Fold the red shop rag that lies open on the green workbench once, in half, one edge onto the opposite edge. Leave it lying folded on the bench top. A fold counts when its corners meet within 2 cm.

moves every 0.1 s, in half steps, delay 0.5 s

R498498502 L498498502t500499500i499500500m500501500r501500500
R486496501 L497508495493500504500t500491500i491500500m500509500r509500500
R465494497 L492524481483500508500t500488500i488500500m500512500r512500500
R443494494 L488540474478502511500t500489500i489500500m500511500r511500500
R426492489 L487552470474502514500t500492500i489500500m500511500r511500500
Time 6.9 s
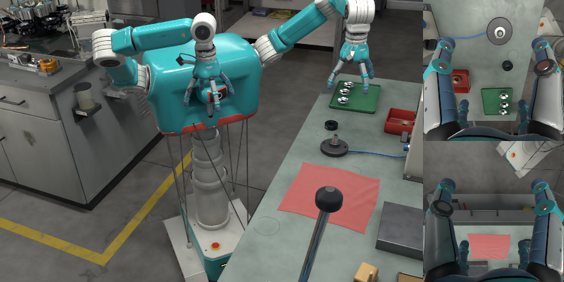C534 R488654538500600499594500534126t500427623i572500623m500572623r428500623e418615549 L597655551500600500405500467126t500573623i573500623m500427623r427500623e596616622

R414492488e422506509 L488562472474500514500t500494500i489500500m500511500r511500500
R410492489 L489568476476500511500t500495500i489500500m500511500r511500500
R414492490 L490568480479502509500t500495500i489500500m500511500r511500500
R422492488 L491570479483502508500t500494500i489500500m500511500r511500500e520524506
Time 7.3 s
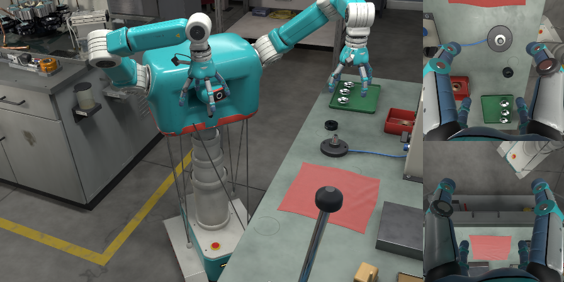C534 R483653537500600499594500534126t500427623i572500623m500572623r428500623e415615548 L596659548496600492405494468112t500563623i563500624m500437624r437500624e598617623

R437494491 L494570481485500507500t500492500i490500500m500510500r510500500
R452494494 L495566487485500507500t500491500i495500500m500505500r505500500
R471494498 L496558491489500506500t500491500i496500500m500504500r504500500
L497548495493500504500t500492500
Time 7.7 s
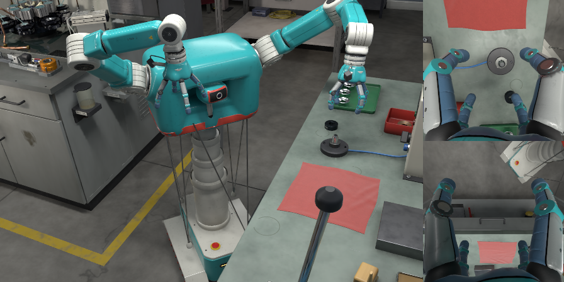C534 R465652535501600499594500534126t500427623i572500623m500572623r428500623e399617550 L593673541487596475406480471092t500555624i551500623m500449623r449500623e605623627

L497530497t500498499i490500498m500510498r510500498
L498512500498500500500t500488497i478500494m500522494r522500494
Lt500498500i501500500m500499500r499500500
hold
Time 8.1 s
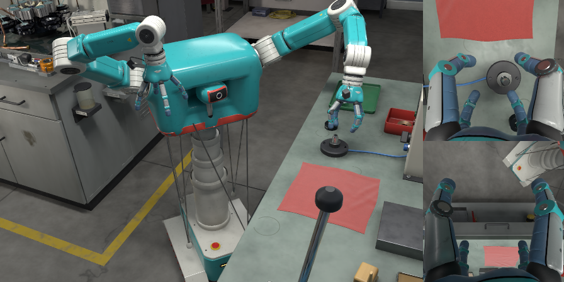C534 R453651532500600499594500533126t500427623i572500623m500572623r428500623e387620552 L591688537482592465408472474074t500546624i541500624m500459624r459500624e609628627

hold
hold
Li502500500m500498500r494500501
R498496502
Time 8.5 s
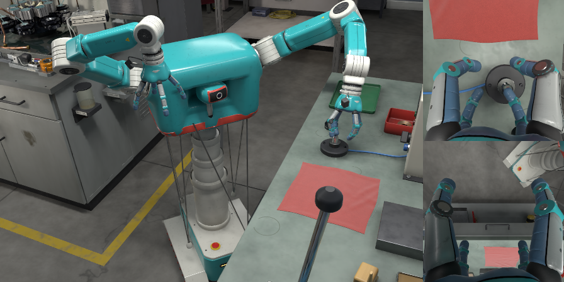C534 R452651532500600499594500533126t500427623i572500623m500572623r428500623e386621552 L591694536481591462408470475051t500537622i528500621m500472621r472500621e611631627

Lr494500501
L500498502r494500501
R500496502 Lr493500501
hold
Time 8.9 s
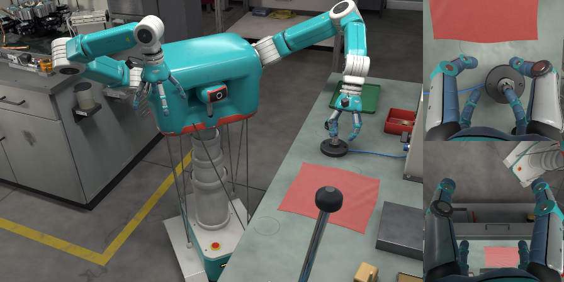C534 R452651532500600499594500533126t500427623i572500623m500572623r428500623e386620552 L591694536481591462408470475064t500539623i539500623m500461623r464500622e611631627

L498498498
L492494483r493500501
L486492464
L483498448
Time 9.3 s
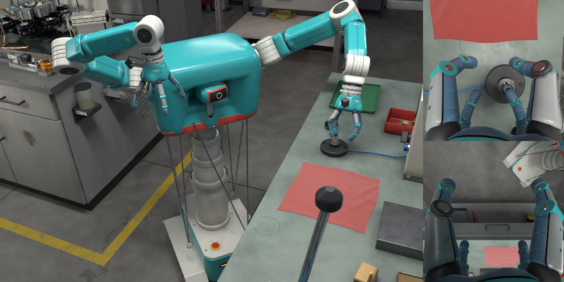C534 R452651532500600499594500533126t500427623i572500623m500572623r428500623e386620552 L591694536481591462408470475064t500539623i539500623m500461623r463500623e611631627

L481508441r502500500
L479516439r504500500e471512439
L479524441e471518441
L480530445r503500499e473526442
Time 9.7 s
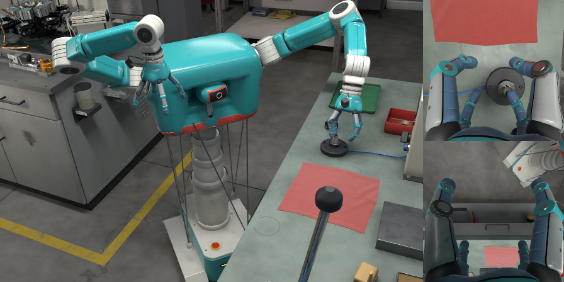C534 R452651533500600499594500533126t500427623i572500623m500572623r428500623e386620552 L590693533481591463408470475064t500539623i539500623m500461623r458500624e610631625

L484538452e475528450
L487540460
L489538470
L494532483
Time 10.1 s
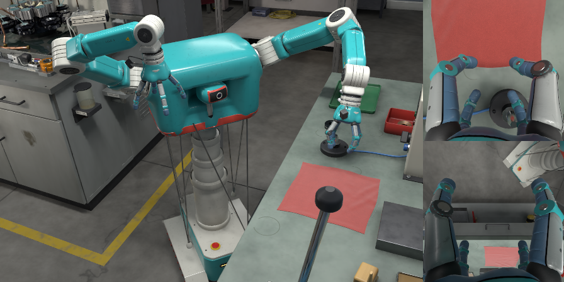C534 R452651532500600499594500533126t500427623i572500623m500572623r428500623e386620552 L586696520481591463408470475064t500539623i539500623m500461623r458500624e605633613

L497522495
L498510500
hold
hold
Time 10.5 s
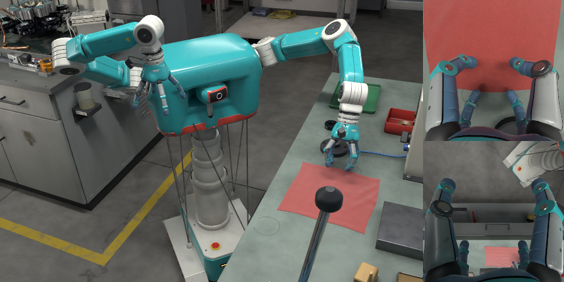C534 R452651532500600499594500533126t500427623i572500623m500572623r428500623e386621552 L583705510481591463408470475064t500539623i539500623m500461623r461500623e599639602

Lt500499500i499500500m500500501r500500501
L501504504t500495500i495500500m500504501r504500501
L501504506
L501504506t500495500i495500500m500505500r505500500
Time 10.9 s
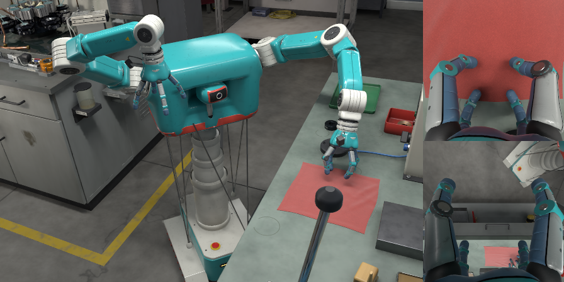C534 R452651533500600499594500533126t500427623i572500623m500572623r428500623e386621552 L582709508481591462408470475063t500539623i539500623m500462623r461500623e598642599

L501504506t500494500i495500500m500505500r505500500
L501504506t500494500i495500500m500505500r505500500
L502504508t500494500i495500500m500505500r504500500
Lt500494500i495500500m500504500r504500500
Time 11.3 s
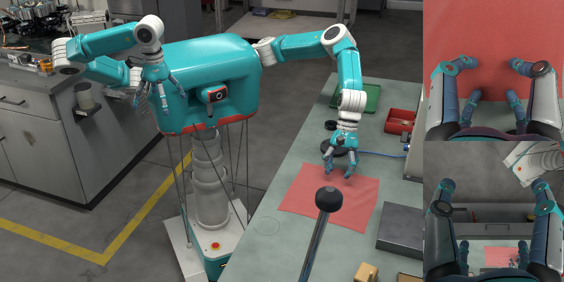C534 R452651532500600499594500533126t500427623i572500623m500572623r428500623e386621552 L582709509481591462408470475059t500536623i537500623m500464623r463500623e598642599

L504502507t500494500i495500500m500504501r504500501
L504502507t500494500i495500500m500504501
L504502507t500494500i495500500m500504501r503500501
L501502506t500494500i495500500m500505500r504500500
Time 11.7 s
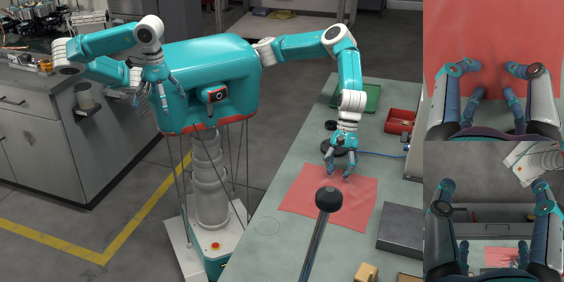C534 R452651532500600499594500533126t500427623i572500623m500572623r428500623e386621552 L582709509481591462408470475045t500529623i531500623m500471623r470500623e599642600

L501504506t500494500i495500500m500505500r504500500
L501504506t500494500i495500500m500505500r504500500
L502502508t500494500i495500500m500504501r503500501
L504502507t500494500i495500500m500504501r503500501
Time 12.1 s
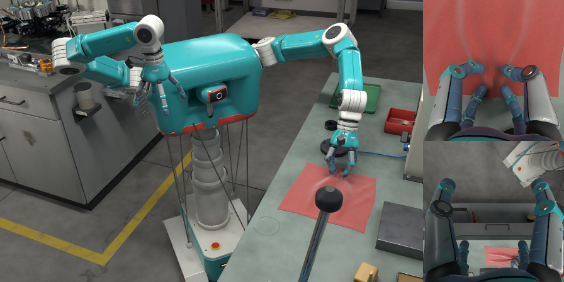C534 R452651532500600499594500533126t500427623i572500623m500572623r428500623e386621552 L583710510481591462408470475032t500522623i526500623m500476623r475500623e600642600

Lt500494500i495500500m500504501r503500501
L501502506t500494500i495500500m500505500r504500501
L501502506t500494500i494500500m500505500r504500501
L504500507t500494500i494500500m500505500r504500501
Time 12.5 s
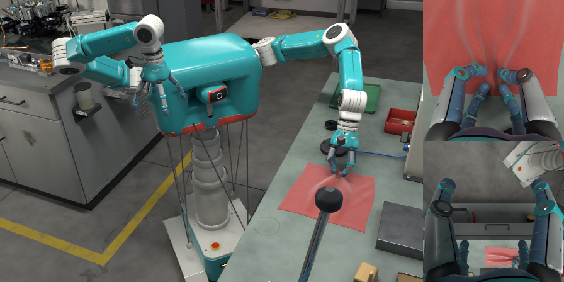C534 R452651532500600499594500533126t500427623i572500623m500572623r428500623e386621552 L583710511481591462408470475018t500515624i521500623m500483623r481500622e600642601

L504500507t500494499i494500499m500505500r504500500
Lt500494499i494500499m500506499r505500500
L501502506t500495499i494500499m500507499r506500499
L501502506i494500500m500508501r506500499
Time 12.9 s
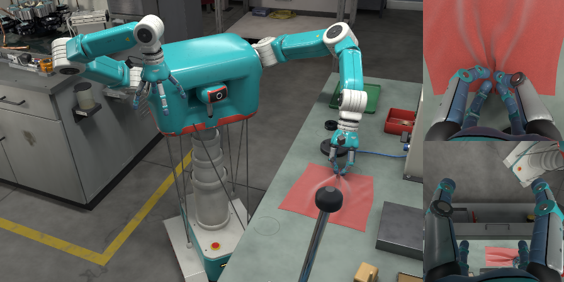C534 R452651532500600499594500533126t500427623i572500623m500572623r428500623e386621552 L583710512481591462408470475006t500508624i515500623m500489623r486500623e601642602

Li493500499m500504499r502500499
Li491500501m500502498
L501502504502502500500i490500500m500501497
L501488504510502492500i488500498m500505498r504500498
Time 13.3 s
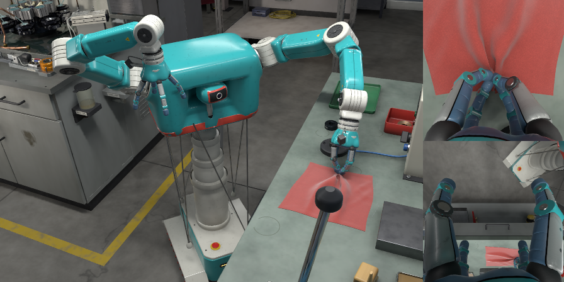C534 R452651532500600499594500533126t500427623i572500623m500572623r428500623e386621552 L584710512481590462408470475000t500503624i510500624m500491624r489500624e601642602

L501472504519500482500t500485490i475500481m500524486r521500487
L498460502522500477500t500474479i462500462m500539469r535500472
L497458503521502475500t500467469i456500445m500545452r540500458
L498460502519504473500t500469471i457500449r538500460
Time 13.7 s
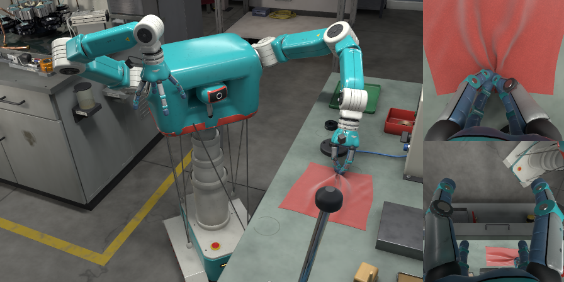C534 R452651532500600499594500533126t500427623i572500623m500572623r428500623e386621552 L584710513481590462408470475000t500502625i509500628m500492625r489500624e601642603

L498462502516506472500i457500451m500545452
L496464501512506471500r537500461
L496466499510506469500
L494468499508510470500t500488490i474500481m500526481r520500487e453478483
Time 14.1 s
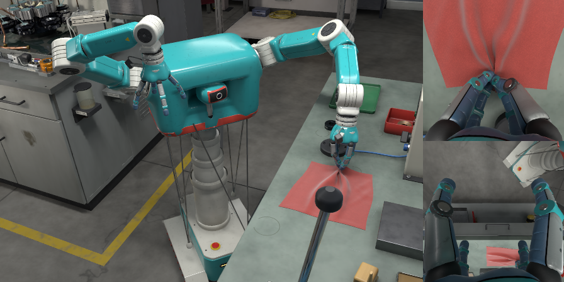C534 R452651532500600499594500533126t500427623i572500623m500572623r428500623e386621552 L584705513493596475405486473000t500500623i507500626m500493625r493500622e596638599

L491472498508514472500
L491474498506514472500t500487489i472500479m500528479r522500485
L489476498506514472500t500481484i466500470m500534470r529500477
L487476497506512470500t500482486i468500473m500532473r526500479
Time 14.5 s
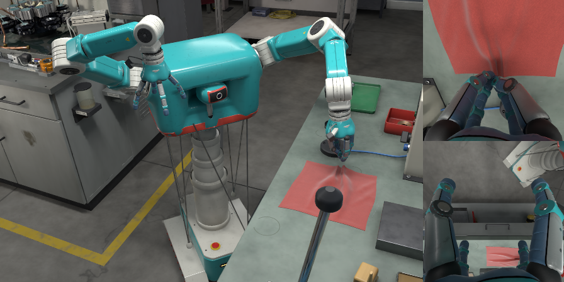C534 R452651532500600499594500533126t500427623i572500623m500572623r428500623e386621552 L585698514513598485403509476000t500499623i506500626m500493626r493500622e586634594

L483478496503508469500t500488491i476500482m500523482r518500487e466496487
L477480499501506467500t500495496i486500491m500513491r508500495e467494491
L470484504499504467500t500499499i493500496m500507496r502500499
L462486512496502470500t500499499m500507496r502500499
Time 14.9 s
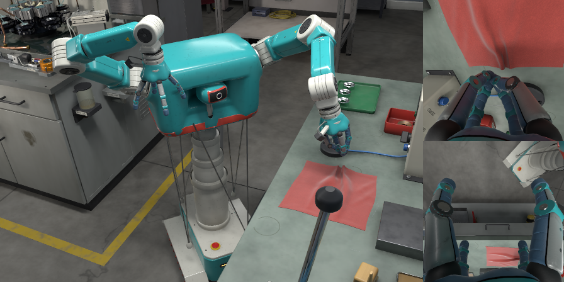C534 R452651532500600499594500533126t500427623i572500623m500572623r428500623e386621552 L584692513533594488406531487000t500501622i507500626m500494625r493500623e577630591

L454490516495500475500t500499499m500507496e469490498
L452494514496496480500i492500495m500507496
L452498512495492487500
L452502512494488491500
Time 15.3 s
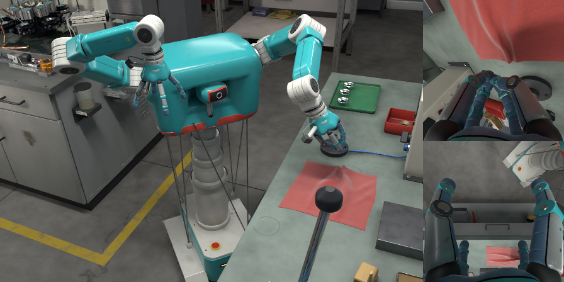C534 R452651532500600499594500533126t500427623i572500623m500572623r428500623e386620552 L580688512553584488415553493000t500502622i508500625m500493625r492500622e569628588

L458504513493484495500i492500496
L475502507495488497500m500506496
Li493500496
Lr503500498
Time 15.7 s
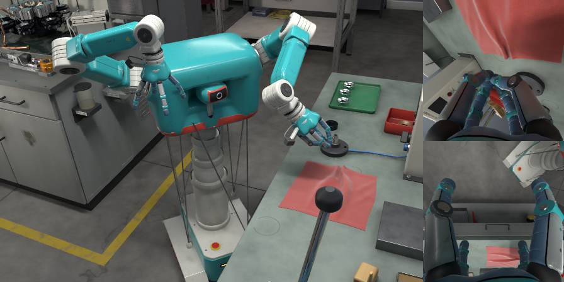C534 R452651532500600499594500533126t500427623i572500623m500572623r428500623e386621552 L571687515567573486426566490000t500502622i509500625m500493624r490500623e561626587

Lt500499499m500506497
hold
hold
L498496502t500499499
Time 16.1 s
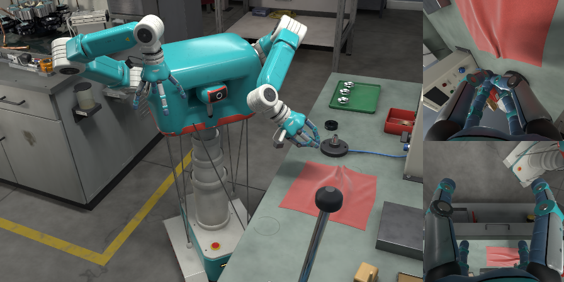C534 R452651532500600499594500533126t500427623i572500623m500572623r428500623e386620552 L564687516571570489430569481000t500502622i509500625m500493624r490500623e554627585

L499494504i493500497
hold
L500496502
Lt500499499
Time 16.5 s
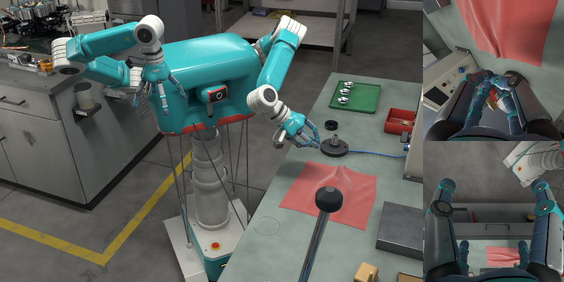C534 R452651532500600499594500533126t500427623i572500623m500572623r428500623e386620552 L564687516571570490430569481000t500502621i509500625m500492624r490500622e554627585

hold
L504498501498500509500t500503500i498500498m500502498r499500500
L516498501494498522500t500519503i514500501m500485502r485500502
L523500501493498532500t500535503i533500501m500467502r469500503
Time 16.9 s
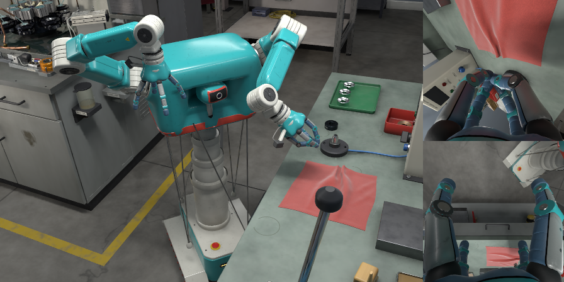C534 R452651532500600499594500533126t500427623i572500623m500572623r428500623e386621552 L564687517571570490430569481000t500503621i509500625m500493624r490500622e554627586

L523504501493498534500t500534501i536500500m500462500r466500501
L518504500493498534500t500526498i527500498m500472498r476500499
L516506501493498534500t500513499m500486498
L516506501493498534500t500505500i505500498m500495499r496500499
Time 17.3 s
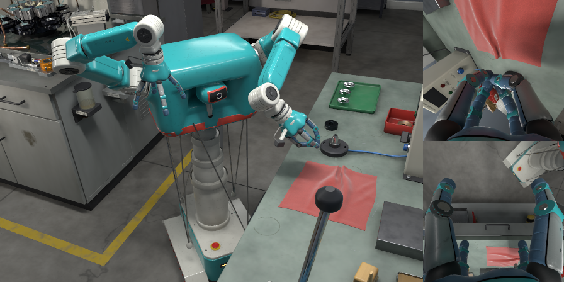C534 R452651532500600499594500533126t500427623i572500623m500572623r428500623e386621552 L564687517568573489427565480000t500504621i509500625m500492624r489500623e555626586

L515506501493498534500i501500499
L515508501493500534500
L513510501493500534500i499500500m500501500r501500500
L513510501493498534500
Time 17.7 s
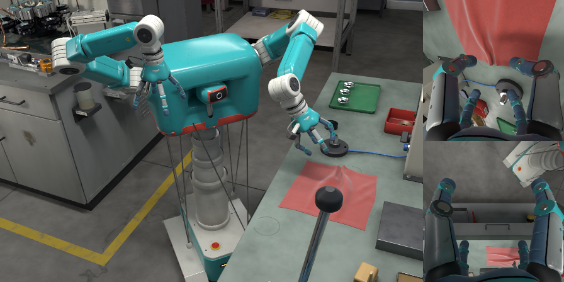C534 R452651532500600499594500533126t500427623i572500623m500572623r428500623e386621552 L568689516547587486413543476070t500541622i542500625m500458624r458500624e567625590

L513508501493498534500
L513510501493498534500m500501499
L513510501493498534500t500499500i499500499
L513512501493498534500
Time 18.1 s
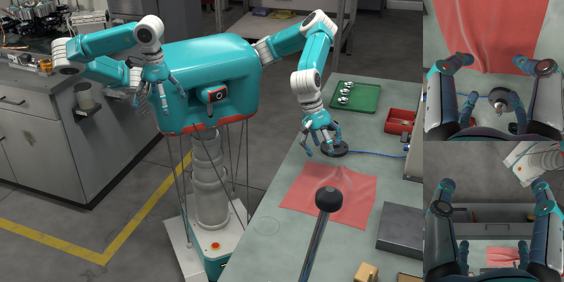C534 R452651532500600499594500533126t500427623i572500623m500572623r428500623e386621552 L571691516524595481405518474075t500544623i545500624m500455624r455500624e579627594

L513512501493498534500
L515516501493498534500
L515518501493498534500e536538515
L511514502493500526500e525526513
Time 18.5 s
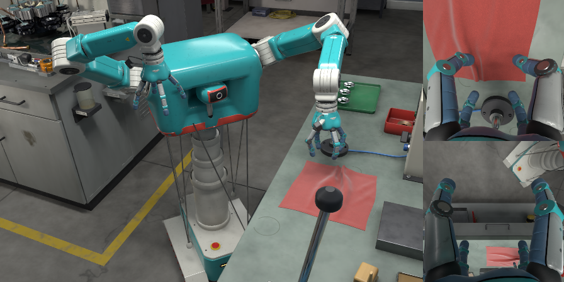C534 R452651532500600499594500533126t500427623i572500623m500572623r428500623e386621552 L573694516499597477404492472074t500544623i544500624m500457623r456500624e590632598

L504504501
L500498502498500502500
hold
hold
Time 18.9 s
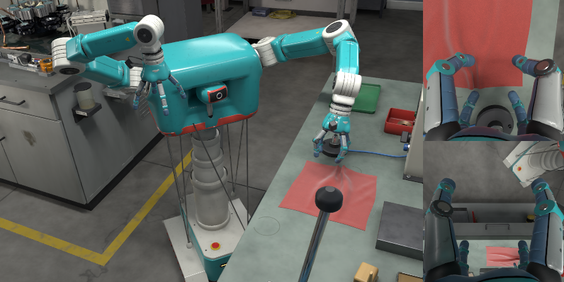C534 R452651532500600499594500533126t500427623i572500623m500572623r428500623e386621552 L576698515474592472410467472073t500543623i543500623m500457623r456500624e600640602

L510506492497500495500
L522514481495500487500
L524526478492500483500
L519532484490500482500
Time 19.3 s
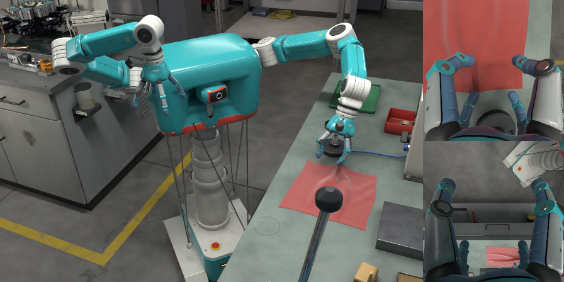C534 R452651532500600499594500533126t500427623i572500623m500572623r428500623e386621552 L577699515467589469413458473073t500543623i543500623m500457623r456500624e603643604

L510530492493500485500
L504524499494500491500
L500512502
L500502502
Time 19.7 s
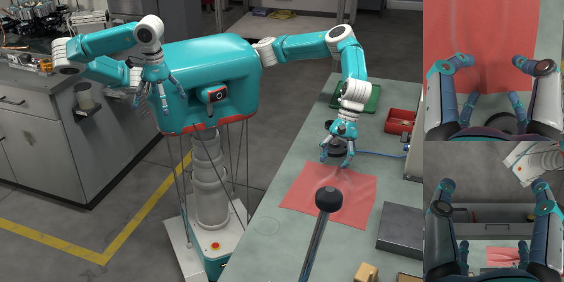C534 R452651532500600499594500533126t500427623i572500623m500572623r428500623e386621552 L580702512472590467411463474073t500543623i543500623m500457623r456500624e602644602

hold
hold
L500502502t500495500i495500500m500505500r505500499
L503502503r505500499
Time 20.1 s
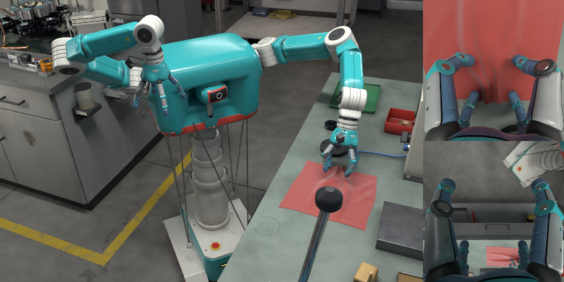C534 R452651532500600499594500533126t500427623i572500623m500572623r428500623e386621552 L582708510480590462408469476073t500543623i543500623m500457623r457500623e602645601

L503502505t500495500r505500500
L501502506t500495500i495500500m500505500r504500500
L499500506t500495500i495500500m500504500r504500500
L501500506t500495500m500504500r504500500
L501500506t500495500i495500500m500504500r504500500
L501500506t500495500i496500500m500504500r504500500
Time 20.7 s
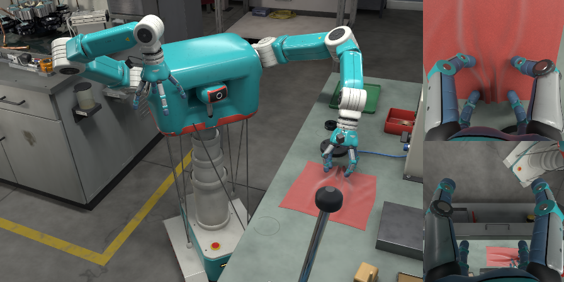C534 R452651532500600499594500533126t500427623i572500623m500572623r428500623e386621552 L582708510480590462408470475066t500540623i540500623m500460623r460500623e602645602

L501500504t500496500i496500500m500504500r504500500
L503500503t500496500i496500500m500503501r504500501
L503500505t500496500i496500500m500503501r504500501
L501500506t500496501i496500501m500503501r504500501
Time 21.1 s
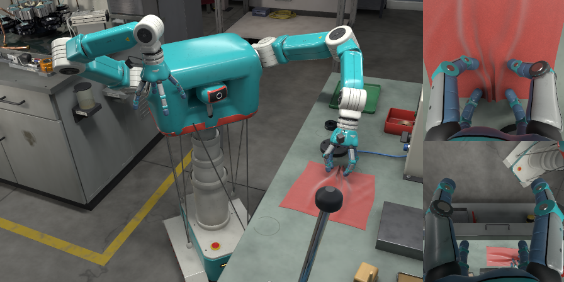C534 R452651532500600499594500533126t500427623i572500623m500572623r428500623e386621552 L583709511480590462408470475055t500534623i535500623m500465622r465500623e603645602

L501502506t500496500i496500500m500504500r504500500
Lt500495500i495500500m500504500r505500500
L501502506t500494500i495500500m500504501r505500501
L501502506t500495500i495500500m500504501r504500501
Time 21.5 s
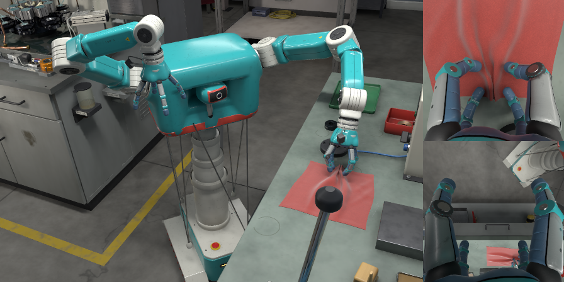C534 R452651532500600499594500533126t500427623i572500623m500572623r428500623e386621552 L583709512480590462408470475045t500529623i531500623m500470622r470500622e603645603

L501500506t500495500i495500500m500503501r504500500
L501502504t500495500i495500500m500504500r505500500
L501502504t500495500i495500500m500504500r505500500
L501500506t500495500i495500500m500504500r504500500
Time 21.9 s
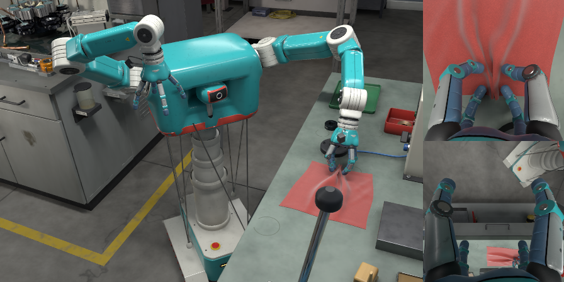C534 R452651532500600499594500533126t500427623i572500623m500572623r428500623e386621552 L584710513480590462408469475035t500524623i527500623m500476623r476500623e604645604

L503500505t500495500i495500500m500503501r504500501
L503498503t500495500i495500500m500503501r504500501
L501498504t500495500i494500500m500503501r504500501
L501498506t500495500i494500500m500504501r505500500
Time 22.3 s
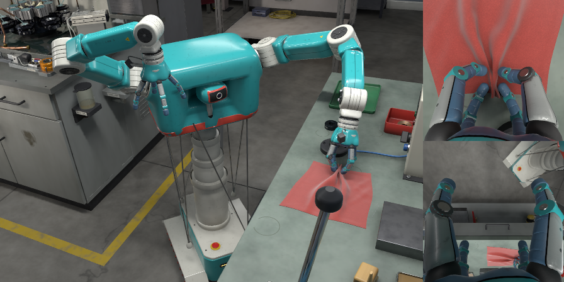C534 R452651532500600499594500533126t500427623i572500623m500572623r428500623e386621552 L584710514480590462408469475022t500517623i521500623m500481623r482500623e605645604

Lt500495500i494500500m500505501r506500500
L501498504t500494500i494500500m500505500r506500500
Lt500493499i493500499m500507499r507500499
Lt500492498i492500498m500508499r508500500
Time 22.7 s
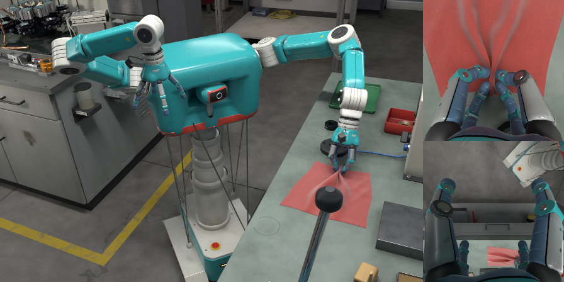C534 R452651532500600499594500533126t500427623i572500623m500572623r428500623e386621552 L584710515480590462408469475011t500511623i516500623m500487623r487500623e605645605

Lt500496498i489500500m500504498r504500498
L498500500503500497500t500482489i477500486m500522486r523500485
L498492500510500490500t500470479i462500468m500538469r539500468
L498476502517500484500t500463468i455500448m500545453r547500451
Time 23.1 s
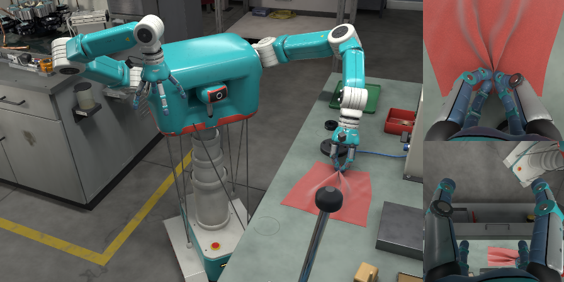C534 R452651532500600499594500533126t500427623i572500623m500572623r428500623e386621552 L585710515480590462408469475005t500508625i512500625m500489625r490500625e606645606

L498466502520500479500t500466472i457500455m500543458r545500457
L498466502521502475500t500472479i463500467m500537469r539500468
L498466500519504473500t500474481i465500470m500535472r536500471
L498466500516504472500t500480487i471500479m500528481r529500480
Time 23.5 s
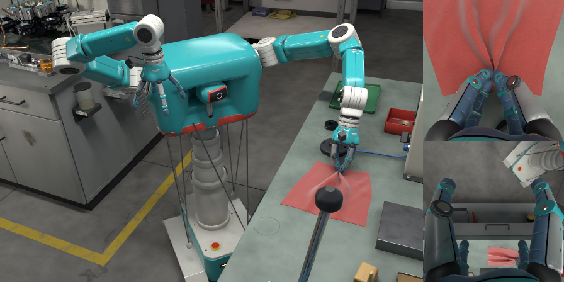C534 R452651532500600499594500533126t500427623i572500623m500572623r428500623e386621552 L585710515481591463408470475003t500507625i510500628m500490625r491500626e605645605

L496466501512506471500t500479486i470500478m500530479r531500478
L494470499510508471500t500480487i471500479m500529480r530500479
L495474497508510472500t500479486i470500478m500530479r531500478e457478483
L493476497508512470500t500481487i472500480m500528481r529500480
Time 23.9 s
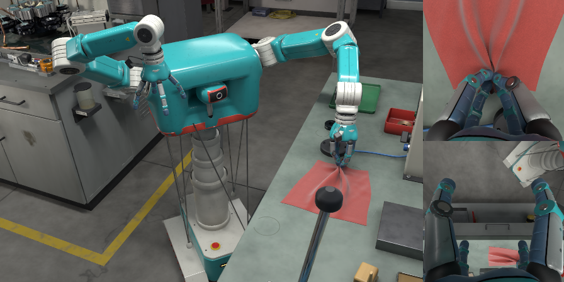C534 R452651532500600499594500533126t500427623i572500623m500572623r428500623e386621552 L585705516495597476404488473000t500504625i509500626m500490625r492500626e598640600

L491476498506514470500t500481488
L489478498506514472500
L489478496506512470500
L485480495504510471500
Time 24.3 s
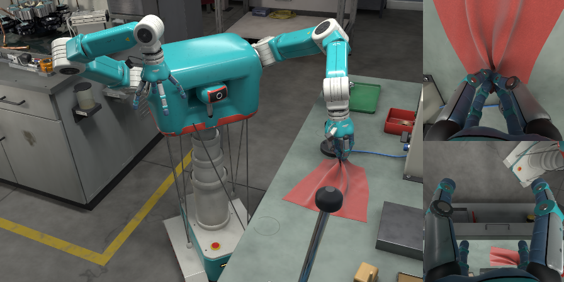C534 R452651532500600499594500533126t500427623i572500623m500572623r428500623e386620552 L585699516515598486403511477001t500504624i510500626m500490625r492500626e589636595

L479482498502506469500
L474484503499504467500
L467486507495502468500
L459490511494502473500
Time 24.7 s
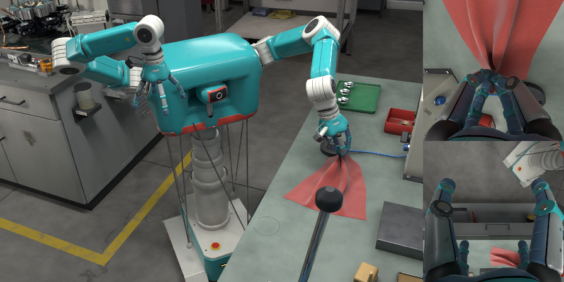C534 R452651532500600499594500533126t500427623i572500623m500572623r428500623e386620552 L584694515534593488406533488001t500504624i510500626m500490625r492500626e580631591

L456494514495498478500
L455496512497492484500
L457502511494486491500
L461504508493482495500
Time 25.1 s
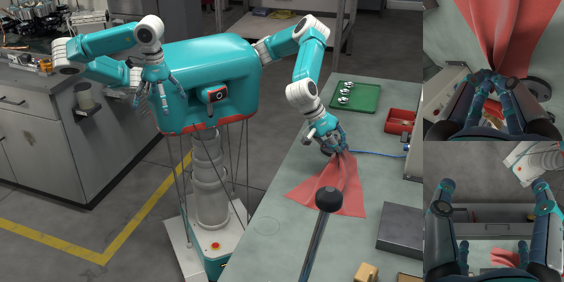C534 R452651532500600499594500533126t500427623i572500623m500572623r428500623e386620552 L580691514555583488416554493001t500504624i510500626m500490626r492500626e571629589

L477502507495488497500
L491498504
hold
hold
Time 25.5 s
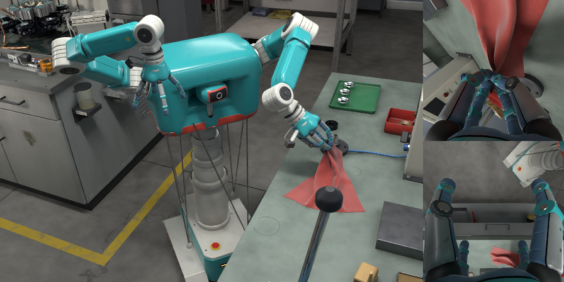C534 R452651532500600499594500533126t500427623i572500623m500572623r428500623e386620552 L572689517568572486427567489001t500504624i510500626m500489626r492500626e562626587

hold
L500498502
L500496502
L493486504500504498500
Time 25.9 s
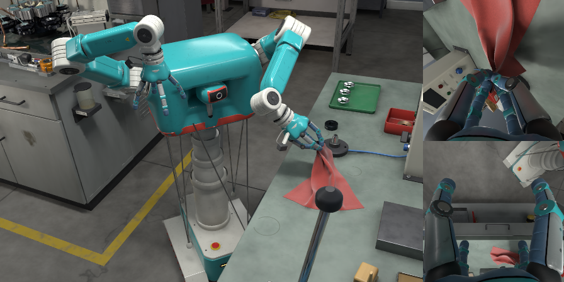C534 R452651532500600499594500533126t500427623i572500623m500572623r428500623e386620552 L566690518571570490430569481001t500504624i510500626m500489626r492500626e557628585

L483472508499510494500
L479468509498514492500
L483470508498512492500
L491482504
L497492503
L498496502500502500500
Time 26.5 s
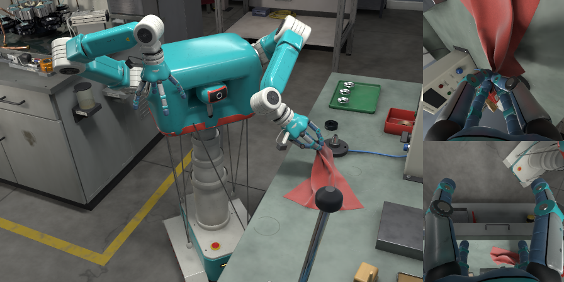C534 R452651532500600499594500533126t500427623i572500623m500572623r428500623e386620552 L566690518571570489430569482001t500504624i510500626m500489626r492500626e557627586

L498496502
hold
hold
hold
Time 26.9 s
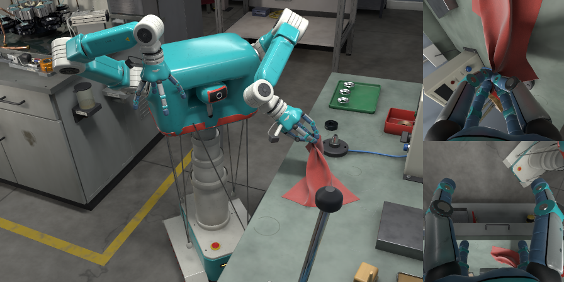C534 R452651532500600499594500533126t500427623i572500623m500572623r428500623e386620552 L563684519573566483432572486001t500504624i510500626m500489626r492500626e555623588

hold
hold
hold
hold
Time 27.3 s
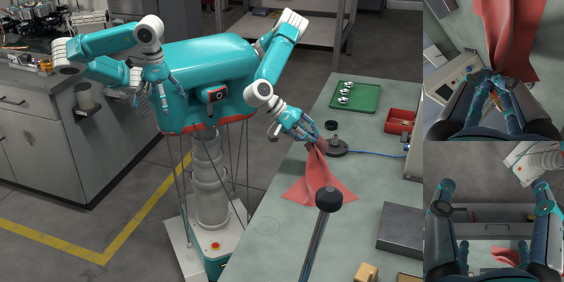C534 R452651532500600499594500533126t500427623i572500623m500572623r428500623e386620552 L563684519573566482432572487001t500504624i510500626m500489626r492500626e555622589

hold
hold
hold
L510500498501494512500
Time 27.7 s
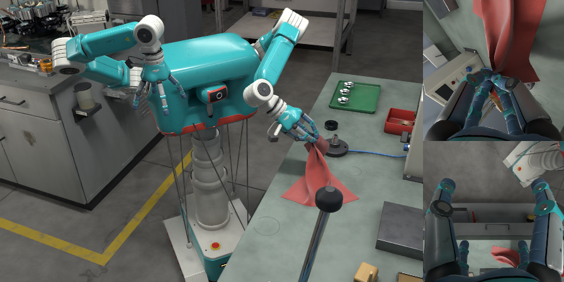C534 R452651532500600499594500533126t500427623i572500623m500572623r428500623e386620552 L563684519573566482432572487001t500504624i510500626m500489626r492500626e555622589

L520502496501490524500
L524504497500488531500
L524508499498488531500
L522508497498490531500e538506506
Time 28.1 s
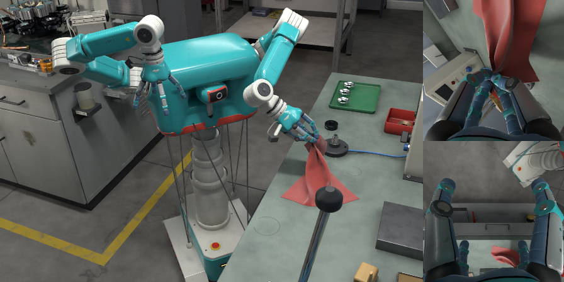C534 R452651532500600499594500533126t500427623i572500623m500572623r428500623e386620552 L563684519573566482432572487001t500504624i510500626m500489626r492500626e555622589

L524510499498490531500
L524510499498492531500
L523514501498492531500
L523514501497494531500
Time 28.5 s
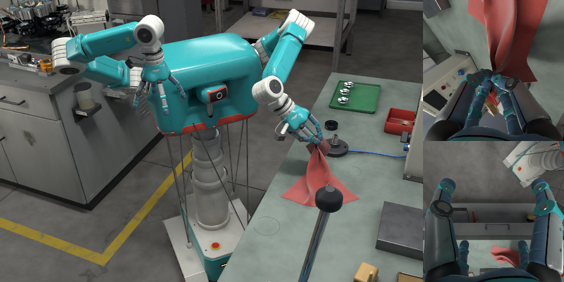C534 R452651532500600499594500533126t500427623i572500623m500572623r428500623e386620552 L566685518563576487423561483001t500504624i510500626m500490626r492500626e561624589

L523518503495494532500
L524520505495494532500
L524522505494496530500
L521526504494498530500
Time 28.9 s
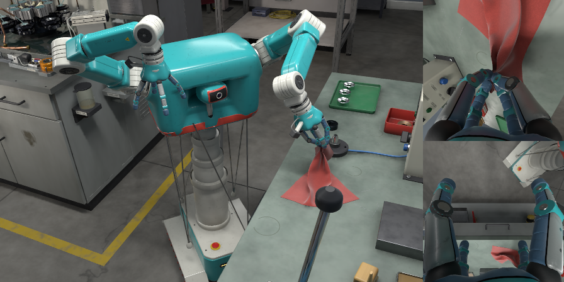C534 R452651532500600499594500533126t500427623i572500623m500572623r428500623e386620552 L570688517545589490412542476001t500504624i510500626m500490625r492500626e570626590

L517528503493498532500
L517532503490500531500
L515534503485502528500
L511534504481502525500
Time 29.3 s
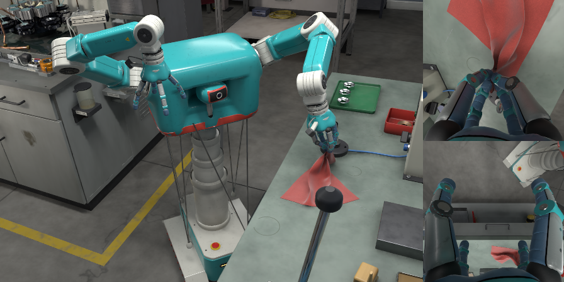C534 R452651532500600499594500533126t500427623i572500623m500572623r428500623e386620552 L575693518523597489406519471001t500504624i510500626m500490625r492500626e582630593

L507534505476502522500t500479486i470500478m500530479r531500478
L505532503475500518500t500481487i472500480m500528481r529500480
L505528503479500515500
L502516502488500509500
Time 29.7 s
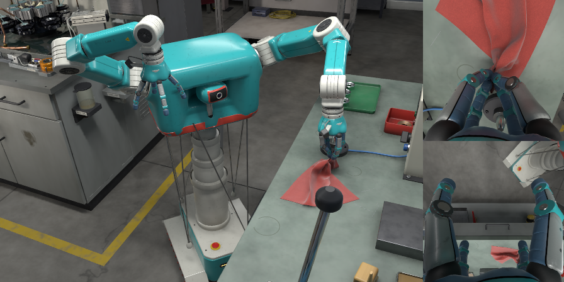C534 R452651532500600499594500533126t500427623i572500623m500572623r428500623e386620552 L579700518501599483405495470001t500504624i510500626m500490625r492500626e593636597

L500504502495500503500
Lt500478485i468500476m500532477r533500476
Lt500475482i464500471m500536472r537500470
Lt500472478i461500465m500539466r540500464
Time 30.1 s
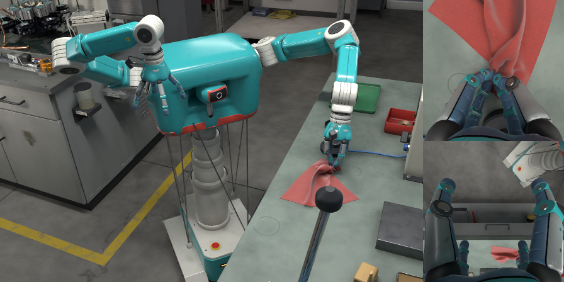C534 R452651532500600499594500533126t500427623i572500623m500572623r428500623e386620552 L580708518485593468407475473001t500504624i510500626m500490625r492500626e603641605

Lt500470475i458500460m500541461r543500459
Lt500468471i456500454m500543456r545500453
Lt500467470i456500452m500544454r545500451
hold
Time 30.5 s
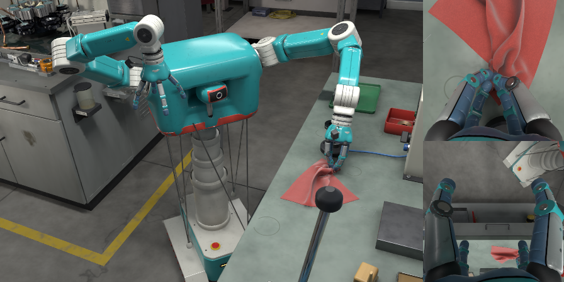C534 R452651532500600499594500533126t500427623i572500623m500572623r428500623e386620552 L580709518481590462408470475000t500504624i510500626m500490625r492500626e606643607

Li456500452r545500451
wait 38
Lt500468472i457500455m500543457r544500454
L500502500t500487489i474500479m500526480r527500478
Lt500516502i508500499m500492500r494500498
Lt500548503i548500500m500451501r456500501
L500500500t500565499i560500496m500439497r437500496
L500500498t500550496i552500496m500434492r433500491
Lt500524494i525500495m500441485r441500484
L504520501t500506498i507500498m500452481r452500481
L504524499m500466483r463500482
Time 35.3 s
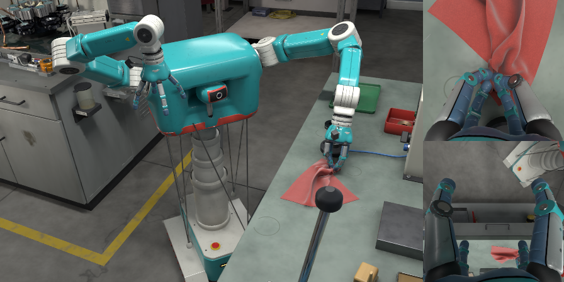C534 R452651532500600499594500533126t500427623i572500623m500572623r428500623e386620552 L580710517481590462408470475007t500509624i513500624m500488624r491500624e606643607

L503522497t500499500
L502516500t500499500m500496498r487500493
L503516497498500498500m500502501r493500496
L503514497m500506504r498500499
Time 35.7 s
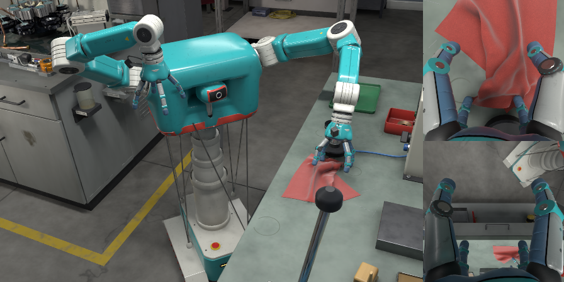C534 R452651533500600499594500533126t500427623i572500623m500572623r428500623e386620552 L580707516481590461408470475119t500567623i566500623m500434622r437500622e605642607

L503514497m500510506r503500502
L503512495496502499500m500514508r508500505
L503512493m500518509r512500507
R502498500 L501512494m500520509r517500509
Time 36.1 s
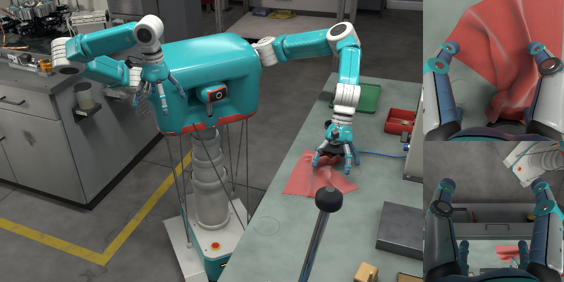C534 R452651533500600499594500533126t500427623i572500623m500572623r428500623e386620552 L580708516481591463408470474126t500566623i566500623m500414613r414500613e604643605

L501512494m500522509r520500510
L498512492m500522507r523500509
L498514492m500520506r523500508
L499514494m500517504r522500507
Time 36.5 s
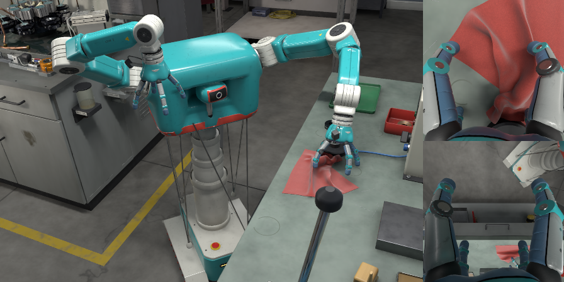C534 R452651533500600499594500533126t500427623i572500623m500572623r428500623e386620552 L580707515482591463408471474126t500566623i566500623m500416616r413500613e604643604

L501514494496500499500r518500506
L501514494r514500504
L502514491m500498500r512500503
L502512491m500491498r509500502
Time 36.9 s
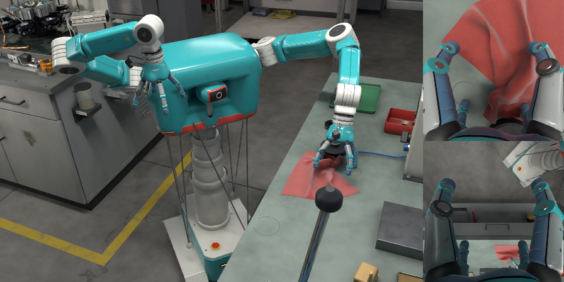C534 R452651533500600499594500533126t500427623i572500623m500572623r428500623e386620552 L580707514482591463408472475121t500566623i566500623m500432623r425500620e603643603

L503512493m500489498r506500502
L503510493m500489497r502500501
L503510493m500490497r498500501
L503510493m500492497r496500500
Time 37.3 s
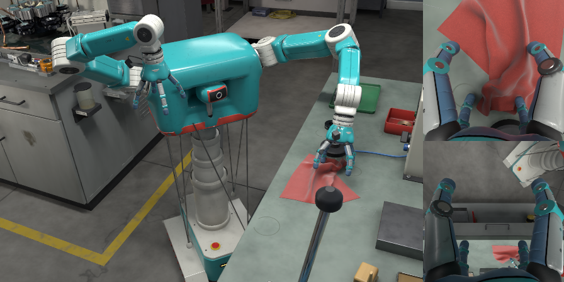C534 R452651533500600499594500533126t500427623i572500623m500572623r428500623e386620552 L580707513481591463408471475107t500566623i566500623m500445626r438500624e603644603

L503508495m500496499r495500500
L501508496m500501500r495500499
L501508494497500497500m500502501r494500499
L501508494r494500499
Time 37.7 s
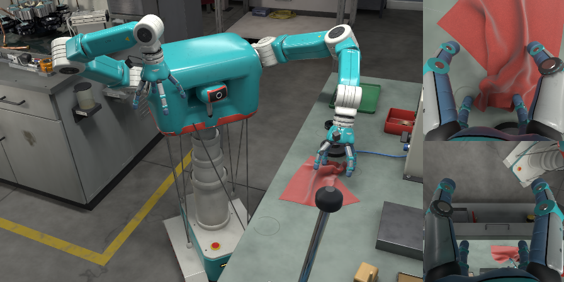C534 R452651533500600499594500533126t500427623i572500623m500572623r428500623e386620552 L580707511482591463408471475116t500566623i566500623m500436624r443500625e602644602

L499508496r494500499
L499506496r495500499e496496499
L499506496m500501500r495500499
L499506494
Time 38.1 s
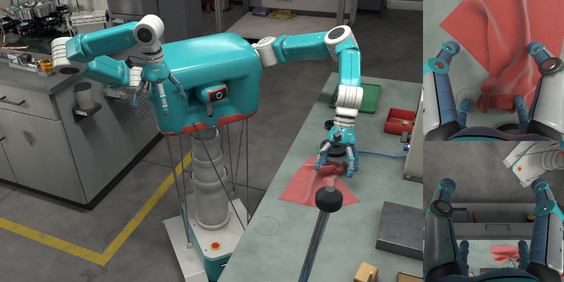C534 R452651533500600499594500533126t500427623i572500623m500572623r428500623e386620552 L580706510482591463408471475121t500566623i566500623m500432622r439500625e602645601

L499504494
L499504496r498500499
L499504496
L499502494
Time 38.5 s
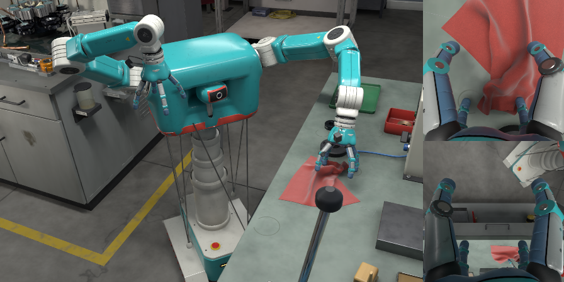C534 R452651533500600499594500533126t500427623i572500623m500572623r428500623e386620552 L581706509482591462407471475120t500566623i566500623m500433623r435500624e601644600

L499502494497500497500r501500500
L499500494r502500501
L499500496r504500501
L499500496r505500502
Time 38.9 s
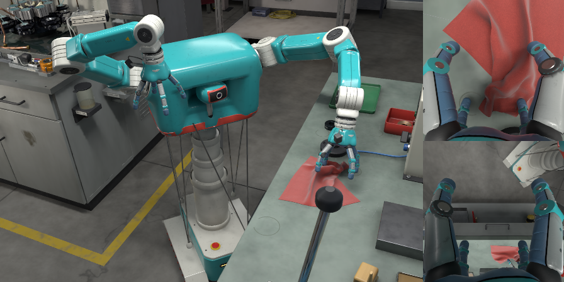C534 R452651533500600499594500533126t500427623i572500623m500572623r428500623e386620552 L581706508482591462407472475119t500566623i566500623m500434623r431500623e600644599

L499496496r505500502
L500482498498500498500r505500502
L500464502r504500501
L502448508r501500500
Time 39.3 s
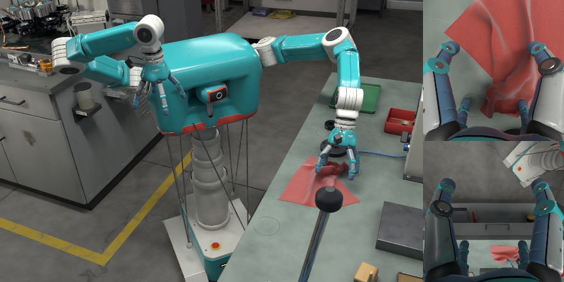C534 R452651533500600499594500533126t500427623i572500623m500572623r428500623e386620552 L580706507483591462407472475119t500566623i566500623m500434623r430500622e599645599

L503444512r499500500
L507446515
L508450517
L505458515
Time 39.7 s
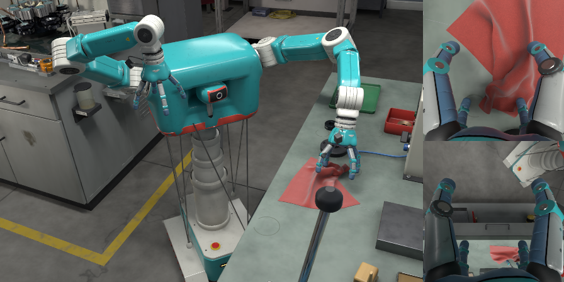C534 R452651532500600499594500533126t500427623i572500623m500572623r428500623e386620552 L581704506484591461407473475119t500566623i566500623m500434623r434500623e599644598

L505466513
L504480507
hold
hold
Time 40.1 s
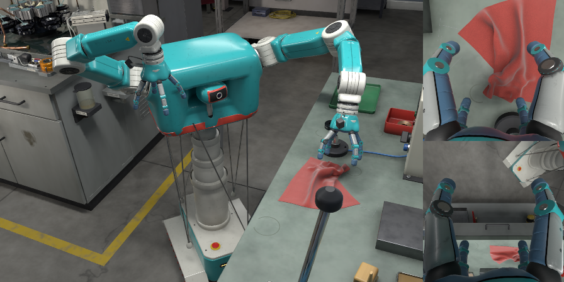C534 R452651532500600499594500533126t500427623i572500623m500572623r428500623e386620552 L582693509484591461407473476119t500566623i566500623m500434623r434500623e599640601

L498498502
R503500503t500504500i496500500m500496500r504500500 L498498500t500496500i495500500m500505500r503500500
R520512506499500496500t500512500i488500500m500488500r512500500 L498498492499502496500t500488500i488500500m500513500r511500500
R539526508496500493500 L498498480500506490500i488500500
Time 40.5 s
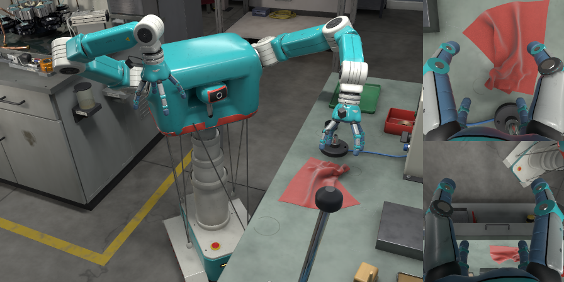C534 R452651532500600499594500533126t500427623i572500623m500572623r428500623e386620552 L583688511484591461407473476119t500566623i566500623m500434623r434500624e600637604

R559538508494500489500t500510499i490500499m500490499r510500499e523498491 L497498474499508486500t500491500i488500500m500512500r511500499
R573546509493500485500t500507499i490500499m500490499r510500499 L496498472499508484500t500495500i488500500m500513500r511500499
R584548511492500481500t500506500i489500500m500489500r511500500 L497498474499508484500t500496500i488500500m500513500r511500500
R588550510491500479500t500505500i488500500m500488500r512500500 L497500474498510482500t500495500i488500500m500512500r512500500
R589550505489500478500t500505500i487500500m500487500r513500500 L495502475498510482500t500493500i488500500m500512500r512500500
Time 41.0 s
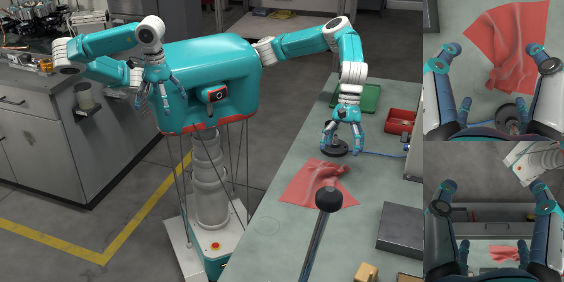C534 R454652533501600499594499533122t500432624i568500624m500568624r432500624e387621552 L583688510484591461407474476109t500562623i562500623m500439623r437500624e599637603

R591548505489500476500t500507500i488500500m500488500r512500500e541506481 L495502477500510482500t500492500i488500500m500512500r512500500
R593546503488500474500t500508500i488500500m500488500r512500500e545506482 L495502477500512480500t500491500i489500500m500505500r512500500
R592544501488500474500t500509500i489500500m500489500r511500500e549510481 L497506476497512478500t500489500i495500500m500505500r505500500
R594544498488500474500t500509500i495500500m500495500r505500500e554514482 L497508476498510480500t500488500i496500500m500503500r505500500
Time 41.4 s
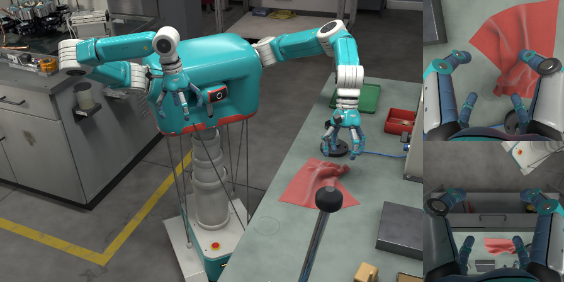C534 R470662534511599494594491534097t500444623i554500623m500554623r446500623e393621548 L582688504492592461403484482084t500552623i547500623m500454623r451500623e594638597

R595542496486500474500t500511500i495500500m500495500r505500500 L497508476498510480500t500497500i494500499m500506499r505500499
R595540494487500476500i499500500m500499500r501500500 L495510478500512480500t500487496i478500492m500522492r523500492
R595538494489500476500t500508498i486500496m500486496r514500496 L496512480500512480500t500497499i497500499m500503499r503500499
R596540492489500478500t500502500i498500500m500498500r502500500 L496514482498510480500t500486496i486500495m500514495r514500495
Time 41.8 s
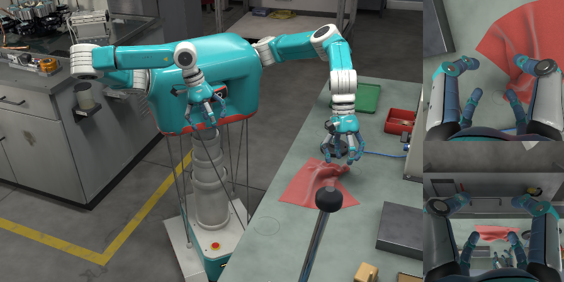C534 R490673535528595486591478535076t500451623i540500623m500540623r460500623e403623544 L581689498502592461400498491063t500543623i534500623m500467623r464500623e587639591

R596538490490500480500t500506499i491500498m500491498r509500498e576528492 L496516482498510482500t500502502i511500504m500489504r490500504
R596538488490500482500t500516496i482500493m500482493r518500493e579530497 L497520486498510482500m500491503
R597536485493500485500t500501500i501500500m500501500r499500500e582536501 L497522488499510484500
R597536483494500491500t500497502i509500503m500509503r491500503 L496522493499508486500
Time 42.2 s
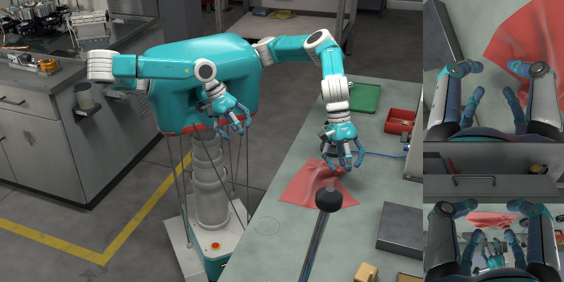C534 R511682534545587478586465538057t500463623i534500623m500534623r466500623e416626540 L581692492513591460401513499046t500533623i525500622m500474622r473500622e581642587

R596536481t500492503 L497522495499508486500
R592536482i508500502m500508502r492500502 L497524497500506490500
R586534484 L500524498
R572534485 L500524500500500498500
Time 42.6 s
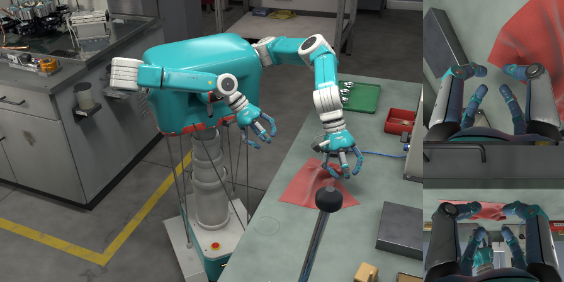C534 R533691532558577473579455541039t500471622i523500621m500523621r477500621e433632538 L581696488522588457404527507039t500528622i524500622m500475622r475500622e577644583

R555528488 L498524500
R535520491 L498522500
R519514494 L500518502e495504497
R510508498 L500510502
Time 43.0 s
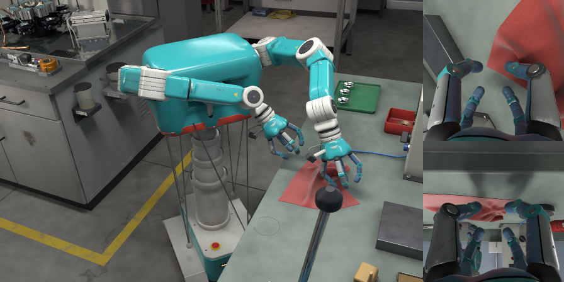C534 R554700528561575472577453542049t500468623i531500623m500531623r469500623e452643540 L580702487528585456408537512046t500530623i530500623m500470623r470500623e575646582

hold
Rt500497501i502500501
Ri503500501 Lr499500500
Rt500496501
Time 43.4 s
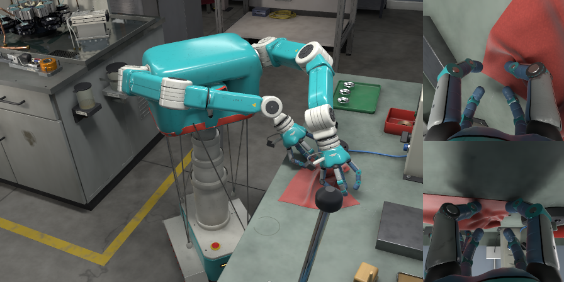C534 R567707525560575472578453542050t500469623i532500623m500532623r468500623e464653545 L580707486529585456408537512047t500530623i530500623m500470623r470500623e575649581

Ri504500501 L502500498500504498500
Rt500495501 L505500495498510498500
L507500492496514499500
Ri505500501 L508500490493518497500r499500500
Rt500495501 L510500488493520495500t500502501
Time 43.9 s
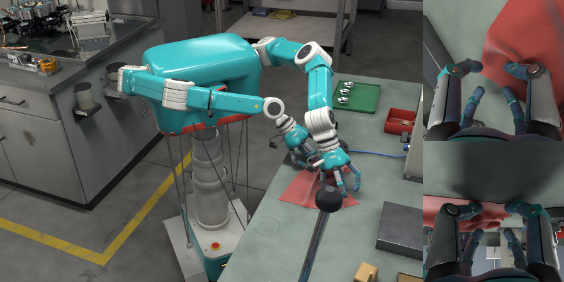C534 R568707525561574472578453542048t500470623i530500623m500532623r468500623e465654546 L580709486529585455408537512046t500529623i530500623m500470623r471500623e574649581

Rt500494502i505500501 L511500485493522495500r498500500
Ri505500501 L511500483493524497500
Ri506500501 L511502483491526498500
R498506500 L508502482491526496500
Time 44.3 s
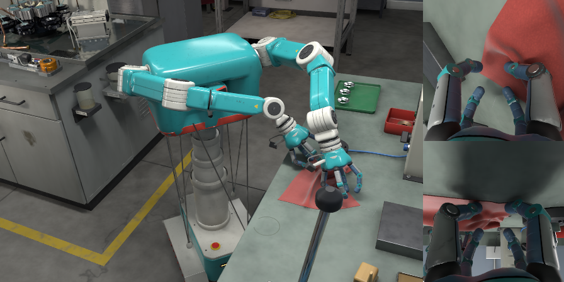C534 R568707525561574472577453542049t500470622i530500623m500532623r468500623e465654546 L581709485526583451410539518046t500529623i530500623m500470623r470500623e576649581

Rt500494501 L508502482491526496500
Rt500494501 L508502480491526498500
Rt500493501 L506502480492526500500t500503500
L506502482492526500500r499500501
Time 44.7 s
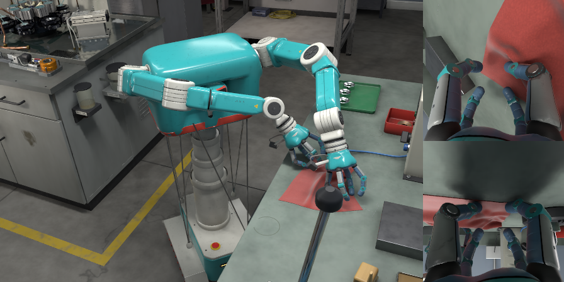C534 R568707525561574472577453542049t500469623i531500623m500532623r468500623e465654546 L583708481519580443415542531046t500530623i530500623m500470623r469500623e579651582

L504502483491526498500
Ri505500502 L504502483492522500500r499500501
L503502487492518500500t500502501
L503502493
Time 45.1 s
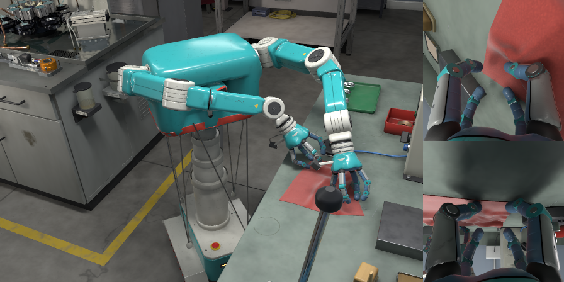C534 R568707525561574472577453542050t500469623i532500623m500532623r468500623e465654546 L584708477508576435423546544046t500529623i530500623m500470623r469500623e583655583

L502502498
Rt500494502i505500501
hold
L500498500
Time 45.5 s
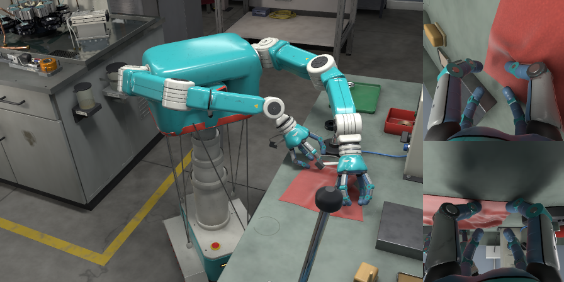C534 R568707525561574472577453542050t500468623i532500623m500532623r468500623e465654546 L584708473497572430431549554047t500531623i530500623m500470623r470500623e584662583

L503480505500498502500
L504460511503496505500
L508452519506486511500t500499500r501500500
Ri504500500 L510458527510478516500r501500500
L511464530510474520500
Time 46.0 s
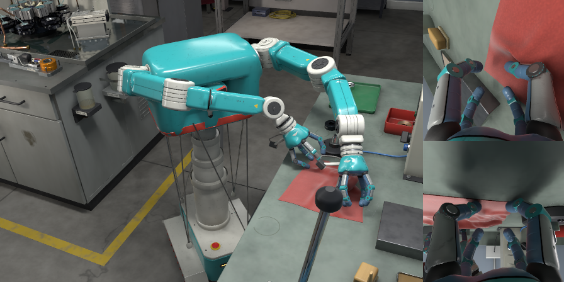C534 R568707525561574472577453542050t500468623i532500624m500532623r468500623e465654546 L584708473495571429433550555047t500530623i530500623m500470623r470500623e584663583

Rt500493501 L511472530513472522500
L511478530513472522500
L511480530513474522500
L513484530513474522500
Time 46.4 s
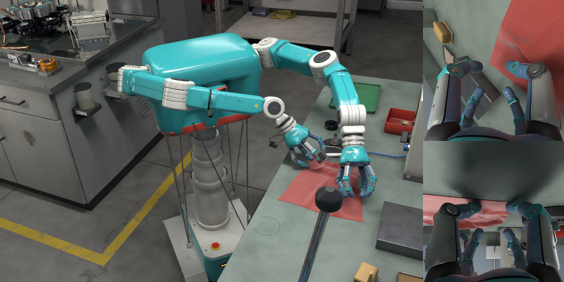C534 R568707525561574472577453542050t500468623i532500624m500532623r468500623e465654546 L585701476496573431426544551048t500532624i530500623m500470623r469500624e586658584

L510486528513474522500
Ri503500501 L510488528513474522500
L511490530513474522500
L511490530512472520500
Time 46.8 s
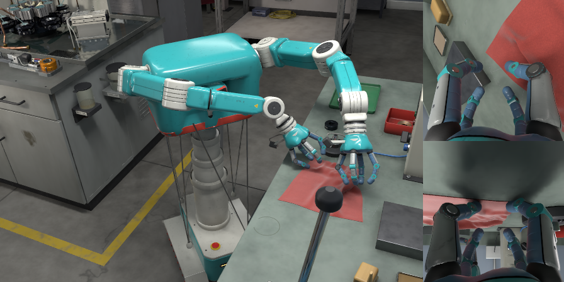C534 R568707525561574472577453542050t500468623i533500623m500532623r468500623e465654546 L588695482497578438411527538047t500531624i530500623m500470623r470500624e589652588

L511490530510472520500
L511492530511474522500
L513494532513474522500
L511494532513474522500
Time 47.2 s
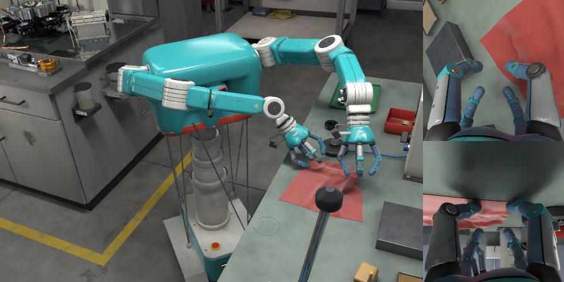C534 R568707525561574472577453542051t500468623i533500623m500532623r468500623e465654546 L590693489495583445403508521047t500531624i530500623m500470623r470500624e592648591

L513496534512474520500
Ri502500501 L514498538512474520500e517486521
L515498540513474522500
L514498538510476518500
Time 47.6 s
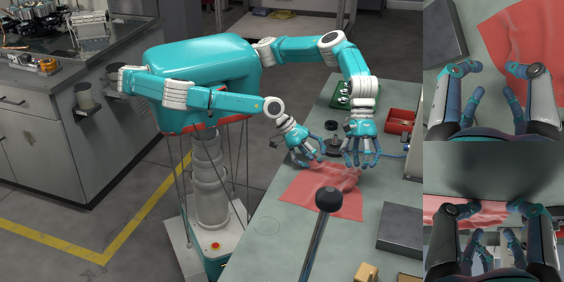C534 R568707525561574472577453542051t500468623i533500623m500532623r468500623e465654546 L593692496492587451400492500047t500531624i530500623m500470623r470500624e595646594

L513502534509482514500
L509500521506490509500
Rt500494501
L498500502500500500500
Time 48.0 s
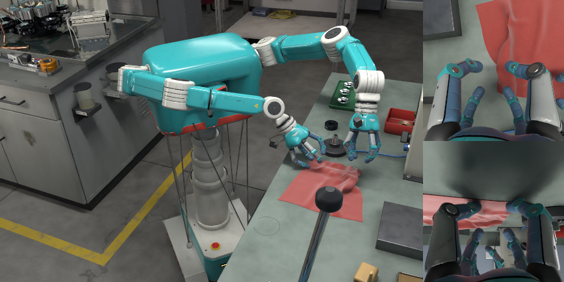C534 R568707525561574472577453542051t500468623i533500623m500532623r468500623e465654546 L595691503488590458405477479047t500531624i530500623m500470623r470500624e598643598

hold
hold
L494498483499490504500t500503500i504500500m500496500r496500500
L487502466496482511500t500511500i513500500m500487500r488500500
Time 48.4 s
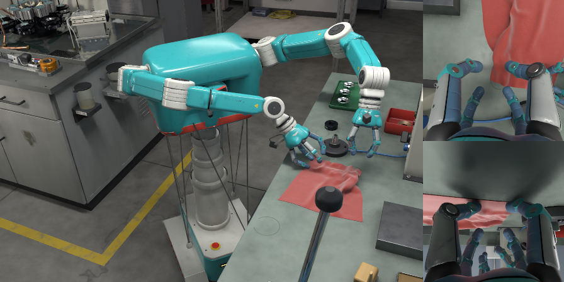C534 R568707525561574472577453542051t500468623i532500623m500532623r468500623e465654546 L597692509484591461410470467047t500531624i530500623m500470623r470500624e602642603

Rt500495501 L483506459497476515500t500519500i520500500m500480500r480500500
L485504460497472515500
Ri503500500 L486504462495472515500
L487506466495472515500
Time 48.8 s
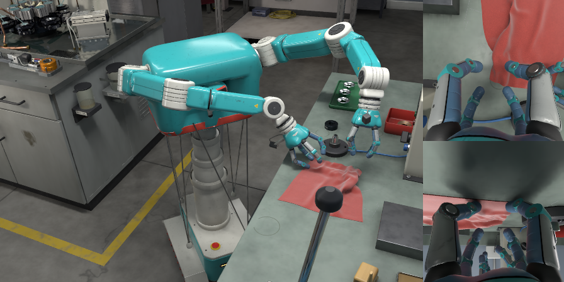C534 R568707525561574472577453542051t500468623i532500623m500532623r468500623e465654546 L597692509484591461411470466047t500531624i530500623m500470623r470500624e602642603

L487508466495472515500
L485508466495472515500
L484512465495472515500
L484518465495474515500
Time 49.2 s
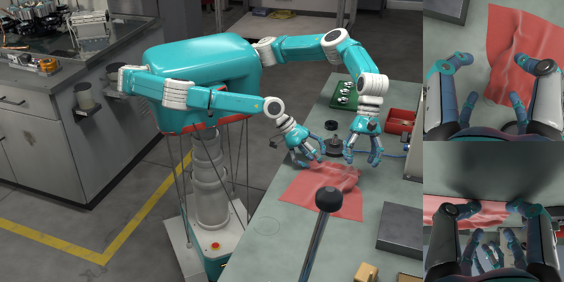C534 R568707525561574472577453542051t500468623i532500623m500532623r468500623e465654546 L594693500483588455422460451082t500548624i547500624m500453623r453500624e598645597

L483530469498480511500
L483536477499488506500
L485534489498494502500
L492524500
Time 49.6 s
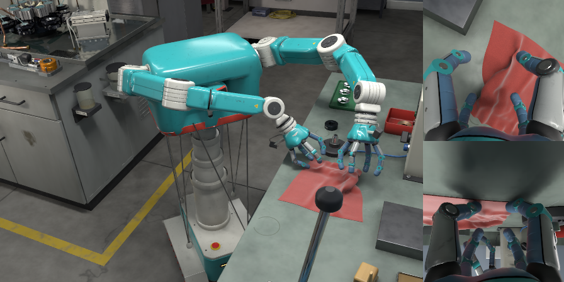C534 R568707525561574472577453542050t500468623i532500623m500532623r468500623e465654546 L591695492482584449440450438086t500550624i550500623m500450623r450500624e594648593

Rt500495502 L497510503
hold
hold
Ri502500501
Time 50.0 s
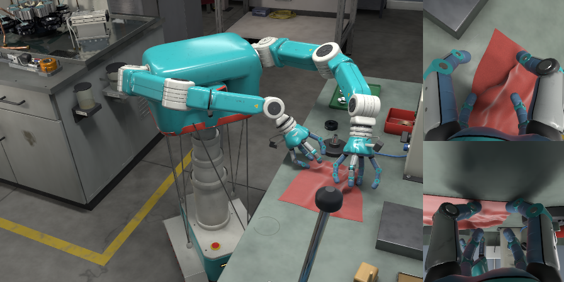C534 R568707525561574472577453542050t500468623i532500623m500532623r468500623e465654546 L587703486483582446452445432086t500550624i550500623m500450623r450500624e589653588

hold
R496506501 L504500499m500498501
R495506503500498500500 L508498498498496500500m500497501
R491506506500496500500 L512498497496494501500
R487506507502494502500 L516498497496494501500m500496500
R487504507502494502500 L518500498496492501500m500496500
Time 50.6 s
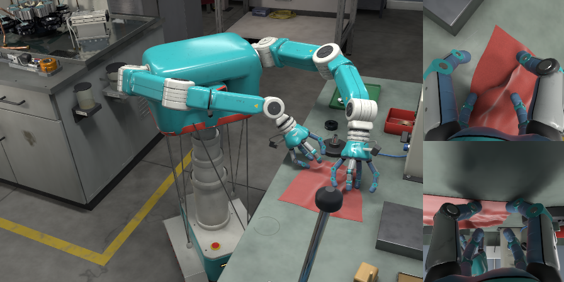C534 R568707525561574471577453542050t500469623i532500623m500532623r468500623e465654546 L586705486483582445452445432085t500550624i550500623m500451623r450500624e590654588

R486504509500494500500t500494501e486490493 L520500496496490501500m500495500
R486504511500492500500 L520498496496490501500
R486504509500492502500 L520498496496492501500m500494500
R486506509502494502500 L522498495496492501500
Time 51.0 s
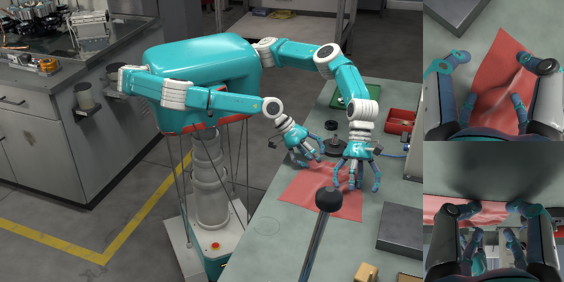C534 R567707526562574473576453544050t500469623i532500623m500532623r468500623e464654545 L588705486485581444454444431085t500550624i550500623m500452624r450500624e590654588

R484506510502494502500 L520500498496490501500
R486506509500494502500 L518500498496490501500
R490504508500494502500 L516500499496492501500m500495500
R493506506 Lm500494499
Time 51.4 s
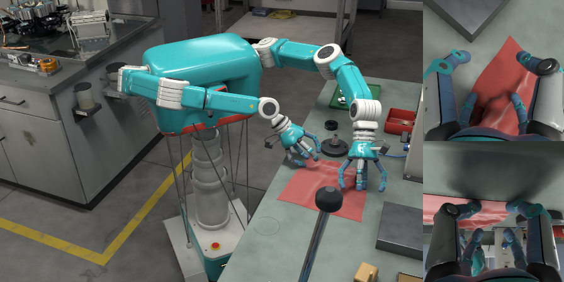C534 R565707528563574476574452548050t500468623i532500623m500532623r468500623e461652543 L592704485488580441459442430085t500550624i550500623m500451624r450500624e591655588

R495506503t500495500
hold
hold
hold
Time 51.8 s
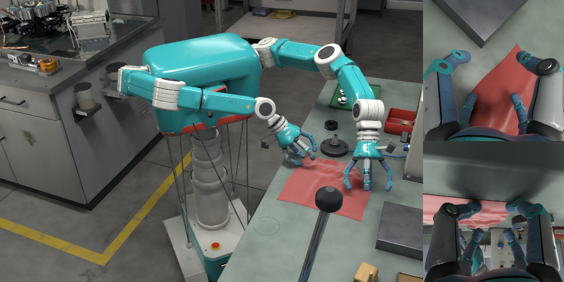C534 R563707529564574479571453552050t500468623i532500623m500532623r468500623e458652542 L596704484492578438464440429086t500550624i550500623m500451623r450500624e591655589

hold
L503480505502506498500
Ri503500501 L506462509503512495500
R496504501t500496502 L508454517504520491500m500499501
L505462525506526489500m500503501
L506468529505530487500m500504501
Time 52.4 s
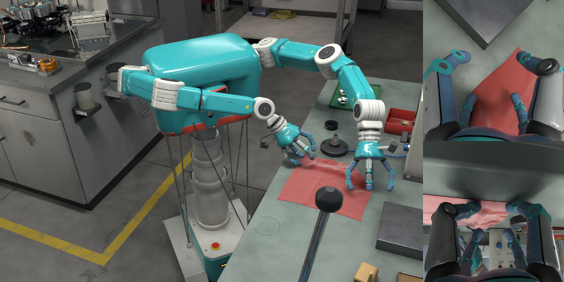C534 R562707530564574480571453552051t500468622i532500623m500532623r468500623e458652541 L597704484492578437465439429087t500550624i550500623m500450623r450500624e592655589

Ri503500500 L505478532507530484500m500504500
Rt500496501 L505482534507530484500e511480514
L503486534507532486500e509482512
Ri503500500 L503488534507532486500
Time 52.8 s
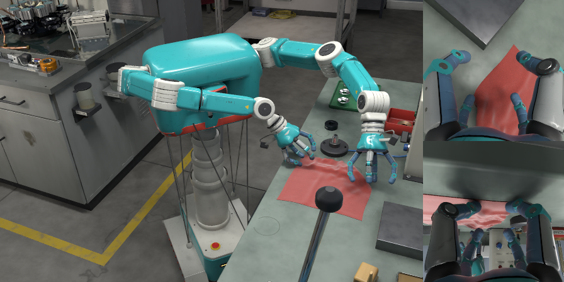C534 R562707530564574480571453552051t500468623i532500623m500532623r468500623e458652541 L598697486490580441454443432091t500550624i550500623m500446623r450500624e592653589

L501492535509530486500
Rt500496501 L504492536507530486500
L504492538507530486500
L504494538508526488500
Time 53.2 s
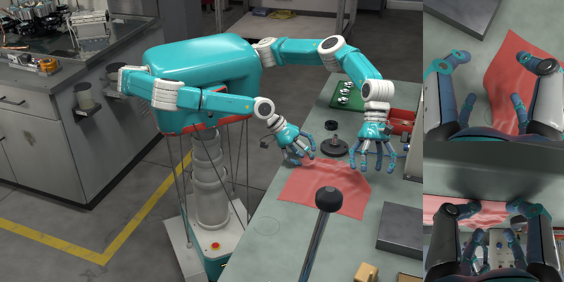C534 R562707530564574480571453552050t500468623i532500623m500532623r468500623e457652541 L599693493486584447434453442087t500550624i550500623m500450623r450500624e594649593

Ri502500501 L501496535506522491500
L501498522
hold
L500498502500500500500
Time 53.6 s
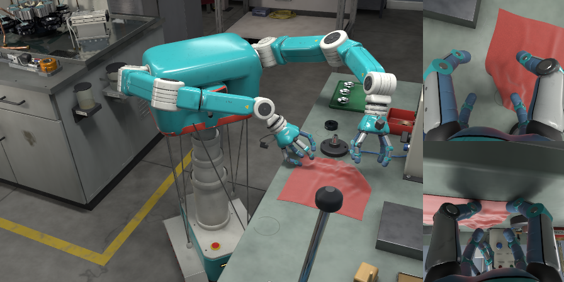C534 R562707530564574480571453552050t500468623i533500623m500532623r468500623e457651541 L600692501484588456417463457087t500550624i550500623m500450623r450500624e597646596

hold
L500498500500498500500t500497500i496500500m500504500r503500500
L493506495500490500500t500489500i488500500m500512500r511500500
L484514491500480500500m500512500
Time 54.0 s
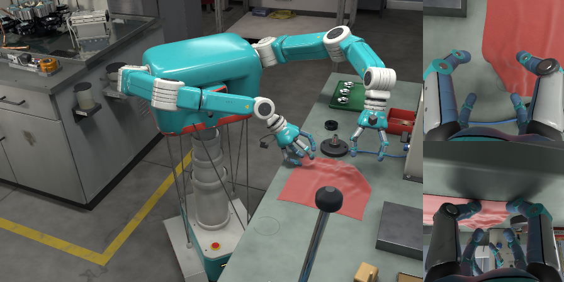C534 R562707530564574480571453552050t500468623i533500623m500532623r468500623e457651541 L601692507484590461411470467087t500550624i550500623m500450623r450500624e600644600

Ri502500501 L482518492500472500500t500491500i490500500m500511500r511500500
L485518495500470500500t500495500m500505500r505500500
L489522496500468500500t500497499i496500499m500504499r504500499
L491522496500468498500t500489497i485500496m500515496r515500496
L491524498500468500500t500499500i499500500m500501500r502500500
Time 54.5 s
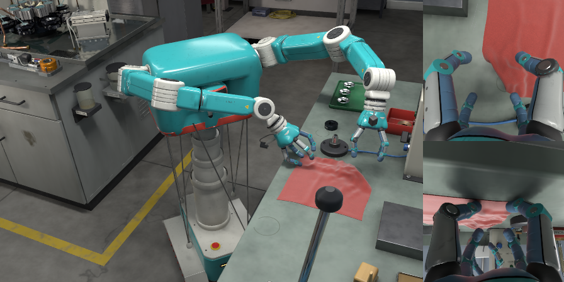C534 R562707530564574480571453552050t500468623i532500623m500532623r468500623e457652541 L600693506485591460412470464080t500547624i546500623m500453623r453500624e600644600

L494526499500472500500
L496526499500478500500
L496524499500486500500
L498524500
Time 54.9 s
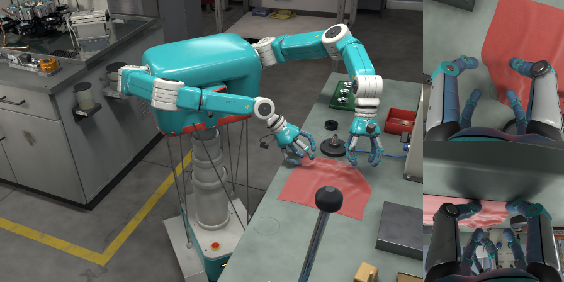C534 R562707530564574480571453552050t500468623i532500623m500532623r468500623e457652541 L597697505494591458422470446061t500537623i537500623m500463623r462500623e599642599

L498522500
Ri502500500 L498514500
hold
L500498502
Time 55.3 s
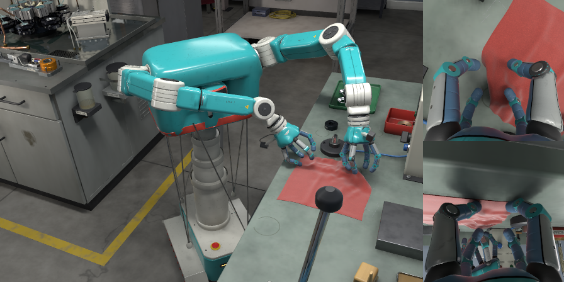C534 R562707530564574480571453552050t500468623i532500623m500532623r468500623e457652541 L596703504503591458435470431057t500536623i535500623m500465623r465500623e597641598

hold
Lt500495500i496500500m500504500r505500500
L500498502t500494500i495500500m500505500
L501500504t500494500i495500500m500505500r506500500
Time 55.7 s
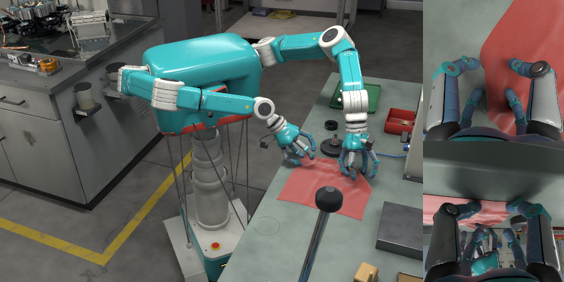C534 R562707530564574480571453552050t500468623i532500623m500532623r468500623e457652541 L596708504504591458436470429058t500536623i536500623m500464623r465500623e596643597

L499500506t500494500i495500500m500505500r506500500
L499500506t500494500i495500500m500505500r506500500
Lt500494500i495500500m500505500r506500500
Ri501500501 L499500504t500494500i495500500m500505500r506500500
L499500506t500494500i495500500m500505500r506500500
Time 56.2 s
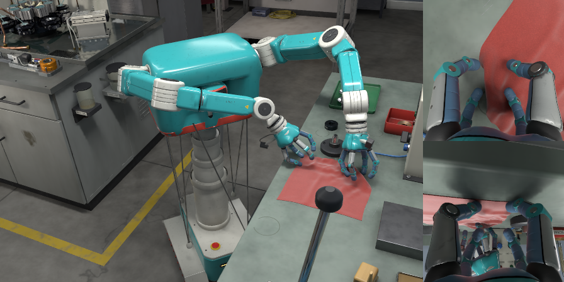C534 R562707530564574480571453552050t500468623i532500623m500532623r468500623e457652541 L596708504504591458436470429052t500533623i533500623m500467623r467500623e597643597

L499498506t500494500i495500500m500505500r506500500
L499498504t500494500i495500500m500505500r506500500
Ri502500500 L499500504t500494500i495500500m500505500r506500500
L501500506t500494500i495500500m500505500r506500500e498492502
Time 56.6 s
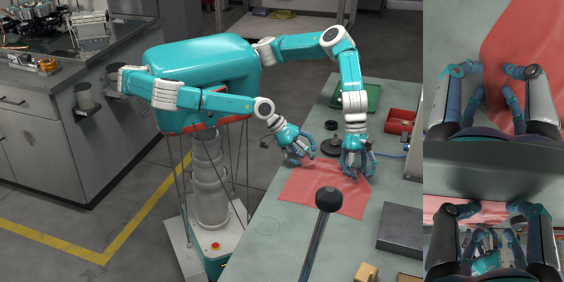C534 R562707530564574480571453552050t500468623i532500623m500532623r468500623e457651541 L596709505504591458436470429040t500525623i528500623m500472623r474500623e597643598

L501498506t500494500i495500500m500505500r506500500
L497498505t500494500i494500500m500505500r506500500
L499500504t500494500i494500500m500505500r506500500
L499498504t500494500i494500500m500505500r507500500
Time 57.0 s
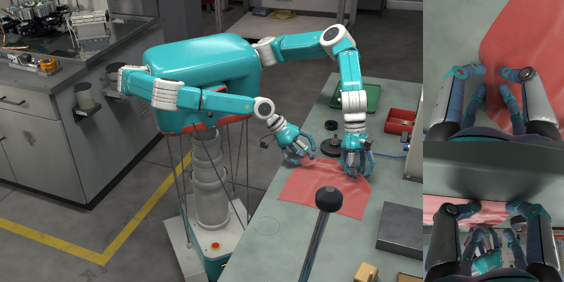C534 R562707530564574480571453552050t500468623i532500624m500532623r468500623e457651541 L595709506504591458436470429027t500518623i522500623m500478623r480500624e598642598

L499498506t500494500i494500500m500506500r507500500
L499498506t500494500i494500500m500506500r507500499
Lt500493499i493500499m500506499r509500500
L499498504t500493498i492500498m500507499r510500499
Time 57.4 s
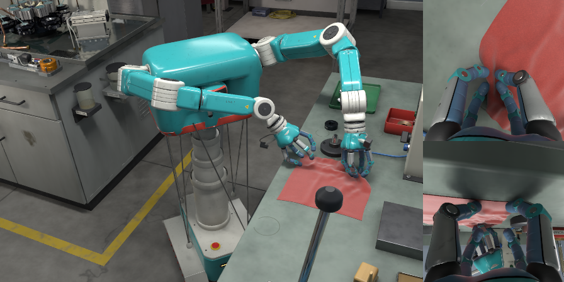C534 R562707530564574480571453552050t500468623i532500623m500532623r468500623e458651541 L595710506504591458436470429014t500511624i517500624m500483623r487500624e597641599

L499498506i494500498m500507499r510500499
Li497500498m500508499r510500497
Lm500510500
Li495500497m500511499
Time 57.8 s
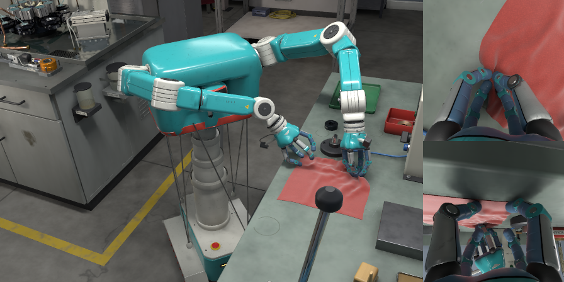C534 R562707530564574480571453552050t500468623i532500623m500532623r468500623e458651541 L595710507504591458436470429005t500506625i512500625m500488624r491500625e598640599

L500500502t500482489i478500487m500523484r528500484
L496488501499500496500t500471478i465500472m500538464r544500465
L491474498501500494500t500465468i460500459m500544447r552500447
L487464495500500492500i463500460m500545449
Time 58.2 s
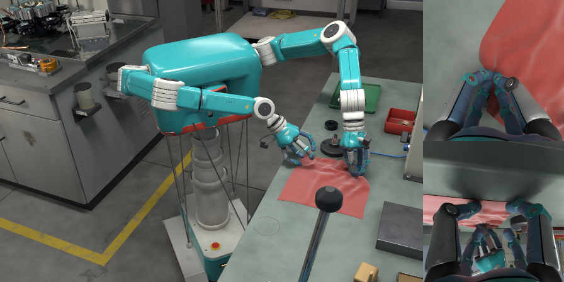C534 R562707530564574480571453552050t500468623i532500623m500532623r468500623e458651541 L595709508504591458436470429002t500505626i511500625m500490626r492500628e598640600

L481464496500500492500
L475468497500500492500i463500461
Ri502500500 L471474496500500492500
L467480497501500494500i463500461
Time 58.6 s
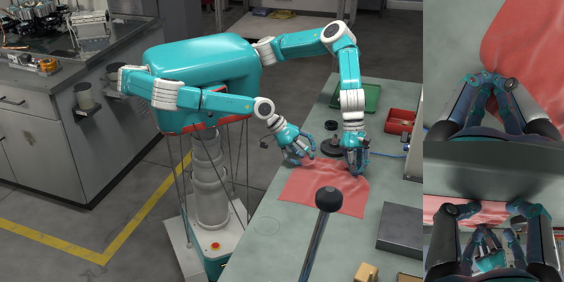C534 R562707530564574480571453552050t500468623i532500623m500532623r468500623e457651541 L595709508505591458436471429000t500503625i505500622m500490627r494500628e598639600

L469484498501500496500
L482490500
hold
Ri502500501
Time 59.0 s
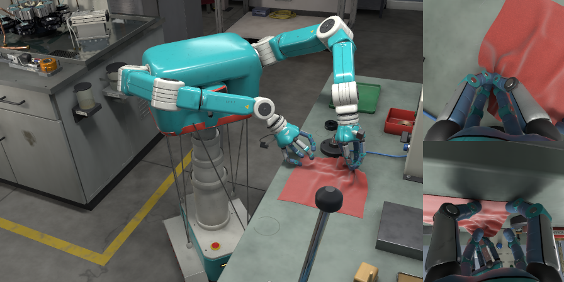C534 R562707530564574480571453552050t500468623i532500623m500532623r468500623e458651541 L591702507511590458434475429000t500503624i504500622m500491627r495500627e594635599

L500496502
hold
hold
R481490508t500496500 L492496500501500485500
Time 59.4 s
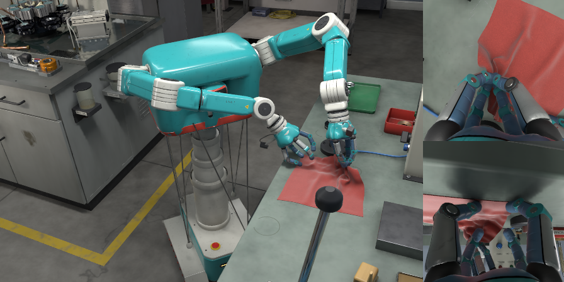C534 R562707530564574480571453552050t500468623i532500623m500532623r468500623e458651541 L585699506514590459434477429000t500503624i504500622m500491627r495500627e590632598

R465476518 L485492499502500473500
R444468526t500498500i501500500 L480488500503500467500
R432470535t500502500i499500500 L484490501503500467500
R427478540t500503500 L486496501503500467500m500544450e459496478
R423484541 L484498499503500467500e460502478
R421488541 L482498500503500467500e460506476
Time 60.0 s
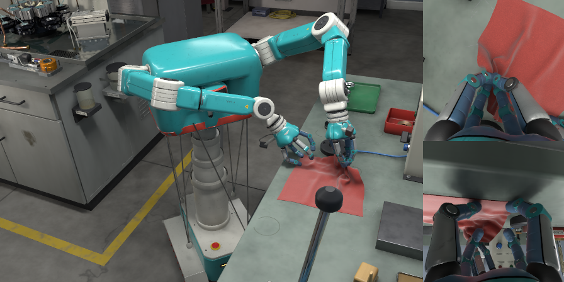C534 R561706530564575480571453552052t500467623i533500623m500532623r468500623e456650541 L585699507517590459433480429000t500503624i504500622m500491627r495500627e589631597

R421490541 L482496500503500467500e462510475
R423492541 L482498500503500467500e460512476
R425494541 L483502497503500467500e460516476
R430494537 L481504498503500467500e462522473
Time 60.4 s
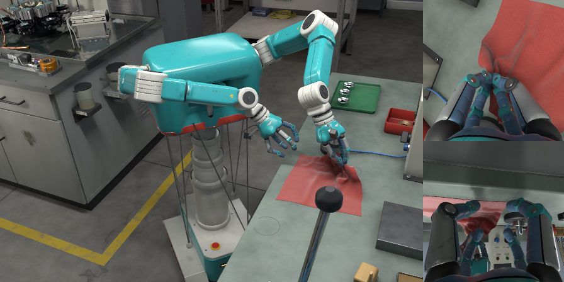C534 R547701537564574480571453552052t500466623i533500624m500532623r468500623e445642538 L582698506539584461430499428000t500503624i504500622m500491626r495500627e579628593

R442496533 L480506500503500469500e460524474
R454498526 L482508502503500469500e462528475
R467498519 L484510501503500469500e468534476
R484496510 L490506500502500479500e480524484
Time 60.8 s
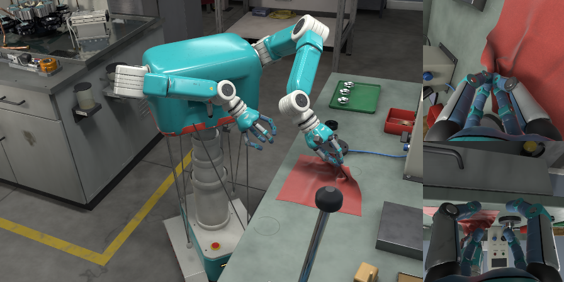C534 R530699546564574480571453552051t500467623i533500624m500532623r468500623e431636536 L579698506558572463432518429000t500503624i504500622m500491626r495500627e571629588

hold
L500496502
hold
hold
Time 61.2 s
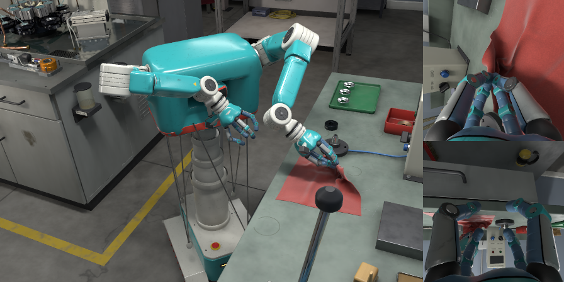C534 R517699552564574480571453552051t500467623i533500624m500532623r468500623e421634536 L575699506574557465439536429000t500503624i504500622m500491626r495500627e562634583

R498498502 L488502501
L478508501500500498500
L473514500
L477514499
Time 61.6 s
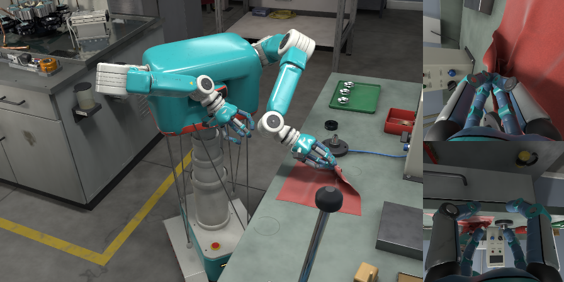C534 R515699553564574480571453552051t500467623i533500624m500532623r468500623e420634536 L574700505579550465443542430000t500503624i504500622m500491626r495500627e560637581

L480516500500500502500
L482516500499500506500
L488508501
hold
hold
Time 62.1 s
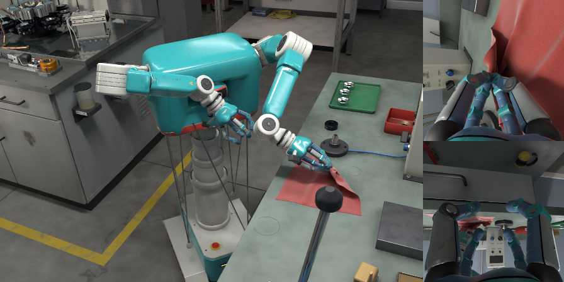C534 R515699554564574480571453552051t500467623i533500624m500532623r468500623e420634536 L571702505580550465443542430000t500503624i504500622m500491626r495500627e557639580

hold
L500498502
hold
Lt500468471i464500462m500544452r549500450
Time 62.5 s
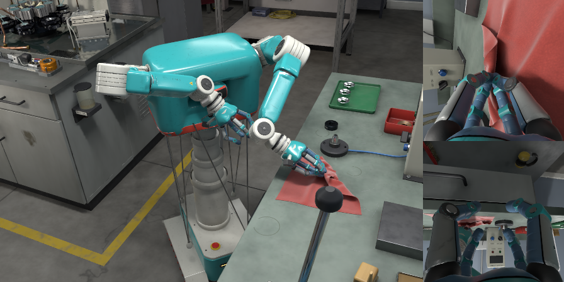C534 R515699554564574480571453552051t500467623i533500624m500532623r468500623e420634536 L567706505578552465442541430000t500503624i504500622m500491626r495500627e556641579

Lt500482485i477500480m500531472r536500471
L500494502t500506497i507500498m500502492r511500489
Lt500532501i542500502m500468498r482500498
L498494500t500542501i544500503m500457497r454500496
L498494500i543500501m500455497r452500495
L497492503t500522498i521500499m500477498r464500497
L486484509i508500499m500493499r483500498
L474478514500500502500i501500500m500501501r487500500
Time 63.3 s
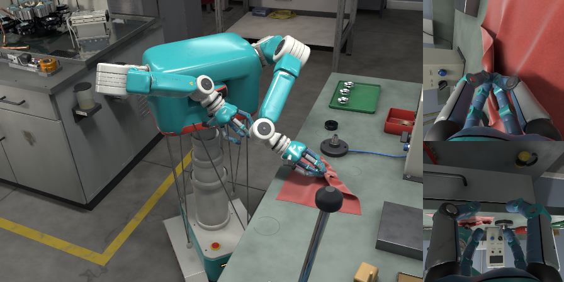C534 R515699554564574480571453552051t500467623i533500624m500532623r468500623e420634536 L567706505578552465442541430001t500505623i506500620m500490625r495500627e556641579

L474464512499500506500i499500500m500502501r490500500
L484452510499502513500r496500500
L501456506498506521500r501500500
L516468501500508529500r503500501
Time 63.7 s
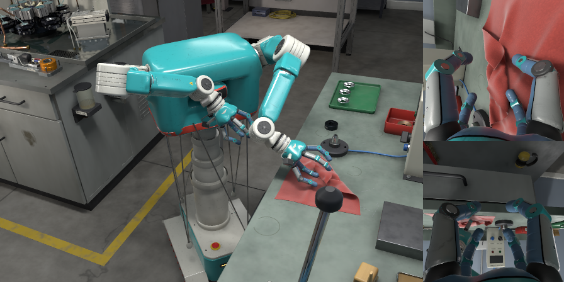C534 R515699554564574480571453552051t500467623i533500624m500532623r468500623e420634536 L567704505578551465442541430084t500545624i550500623m500448622r459500622e556641579

L524478497499508535500
L524484497499508535500
L524488499499508535500r501500500
L526490497497508535500
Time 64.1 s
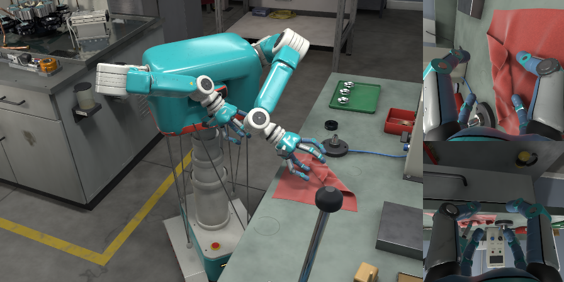C534 R515699554564574480571453552051t500467623i533500624m500532623r468500623e420634536 L562698507575555465439538430087t500550623i551500623m500449623r447500623e556635581

L530492496497508535500
L532496497497508535500
L532496495497508533500
L534496495499508533500
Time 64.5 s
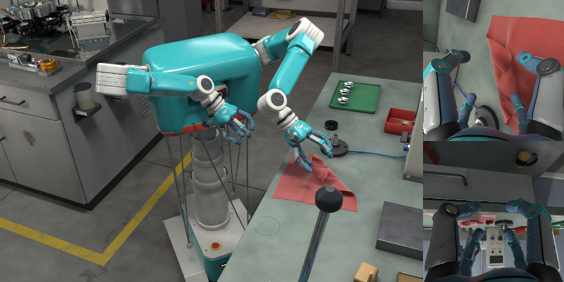C534 R515699554564574480571453552051t500467623i533500624m500532623r468500623e420634536 L566694506558571460428522434087t500550623i550500623m500449623r449500623e569630587

L536496494499510535500
L538498494499510535500
L540498496499508533500
L536498494498508531500
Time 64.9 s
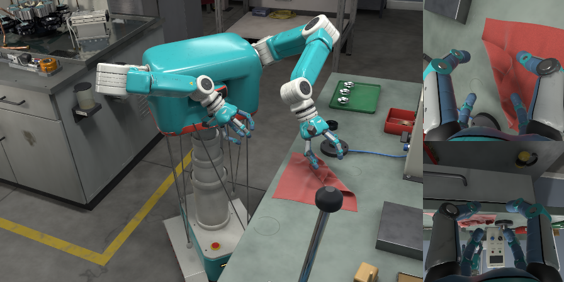C534 R515699554564574480571453552051t500467623i533500624m500532623r468500623e420634536 L572693505535583456421500438087t500550623i550500623m500450623r450500623e583631593

L522496497498504521500
L508496500
hold
hold
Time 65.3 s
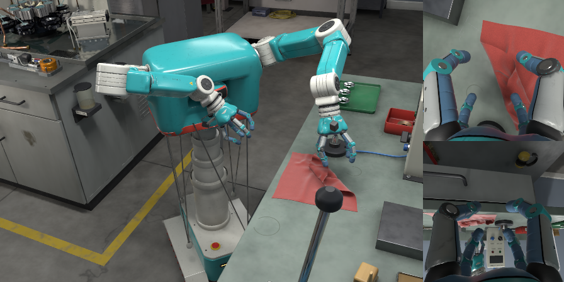C534 R515699554564574480571453552051t500467623i533500624m500532623r468500623e420634536 L579693503509588454420479444087t500550623i550500623m500450623r450500623e594638597

R512496481 L492502510500502500500t500497500i496500500m500504500r504500500
R526496458 L483506518500504500500t500489500i488500500m500512500r512500500
R536494439502502500500 L482508520500504500500i488500500m500512500r512500500
R544494427e520506500 L482510520500504500500t500491500i488500500m500512500r512500500
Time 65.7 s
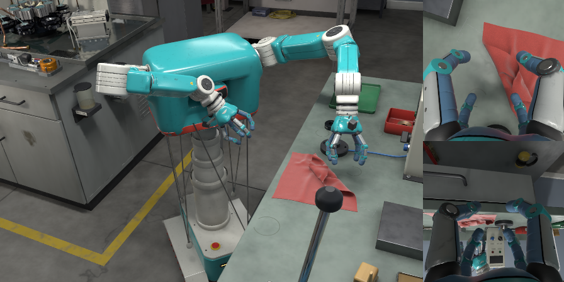C534 R515699554564574480571453552051t500467623i533500624m500532623r468500623e420634536 L584693502494588453422467447087t500550623i550500623m500450623r450500623e599643599

R550496418500502500500e531508500 L483512518500506500500t500498500i498500500m500502500r502500500
R553498413498502500500e536516496 L485516517500506500500t500490498i486500497m500514497r514500497
R553502413498502498500e540526494 L487518515500504500500t500497500i497500500m500503500r504500500
R553504413500504498500 L488520513500504500500t500495500i496500500m500505500r504500500
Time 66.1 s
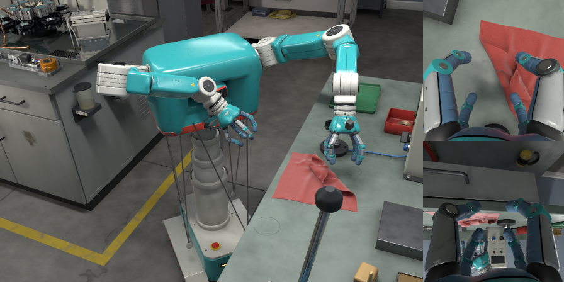C534 R518699549564574480571453552051t500467623i533500624m500532623r468500623e420634536 L582694504493588454422467448080t500547623i547500623m500453623r453500623e599642600

R551508415 L492522510500506500500t500492499i490500498m500510498r510500498e502502502
R548516420 L493524508t500480493i474500489m500527489r526500489
R539524432 L495522507t500496499i494500499m500506499r506500499
R528528449 L495524507500502500500t500506502i509500503m500491503r491500503
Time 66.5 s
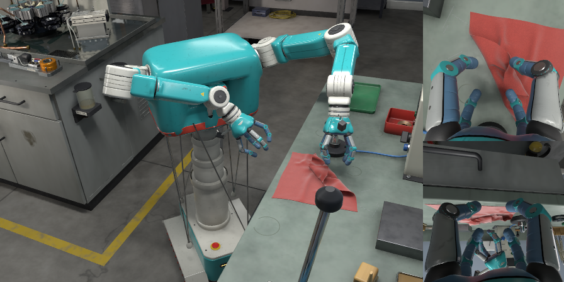C534 R529698532563575479572453551051t500467623i533500624m500532623r468500623e426636535 L578697507492588454420467451061t500538623i537500623m500463623r464500623e602642602

R516526472 L497522505
R508522488 L498520502
R503512497 L498510502
R500506500498500500500
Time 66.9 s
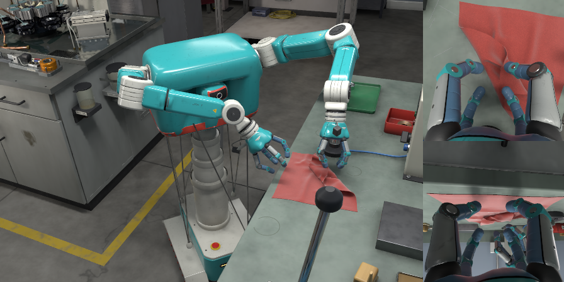C534 R540701513563575479573452549051t500467623i533500624m500532623r468500623e436646533 L577702509490588454418467453036t500526621i523500620m500477620r477500620e602643603

Ri501500500
Ri502500500 L500498500
Rt500497501
Ri503500500
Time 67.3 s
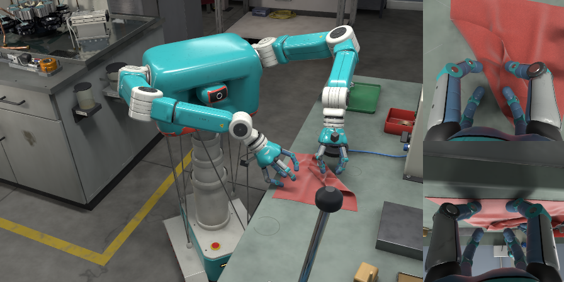C534 R545707505564574479573452549050t500469623i532500623m500532623r468500623e441654533 L576708510490588454418467454048t500531623i531500623m500470623r470500623e603645603

Rt500496501 L500498500
Ri504500501 L507498503
Rt500495502 L513498503
Ri504500501 L520498506
Rt500495502i504500501 L524500505r499500500
R498506500t500494501i504500501 L526500507
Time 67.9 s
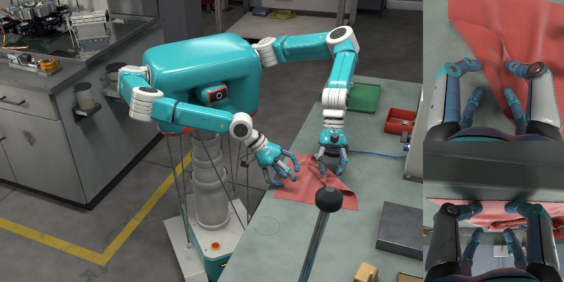C534 R545707505564574478573453550049t500470622i530500622m500532623r468500623e442654533 L576708510490588454418467454050t500532623i532500623m500468623r469500623e603645602

Rt500494501i504500501 L526500507
L526500507
Rt500494501 L524500505
Rt500493501 L513500503r498500500
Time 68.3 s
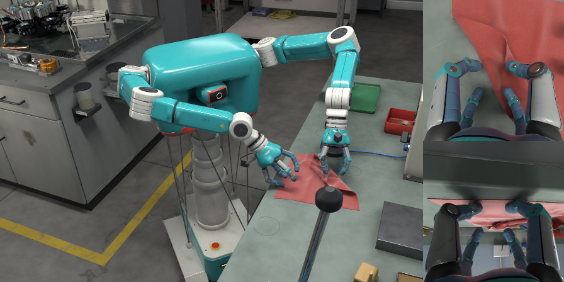C534 R545707505564574478573453550049t500470623i531500623m500532623r468500623e442654533 L579708511490588454418467454050t500532623i532500623m500468623r468500623e604646604

Ri505500501 L504500501
Lr498500501
Rt500493502
Lr498500501
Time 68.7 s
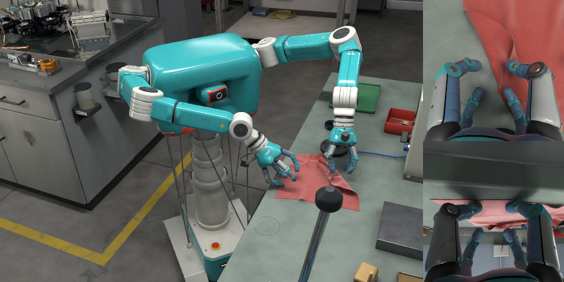C534 R545707505564574478572453550049t500469623i531500623m500532623r468500623e442654533 L585709512490588454418466454050t500532623i532500623m500468623r469500623e606647606

hold
R498506498 L508500500r497500501
R497506495i504500501 L515500501
R498506490 L522500499500502500500
R497506488i503500501 L529502500500504500500
R497508486 L535502499500504498500
R497508484 L538500498500504498500
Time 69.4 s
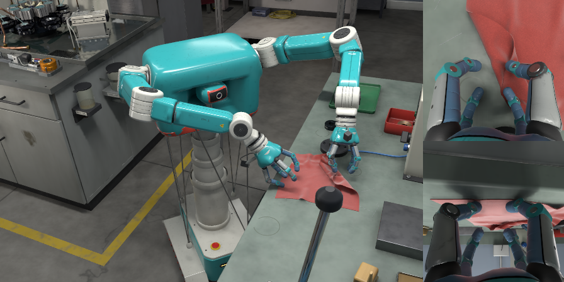C534 R545706505564574478572452550050t500468623i532500623m500532623r468500623e442654533 L586709512490588454418466454050t500532623i532500623m500468623r469500623e607647606

R497508484i502500501 L538500498500504500500
R496508482 L540500497500504500500
R499508484 L541500499500504500500
R499508486i502500501e507502503 L539500500500504500500
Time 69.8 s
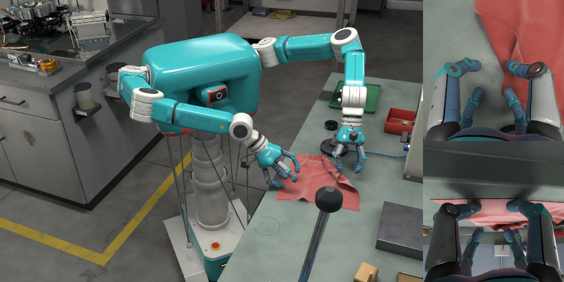C534 R545706503564574478572452550051t500468623i533500623m500532623r468500623e442655533 L591709512489588454417466455050t500532623i532500623m500468623r468500623e608649607

R498508492t500494501e504500501 L535500499500504500500
Re502502500 L530502498500504498500
L524500497
Ri502500500 L518500498500502500500
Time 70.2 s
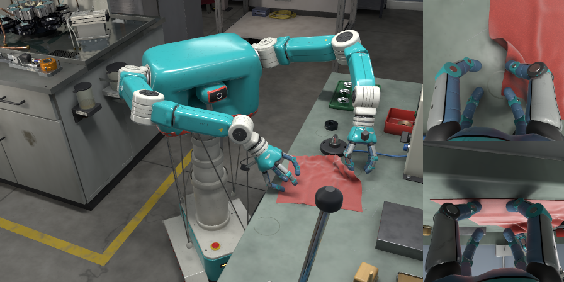C534 R544706500564574478572452550051t500468623i533500624m500532623r468500623e442657533 L599709512488588455416467458050t500532623i532500623m500468623r468500623e609651608

L510502500
hold
R498506498
hold
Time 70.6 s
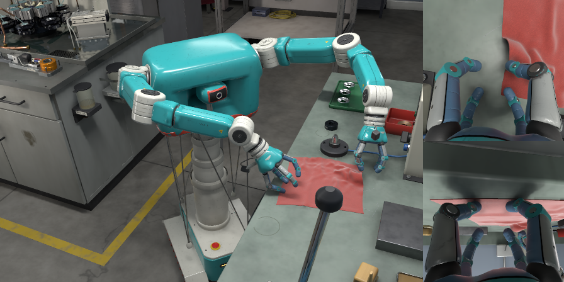C534 R545706498564574478572452550051t500468623i533500624m500532623r468500623e443657533 L606709511487588455414467460050t500532623i532500623m500468623r468500623e610654608

R496504501t500489500i506500500m500504500r496500500 L500498500t500504500i504500500m500495500r493500501
R487488507t500479499i516500500m500513500r487500500 L500486498498490498500t500513500i512500500m500485500r483500500
R472468514t500468497i527500498m500521500r479500500 L497472497498480498500t500520500i520500500m500476499r471500499
R455452528t500461495i531500498m500526500r474500500 L495466497496472499500t500520500i521500500m500479500r468500497
R439446540500500502500t500471497i526500499m500528500r472500500 L493470495496466499500m500487500r486500499
R428448546504502507500t500490502i518500500m500523499r477500499 L495476495495464497500r499500500
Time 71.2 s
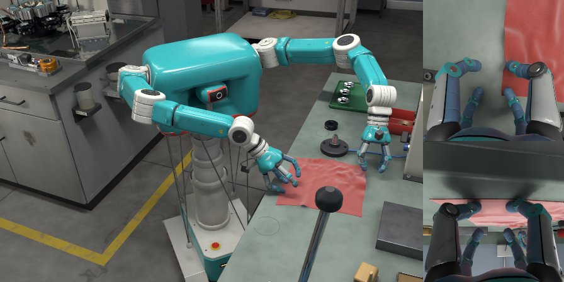C534 R545706498564574478572452550051t500468623i532500623m500532623r468500623e443657533 L608709511486588455414467461050t500532623i532500623m500468623r468500623e610655607

R422450547507502513500 L494478493495464497500e485466495
R421450550508502519500t500503502 L494480491496464499500i501500500r505500501
R421450552509504521500t500501501 L494480491496464499500
R421452554511504524500e454450522 L494484491496462499500
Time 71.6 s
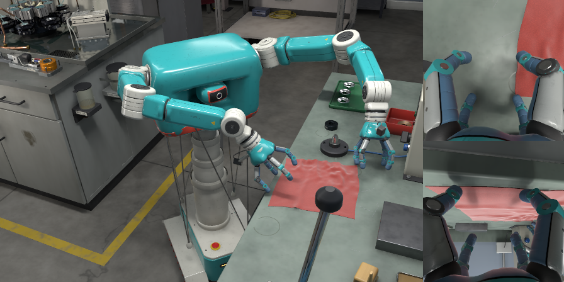C534 R537700502563574478573453550109t500432620i560500623m500554624r446500624e436651532 L608704510494588452422466448092t500552624i551500624m500447623r440500623e610651608

R421452552512504526500e458452525 L494486489496462499500
R421452552512504526500t500501500e460458525 L491488488497464497500
R421450552512504526500e464462524 L493486487497464497500
R423448551512502528500e469464525 L493488485496462499500
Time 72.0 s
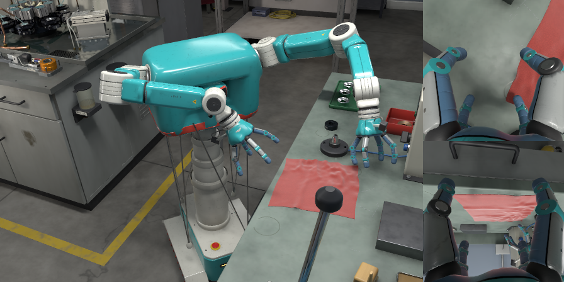C534 R520689513555581480578459547126t500427623i573500623m500573623r427500623e422639533 L607700508509586450438466430098t500556623i556500623m500444623r443500623e607644608

R423448551512502528500e471468527 L493492485496462499500
R425446549512504528500e471470527 L493496485498464498500
R425444549512504526500e473472526 L491496486495464497500
R427442548511504524500e473474526 L491500486495464497500
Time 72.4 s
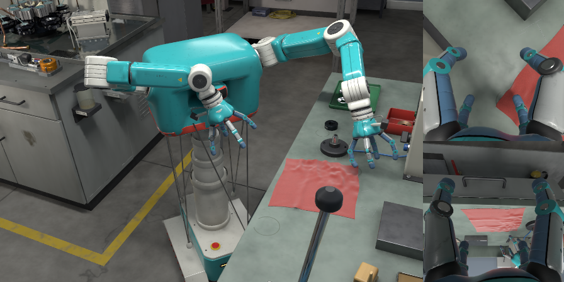C534 R503680523538591485586470541126t500427623i573500623m500573623r427500623e412629539 L606698506524585453459465416098t500556623i556500623m500444623r444500624e601640603

R430442546511502522500e473476528 L493506485498464498500
R437446540508502519500 L494510483498464498500
R448452534507502515500 L493514485496464499500
R461462527504502511500 L493518487496466499500
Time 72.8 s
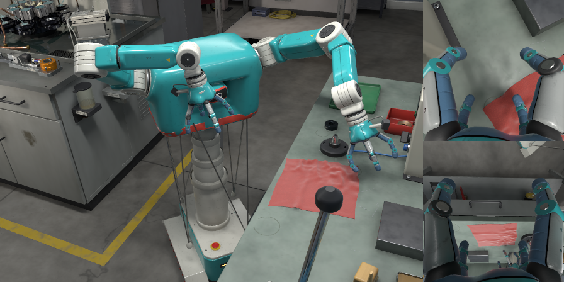C534 R486670534519598492592485536126t500428623i573500623m500573623r427500623e405622544 L605697502537583459483463409098t500556623i556500623m500444623r444500624e594639596

R473472518 L496526491498470498500
R486484511501500504500 L496528493498482498500
L497526497
L500514500
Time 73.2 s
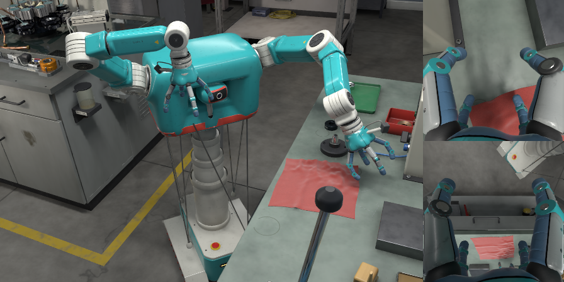C534 R471659543504600498594497534126t500427623i573500623m500573623r427500623e398617550 L604699499548582469508460409098t500556623i556500623m500444623r444500624e585643588

hold
hold
hold
hold
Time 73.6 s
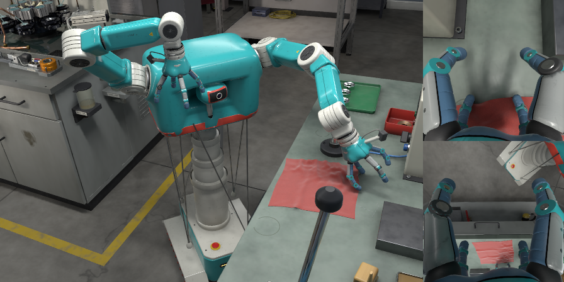C534 R465654546500600500594500533126t500428623i573500623m500573623r427500623e395615553 L603705496554581476524458412098t500556623i556500623m500444623r444500624e577650582

L498494502
L497484503r499500500
L491476504500494500500
L483478506500488502500
L477492507500484502500
L481508506500484502500
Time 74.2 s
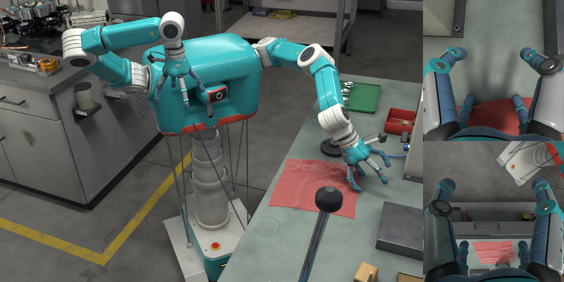C534 R466654546500600500594500533126t500428623i573500623m500573623r427500623e395615553 L603706497554581476524458412098t500556623i556500623m500445623r444500624e577651581

L487518505
L495516503
L498510502
L500502502
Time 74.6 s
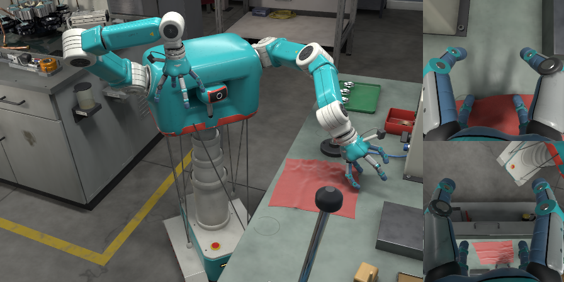C534 R466654546500600500594500533126t500428623i573500623m500573623r427500623e396615553 L601703497554581479528459413098t500556623i556500623m500444623r444500624e575650581

hold
hold
L502500500t500509500i509500500m500490500r490500500
L503498497t500514500i517500500m500479498r480500498
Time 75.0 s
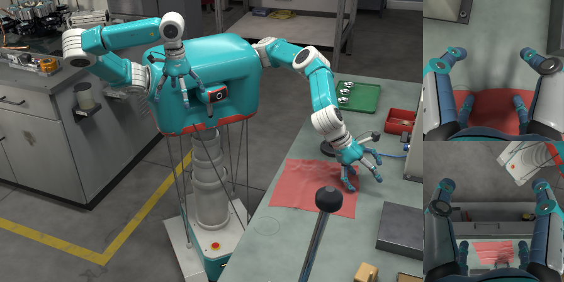C534 R466654546500600500594500533126t500428623i573500623m500573623r427500623e396615553 L598706498555582483534459415098t500556623i556500623m500444623r444500624e572652579

L503498497i515500500m500477497r478500497
L503502497502500500500t500508500m500479495r481500496
L503506497t500504500m500483494r488500496
L503506497
L503504497r498500499
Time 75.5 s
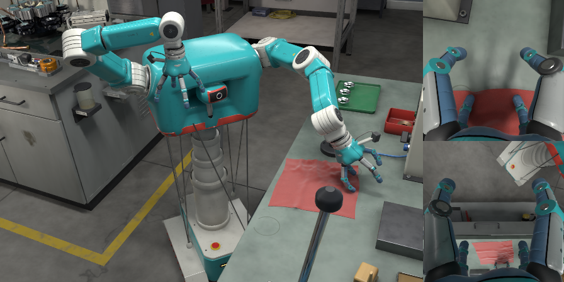C534 R466654546500600500594500533126t500428623i573500623m500573623r427500623e396615553 L599706498554582483534459415101t500558624i558500623m500443624r443500624e572652579

L503504497500500498500m500496498r500500499
L505502497m500499499r501500500
L505502497m500501500r502500500
L505500497m500503501r502500499
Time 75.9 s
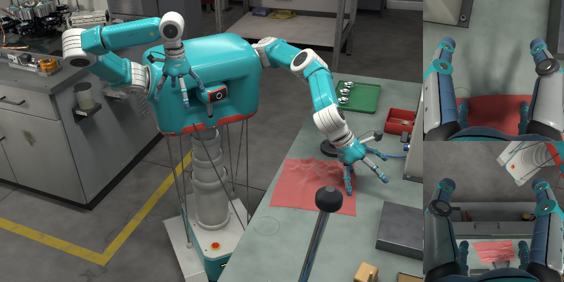C534 R466654546500600500594500533126t500428623i573500623m500573623r427500623e396615553 L600704497554582483535460415126t500572623i573500623m500424622r421500621e571654578

L503500497m500504502r501500498
L504500499m500505502
L502498502m500505502r501500498
L502488502m500506502r501500500
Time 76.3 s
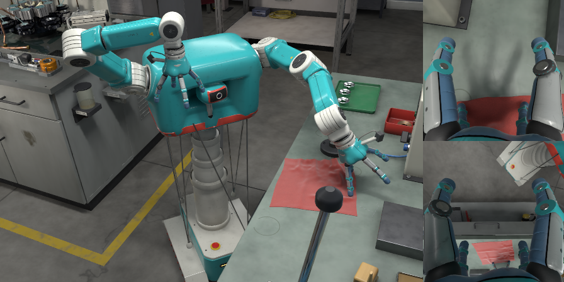C534 R466654546500600500594500533126t500428623i573500623m500573623r427500623e396615553 L600704496554582483535460415126t500572623i573500623m500419620r423500622e570655578

L498474500m500506502r501500502
L484464499500500500500m500503501
L465462501501500504500
L445470500501500506500
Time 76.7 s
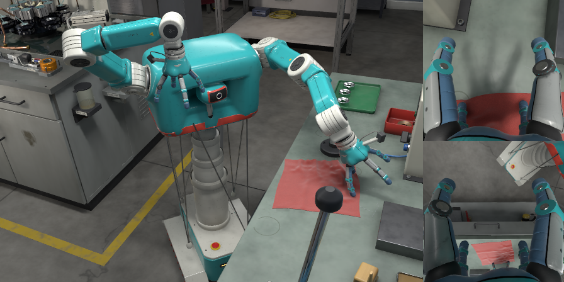C534 R466654546500600500594500533126t500428623i573500623m500573623r427500623e396615553 L601704495554582483535460415126t500572624i573500623m500421621r426500622e568657577

L430482499501502506500m500499500
L422500500502502508500
L424512500502502508500
L436524499502500508500
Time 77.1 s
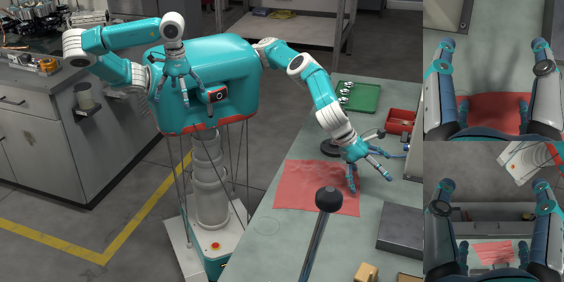C534 R466654546500600500594500533126t500428623i573500623m500573623r427500623e396615553 L600700495555582483535460415126t500572624i573500623m500428623r426500622e567656577

L451530500501500506500
L471530500
L486524501500502502500
L494514501
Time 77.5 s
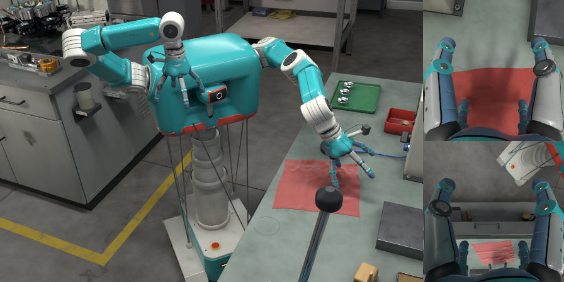C534 R466654546500600500594500533126t500428623i573500623m500573623r427500623e396615553 L586697495550585484536463414126t500572624i573500623m500427623r427500623e562653576

hold
L500500502
Lm500501500
hold
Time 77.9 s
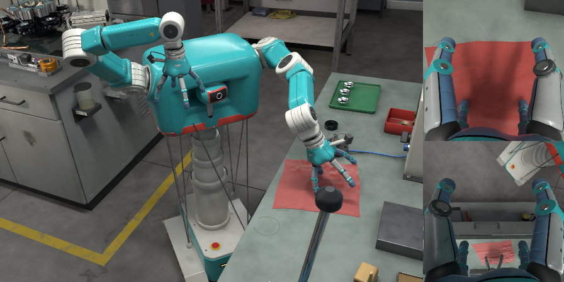C534 R466654546500600500594500533126t500428623i573500623m500573623r427500623e396615553 L575704495547587485537465414126t500572624i573500623m500427623r427500623e558655575

L500500500500504500500
L497500497500510500500
L494500491500520500500
L493500485500528498500
L492500483500532498500m500501501r499500499
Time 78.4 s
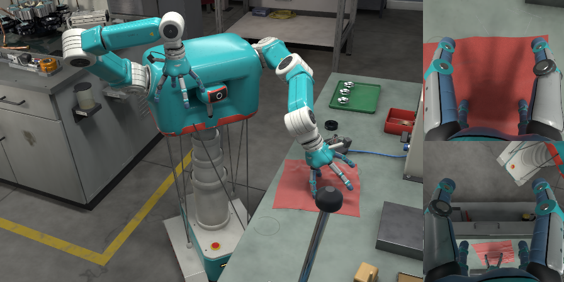C534 R466654546500600500594500533126t500428623i573500623m500573623r427500623e396615553 L574705495546587485537465414126t500572624i573500623m500427623r427500623e558656575

L488500482500536498500
L488500484500538498500
L488500484500538498500
L489500486500538498500m500503502
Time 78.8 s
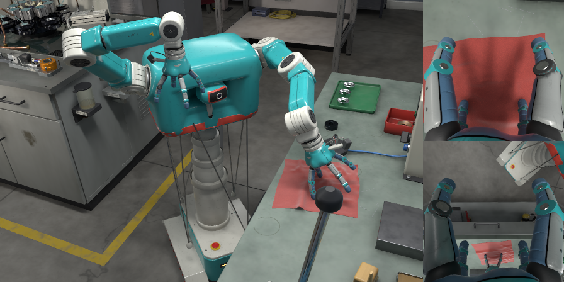C534 R466654546500600500594500533126t500428623i573500623m500573623r427500623e396615553 L574705493544588480528466410126t500572624i573500623m500427623r428500624e560655575

L487500486498538498500m500503502r497500499
L487500488498538498500m500504501
L487500488498538498500
L487500488496538499500e520490508
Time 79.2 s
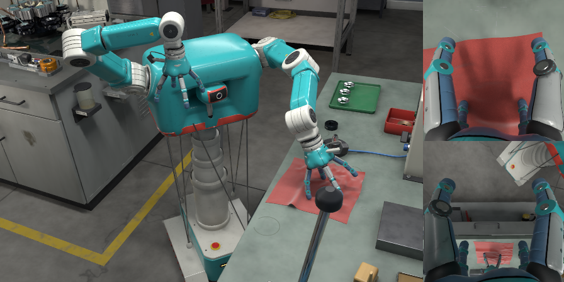C534 R466654546500600500594500533126t500428623i573500623m500573623r427500623e396615553 L571705489538587469504465406126t500572624i573500623m500426623r429500623e563652577

L488500490496538499500e522492510
L488500492495538497500m500503501r499500500
L489500494496538499500r500500499
L489500498496538499500r500500499
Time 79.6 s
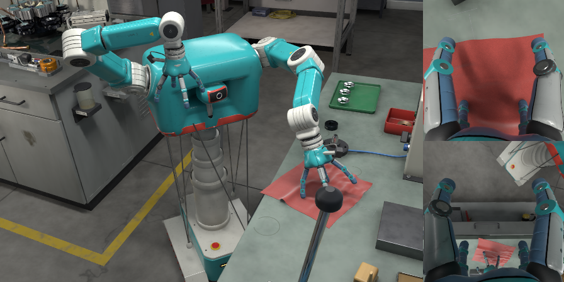C534 R466654546500600500594500533126t500428623i573500623m500573623r427500623e395615553 L568705486529587460478465409126t500572624i573500623m500427623r427500623e568651578

L492500502496538499500m500499500r499500500
L496500501496538499500r500500501
L498500500494538499500r500500501
L500500502494540499500
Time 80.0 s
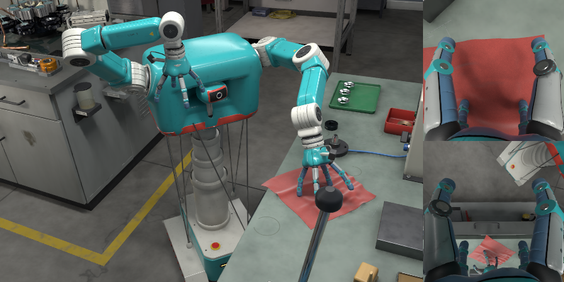C534 R466654546500600500594500533126t500428623i573500623m500573623r427500623e395615553 L565705484517585451453463420126t500572624i573500623m500429624r427500623e572650580

L503500503496540499500
L505500503496538501500
L507500505494538501500
L509500504494538501500
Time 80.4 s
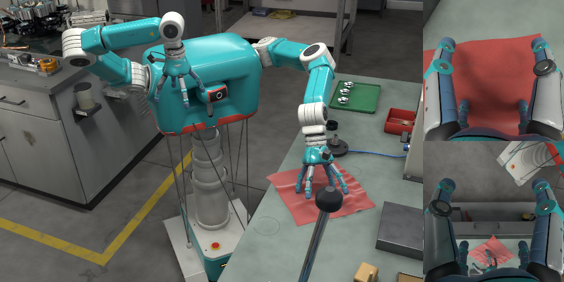C534 R466654546500600500594500533126t500428623i573500623m500573623r427500623e395615553 L563705483503584446433462436126t500572624i573500623m500428623r427500623e578650582

L511502506494536501500
L511502506494530501500
L509500504496522501500
L507496503498512500500
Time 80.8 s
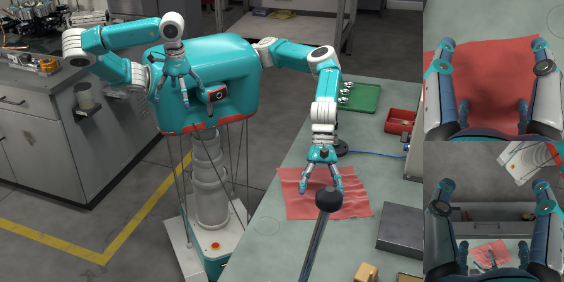C534 R466654546500600500594500533126t500428623i573500623m500573623r427500623e395615553 L562704484487583445418460459126t500572624i573500623m500428623r427500623e584654584

L502490502498506500500m500499499r500500499
L502472502
L500460502
L498470502
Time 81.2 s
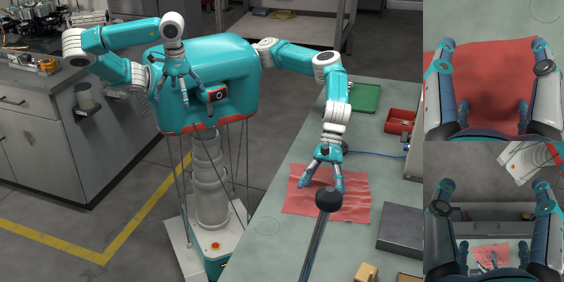C534 R466654546500600500594500533126t500428623i573500623m500573623r427500623e395615553 L564704485473580447412458480126t500572624i573500623m500428624r427500624e588659585

hold
hold
L500512502
L500526502
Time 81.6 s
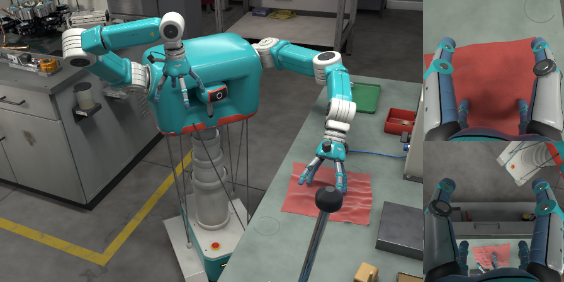C534 R466654546500600500594500533126t500428623i573500623m500573623r427500623e395615553 L564700485471580447411457484126t500572624i573500623m500428623r428500623e588659586

L500528502
L500520500
L502508500498504500500
L506502499498510500500r500500501
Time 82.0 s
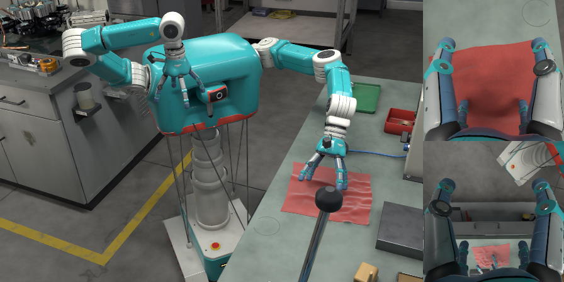C534 R466654546500600500594500533126t500428623i573500623m500573623r427500623e395615553 L564699485471580447411457484126t500572624i573500623m500427623r427500623e588658586

L509502496497518503500m500500501
L513500493495522503500
L513502493495520503500
L509502496497516503500
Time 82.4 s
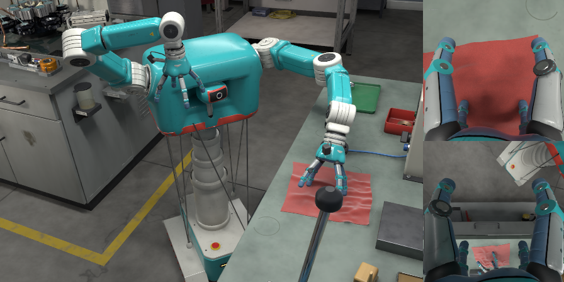C534 R466654546500600500594500533126t500428623i573500623m500573623r427500623e395615553 L565704485471580447411457485126t500572624i573500623m500427623r427500622e588660586

L506502499498510500500
L502498500r501500500
L500484502
L500472502m500500499
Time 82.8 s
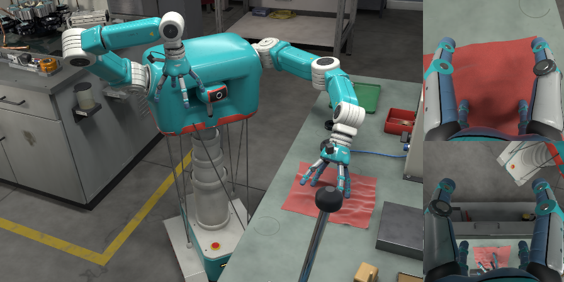C534 R466654546500600500594500533126t500428623i573500623m500573623r427500623e395615553 L566703484463578449411455497126t500572624i573500623m500427623r427500623e586663584

L500474502
Lr499500500
hold
L498496500m500499500
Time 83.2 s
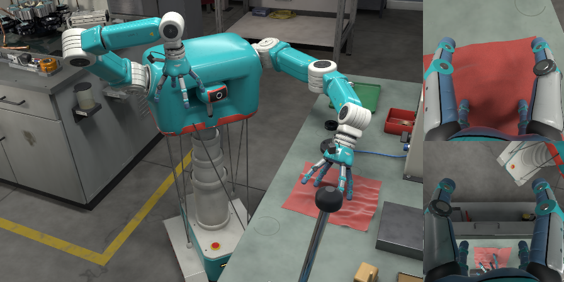C534 R466654546500600500594500533126t500428623i573500623m500573623r427500623e395615553 L567703483460577451411455503126t500572624i573500623m500427624r428500623e583665582

hold
hold
L504488509500498500500t500496500i496500500m500505500r505500500
L510482516502498500500t500488500i488500500m500512500r512500500
L513482524502496500500m500512500
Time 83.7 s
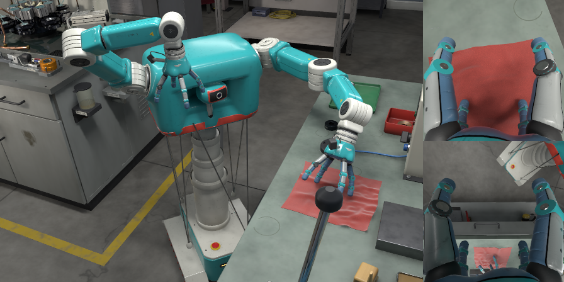C534 R466654546500600500594500533126t500428623i573500623m500573623r427500623e395615553 L567700483459577450411455503126t500572624i573500623m500428623r427500623e583663582

L514488526503496497500t500491499i490500499m500511499r510500499
L516492527503494497500t500494499i490500499m500511499r510500499
L514492528503494497500t500495500i489500500m500512500r511500500
L514496528503496497500t500495500i488500500m500513500r512500500
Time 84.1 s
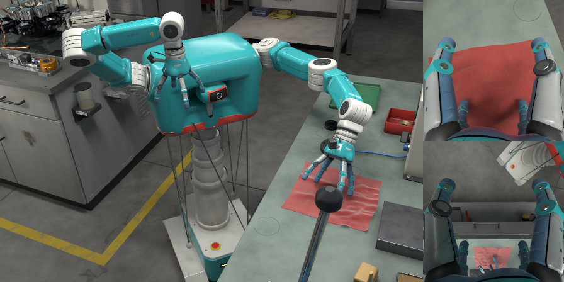C534 R466654546500600500594500533126t500428623i573500623m500573623r427500623e395615553 L567699484460577450411455503126t500571624i572500624m500428623r428500624e584663583

L514498528503496497500t500494500i488500500m500513500r512500500
L514500528504494499500t500493500i488500500m500511500r512500500
L516500527504494499500t500492500i495500500m500505500r505500500
L516502527503494497500t500491500i495500500m500503500r505500500
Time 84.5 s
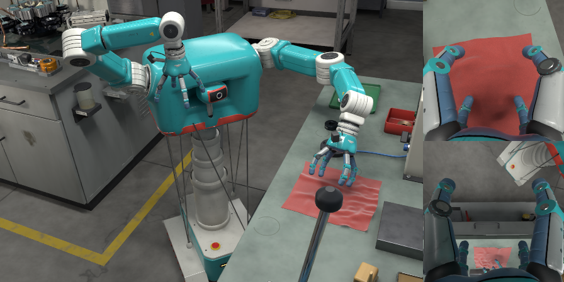C534 R466654546500600500594500533126t500428623i573500623m500573623r427500623e395615553 L571697488462578451410456499102t500558623i558500623m500443623r442500623e591660588

L514502526503494497500t500491500
L514504526503496497500t500499500i493500499m500507499r507500499
L514506526503496497500t500489498i478500495m500521495r522500495
L514508526502496498500t500496500i496500500m500504500r504500500
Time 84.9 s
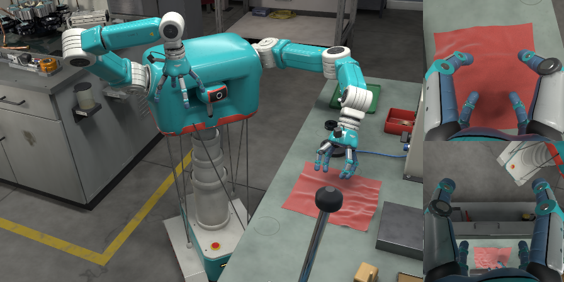C534 R466654546500600500594500533126t500428623i573500623m500573623r427500623e395615553 L574697494466580451410458494080t500551623i544500623m500458623r456500623e598658593

L513510524502496498500t500497500i505500501m500495501r495500501
L513514522502496500500
L510516520502498500500e512494516
L508520517t500501500e509496512
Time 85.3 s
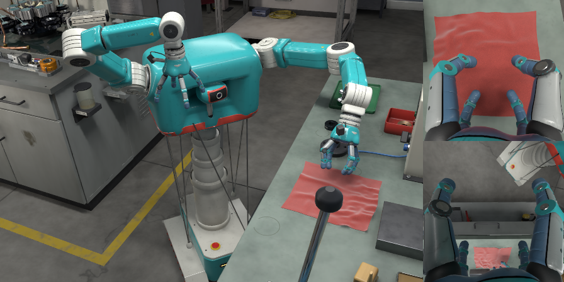C534 R466654546500600500594500533126t500428623i573500623m500573623r427500623e395615553 L577698500469582452409460489068t500542623i539500623m500461623r461500623e602656598

L507520515e510508510
L504522511
L501520506
hold
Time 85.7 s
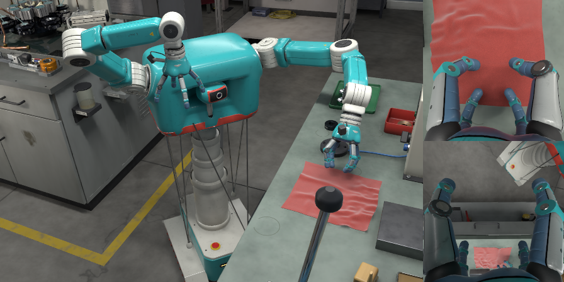C534 R466654546500600500594500533126t500428623i573500623m500573623r427500623e395615553 L581701504472583453409461485060t500538623i536500623m500464623r464500623e606656602

L500502502
hold
Lm500499500
Lt500496500i496500500m500503500r504500500
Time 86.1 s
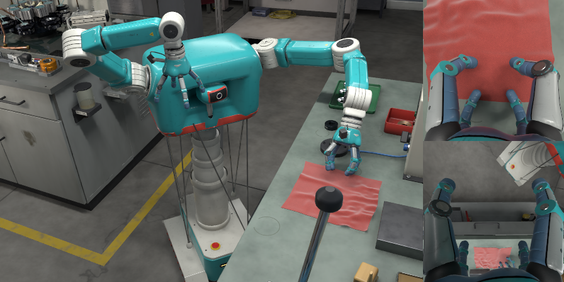C534 R466654546500600500594500533126t500428623i573500623m500573623r427500623e395615553 L582706507472584453409461485064t500539623i539500623m500462623r461500623e608657604

L500500502t500490500i495500500m500504500r505500500
L501502504t500495500i495500500m500504500
L501502504t500495500i495500500m500504500r505500500
L501500506t500497500i495500500m500504501r505500500
L501500506i495500500m500504501
L501500504t500497499i496500499m500502500r503500499
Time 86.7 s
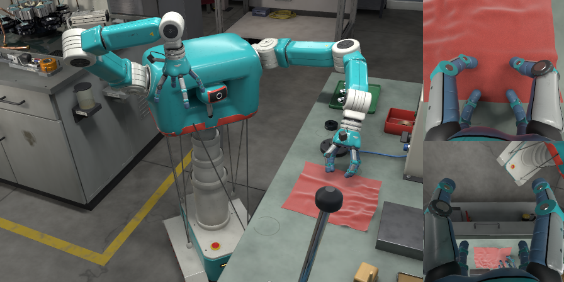C534 R466654546500600500594500533126t500428623i573500623m500573623r427500623e396615553 L582708508472584453409461485063t500538623i538500623m500462623r462500623e609657605

L501500504t500491497i487500496m500511496r512500496
L501500504t500500501i499500500m500500501r500500501
Lt500502501m500499501r498500501
hold
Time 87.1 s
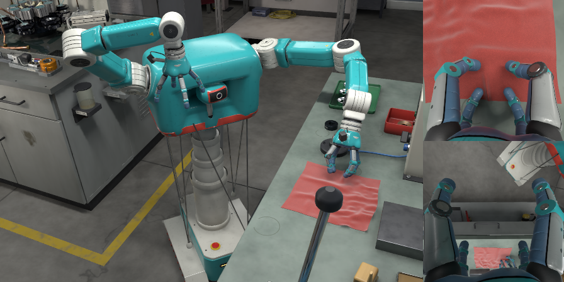C534 R466654546500600500594500533126t500428623i573500623m500573623r427500623e396615553 L583708508472584453409461485049t500531623i532500623m500468623r469500623e609658605

Li503500501m500497501
Lm500497501
Lt500504500i505500500m500493501r494500501
L498492502500498500500t500510500i511500500m500484501r485500501
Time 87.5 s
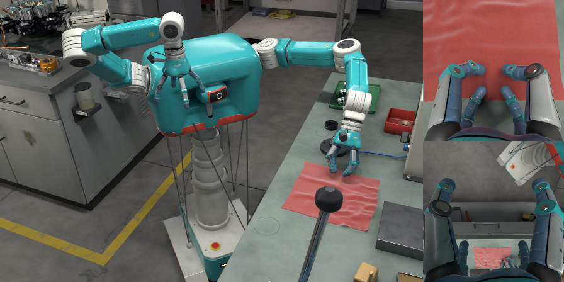C534 R466654546500600500594500533126t500428623i573500623m500573623r427500623e396615553 L583709509472584453409461485036t500525622i524500621m500475621r476500621e609658606

L495486503i510500500m500482500r484500500
L494484501m500484500r485500500
L496486499m500489499r494500500
L497490497m500500499r501500500
L497494497m500505500r504500500
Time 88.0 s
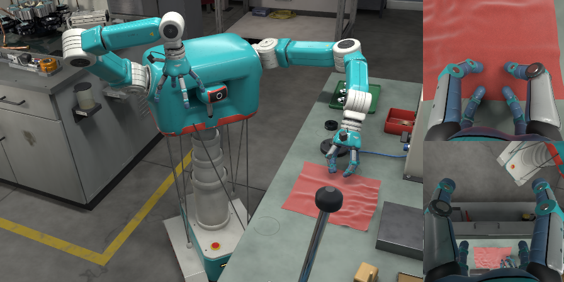C534 R466654546500600500594500533126t500428623i573500623m500573623r427500623e396615553 L583709509472584453409461485044t500530623i529500623m500472623r472500623e609658606

L497496497r504500500
L498500498m500504501
L498506500
L498512502
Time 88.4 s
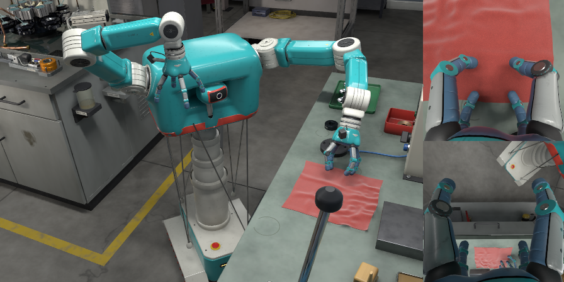C534 R466654546500600500594500533126t500428623i573500623m500573623r427500623e396615553 L582707509473584453409461484070t500539623i539500623m500455623r456500623e609656606

L500508502m500501500
hold
hold
L500494502
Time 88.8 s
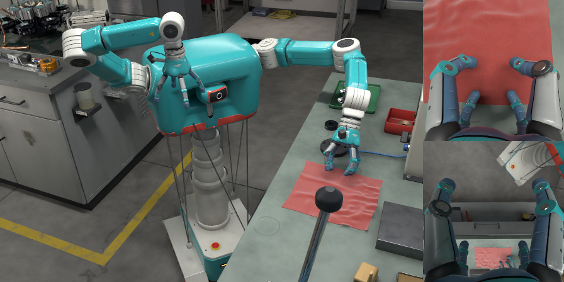C534 R466654546500600500594500533126t500428623i573500623m500573623r427500623e396615553 L582706508473584453409461484066t500539623i539500623m500459623r460500623e609657605

L500486502
L505484503m500499500
L508488507498502498500
L505498505
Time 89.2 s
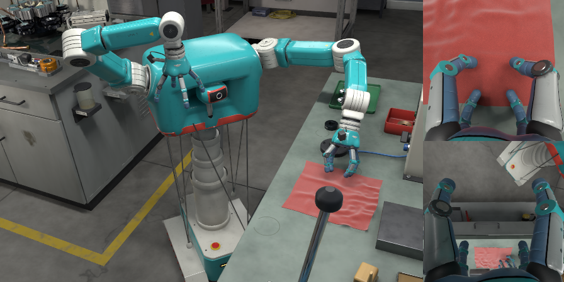C534 R466654546500600500594500533126t500428623i573500623m500573623r427500623e396615553 L582708508473584453409461484064t500539623i539500623m500462623r462500623e609657605

L503504503
L500510502
L498510502
L498506500
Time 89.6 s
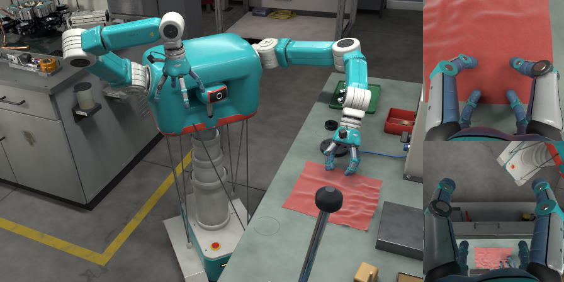C534 R466654546500600500594500533126t500428623i573500623m500573623r427500623e396615553 L582706508473584453409461484064t500539623i539500623m500461623r461500623e609657605

hold
hold
L500504502t500496500i496500500m500504500r503500500
L501504504t500495500i495500500m500505500r504500500
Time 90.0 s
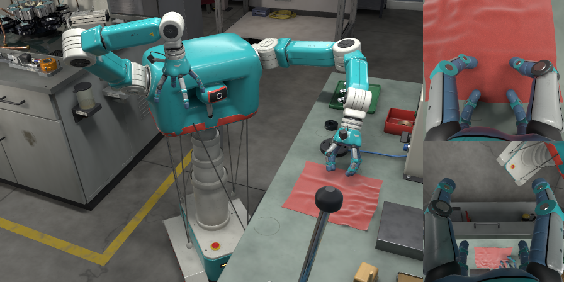C534 R466654546500600500594500533126t500428623i573500623m500573623r427500623e396615553 L583708508473584452409462485065t500539623i539500623m500461623r461500623e609657606

L503506505t500495500i495500500r504500500
Lt500495500i495500500m500504501r504500501
L501504506t500495500i495500500m500504501r504500501
L501504506t500496500i495500500m500504501r504500501
L501504506t500492498i489500497m500510497r510500497
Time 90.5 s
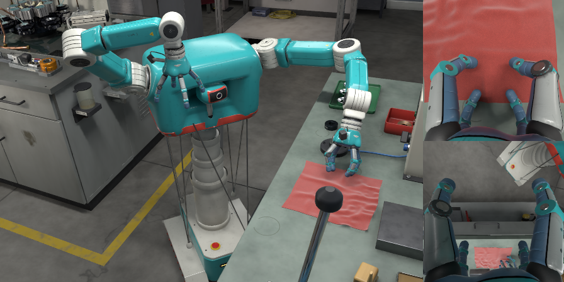C534 R466654546500600500594500533126t500428623i573500623m500573623r427500623e396615553 L583708509473584452409462485061t500537623i538500623m500463623r463500623e609658606

L501504504t500484494i478500491m500521491r520500492
Lt500501500i500500501m500498500r498500500
Lt500505502i506500503r493500503
hold
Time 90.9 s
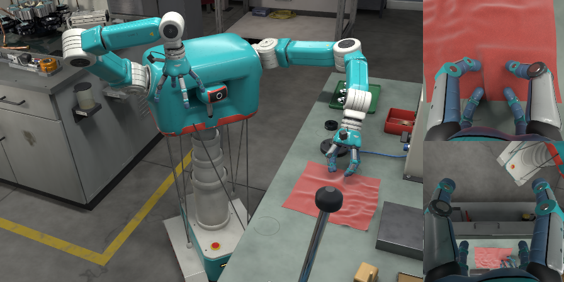C534 R466654546500600500594500533126t500428623i573500623m500573623r427500623e396615553 L583709509473583452409462485048t500531623i532500623m500469623r470500623e610658606

Lm500494502
Lr495500501
Li501500500m500497501r495500501
Lm500496502r495500501
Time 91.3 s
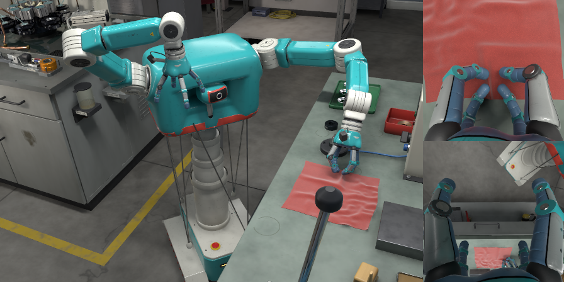C534 R466654546500600500594500533126t500428623i573500623m500573623r427500623e396615553 L584710510473584452409462485030t500523621i520500620m500480620r480500620e610658607

L500498502r494500502
L500488502
L500480502m500496502
L500482502m500499500
Lm500501499r501500499
Lr503500499
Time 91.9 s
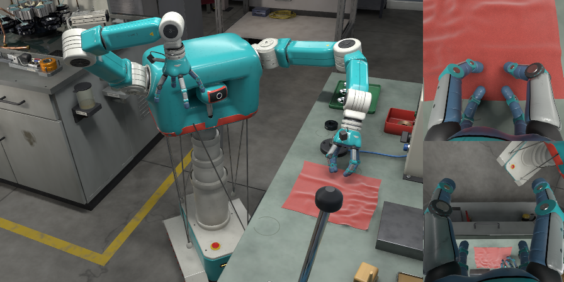C534 R466654546500600500594500533126t500428623i573500623m500573623r427500623e396615553 L584709510473583452409462485042t500529623i529500623m500473623r473500622e610658607

hold
L498496502500500498500t500504500i504500500m500497500r498500500
L493494504499496496500t500510500i510500500m500490500r491500500
L487494505497494495500
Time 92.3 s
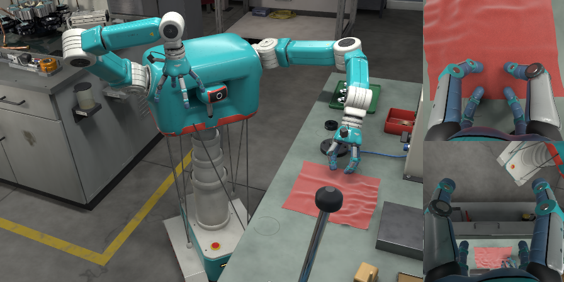C534 R466654546500600500594500533126t500428623i573500623m500573623r427500623e396615553 L584707510473584453409462485046t500529623i529500623m500469624r468500624e610657607

L488494503
L494494499
L496494499t500501500
L496494499
hold
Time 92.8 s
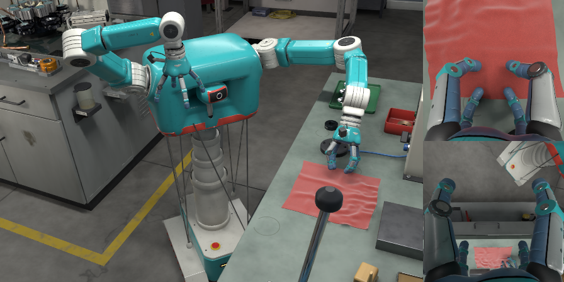C534 R466654546500600500594500533126t500428623i573500623m500573623r427500623e396615553 L583706510475584451408463484055t500535623i534500624m500466623r466500624e610656607

hold
hold
L500504502
L500512502
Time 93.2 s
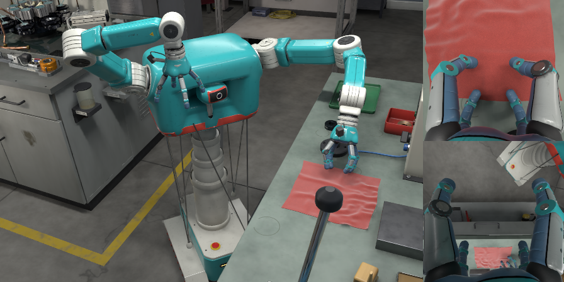C534 R466654546500600500594500533126t500428623i573500623m500573623r427500623e396615553 L582706510476584451408464483064t500539623i538500624m500461623r461500623e610655607

L500514502
L500508502
L498506502r499500500
hold
Lr497500501
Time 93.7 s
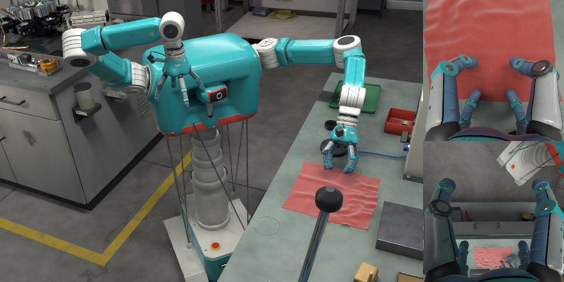C534 R466654546500600500594500533126t500428623i573500623m500573623r427500623e396615553 L582706510476584451408464483065t500539623i539500624m500461623r461500623e610655607

Lr496500501
L500502502502498500500
L500504500506498499500r495500501
L500506498511500496500r494500501
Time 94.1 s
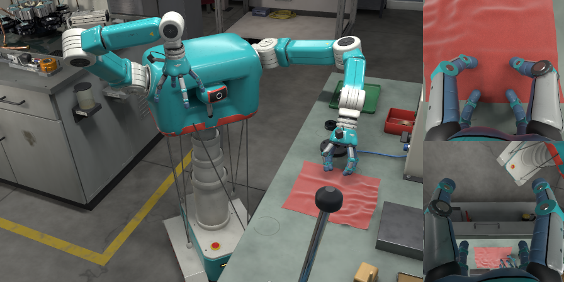C534 R466654546500600500594500533126t500428623i573500623m500573623r427500623e396615553 L581708510476584450408464483064t500539623i539500624m500461623r463500623e610656607

L500506498513500495500
L500508498513500495500r494500501
Lr493500501
L500506502
Lm500499500r493500502
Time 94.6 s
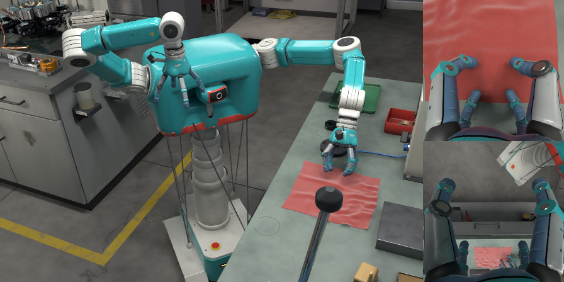C534 R466654546500600500594500533126t500428623i573500623m500573623r427500623e396615553 L582708509477585453408465482064t500539623i539500624m500461623r463500623e609656606

Lr492500502
Lt500496500i495500500m500504500r500500501
L501508506t500495500m500505500r504500501
L503508505t500495500i494500500r504500500
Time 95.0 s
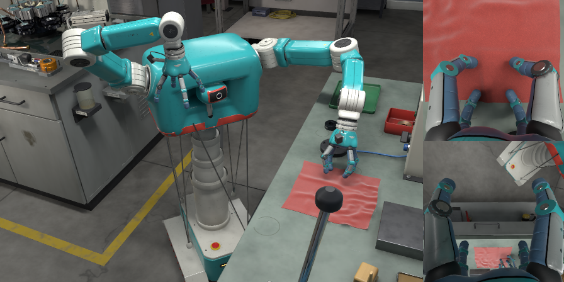C534 R466654546500600500594500533126t500428623i573500623m500573623r427500623e396615553 L581708509479589459407469480064t500539623i539500624m500461623r463500623e606655602

L505508505t500495499i494500499m500505500r504500500
L503508505t500494500i495500500m500505501r504500501
L503506505t500499500i498500500m500500501r500500501
L503506505t500493498i488500497m500510498r510500498
L503506505t500484494i477500491m500521492r521500492
L503506505t500483494i476500490m500522491r522500491
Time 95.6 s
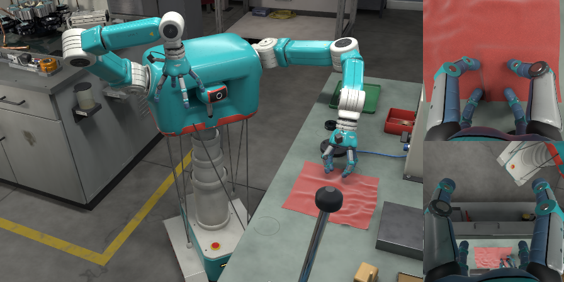C534 R466654546500600500594500533126t500428623i573500623m500573623r427500623e396615553 L582709510479589459407469480054t500534623i534500624m500466623r468500623e607655603

Lt500504502i507500502m500493502r492500502
L498496502i516500506r484500506
hold
Lm500491503r490500503
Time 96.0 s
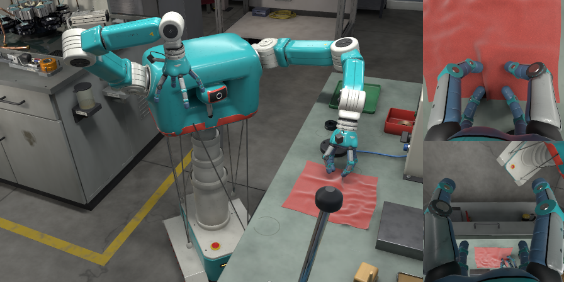C534 R466654546500600500594500533126t500428623i573500623m500573623r427500623e396615553 L582710510479589459407469480040t500528622i526500622m500474622r475500622e607655603

Lm500494502r492500502
Lt500504500i505500500m500490502r488500502
L500500502t500511500i511500500m500481502r479500502
L502498500t500510500m500479501r477500501
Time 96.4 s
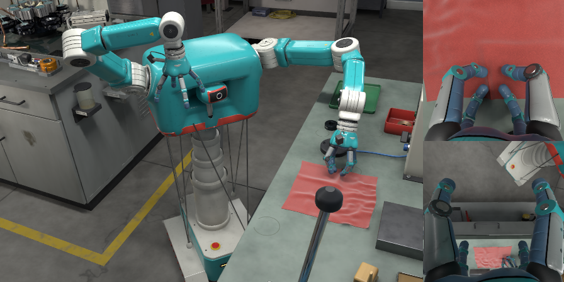C534 R466654546500600500594500533126t500428623i573500623m500573623r427500623e396615553 L582710511479589459407469480036t500526622i524500622m500477621r478500621e608656604

L502498498m500479501r477500501
L501502496m500483500r480500500
L499504496m500487500r483500500
L500504498
L502504498m500493500r488500501
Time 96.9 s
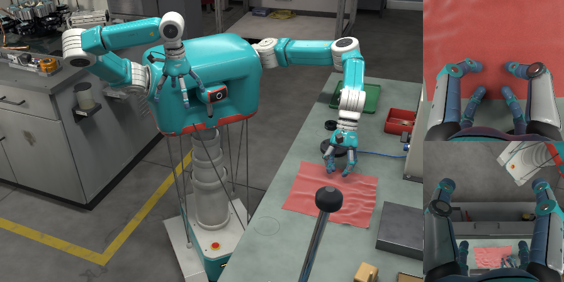C534 R466654546500600500594500533126t500428623i573500623m500573623r427500623e396615553 L582709511479589459407469480047t500532623i532500623m500472622r472500622e608655604

L502504498m500496501r490500501
Lm500498501r493500502
L500504500m500501501r495500502
L500496500m500503501r496500502
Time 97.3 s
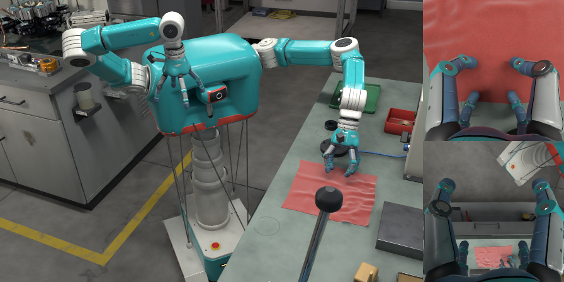C534 R466654546500600500594500533126t500428623i573500623m500573623r427500623e396615553 L583708509480589459407469480069t500539623i539500623m500456623r458500622e607655603

L498488500m500505500r497500501
L498488502500500500500m500507500r500500501
Lm500506499r505500499
Lr508500499
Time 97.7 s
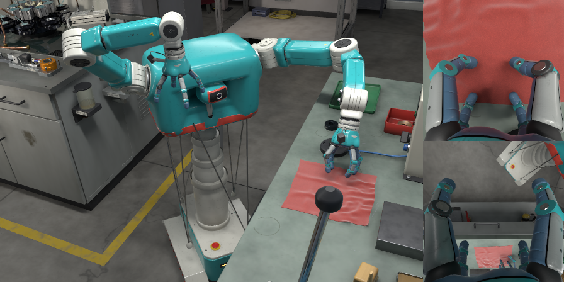C534 R466654546500600500594500533126t500428623i573500623m500573623r427500623e396615553 L583708508479589459407469479074t500539623i539500623m500452623r455500623e606655602

Lr507500499
L498496502t500498500i498500500m500503500r502500499
L494494511500496500500t500499500m500501500r501500500
L488494521500494500500t500493499i490500499m500509499r509500499
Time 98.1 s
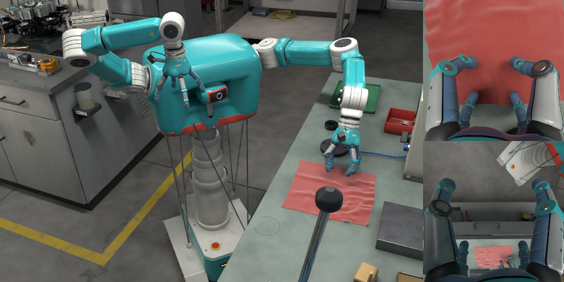C534 R466654546500600500594500533126t500428623i573500623m500573623r427500623e396615553 L583706508479589460407469479069t500539623i539500623m500456624r452500624e606655602

L485498526t500499500i499500500m500502500r503500500e510484518
L485504524500498500500t500495499i493500499m500507499r507500499
L491508516t500502500i504500500m500498500r499500500
L497510507
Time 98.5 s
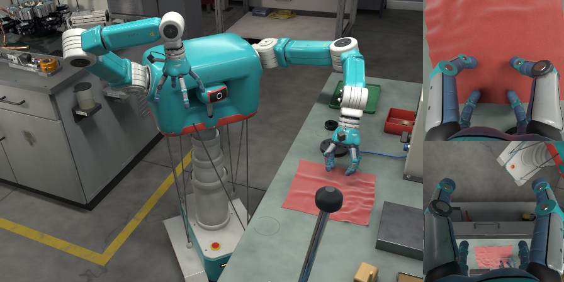C534 R466654546500600500594500533126t500428623i573500623m500573623r427500623e396615553 L583706508479589459407469479065t500539623i539500623m500460623r459500623e606655602

L500508502i504500501m500497501
L498506502m500498501
L498502502
hold
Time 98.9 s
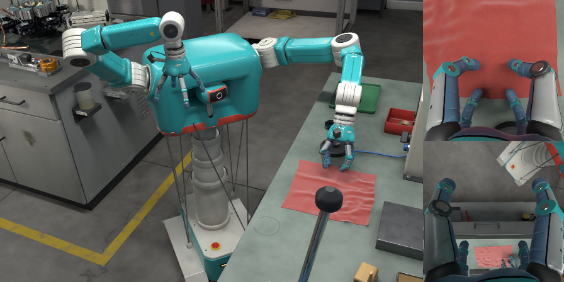C534 R466654546500600500594500533126t500428623i573500623m500573623r427500623e395615553 L580706513481589459408469476057t500535623i534500623m500465623r464500623e608652606

Lr499500501
Lr498500501
Lt500497501i495500500m500504500r503500501
L500502502t500489501i488500500m500511500r511500501
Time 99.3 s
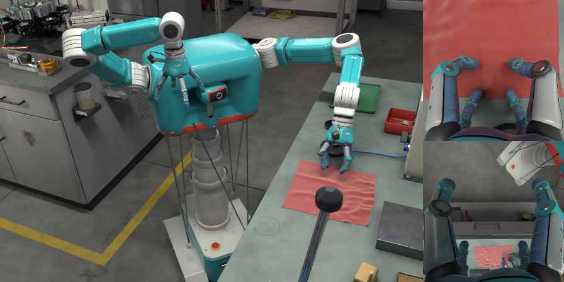C534 R466654546500600500594500533126t500428623i573500623m500573623r427500623e395615553 L580708514481589459408469476060t500537623i537500623m500463623r464500623e608653606

L501504504t500491500i491500500m500508500r508500500
L501502506t500491497i486500496m500514496r513500496
L501500506t500480491i471500486m500529487r528500487
L503500503t500474486i463500477m500537478r536500478
L503498503t500502502i501500502m500498502r498500502
L501498506t500513507i519500509m500482509r482500509
Li519500510
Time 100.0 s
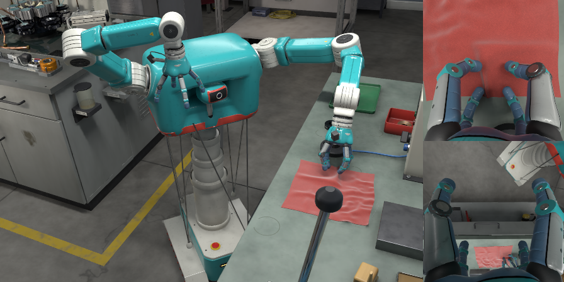C534 R466654546500600500594500533126t500428623i573500623m500573623r427500623e395615553 L580709514481589459408469476045t500529624i529500624m500471623r472500623e609653606

L501498504
Lr495500502
Li502500500
Lm500496501r496500501
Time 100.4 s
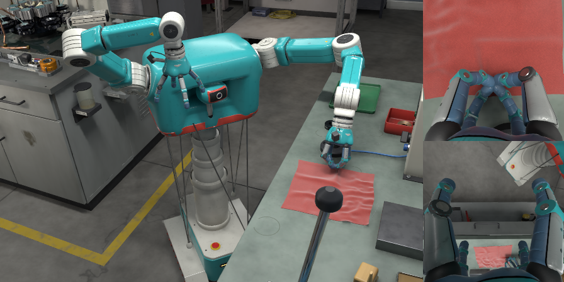C534 R466654546500600500594500533126t500428623i573500623m500573623r427500623e395615553 L580710515481589459408469476004t500510615i506500614m500493614r494500614e609653607

L500500502
Lr495500502
L500498502m500496502r495500502
L500486502m500495502r494500502
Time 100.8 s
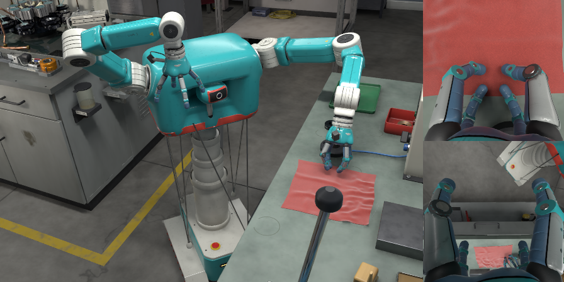C534 R466654546500600500594500533126t500428623i573500623m500573623r427500623e395615553 L581710515481589459408469476034t500525623i525500623m500477622r478500622e609653607

L500476502r494500502
L498478500m500498500r498500500
L498488502m500501499r502500499
Lm500502499
hold
Lt500505500i505500500m500497500r496500500
L498496498500498500500t500513500i513500500m500488500r488500500
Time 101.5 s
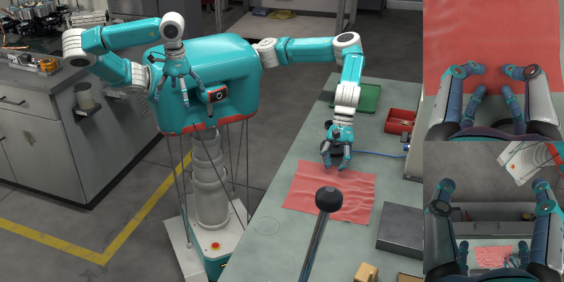C534 R466654546500600500594500533126t500428623i573500623m500573623r427500623e395615553 L581708515481589459408469476038t500525623i525500623m500473624r473500624e609652608

L497496497t500521500i521500500m500480500r480500500
L497494497500498500500t500525500i526500500m500474500r474500500
L498494498t500527500i528500500m500472500r472500500
L498494498t500528500i529500500m500471500r471500500
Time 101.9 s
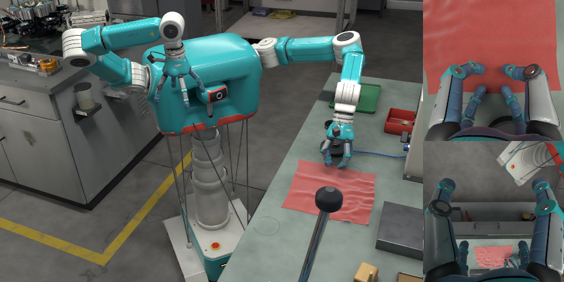C534 R466654546500600500594500533126t500428623i573500623m500573623r427500623e395615553 L581707516481589459408469476038t500525623i525500623m500474623r474500623e609652608

L497494497t500518500i521500499m500479499r479500499
L497494497
L498496498t500504499r493500498
L498496498t500502500r495500499
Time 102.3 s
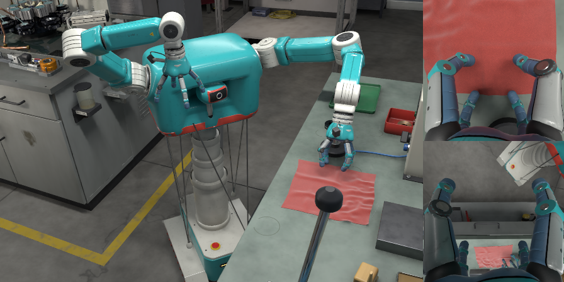C534 R466654546500600500594500533126t500428623i573500623m500573623r427500623e395615553 L580706515481589459408469475082t500549623i547500624m500453624r453500624e609652607

L497496497m500499500
L497494497r501500500
L497494497
L498494498
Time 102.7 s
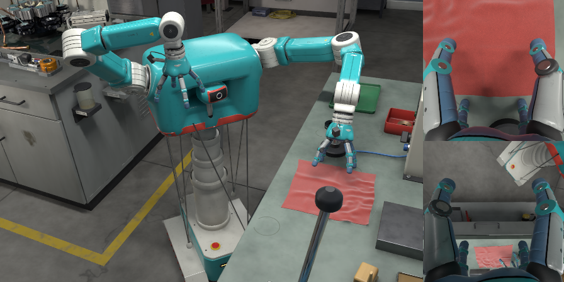C534 R466654546500600500594500533126t500428623i573500623m500573623r427500623e395615553 L580706514481589459408469475126t500571624i572500623m500428623r429500624e608651606

L496494499
L497494497
L497494497
L498494498
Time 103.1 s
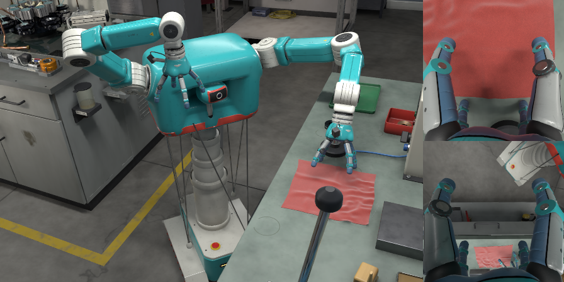C534 R466654546500600500594500533126t500428623i573500623m500573623r427500623e395615553 L580705513481589459408469475126t500573624i572500623m500427623r426500623e608651605

L498494498
L498494498
L497496497
L497496497
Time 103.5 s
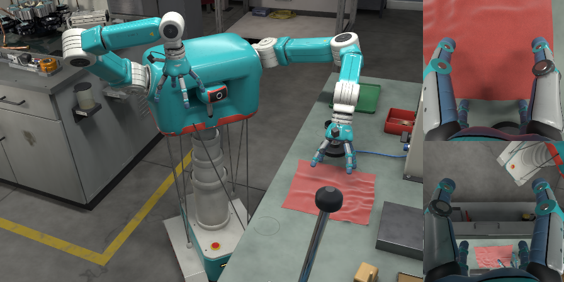C534 R466654546500600500594500533126t500428623i573500623m500573623r427500623e395615553 L579705512481589459408469475126t500573624i572500623m500427623r427500623e607651605

L498496498
L498494498
L497494497
L497494497
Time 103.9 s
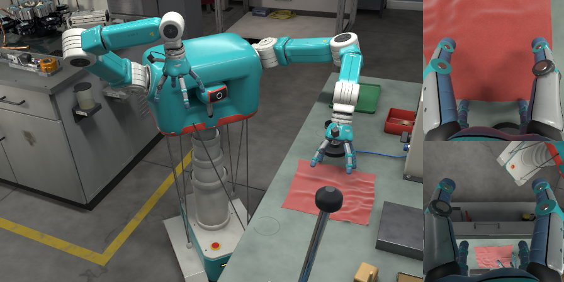C534 R466654546500600500594500533126t500428623i573500623m500573623r427500623e395615553 L579704511481589459408469475126t500573624i572500623m500427623r427500623e606651604

L498494498
L498494498
L498494498
L497494497
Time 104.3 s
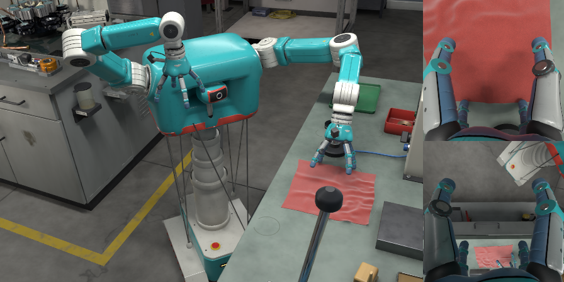C534 R466654546500600500594500533126t500428623i573500623m500573623r427500623e395615553 L578704510481589459408469475126t500573624i572500623m500427623r427500623e606651603

hold
L498496498
L498498500
L498504502
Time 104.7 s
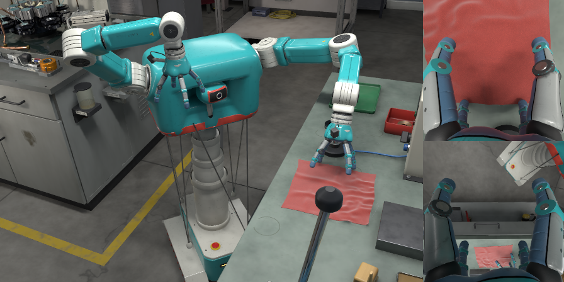C534 R466654546500600500594500533126t500428623i573500623m500573623r427500623e395615553 L578703509481589459408469475126t500573624i572500623m500427623r427500623e605651602

L500510502
L500512502
L498512502
L498506502
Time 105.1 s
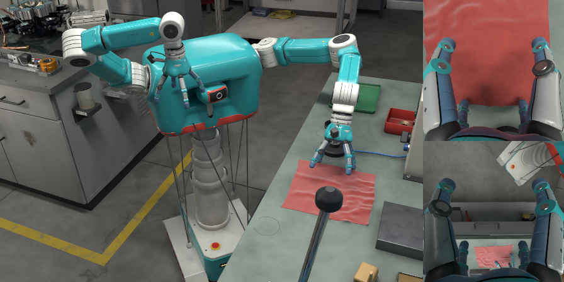C534 R466654546500600500594500533126t500428623i573500623m500573623r427500623e395615553 L577703508481589459408469475126t500573624i572500623m500427623r427500623e604651601

hold
L500502500
hold
Lt500496500i495500500m500504500r505500501
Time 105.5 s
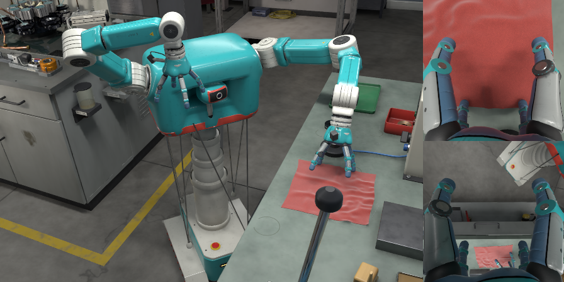C534 R466654546500600500594500533126t500428623i573500623m500573623r427500623e395615553 L577705509481589459408469475126t500573624i572500623m500427623r427500623e605652601

L501502504t500488500i488500500m500512500r513500501
Li488500500r513500501
L503502503t500491499i491500499m500510499r512500500
L503502505t500495500i496500500m500504500r504500500
Lt500499500m500501500
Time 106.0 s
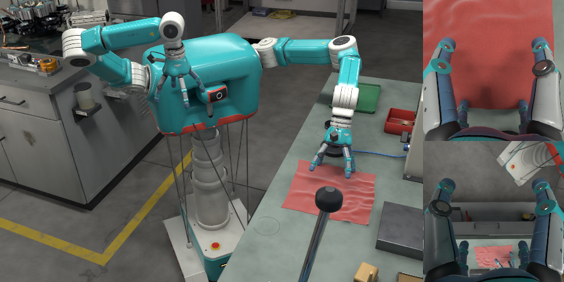C534 R466654546500600500594500533126t500428623i573500623m500573623r427500623e395615553 L577706509481589459408469475126t500573624i572500623m500427623r427500623e604653601

L501500506t500495501i484500501m500515501r515500501
L501502506t500481500i465500496m500535497r534500497
L501502506t500469497i452500488m500548489r548500489
L501498504t500504499i513500500m500489499r489500499
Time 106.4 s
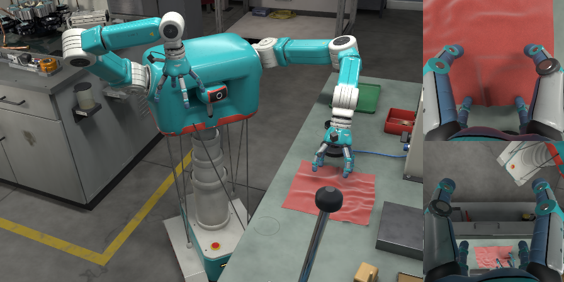C534 R466654546500600500594500533126t500428623i573500623m500573623r427500623e395615553 L577706509481589459408469475108t500561624i560500623m500439623r439500623e605653601

L501496504i528500502
L501498504t500520500
L501498504i516500499
Lr490500499
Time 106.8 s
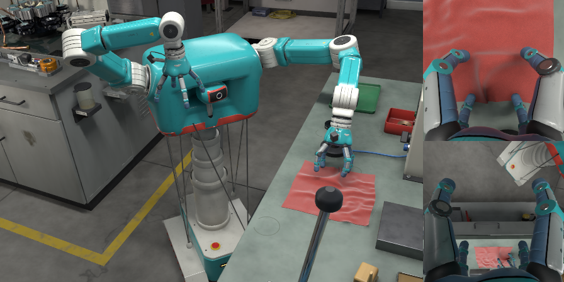C534 R466654546500600500594500533126t500428623i573500623m500573623r427500623e395615553 L578707510481589459408469475086t500553624i545500624m500453624r454500624e606653602

Lm500496500r491500500
Lm500497500r490500499
Lm500497500r490500499
Lm500499500r490500499
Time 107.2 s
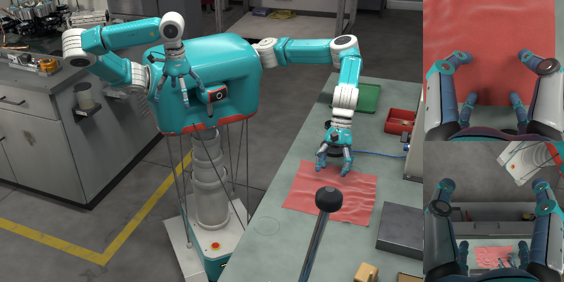C534 R466654546500600500594500533126t500428623i573500623m500573623r427500623e395615553 L578707510481589459408469475093t500555624i552500624m500448624r451500624e606653603

hold
Lt500494500i496500500m500503500r501500500
L499504506i495500500m500504500r503500500
L502504508m500504500r504500500
L504502507i495500500m500504500r505500500
L503502505i495500500m500504500r505500500
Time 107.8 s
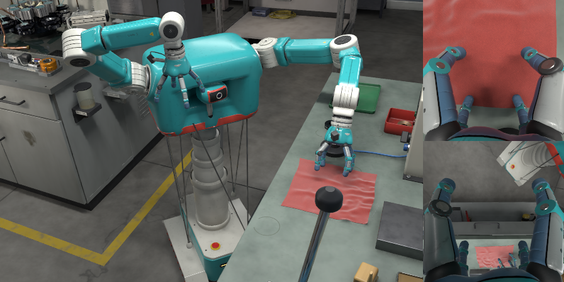C534 R466654546500600500594500533126t500428623i573500623m500573623r427500623e395615553 L578707511481589459408469475102t500557623i557500623m500442623r444500623e606653603

L501504506t500499500i495500500m500504500r505500500
L501502506t500498500i495500500m500505500r505500500
L503502505t500497500i495500500m500505500r505500500
L503502505t500497500i495500500m500505500r505500500
L501502506t500497500i495500500m500505500r505500500
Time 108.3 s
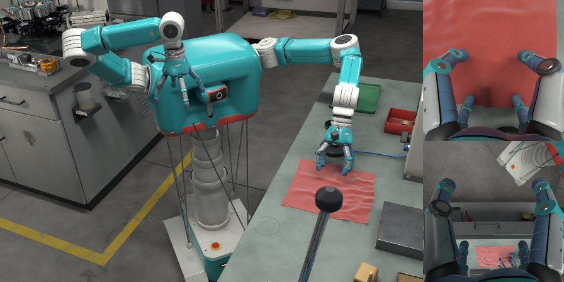C534 R466654546500600500594500533126t500428623i573500623m500573623r427500623e395615553 L579707512481589459408469475092t500552623i552500623m500446623r448500623e607653604

L501502506t500497500i495500500m500505500r505500500
L501502506t500496500i495500500m500505500r505500500
L501502506t500495500i495500500m500505500r505500500
L501502506t500495500i495500500m500505500r505500500
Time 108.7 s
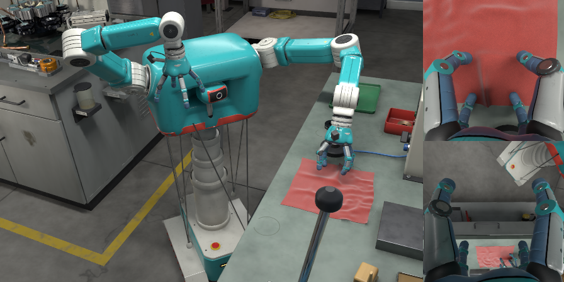C534 R466654546500600500594500533126t500428623i573500623m500573623r427500623e395615553 L579708512481589459408469475085t500550623i547500623m500451623r454500623e607653605

Lt500495500i495500500m500505500r505500500
L501502504t500495500i495500500m500505500r504500500
L501502506t500495500i495500500m500505501r504500501
Lt500495500i495500500m500504501r504500501
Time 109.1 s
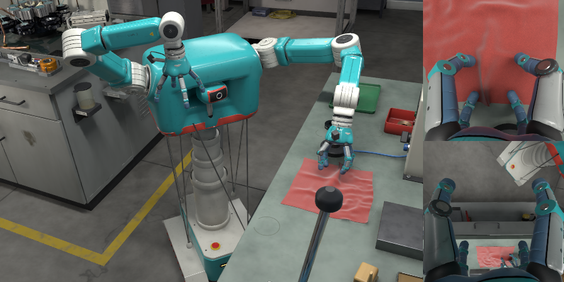C534 R466654546500600500594500533126t500428623i573500623m500573623r427500623e395615553 L580708513481589459408469475076t500546623i541500623m500457623r460500623e608653606

L501500506t500495500i495500500m500504501r504500501
L501502506t500495500i495500500m500505500r505500500
Lt500495500i495500500m500505500r505500500
L503502503t500495500i495500500m500505500r505500500
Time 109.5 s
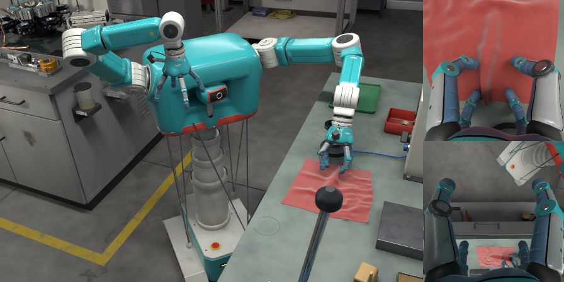C534 R466654546500600500594500533126t500428623i573500623m500573623r427500623e395615553 L580709514481589459408469475063t500540623i536500623m500463623r466500623e609653606

L503502505t500495500i495500500m500505500r505500500
Lt500495500i495500500m500504500r505500500
L501500504t500495500i495500500m500504501r504500501
L499500504t500495500i495500500m500504501r504500501
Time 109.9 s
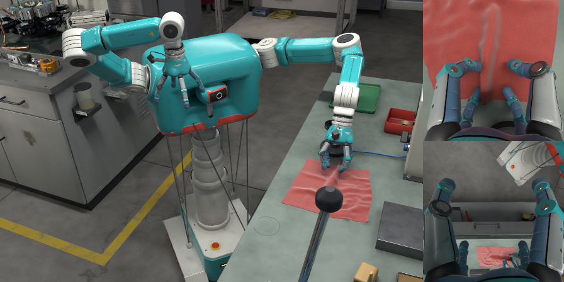C534 R466654546500600500594500533126t500428623i573500623m500573623r427500623e395615553 L580709515481589459408469475051t500534623i530500623m500469623r471500623e609653607

L499500506t500495500i495500500m500504501r505500500
L501500506t500495500i495500500m500505500r505500500
L503500503t500495500i494500500m500505500r505500500
L503500503t500495500i494500500m500504500r505500500
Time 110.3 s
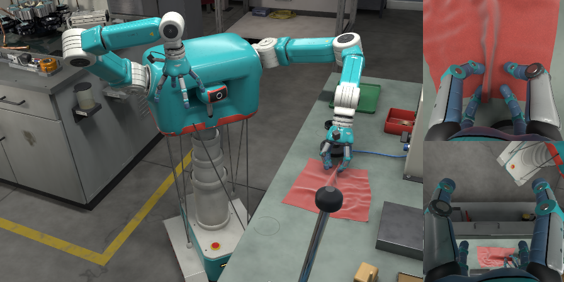C534 R466654546500600500594500533126t500428623i573500623m500573623r427500623e395615553 L581710516481589459408469475038t500528623i525500623m500476623r478500623e610653608

L501500506t500495500i494500500m500504501r505500500
Lt500495500i494500500m500504501r505500500
L501500506t500495500i494500500m500505501r506500500
L501498506t500495500i494500500m500505500r506500500
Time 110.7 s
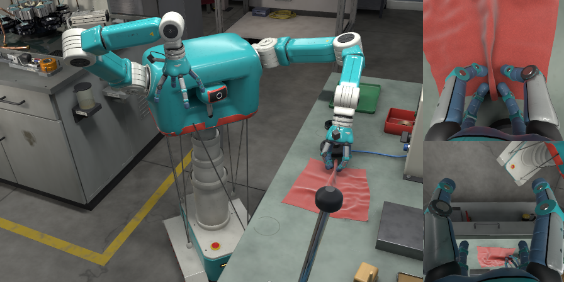C534 R466654546500600500594500533126t500428623i573500623m500573623r427500623e395615553 L581710517481589459408469475027t500522623i520500623m500482623r483500623e610653608

Lt500494500i494500500m500506500r506500500
L501498504t500494500i493500499m500506499r507500500
Lt500494500i492500501m500507499r509500501
Lt500493499i491500500m500510500r503500498
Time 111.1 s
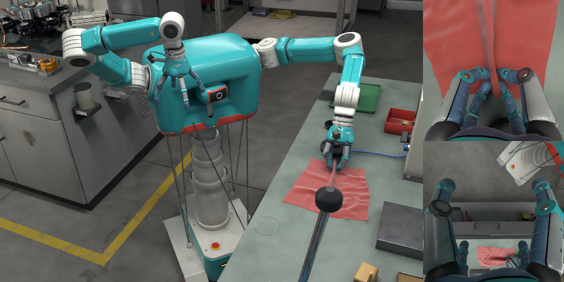C534 R466654546500600500594500533126t500428623i573500623m500573623r427500623e395615553 L582710517481589459408469475015t500516623i513500624m500487623r488500623e611653609

Lt500492499i490500499m500508500
Lt500490495i484500493m500515492r514500493
Lt500477485i464500477m500533475r538500479
Lt500467473i450500455m500546457r552500459
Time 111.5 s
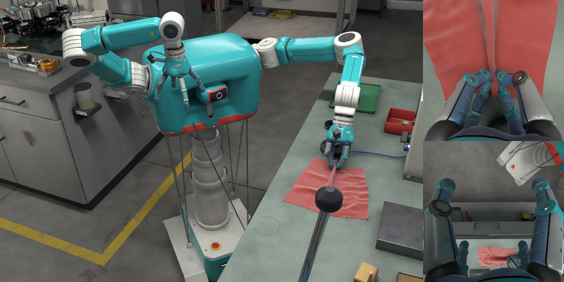C534 R466654546500600500594500533126t500428623i573500623m500573623r427500623e395615553 L582710518481589459408469475007t500510624i508500625m500490625r491500625e611653610

Lt500464468i447500446m500550449r553500448
Lt500464469r553500446
hold
hold
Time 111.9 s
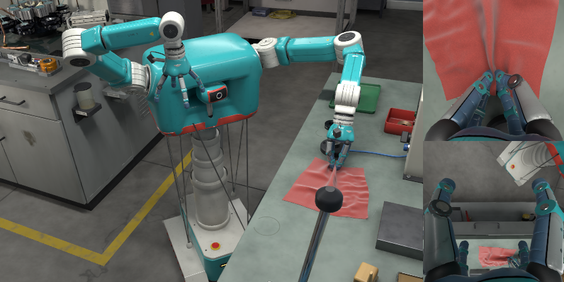C534 R466654546500600500594500533126t500428623i573500623m500573623r427500623e395615553 L582710518481589459408469475004t500509626i507500628m500492627r490500626e611653610

hold
hold
hold
hold
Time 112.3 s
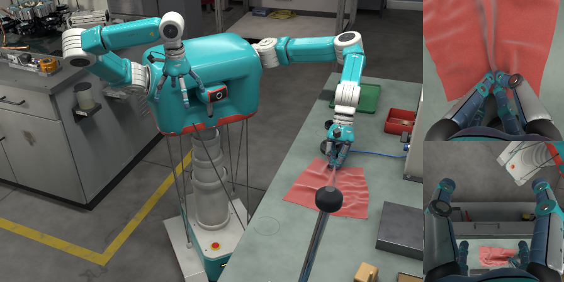C534 R466654546500600500594500533126t500428623i573500623m500573623r427500623e395615553 L582710518481589459408469475003t500509625i506500628m500492627r494500628e611653610

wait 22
L504492501507500494500
L510478498516502486500
L509466496519504482500t500467472i450500452m500548453r551500451
L507464496518504478500t500471479i456500465m500542465r545500464e465466469
L507464496517504476500t500477485i464500476m500535476r537500475
L505466497515506474500t500479487i467500479m500532479r534500479
L502470498511508473500
L499472496509508474500
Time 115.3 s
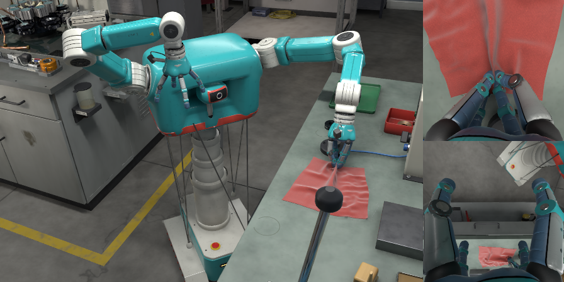C534 R466654546500600500594500533126t500428623i573500623m500573623r427500623e395615553 L584707518486593466406477474003t500509625i506500628m500492627r494500628e609652608

L499474494509508474500
L497478495509508474500
L497478497506510472500
L497478497506512472500
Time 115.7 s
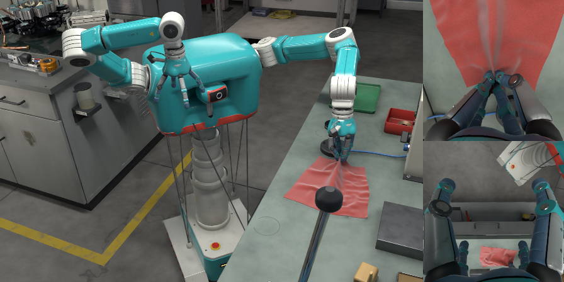C534 R466654546500600500594500533126t500428623i573500623m500573623r427500623e395615553 L585701517503597477403497476004t500509625i506500628m500491628r493500628e602645601

L495482497505512474500
L495484495505512474500
L493486495507512474500
L493484495505512476500
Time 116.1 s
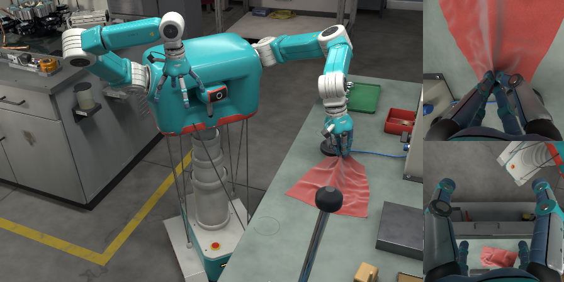C534 R466654546500600500594500533126t500428623i573500623m500573623r427500623e395615553 L586696516521596482403518483004t500509625i506500628m500491628r493500628e595641596

L496490499503508485500
hold
hold
hold
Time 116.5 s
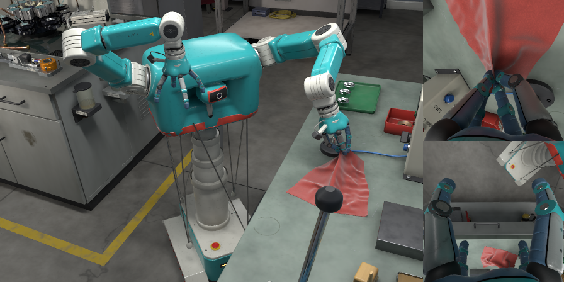C534 R466654546500600500594500533126t500428623i573500623m500573623r427500623e395615553 L585693515538591484407537493004t500509625i506500628m500491628r493500628e589638593

hold
hold
hold
hold
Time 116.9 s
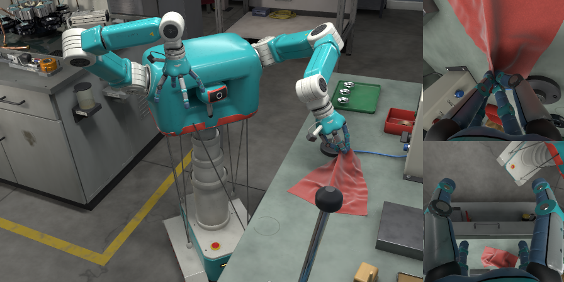C534 R466654546500600500594500533126t500428623i573500623m500573623r427500623e395615553 L585691514545588484411545498004t500509625i506500628m500491628r494500628e585637591

hold
hold
hold
hold
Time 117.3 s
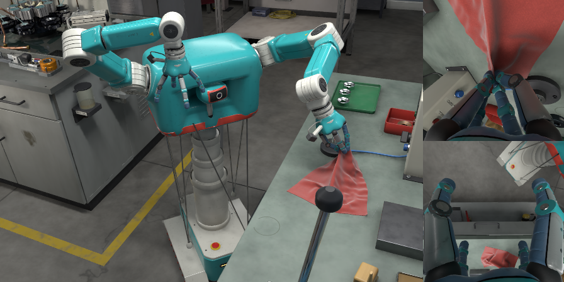C534 R466654546500600500594500533126t500428623i573500623m500573623r427500623e395615553 L585691514545588484411545498004t500509625i506500628m500491628r494500628e585637591

hold
hold
hold
hold
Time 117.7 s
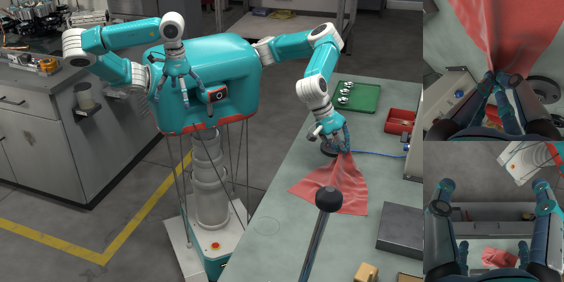C534 R466654546500600500594500533126t500428623i573500623m500573623r427500623e395615553 L585691514545588484411545498004t500509625i506500628m500491628r494500628e585637591

hold
hold
hold
hold
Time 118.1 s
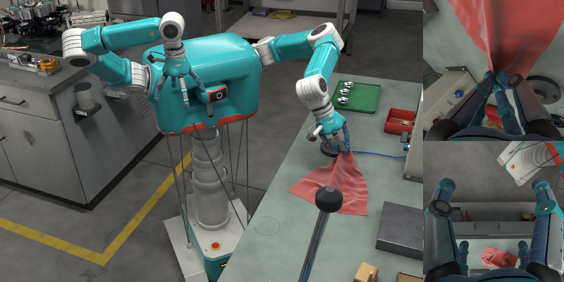C534 R466654546500600500594500533126t500428623i573500623m500573623r427500623e395615553 L585691514545588484411545498004t500509625i506500628m500491628r494500628e585637591

hold
hold
hold
hold
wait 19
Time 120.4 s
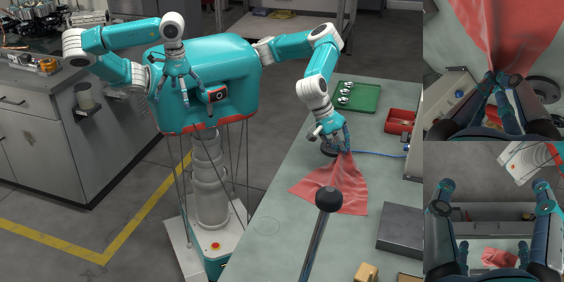C534 R466654546500600500594500533126t500428623i573500623m500573623r427500623e395615553 L585691514545588484411545498004t500509625i506500628m500491628r494500628e585637591

hold
hold
hold
hold
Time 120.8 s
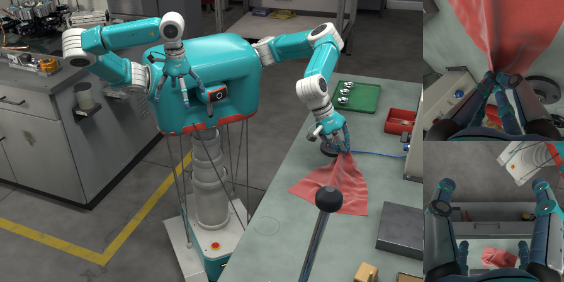C534 R466654546500600500594500533126t500428623i573500623m500573623r427500623e395615553 L585691514545588484411545498004t500509625i506500628m500491628r494500628e585637591

hold
L486492503497502488500
L473488506495502475500
L461486508494502471500
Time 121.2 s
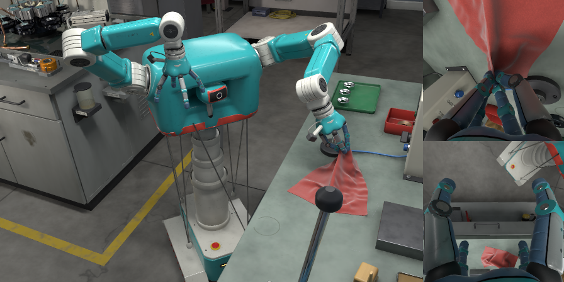C534 R466654546500600500594500533126t500428623i573500623m500573623r427500623e395615553 L585691514545588484411545498005t500509625i506500628m500491628r494500628e585637591

L457488509495500475500
L457494511494496481500
L455500512495492485500
L457502511494486491500
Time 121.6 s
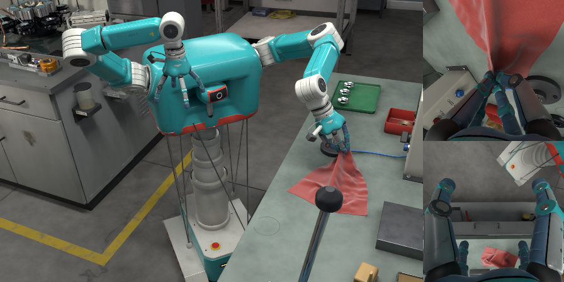C534 R466654546500600500594500533126t500428623i573500623m500573623r427500623e395615553 L584691514548586483412548498004t500509625i506500628m500491628r494500628e585637591

L464504512493482495500
L477502509
L493498504
hold
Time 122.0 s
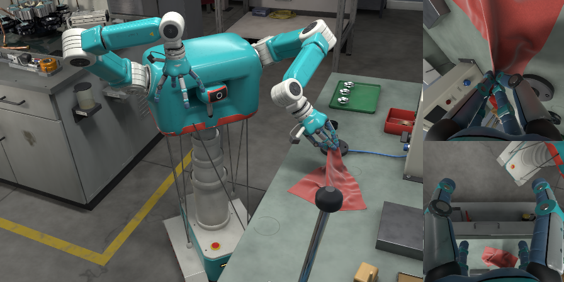C534 R466654546500600500594500533126t500428623i573500623m500573623r427500623e395615553 L576689516563575480423563495004t500509625i506500628m500491628r494500628e577633589

hold
hold
hold
hold
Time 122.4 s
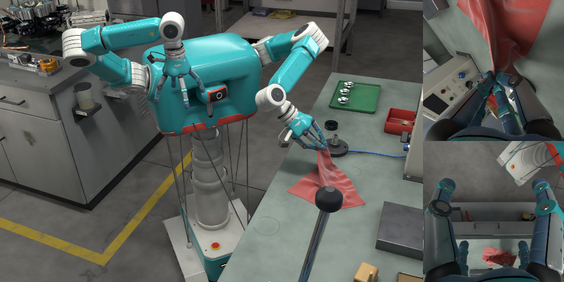C534 R466654546500600500594500533126t500428623i573500623m500573623r427500623e395615553 L568690518568571483427567486004t500509625i506500628m500491628r494500628e571634586

hold
hold
hold
hold
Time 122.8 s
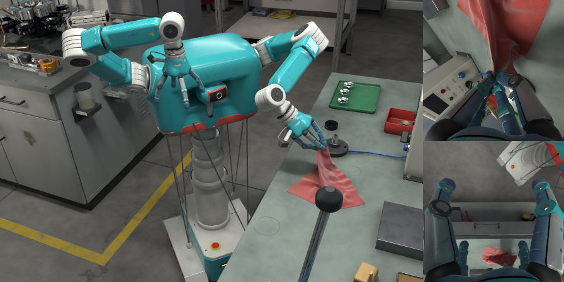C534 R466654546500600500594500533126t500428623i573500623m500573623r427500623e395615553 L568690518568571483427567486004t500509625i506500628m500491628r494500628e571634586

hold
hold
hold
hold
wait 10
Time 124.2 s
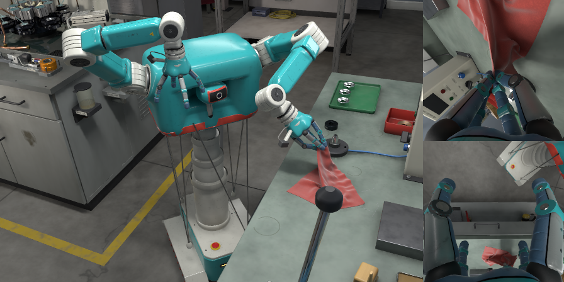C534 R466654546500600500594500533126t500428623i573500623m500573623r427500623e395615553 L569690518568571483427567486004t500509625i506500628m500491628r494500628e571634586

hold
hold
hold
hold
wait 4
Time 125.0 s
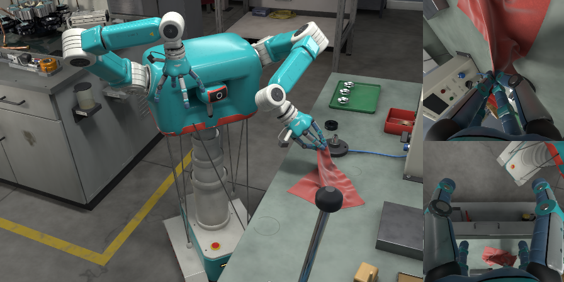C534 R466654546500600500594500533126t500428623i573500623m500573623r427500623e395615553 L569690518568571483427567486004t500509625i506500628m500491628r494500628e571634586

hold
hold
hold
hold
hold
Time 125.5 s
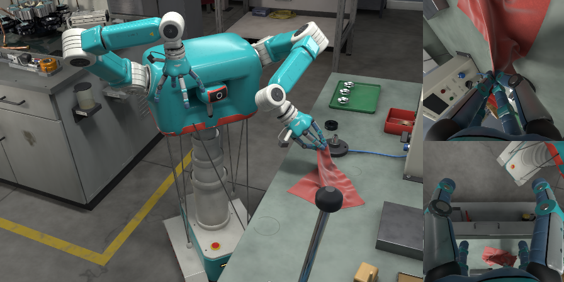C534 R466654546500600500594500533126t500428623i573500623m500573623r427500623e395615553 L568690518568571483427567486004t500509625i506500628m500491628r494500628e571634586

hold
hold
hold
hold
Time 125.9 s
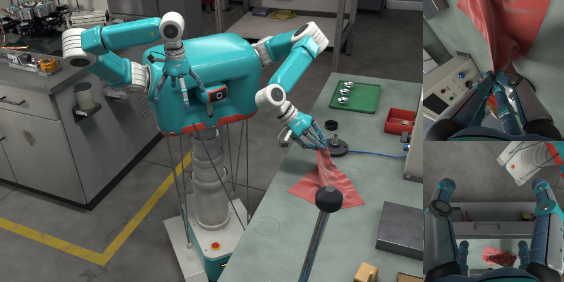C534 R466654546500600500594500533126t500428623i573500623m500573623r427500623e395615553 L568690518568571483427567486004t500509625i506500628m500491628r494500628e571634586

hold
hold
hold
hold
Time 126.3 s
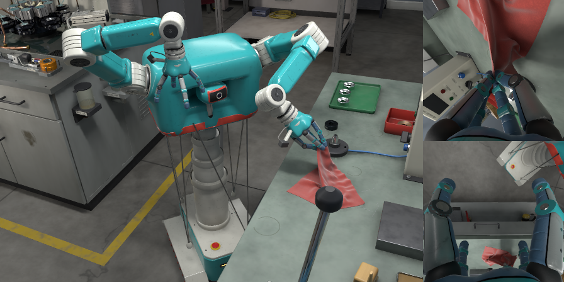C534 R466654546500600500594500533126t500428623i573500623m500573623r427500623e395615553 L569690518568571483427567486004t500509625i506500628m500491628r494500628e571634586

hold
hold
L489504506492494502500
L478510513486488501500
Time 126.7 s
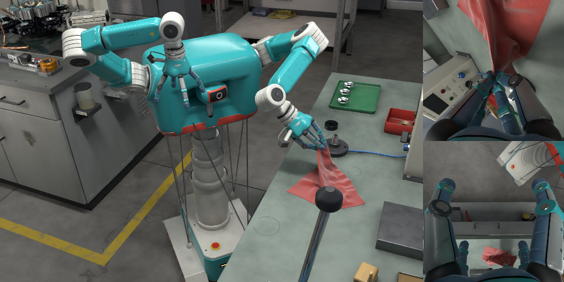C534 R466654546500600500594500533126t500428623i573500623m500573623r427500623e395615553 L569690518568571483427567486004t500509625i506500628m500491628r494500628e571634586

L472514514484486501500
L474516512482486502500
L476520511480486504500
L477522509480488504500
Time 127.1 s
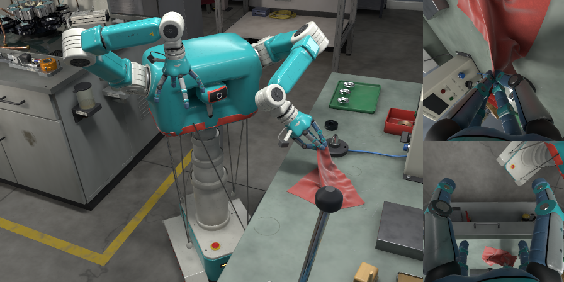C534 R466654546500600500594500533126t500428623i573500623m500573623r427500623e395615553 L568690518568571483427566485004t500509625i506500628m500491628r494500628e571634586

L477524507478488503500e489502496
L478524505476490503500
L480522500472490504500
L481522498472492504500
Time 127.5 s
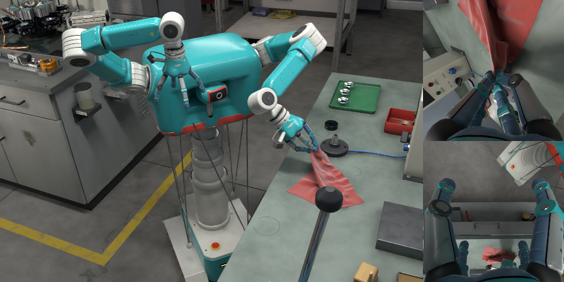C534 R466654546500600500594500533126t500428623i573500623m500573623r427500623e395615553 L563694520569570481428562469004t500509625i506500628m500491628r494500628e570634585

L481522498474494502500
L483520497476494501500
L490510500484496501500
hold
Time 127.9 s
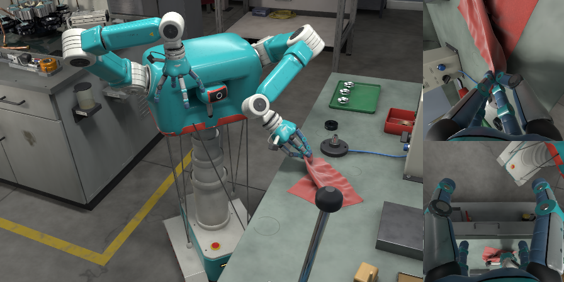C534 R466654546500600500594500533126t500428623i573500623m500573623r427500623e395615553 L558700521569568475430554453004t500509625i506500628m500491628r494500628e568635584

hold
hold
hold
hold
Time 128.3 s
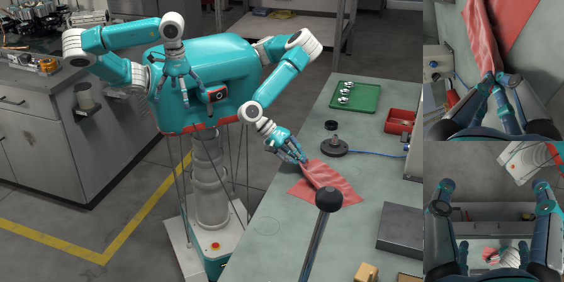C534 R466654546500600500594500533126t500428623i573500623m500573623r427500623e395615553 L555705520569564466432542440004t500509625i506500628m500491628r494500628e566638582

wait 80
Lt500481488i469500481m500531480r531500481
Lt500495494i486500492m500514490r514500492
Lt500517499i510500498m500487497r490500498
L500496500500500498500t500529498i532500496m500471495r468500496
Lt500530499i536500494m500468495r464500494
Lt500518499i529500496m500475497
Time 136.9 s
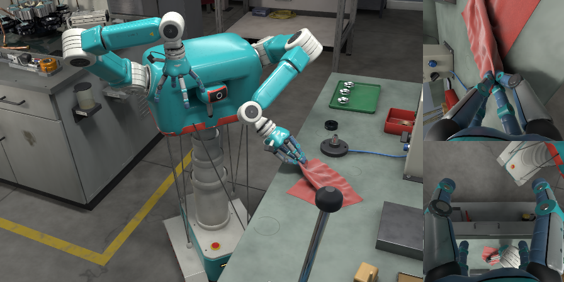C534 R466654546500600500594500533126t500428623i573500623m500573623r427500623e395615553 L555705520569563466432542440005t500509625i506500628m500491628r494500628e566638582

Li514500498m500489499r486500498
L498498502t500501500i504500500r496500500
Lm500500501
Lt500498500i498500500m500502500r502500500
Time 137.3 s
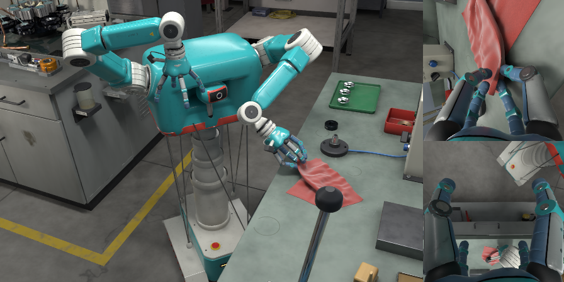C534 R466654546500600500594500533126t500428623i573500623m500573623r427500623e395615553 L555705520570563465432542440038t500528624i519500626m500477625r481500626e566638582

L500496502t500494499i492500499m500508499r508500499
Lt500493498i489500498m500510498r510500498
L498494502t500495499i492500499m500507499r507500499
L497492503t500497500i496500500
L495492505i500500501m500501501r501500501
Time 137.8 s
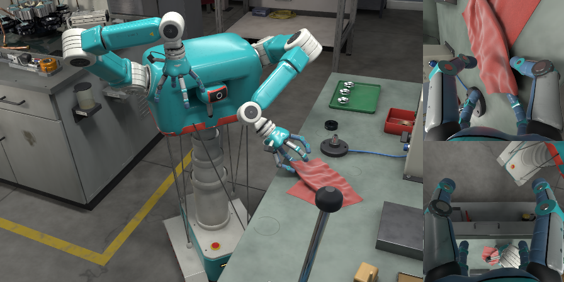C534 R466654546500600500594500533126t500428623i573500623m500573623r427500623e395615553 L554705520570563465432542440066t500540623i539500623m500460623r460500623e565638582

L495492505m500500501r500500501
L491488506
L482480510
L471470516
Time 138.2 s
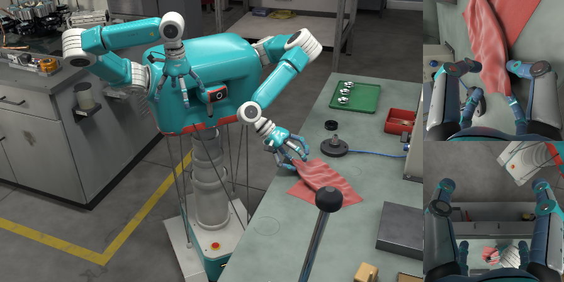C534 R466654546500600500594500533126t500428623i573500623m500573623r427500623e395615553 L554704520570563465432542440051t500533622i530500622m500469622r468500622e566638582

L461456521t500506501i508500501m500493501r493500501
L463448518499502504500t500507501m500492501r492500501
L485454507499506516500
L509466496498508527500
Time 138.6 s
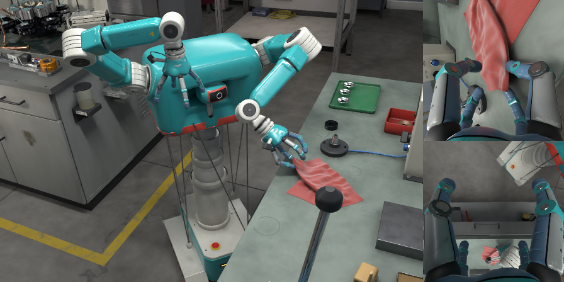C534 R466654546500600500594500533126t500428623i573500623m500573623r427500623e395615553 L553703521570563465432542440050t500532622i531500623m500469623r469500622e565637582

L522480489497508533500
L522486487497508533500
L521490485497510533500
L523492485497510533500
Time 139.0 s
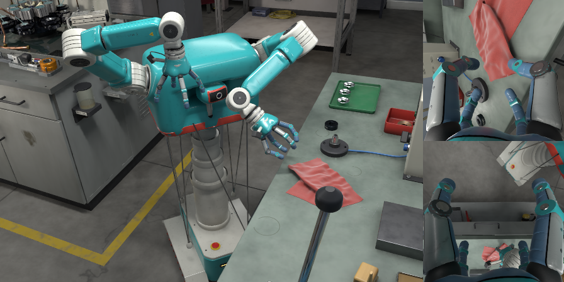C534 R466654546500600500594500533126t500428623i573500623m500573623r427500623e395615553 L545694524567565464430540441061t500537623i537500623m500463623r463500623e562632584

L526494486497510533500
L525494484497510533500
L525494484497510535500
L527494484497510535500
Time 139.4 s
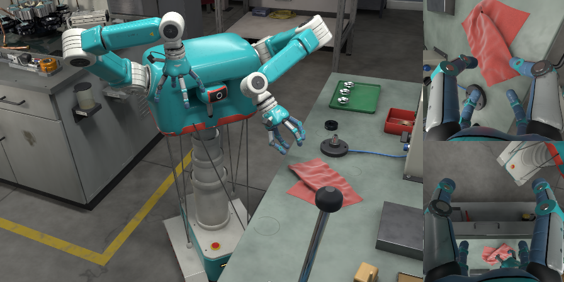C534 R466654546500600500594500533126t500428623i573500623m500573623r427500623e395615553 L549690521548578459419521445064t500539623i538500623m500461624r461500623e575630590

L527496484497510533500
L527496484497510533500
L527496484497510533500
L525498484498508529500
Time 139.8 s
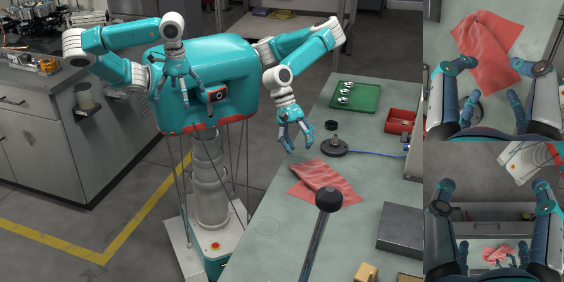C534 R466654546500600500594500533126t500428623i573500623m500573623r427500623e395615553 L554690518523586455413498451064t500539623i538500623m500461624r461500623e588633595

L514498491497504517500
hold
hold
hold
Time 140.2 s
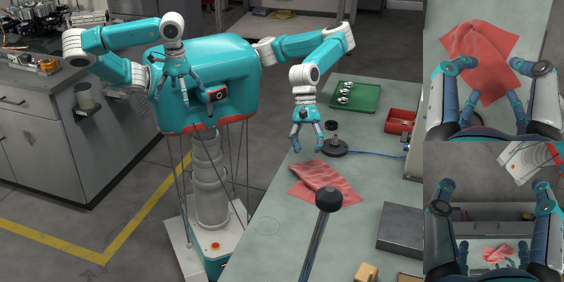C534 R466654546500600500594500533126t500428623i573500623m500573623r427500623e395615553 L559689514497588452413474458064t500539623i538500623m500461624r461500623e598640600

L502502479
L503508454498502500500
L503514438497502503500
L505516429494502501500
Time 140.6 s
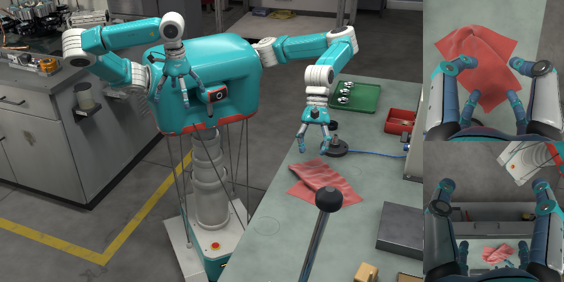C534 R466654546500600500594500533126t500428623i573500623m500573623r427500623e395615553 L562689512486586451415464461064t500539623i538500623m500461624r461500623e602644602

L504518425492502502500
L504520425492502502500
L505526427490502502500
L506532431490502502500
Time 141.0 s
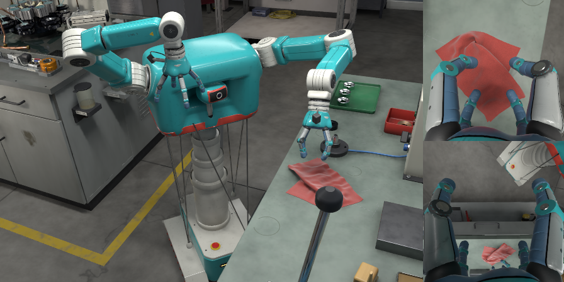C534 R466654546500600500594500533126t500428623i573500623m500573623r427500623e395615553 L562691505485586451415464462064t500539623i538500623m500461624r461500623e600646599

L504540442492502502500
L503544454494502501500
L502540473
L502528489496500499500
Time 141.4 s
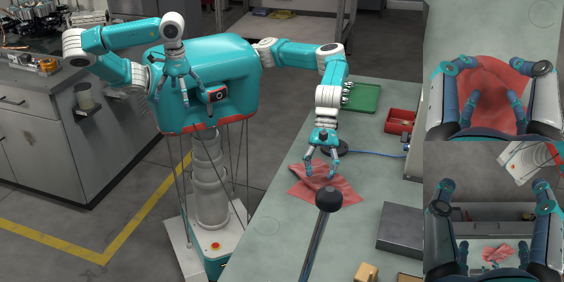C534 R466654546500600500594500533126t500428623i573500623m500573623r427500623e395615553 L563696488483583447415461465064t500539623i538500623m500461624r461500623e591653589

L502514498
L502504500500500500500
Lm500499500r499500500
Lm500498500
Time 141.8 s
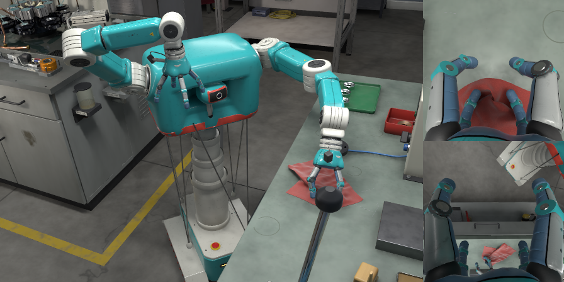C534 R466654546500600500594500533126t500428623i573500623m500573623r427500623e395615553 L564705476481581444415458468064t500539623i538500623m500461624r461500623e578663580

L500502502t500496500i495500500m500504500r504500500
Lt500495500m500505500r504500500
L501502504t500495500i494500500r505500500
L501500506t500495500i494500500m500504501r504500501
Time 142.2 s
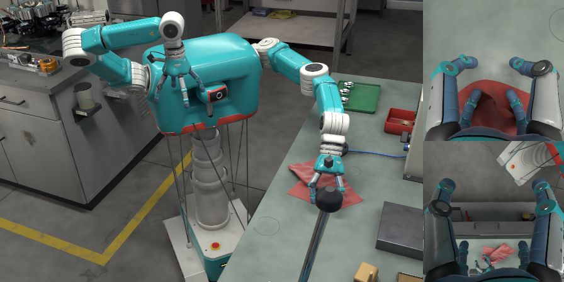C534 R466654546500600500594500533126t500428623i573500623m500573623r427500623e395615553 L564707475481580443415457469063t500539623i538500623m500462623r462500623e576666579

L501500506t500495500i494500500m500504501r504500501
L499500506t500495500i494500500m500504501r504500501
L501502506t500495500i494500500m500505500r505500500
Lt500495500i494500500m500506500r505500500
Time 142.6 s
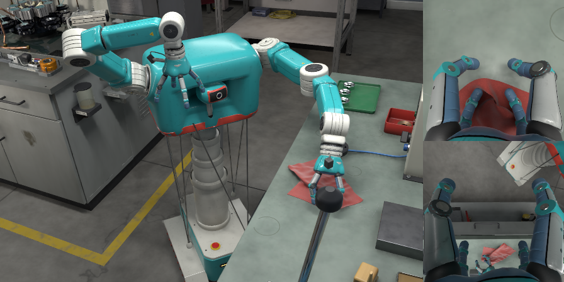C534 R466654546500600500594500533126t500428623i573500623m500573623r427500623e395615553 L564708475481580443415457469055t500535623i535500624m500466623r466500623e576666579

L501502504t500495500i494500500m500506500r505500500
L501500504t500495500i494500500m500505500r505500500
L501500506t500495500i494500500m500505500r505500500
L501500506t500495500i494500499m500505500r505500500
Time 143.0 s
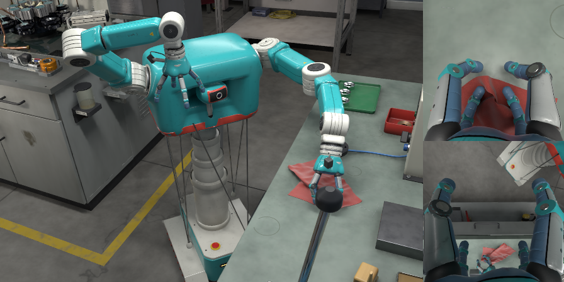C534 R466654546500600500594500533126t500428623i573500623m500573623r427500623e395615553 L564708477481580443415457469044t500529623i528500624m500472623r471500623e578666579

L501500506t500495500i494500499m500505500r505500500
L501500504t500495500i494500500m500505500r504500500
L501500504t500495500i495500500m500505500r504500500
L501500504t500495500i495500500m500505500r504500500
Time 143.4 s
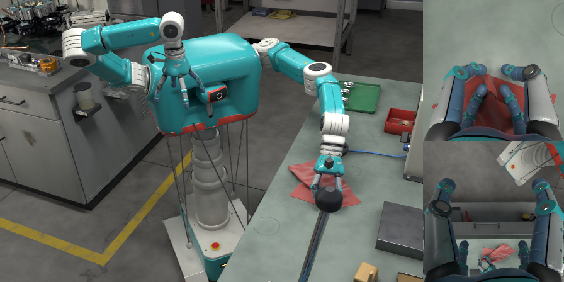C534 R466654546500600500594500533126t500428623i573500623m500573623r427500623e395615553 L565709477481580443415457469032t500523623i522500624m500478623r478500623e579666580

L499500506t500495500i494500500m500505500r504500501
L499500506t500495500i495500500m500505500r504500501
L501500506t500495500i494500500m500505500r504500500
Lt500495500i494500500m500505500r505500500
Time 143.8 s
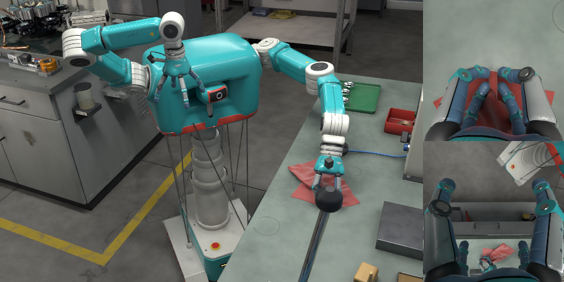C534 R466654546500600500594500533126t500428623i573500623m500573623r427500623e395615553 L565710478481580443415457469020t500517623i515500623m500484623r483500623e581666581

L501500504t500494500i493500500m500506500r505500500
L501500506t500493499i491500501m500507499r506500500
Lt500497498i489500499m500509501r507500499
Lm500510500r509500501
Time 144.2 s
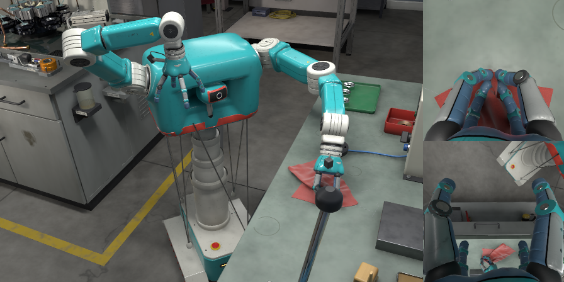C534 R466654546500600500594500533126t500428623i573500623m500573623r427500623e395615553 L565710479481580443415457469009t500512623i510500624m500489623r488500623e582666582

Lt500488494i481500491m500515491r514500492
Lt500476485i465500474m500531472r531500475
Lt500467475i454500454m500542452r542500455
L498504502t500470473i453500448m500543449r543500451
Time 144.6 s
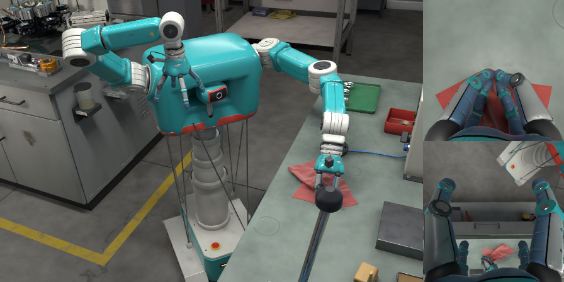C534 R466654546500600500594500533126t500428623i573500623m500573623r427500623e395615553 L565710479481580443415457469005t500510626i509500628m500491625r490500625e584666582

Li454500449m500543451r543500453
Lt500471474r543500454
Lt500471475
hold
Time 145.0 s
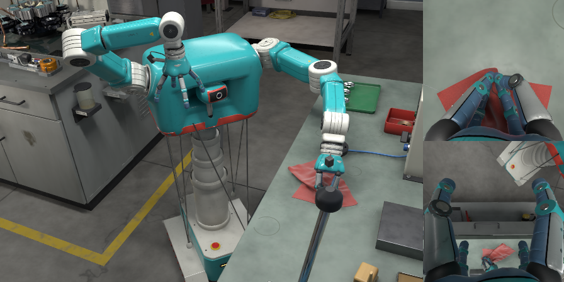C534 R466654546500600500594500533126t500428623i573500623m500573623r427500623e395615553 L566710479481580443415457469000t500505623i504500627m500493626r490500626e584666582

hold
L503492503494492499500
L503482505485486499500
L506474509482482500500t500473477i456500454m500541456r541500459e536466525
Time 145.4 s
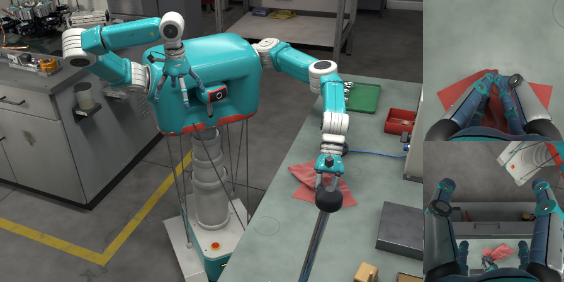C534 R466654546500600500594500533126t500428623i573500623m500573623r427500623e395615553 L565710480481580443415457469000t500504622i504500627m500493626r491500625e584666582

L504472509482480500500t500478484i461500466m500536467r536500469
L504472507482480500500t500484489i469500477m500529477r529500479
L504474507482482500500t500486491i472500481m500526480r526500482
L506474509482482500500
L504472509482480500500t500485491
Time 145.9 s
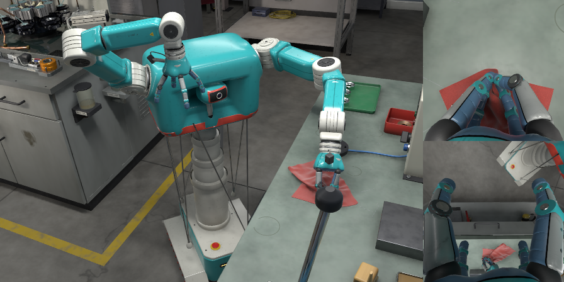C534 R466654546500600500594500533126t500428623i573500623m500573623r427500623e395615553 L566708480485576437417455466000t500504622i504500627m500493626r491500625e588664585

L504474509482480500500
L504476507482482502500
L503484503488490501500
L500492502496496501500
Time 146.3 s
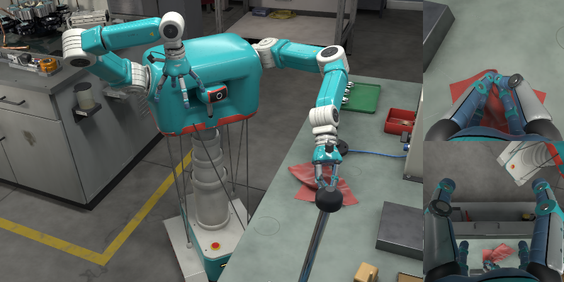C534 R466654546500600500594500533126t500428623i573500623m500573623r427500623e395615553 L568703481496566425422451461000t500504622i504500627m500492626r490500625e593656589

hold
hold
hold
L506488509491490498500
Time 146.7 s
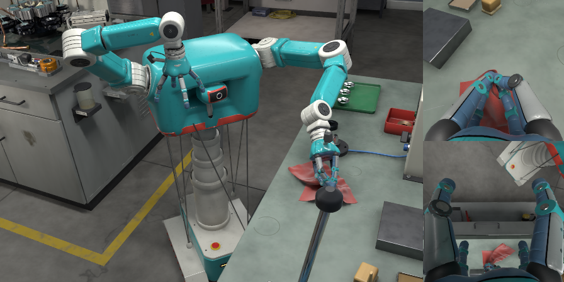C534 R466654546500600500594500533126t500428623i573500623m500573623r427500623e396615553 L569698483506556417428445458000t500504622i504500627m500492626r490500625e595653592

L513480514485480495500
L516476515482474494500
L514474516482474492500
L511476514485474487500
L511476512487472486500
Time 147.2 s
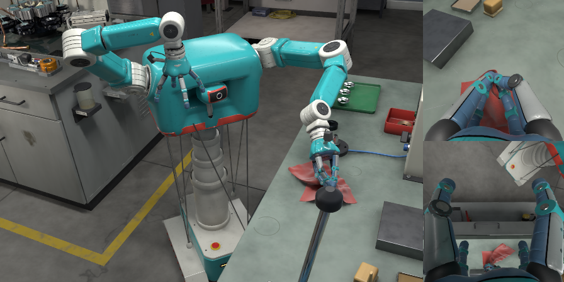C534 R466654546500600500594500533126t500428623i573500623m500573623r427500623e396615553 L569698483506556417429445457000t500504622i504500627m500492626r490500625e595653592

L510476510489472486500
L510476508490474484500e472488482
L508478507494474481500e467488480
L507480505496474480500
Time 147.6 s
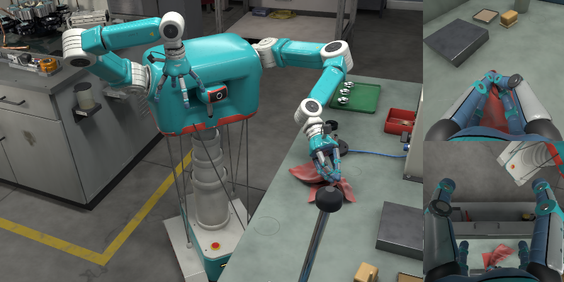C534 R466654546500600500594500533126t500428623i573500623m500573623r427500623e396615553 L572694485523545414434442452000t500504622i504500627m500492625r490500625e597654593

L507484505498474480500
L507484503502474479500
L504486501504474479500
L502486502506476478500
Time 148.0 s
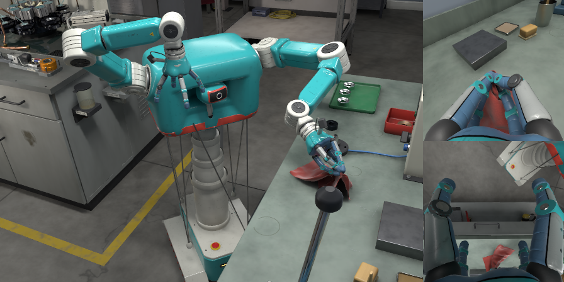C534 R466654546500600500594500533126t500428623i573500623m500573623r427500623e396615553 L576689487544534417438445444000t500504622i504500627m500492625r490500625e592653590

L502488500508476478500
L502490500508478480500
L498494500506486489500
L498494502
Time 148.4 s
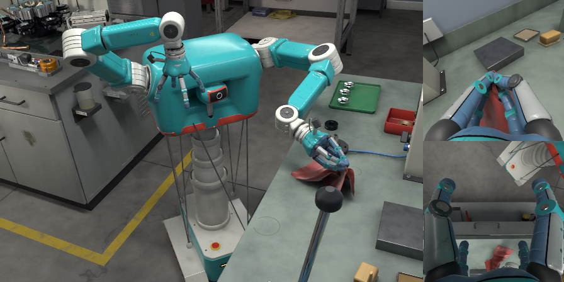C534 R466654546500600500594500533126t500428623i573500623m500573623r427500623e396615553 L578686488564525427442453433000t500504622i504500627m500492625r491500625e584653584

hold
hold
hold
hold
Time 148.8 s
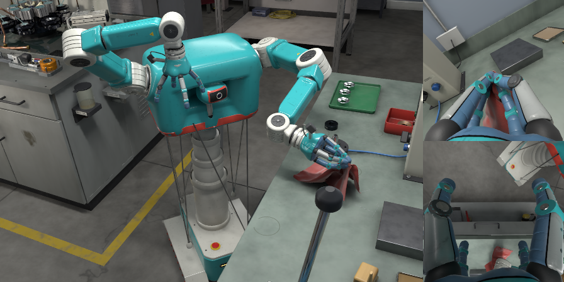C534 R466654546500600500594500533126t500428623i573500623m500573623r427500623e396615553 L579683488579516441448466421000t500504622i504500627m500492625r491500625e573654579

L511500502503490495500
L518502500508480490500e460512484
L522504499514476487500e448510485
L520502500516478488500t500484490i469500478m500529479r528500480e454520485
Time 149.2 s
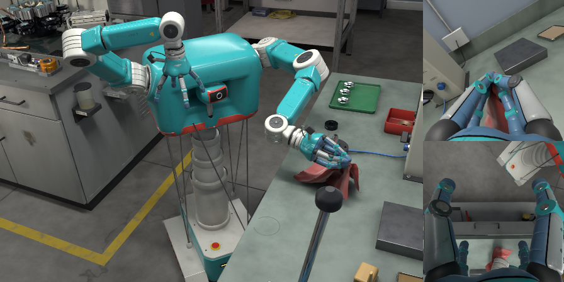C534 R466654546500600500594500533126t500428623i573500623m500573623r427500623e396615553 L579683488581516443450467420000t500504622i504500627m500492625r491500625e572655579

L518508500519484492500t500485491i471500481m500527481r526500482e465526489
L516514501520490496500e476524491
L509508502512494497500
L503500503504498499500i471500480
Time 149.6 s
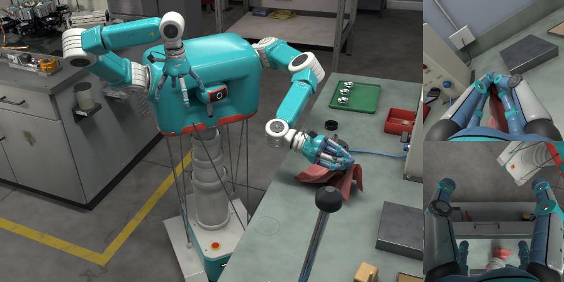C534 R466654546500600500594500533126t500428623i573500623m500573623r427500623e395615553 L582684488586514452456473414000t500504622i504500627m500492625r491500625e568656577

L498498502
hold
hold
hold
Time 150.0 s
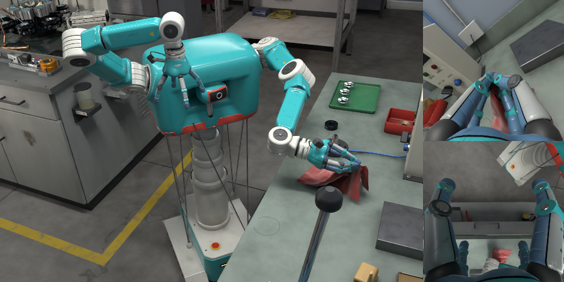C534 R466654546500600500594500533126t500428623i573500623m500573623r427500623e395615553 L586686488592515463465487407000t500504622i505500627m500492625r491500625e560660575

hold
hold
hold
L495506497502502502500
L491514494506504501500
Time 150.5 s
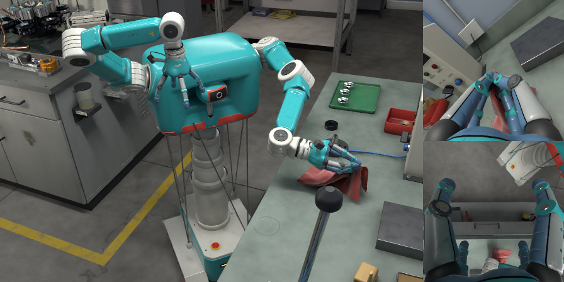C534 R466654546500600500594500533126t500428623i573500623m500573623r427500623e395615553 L586687488592515464465488407000t500504622i505500627m500492625r491500625e560661574

L486512491508506500500
L481506488507508503500
L477502489505510505500
L475498489505512505500
L475496489503512505500
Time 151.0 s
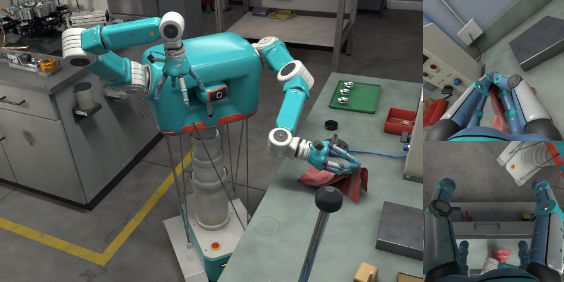C534 R466654546500600500594500533126t500428623i573500623m500573623r427500623e395615553 L585688487591516463464489407000t500504622i505500627m500492626r491500625e559661574

L478498490503512505500
L478500490505514505500
L477502489505514505500
L477504489506512507500
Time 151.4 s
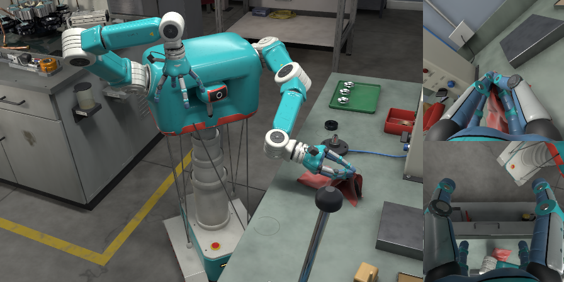C534 R466654546500600500594500533126t500428623i573500623m500573623r427500623e395615553 L581690485588520458458493409000t500504622i505500627m500492626r491500625e557663574

L478504490506512507500
L487500497503508503500
L496498501
hold
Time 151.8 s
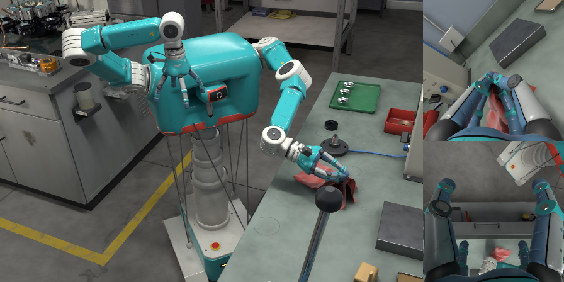C534 R466654546500600500594500533126t500428623i573500623m500573623r427500623e395615553 L576690482583525450450494414000t500504622i505500627m500492626r491500625e558661574

hold
hold
hold
L497486507497496495500
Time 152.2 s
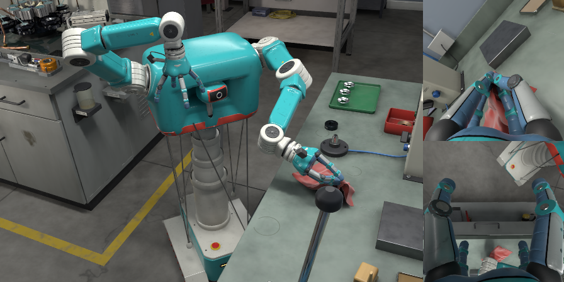C534 R466654546500600500594500533126t500428623i573500623m500573623r427500623e395615553 L572692480579529446444495417000t500504623i505500627m500492626r491500625e558660574

L497474513492490490500
L494468518491488488500
L494466520491486486500
L494464522491486486500
L494466522491486486500
L494468522493486485500
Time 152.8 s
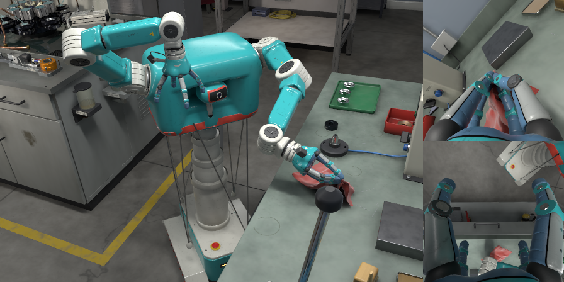C534 R466654546500600500594500533126t500428623i573500623m500573623r427500623e395615553 L572690480580526447446495416000t500504623i505500627m500492626r491500625e557660574

L495468524495484485500
L493466524495484487500
L493468524495486487500
Re500500502 L495472524495486487500e482492500
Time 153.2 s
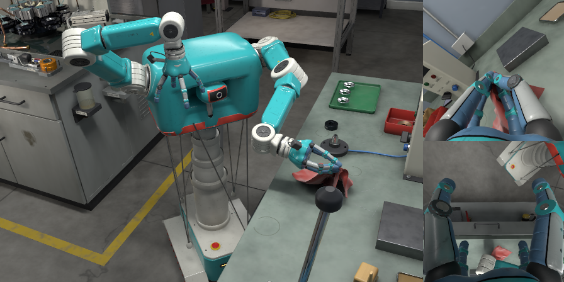C534 R466654546500600500594500533126t500428623i573500623m500573623r427500623e395615553 L571683485588514454454494411000t500504623i505500627m500492626r491500625e554659574

L496476521497488488500e484496499
Re498496502 L497482513e490496500
L499492506500498498500
hold
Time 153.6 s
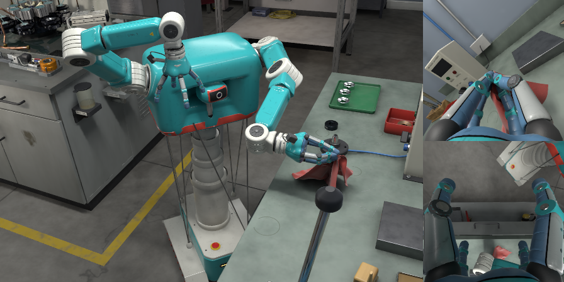C534 R466654546500600500594500533126t500428623i573500623m500573623r427500623e395615553 L570677490593503464464494407000t500504623i505500627m500492626r491500625e550658574

hold
hold
hold
hold
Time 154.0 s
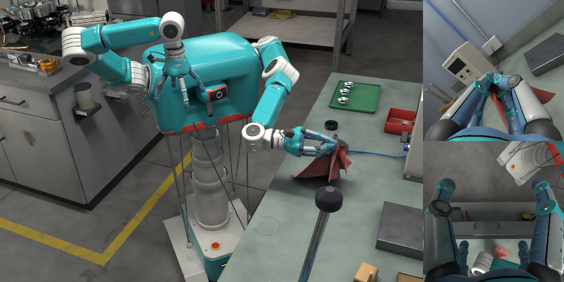C534 R466654546500600500594500533126t500428623i573500623m500573623r427500623e395614553 L570673493595496470470495405000t500504623i505500627m500492626r491500625e547657574

hold
hold
hold
hold
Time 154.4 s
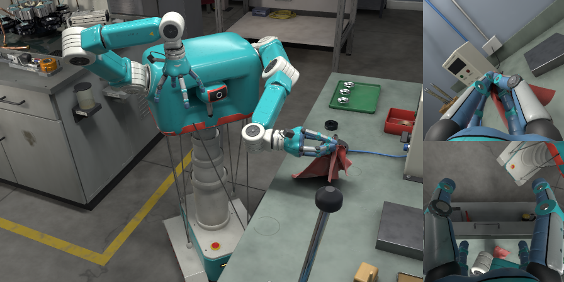C534 R466654546500600500594500533126t500428623i573500623m500573623r427500623e395614553 L570673493595496470470495405000t500504623i505500627m500492626r491500625e547657574

hold
hold
hold
hold
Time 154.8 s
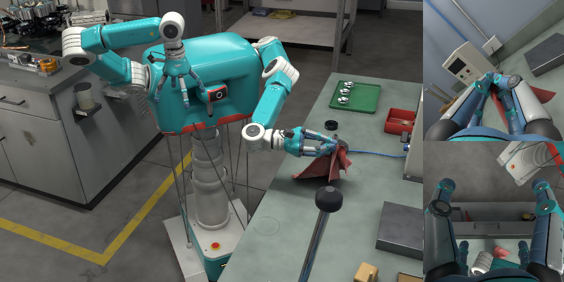C534 R466654546500600500594500533126t500428623i573500623m500573623r427500623e395614553 L570673493595496470470495405000t500504623i505500627m500492626r491500625e547657574

hold
L515498501495502505500
L529498500492506510500
L526500488495514515500
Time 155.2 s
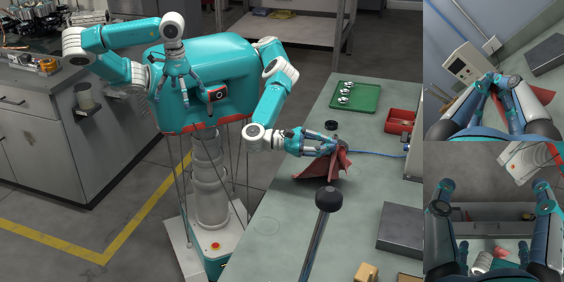C534 R466654546500600500594500533126t500428623i573500623m500573623r427500623e395614553 L570673493595496470470495405000t500504623i505500627m500492626r491500625e547657574

L515506476497520517500
L502510469499522516500
L493516467505524513500
L487518468507526513500
L484520471507524515500
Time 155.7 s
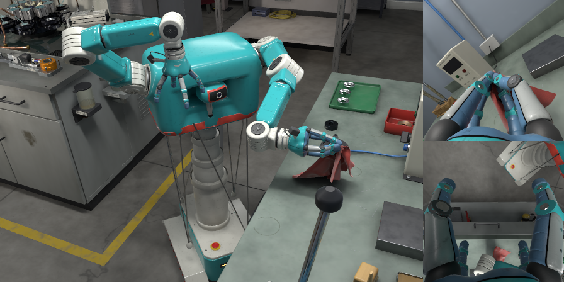C534 R466654546500600500594500533126t500428623i573500623m500573623r427500623e395614553 L574673492594500467467490406000t500504623i505500627m500492626r491500625e550655574

L480520472509522514500
L476520474511522512500
L477518480510520510500
L481516486508516509500
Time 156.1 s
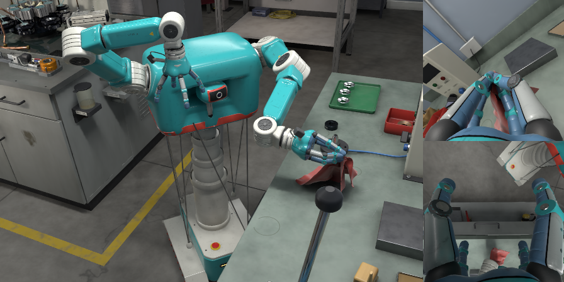C534 R466654546500600500594500533126t500428623i573500623m500573623r427500623e395614553 L573677485587511451453487413000t500504623i505500627m500492625r491500625e556653575

L488508492505510505500
hold
L498496502
hold
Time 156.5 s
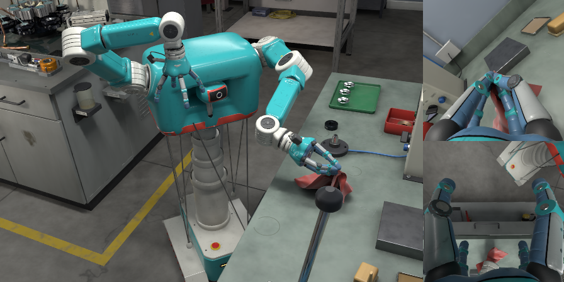C534 R466654546500600500594500533126t500428623i573500623m500573623r427500623e395614553 L569682478576523439440488421000t500504623i504500627m500492625r491500625e558653575

hold
hold
hold
hold
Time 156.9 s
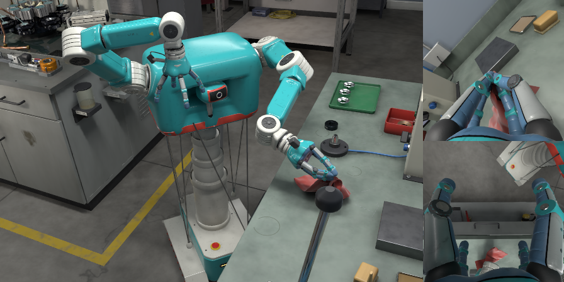C534 R466654546500600500594500533126t500428623i573500623m500573623r427500623e395614553 L566684476571528435436488424000t500504623i504500627m500492625r491500625e558653575

hold
hold
hold
hold
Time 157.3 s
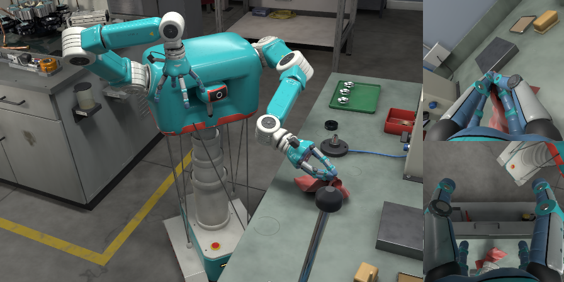C534 R466654546500600500594500533126t500428623i573500623m500573623r427500623e395614553 L566684477571528435436488424000t500504623i504500627m500492625r491500625e558653575

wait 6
L484506499505500495500
L467516499510500490500
L456520503514504489500
L457518507514508491500
L457516509515512495500
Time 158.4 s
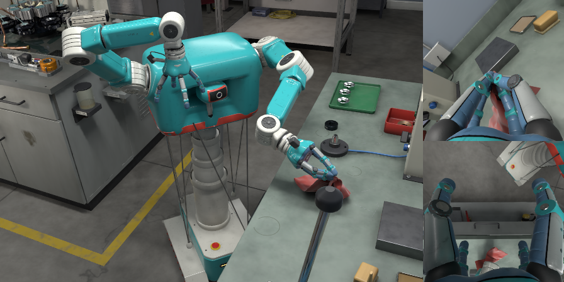C534 R466654546500600500594500533126t500428623i573500623m500573623r427500623e395614553 L566684477571528435436488424000t500504623i504500627m500492625r491500625e558653575

L457516509514514497500
L459516509512516499500
L465514508511516502500
L478506505
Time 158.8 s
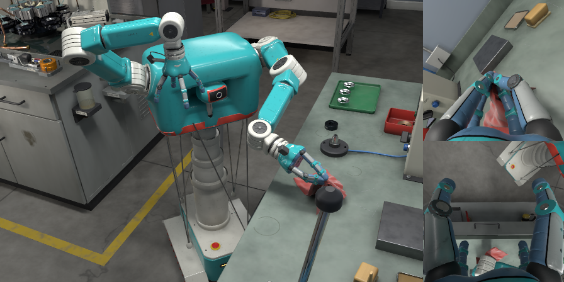C534 R466654546500600500594500533126t500428623i573500623m500573623r427500623e395614553 L559688477572528436434499425000t500504623i505500627m500492625r491500625e553656574

hold
L498498502500502500500
hold
hold
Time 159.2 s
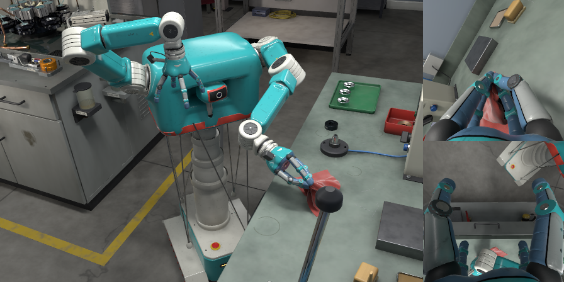C534 R466654546500600500594500533126t500428623i573500623m500573623r427500623e395614553 L550693478565533432426507433000t500504623i505500627m500492625r491500625e552655574

hold
L489496494499506506500
L481496486499514513500
L476498483499518515500
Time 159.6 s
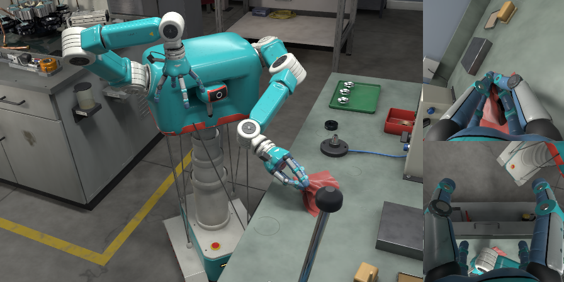C534 R466654546500600500594500533126t500428623i573500623m500573623r427500623e395614553 L549694478563535430424508435000t500504623i505500627m500492625r491500625e553655575

L476498483501520514500
L476498483501520514500
L478498482501520512500
L478500482501520512500
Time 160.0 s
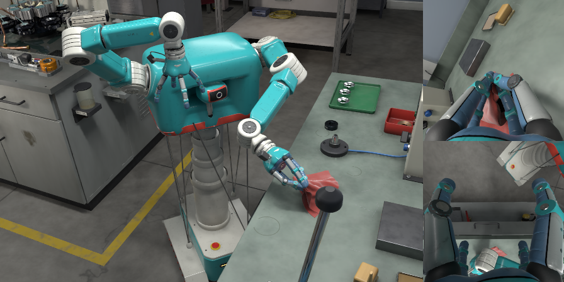C534 R466654546500600500594500533126t500428623i573500623m500573623r427500623e395614553 L547694477559537428422505438000t500504623i505500627m500492625r491500625e553654575

L478500484503518512500
L488498490502510508500
L495496497498504502500
hold
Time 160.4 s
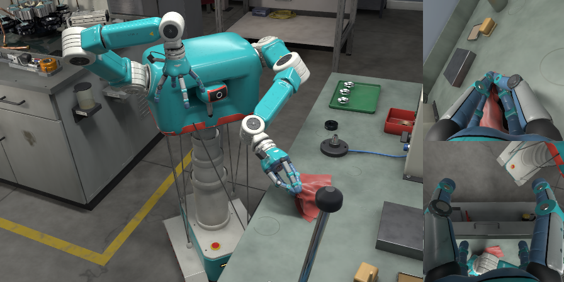C534 R466654546500600500594500533126t500428623i573500623m500573623r427500623e395614553 L542694473544542421414497450000t500504623i505500627m500492625r491500625e556654575

hold
hold
L490502502504504499500
L478506503506508499500
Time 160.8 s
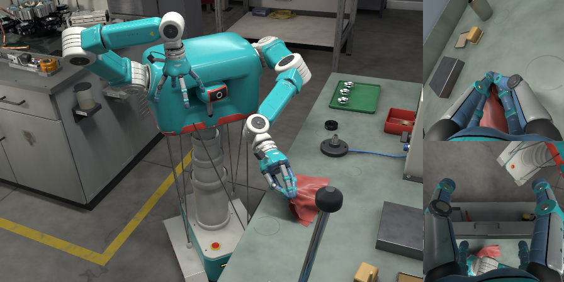C534 R466654546500600500594500533126t500428623i573500623m500573623r427500623e395614553 L538694470533546417409491459000t500504623i505500627m500492625r491500625e557655575

L474510502508510498500
L474514502508510498500
L476516503508510498500
L476516503508508498500
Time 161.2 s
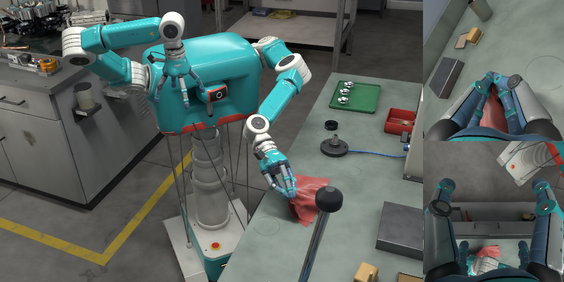C534 R466654546500600500594500533126t500428623i573500623m500573623r427500623e395614553 L538695470533545417409491459000t500504623i505500627m500492625r491500625e557655575

L478516503507508496500
L478518503509508496500
L480518504510508498500
L484516503508506498500
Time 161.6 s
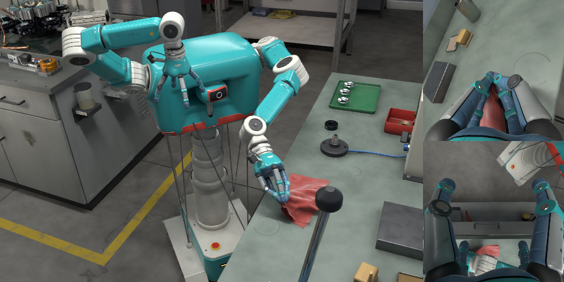C534 R466654546500600500594500533126t500428623i573500623m500573623r427500623e395614553 L532698470527550418406494466000t500504623i505500627m500492625r491500625e555656574

L490508502
hold
hold
hold
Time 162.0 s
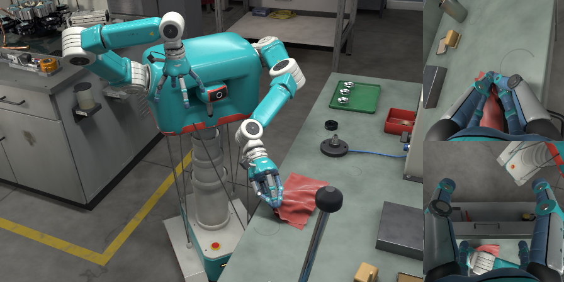C534 R466654546500600500594500533126t500428623i573500623m500573623r427500623e395614553 L527702470523555420404499471000t500504623i505500627m500492625r491500625e552659574

Lt500489492i476500484m500522484r522500485
Lt500507499i498500494m500502494r502500494
Lt500525501i525500498m500478498r479500498
Lt500534502i532500498m500469499r471500499
Lt500529501i535500498m500468500r470500500
Li521500498m500481499r482500500
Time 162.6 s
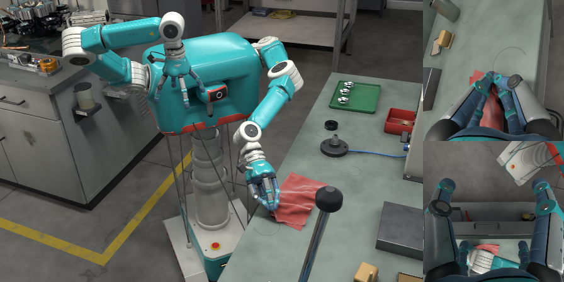C534 R466654546500600500594500533126t500428623i573500623m500573623r427500623e395614553 L526705470522557421404500473000t500504623i505500627m500492625r491500625e551660574

Lm500493500r493500500
Lt500501500i503500500r496500501
Lr495500500
Lr495500500
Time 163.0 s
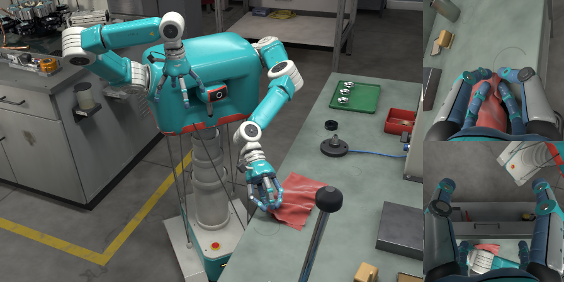C534 R466654546500600500594500533126t500428623i573500623m500573623r427500623e395614553 L526705470522557421404500473032t500524624i519500625m500479623r478500623e551660574

L500498502
L498496502r494500501
L499496504r494500501
L497494507r494500501
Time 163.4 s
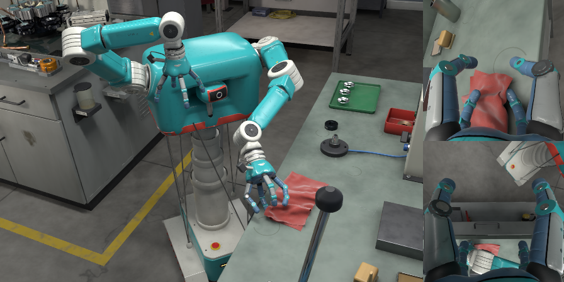C534 R466654546500600500594500533126t500428623i573500623m500573623r427500623e395614553 L526704470522557421404500473065t500539623i539500623m500461623r464500623e551660574

L495488513
L491478526
L491466537r500500499
L491452543r503500500
L501450533502498510500
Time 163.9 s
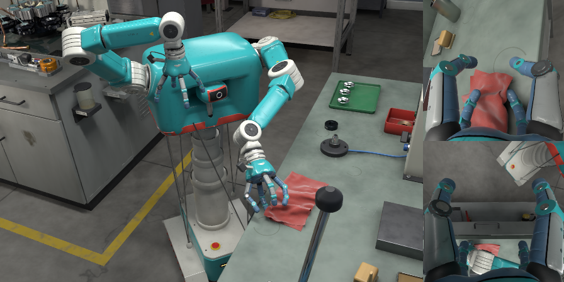C534 R466654546500600500594500533126t500428623i573500623m500573623r427500623e395614553 L526704471522557421404500473064t500539623i539500623m500461624r461500623e551660574

L521458512505492522500r502500500
L536472496507488531500
L539482492507488533500
L541488491505488534500
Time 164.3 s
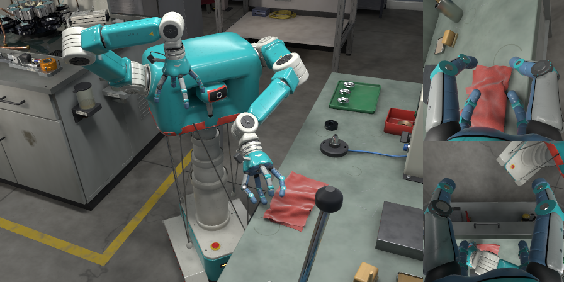C534 R466654546500600500594500533126t500428623i573500623m500573623r427500623e395614553 L524699476522557421404500473064t500539623i539500623m500461624r458500623e555654575

L541492491505486534500
L545498490505486534500
L545502490505488534500
L547504492505488532500
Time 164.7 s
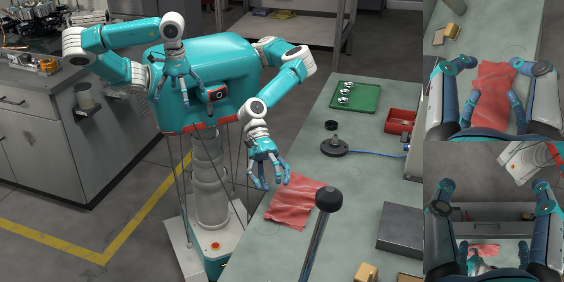C534 R466654546500600500594500533126t500428623i573500623m500573623r427500623e395614553 L529692478517563424407485467064t500539623i539500623m500461624r460500623e562649577

L543506493504490528500
L531504493504494520500
L514500497502498510500
hold
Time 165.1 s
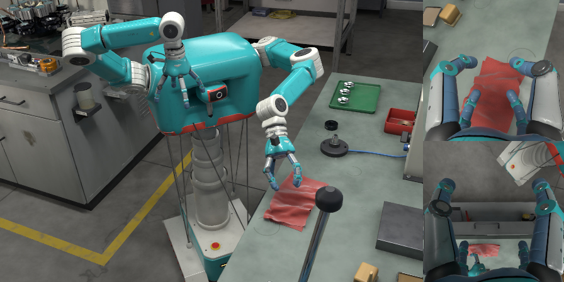C534 R466654546500600500594500533126t500428623i573500623m500573623r427500623e395614553 L538691476507569428417464457064t500539623i539500623m500461624r460500623e569651578

hold
hold
L499506494494500499500
L497516484490500500500
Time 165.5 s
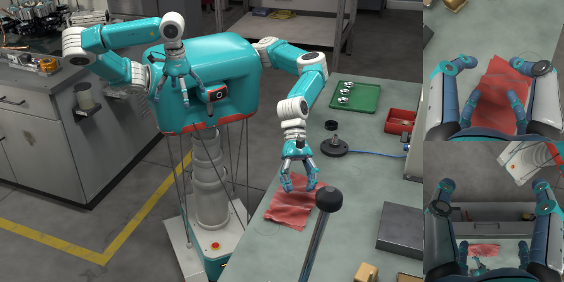C534 R466654546500600500594500533126t500428623i573500623m500573623r427500623e395614553 L546693474499572431428451451064t500539623i539500623m500461624r460500623e573656579

L496526482490500500500
L496530482
L497526486496500499500
L496520493498500500500
L497516495
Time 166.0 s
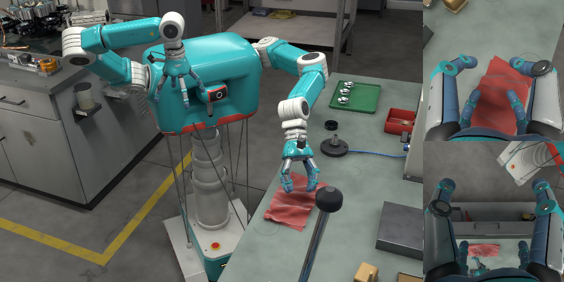C534 R466654546500600500594500533126t500428623i573500623m500573623r427500623e395614553 L546693474499571429428450452064t500539623i539500623m500461624r460500623e574656579

L495510495
L494506493
L496506493
L495508495
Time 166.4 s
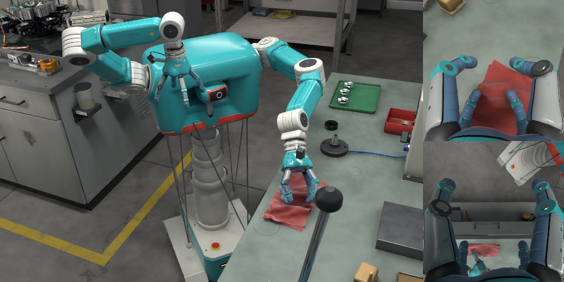C534 R466654546500600500594500533126t500428623i573500623m500573623r427500623e395614553 L545700469498567426428448454064t500539623i539500623m500461624r460500623e571661577

L495506497
L497504497
L497502497
hold
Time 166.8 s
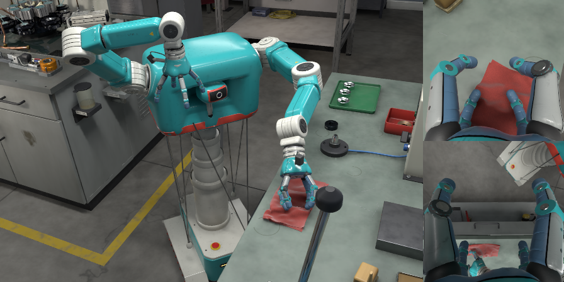C534 R466654546500600500594500533126t500428623i573500623m500573623r427500623e395614553 L544703468498567426428447454064t500539623i539500623m500461624r460500623e569664576

hold
hold
L500492502
L500484502
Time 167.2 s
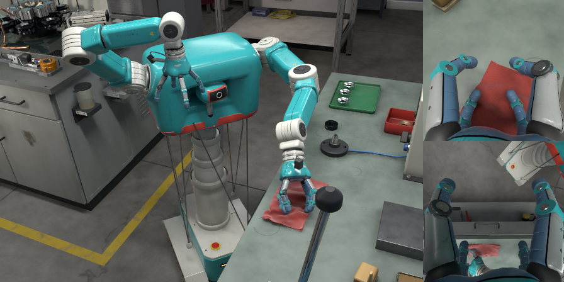C534 R466654546500600500594500533126t500428623i573500623m500573623r427500623e395614553 L543705466498567426429447454064t500539623i539500623m500461624r460500623e566665576

L498476502
L498470502
L499458504
L501446506
L503432516508502498500
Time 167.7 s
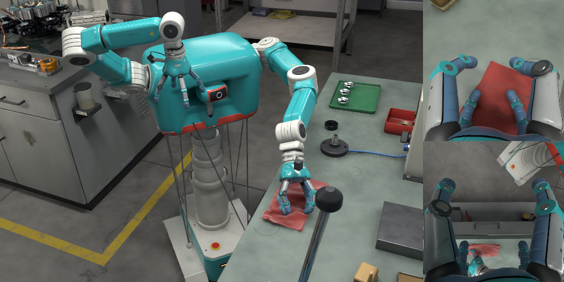C534 R466654546500600500594500533126t500428623i573500623m500573623r427500623e395614553 L543705466498567426428447454064t500539623i539500623m500461624r460500623e565665575

L507424525518504498500
L510424539526504498500
L513434550530506498500
L517444560532508497500
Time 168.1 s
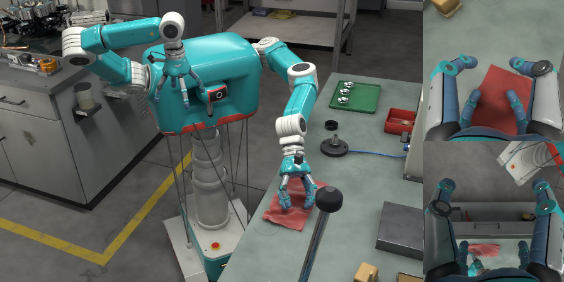C534 R466654546500600500594500533126t500428623i573500623m500573623r427500623e395614553 L543699466498567426428447454064t500539623i539500623m500461624r460500623e566662576

L516454566533508499500
L516464566531506500500
L518474564526506498500
L514482554518504498500
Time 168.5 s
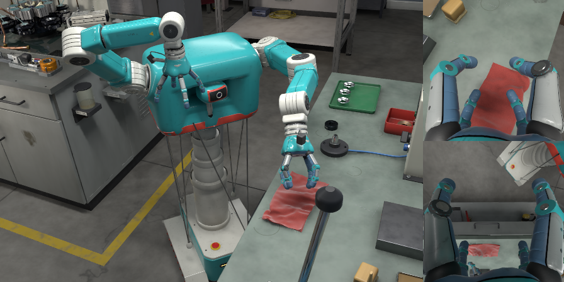C534 R466654546500600500594500533126t500428623i573500623m500573623r427500623e395614553 L545685471498575434427454450064t500539623i539500623m500461624r460500623e564653577

L511488541512502499500
L507492523
hold
L498498502
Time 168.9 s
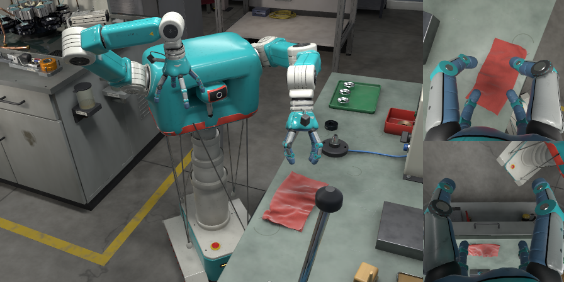C534 R466654546500600500594500533126t500428623i573500623m500573623r427500623e395614553 L549675485495588453423467445064t500539623i539500623m500461624r460500623e566646579

hold
hold
hold
hold
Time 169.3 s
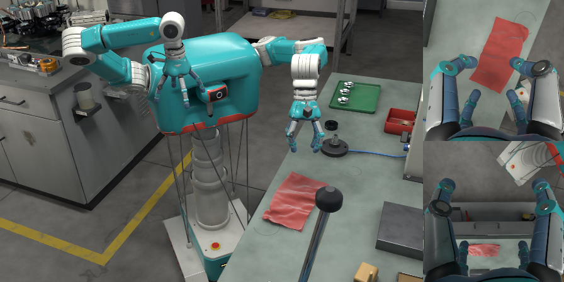C534 R466654546500600500594500533126t500428623i573500623m500573623r427500623e395614553 L551673494495593462422473444064t500539623i539500623m500461624r460500623e572643582

hold
hold
hold
hold
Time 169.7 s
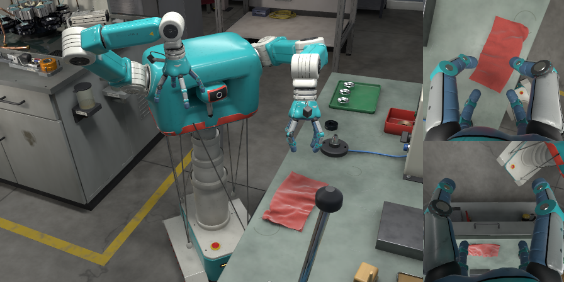C534 R466654546500600500594500533126t500428623i573500623m500573623r427500623e395614553 L551673494495593463422473443064t500539623i539500623m500461624r460500623e572643582

hold
hold
hold
hold
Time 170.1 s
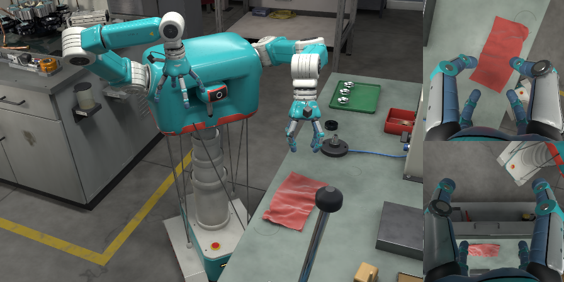C534 R466654546500600500594500533126t500428623i573500623m500573623r427500623e395614553 L551673494495593463422473443064t500539623i539500623m500461624r460500623e572643582

done
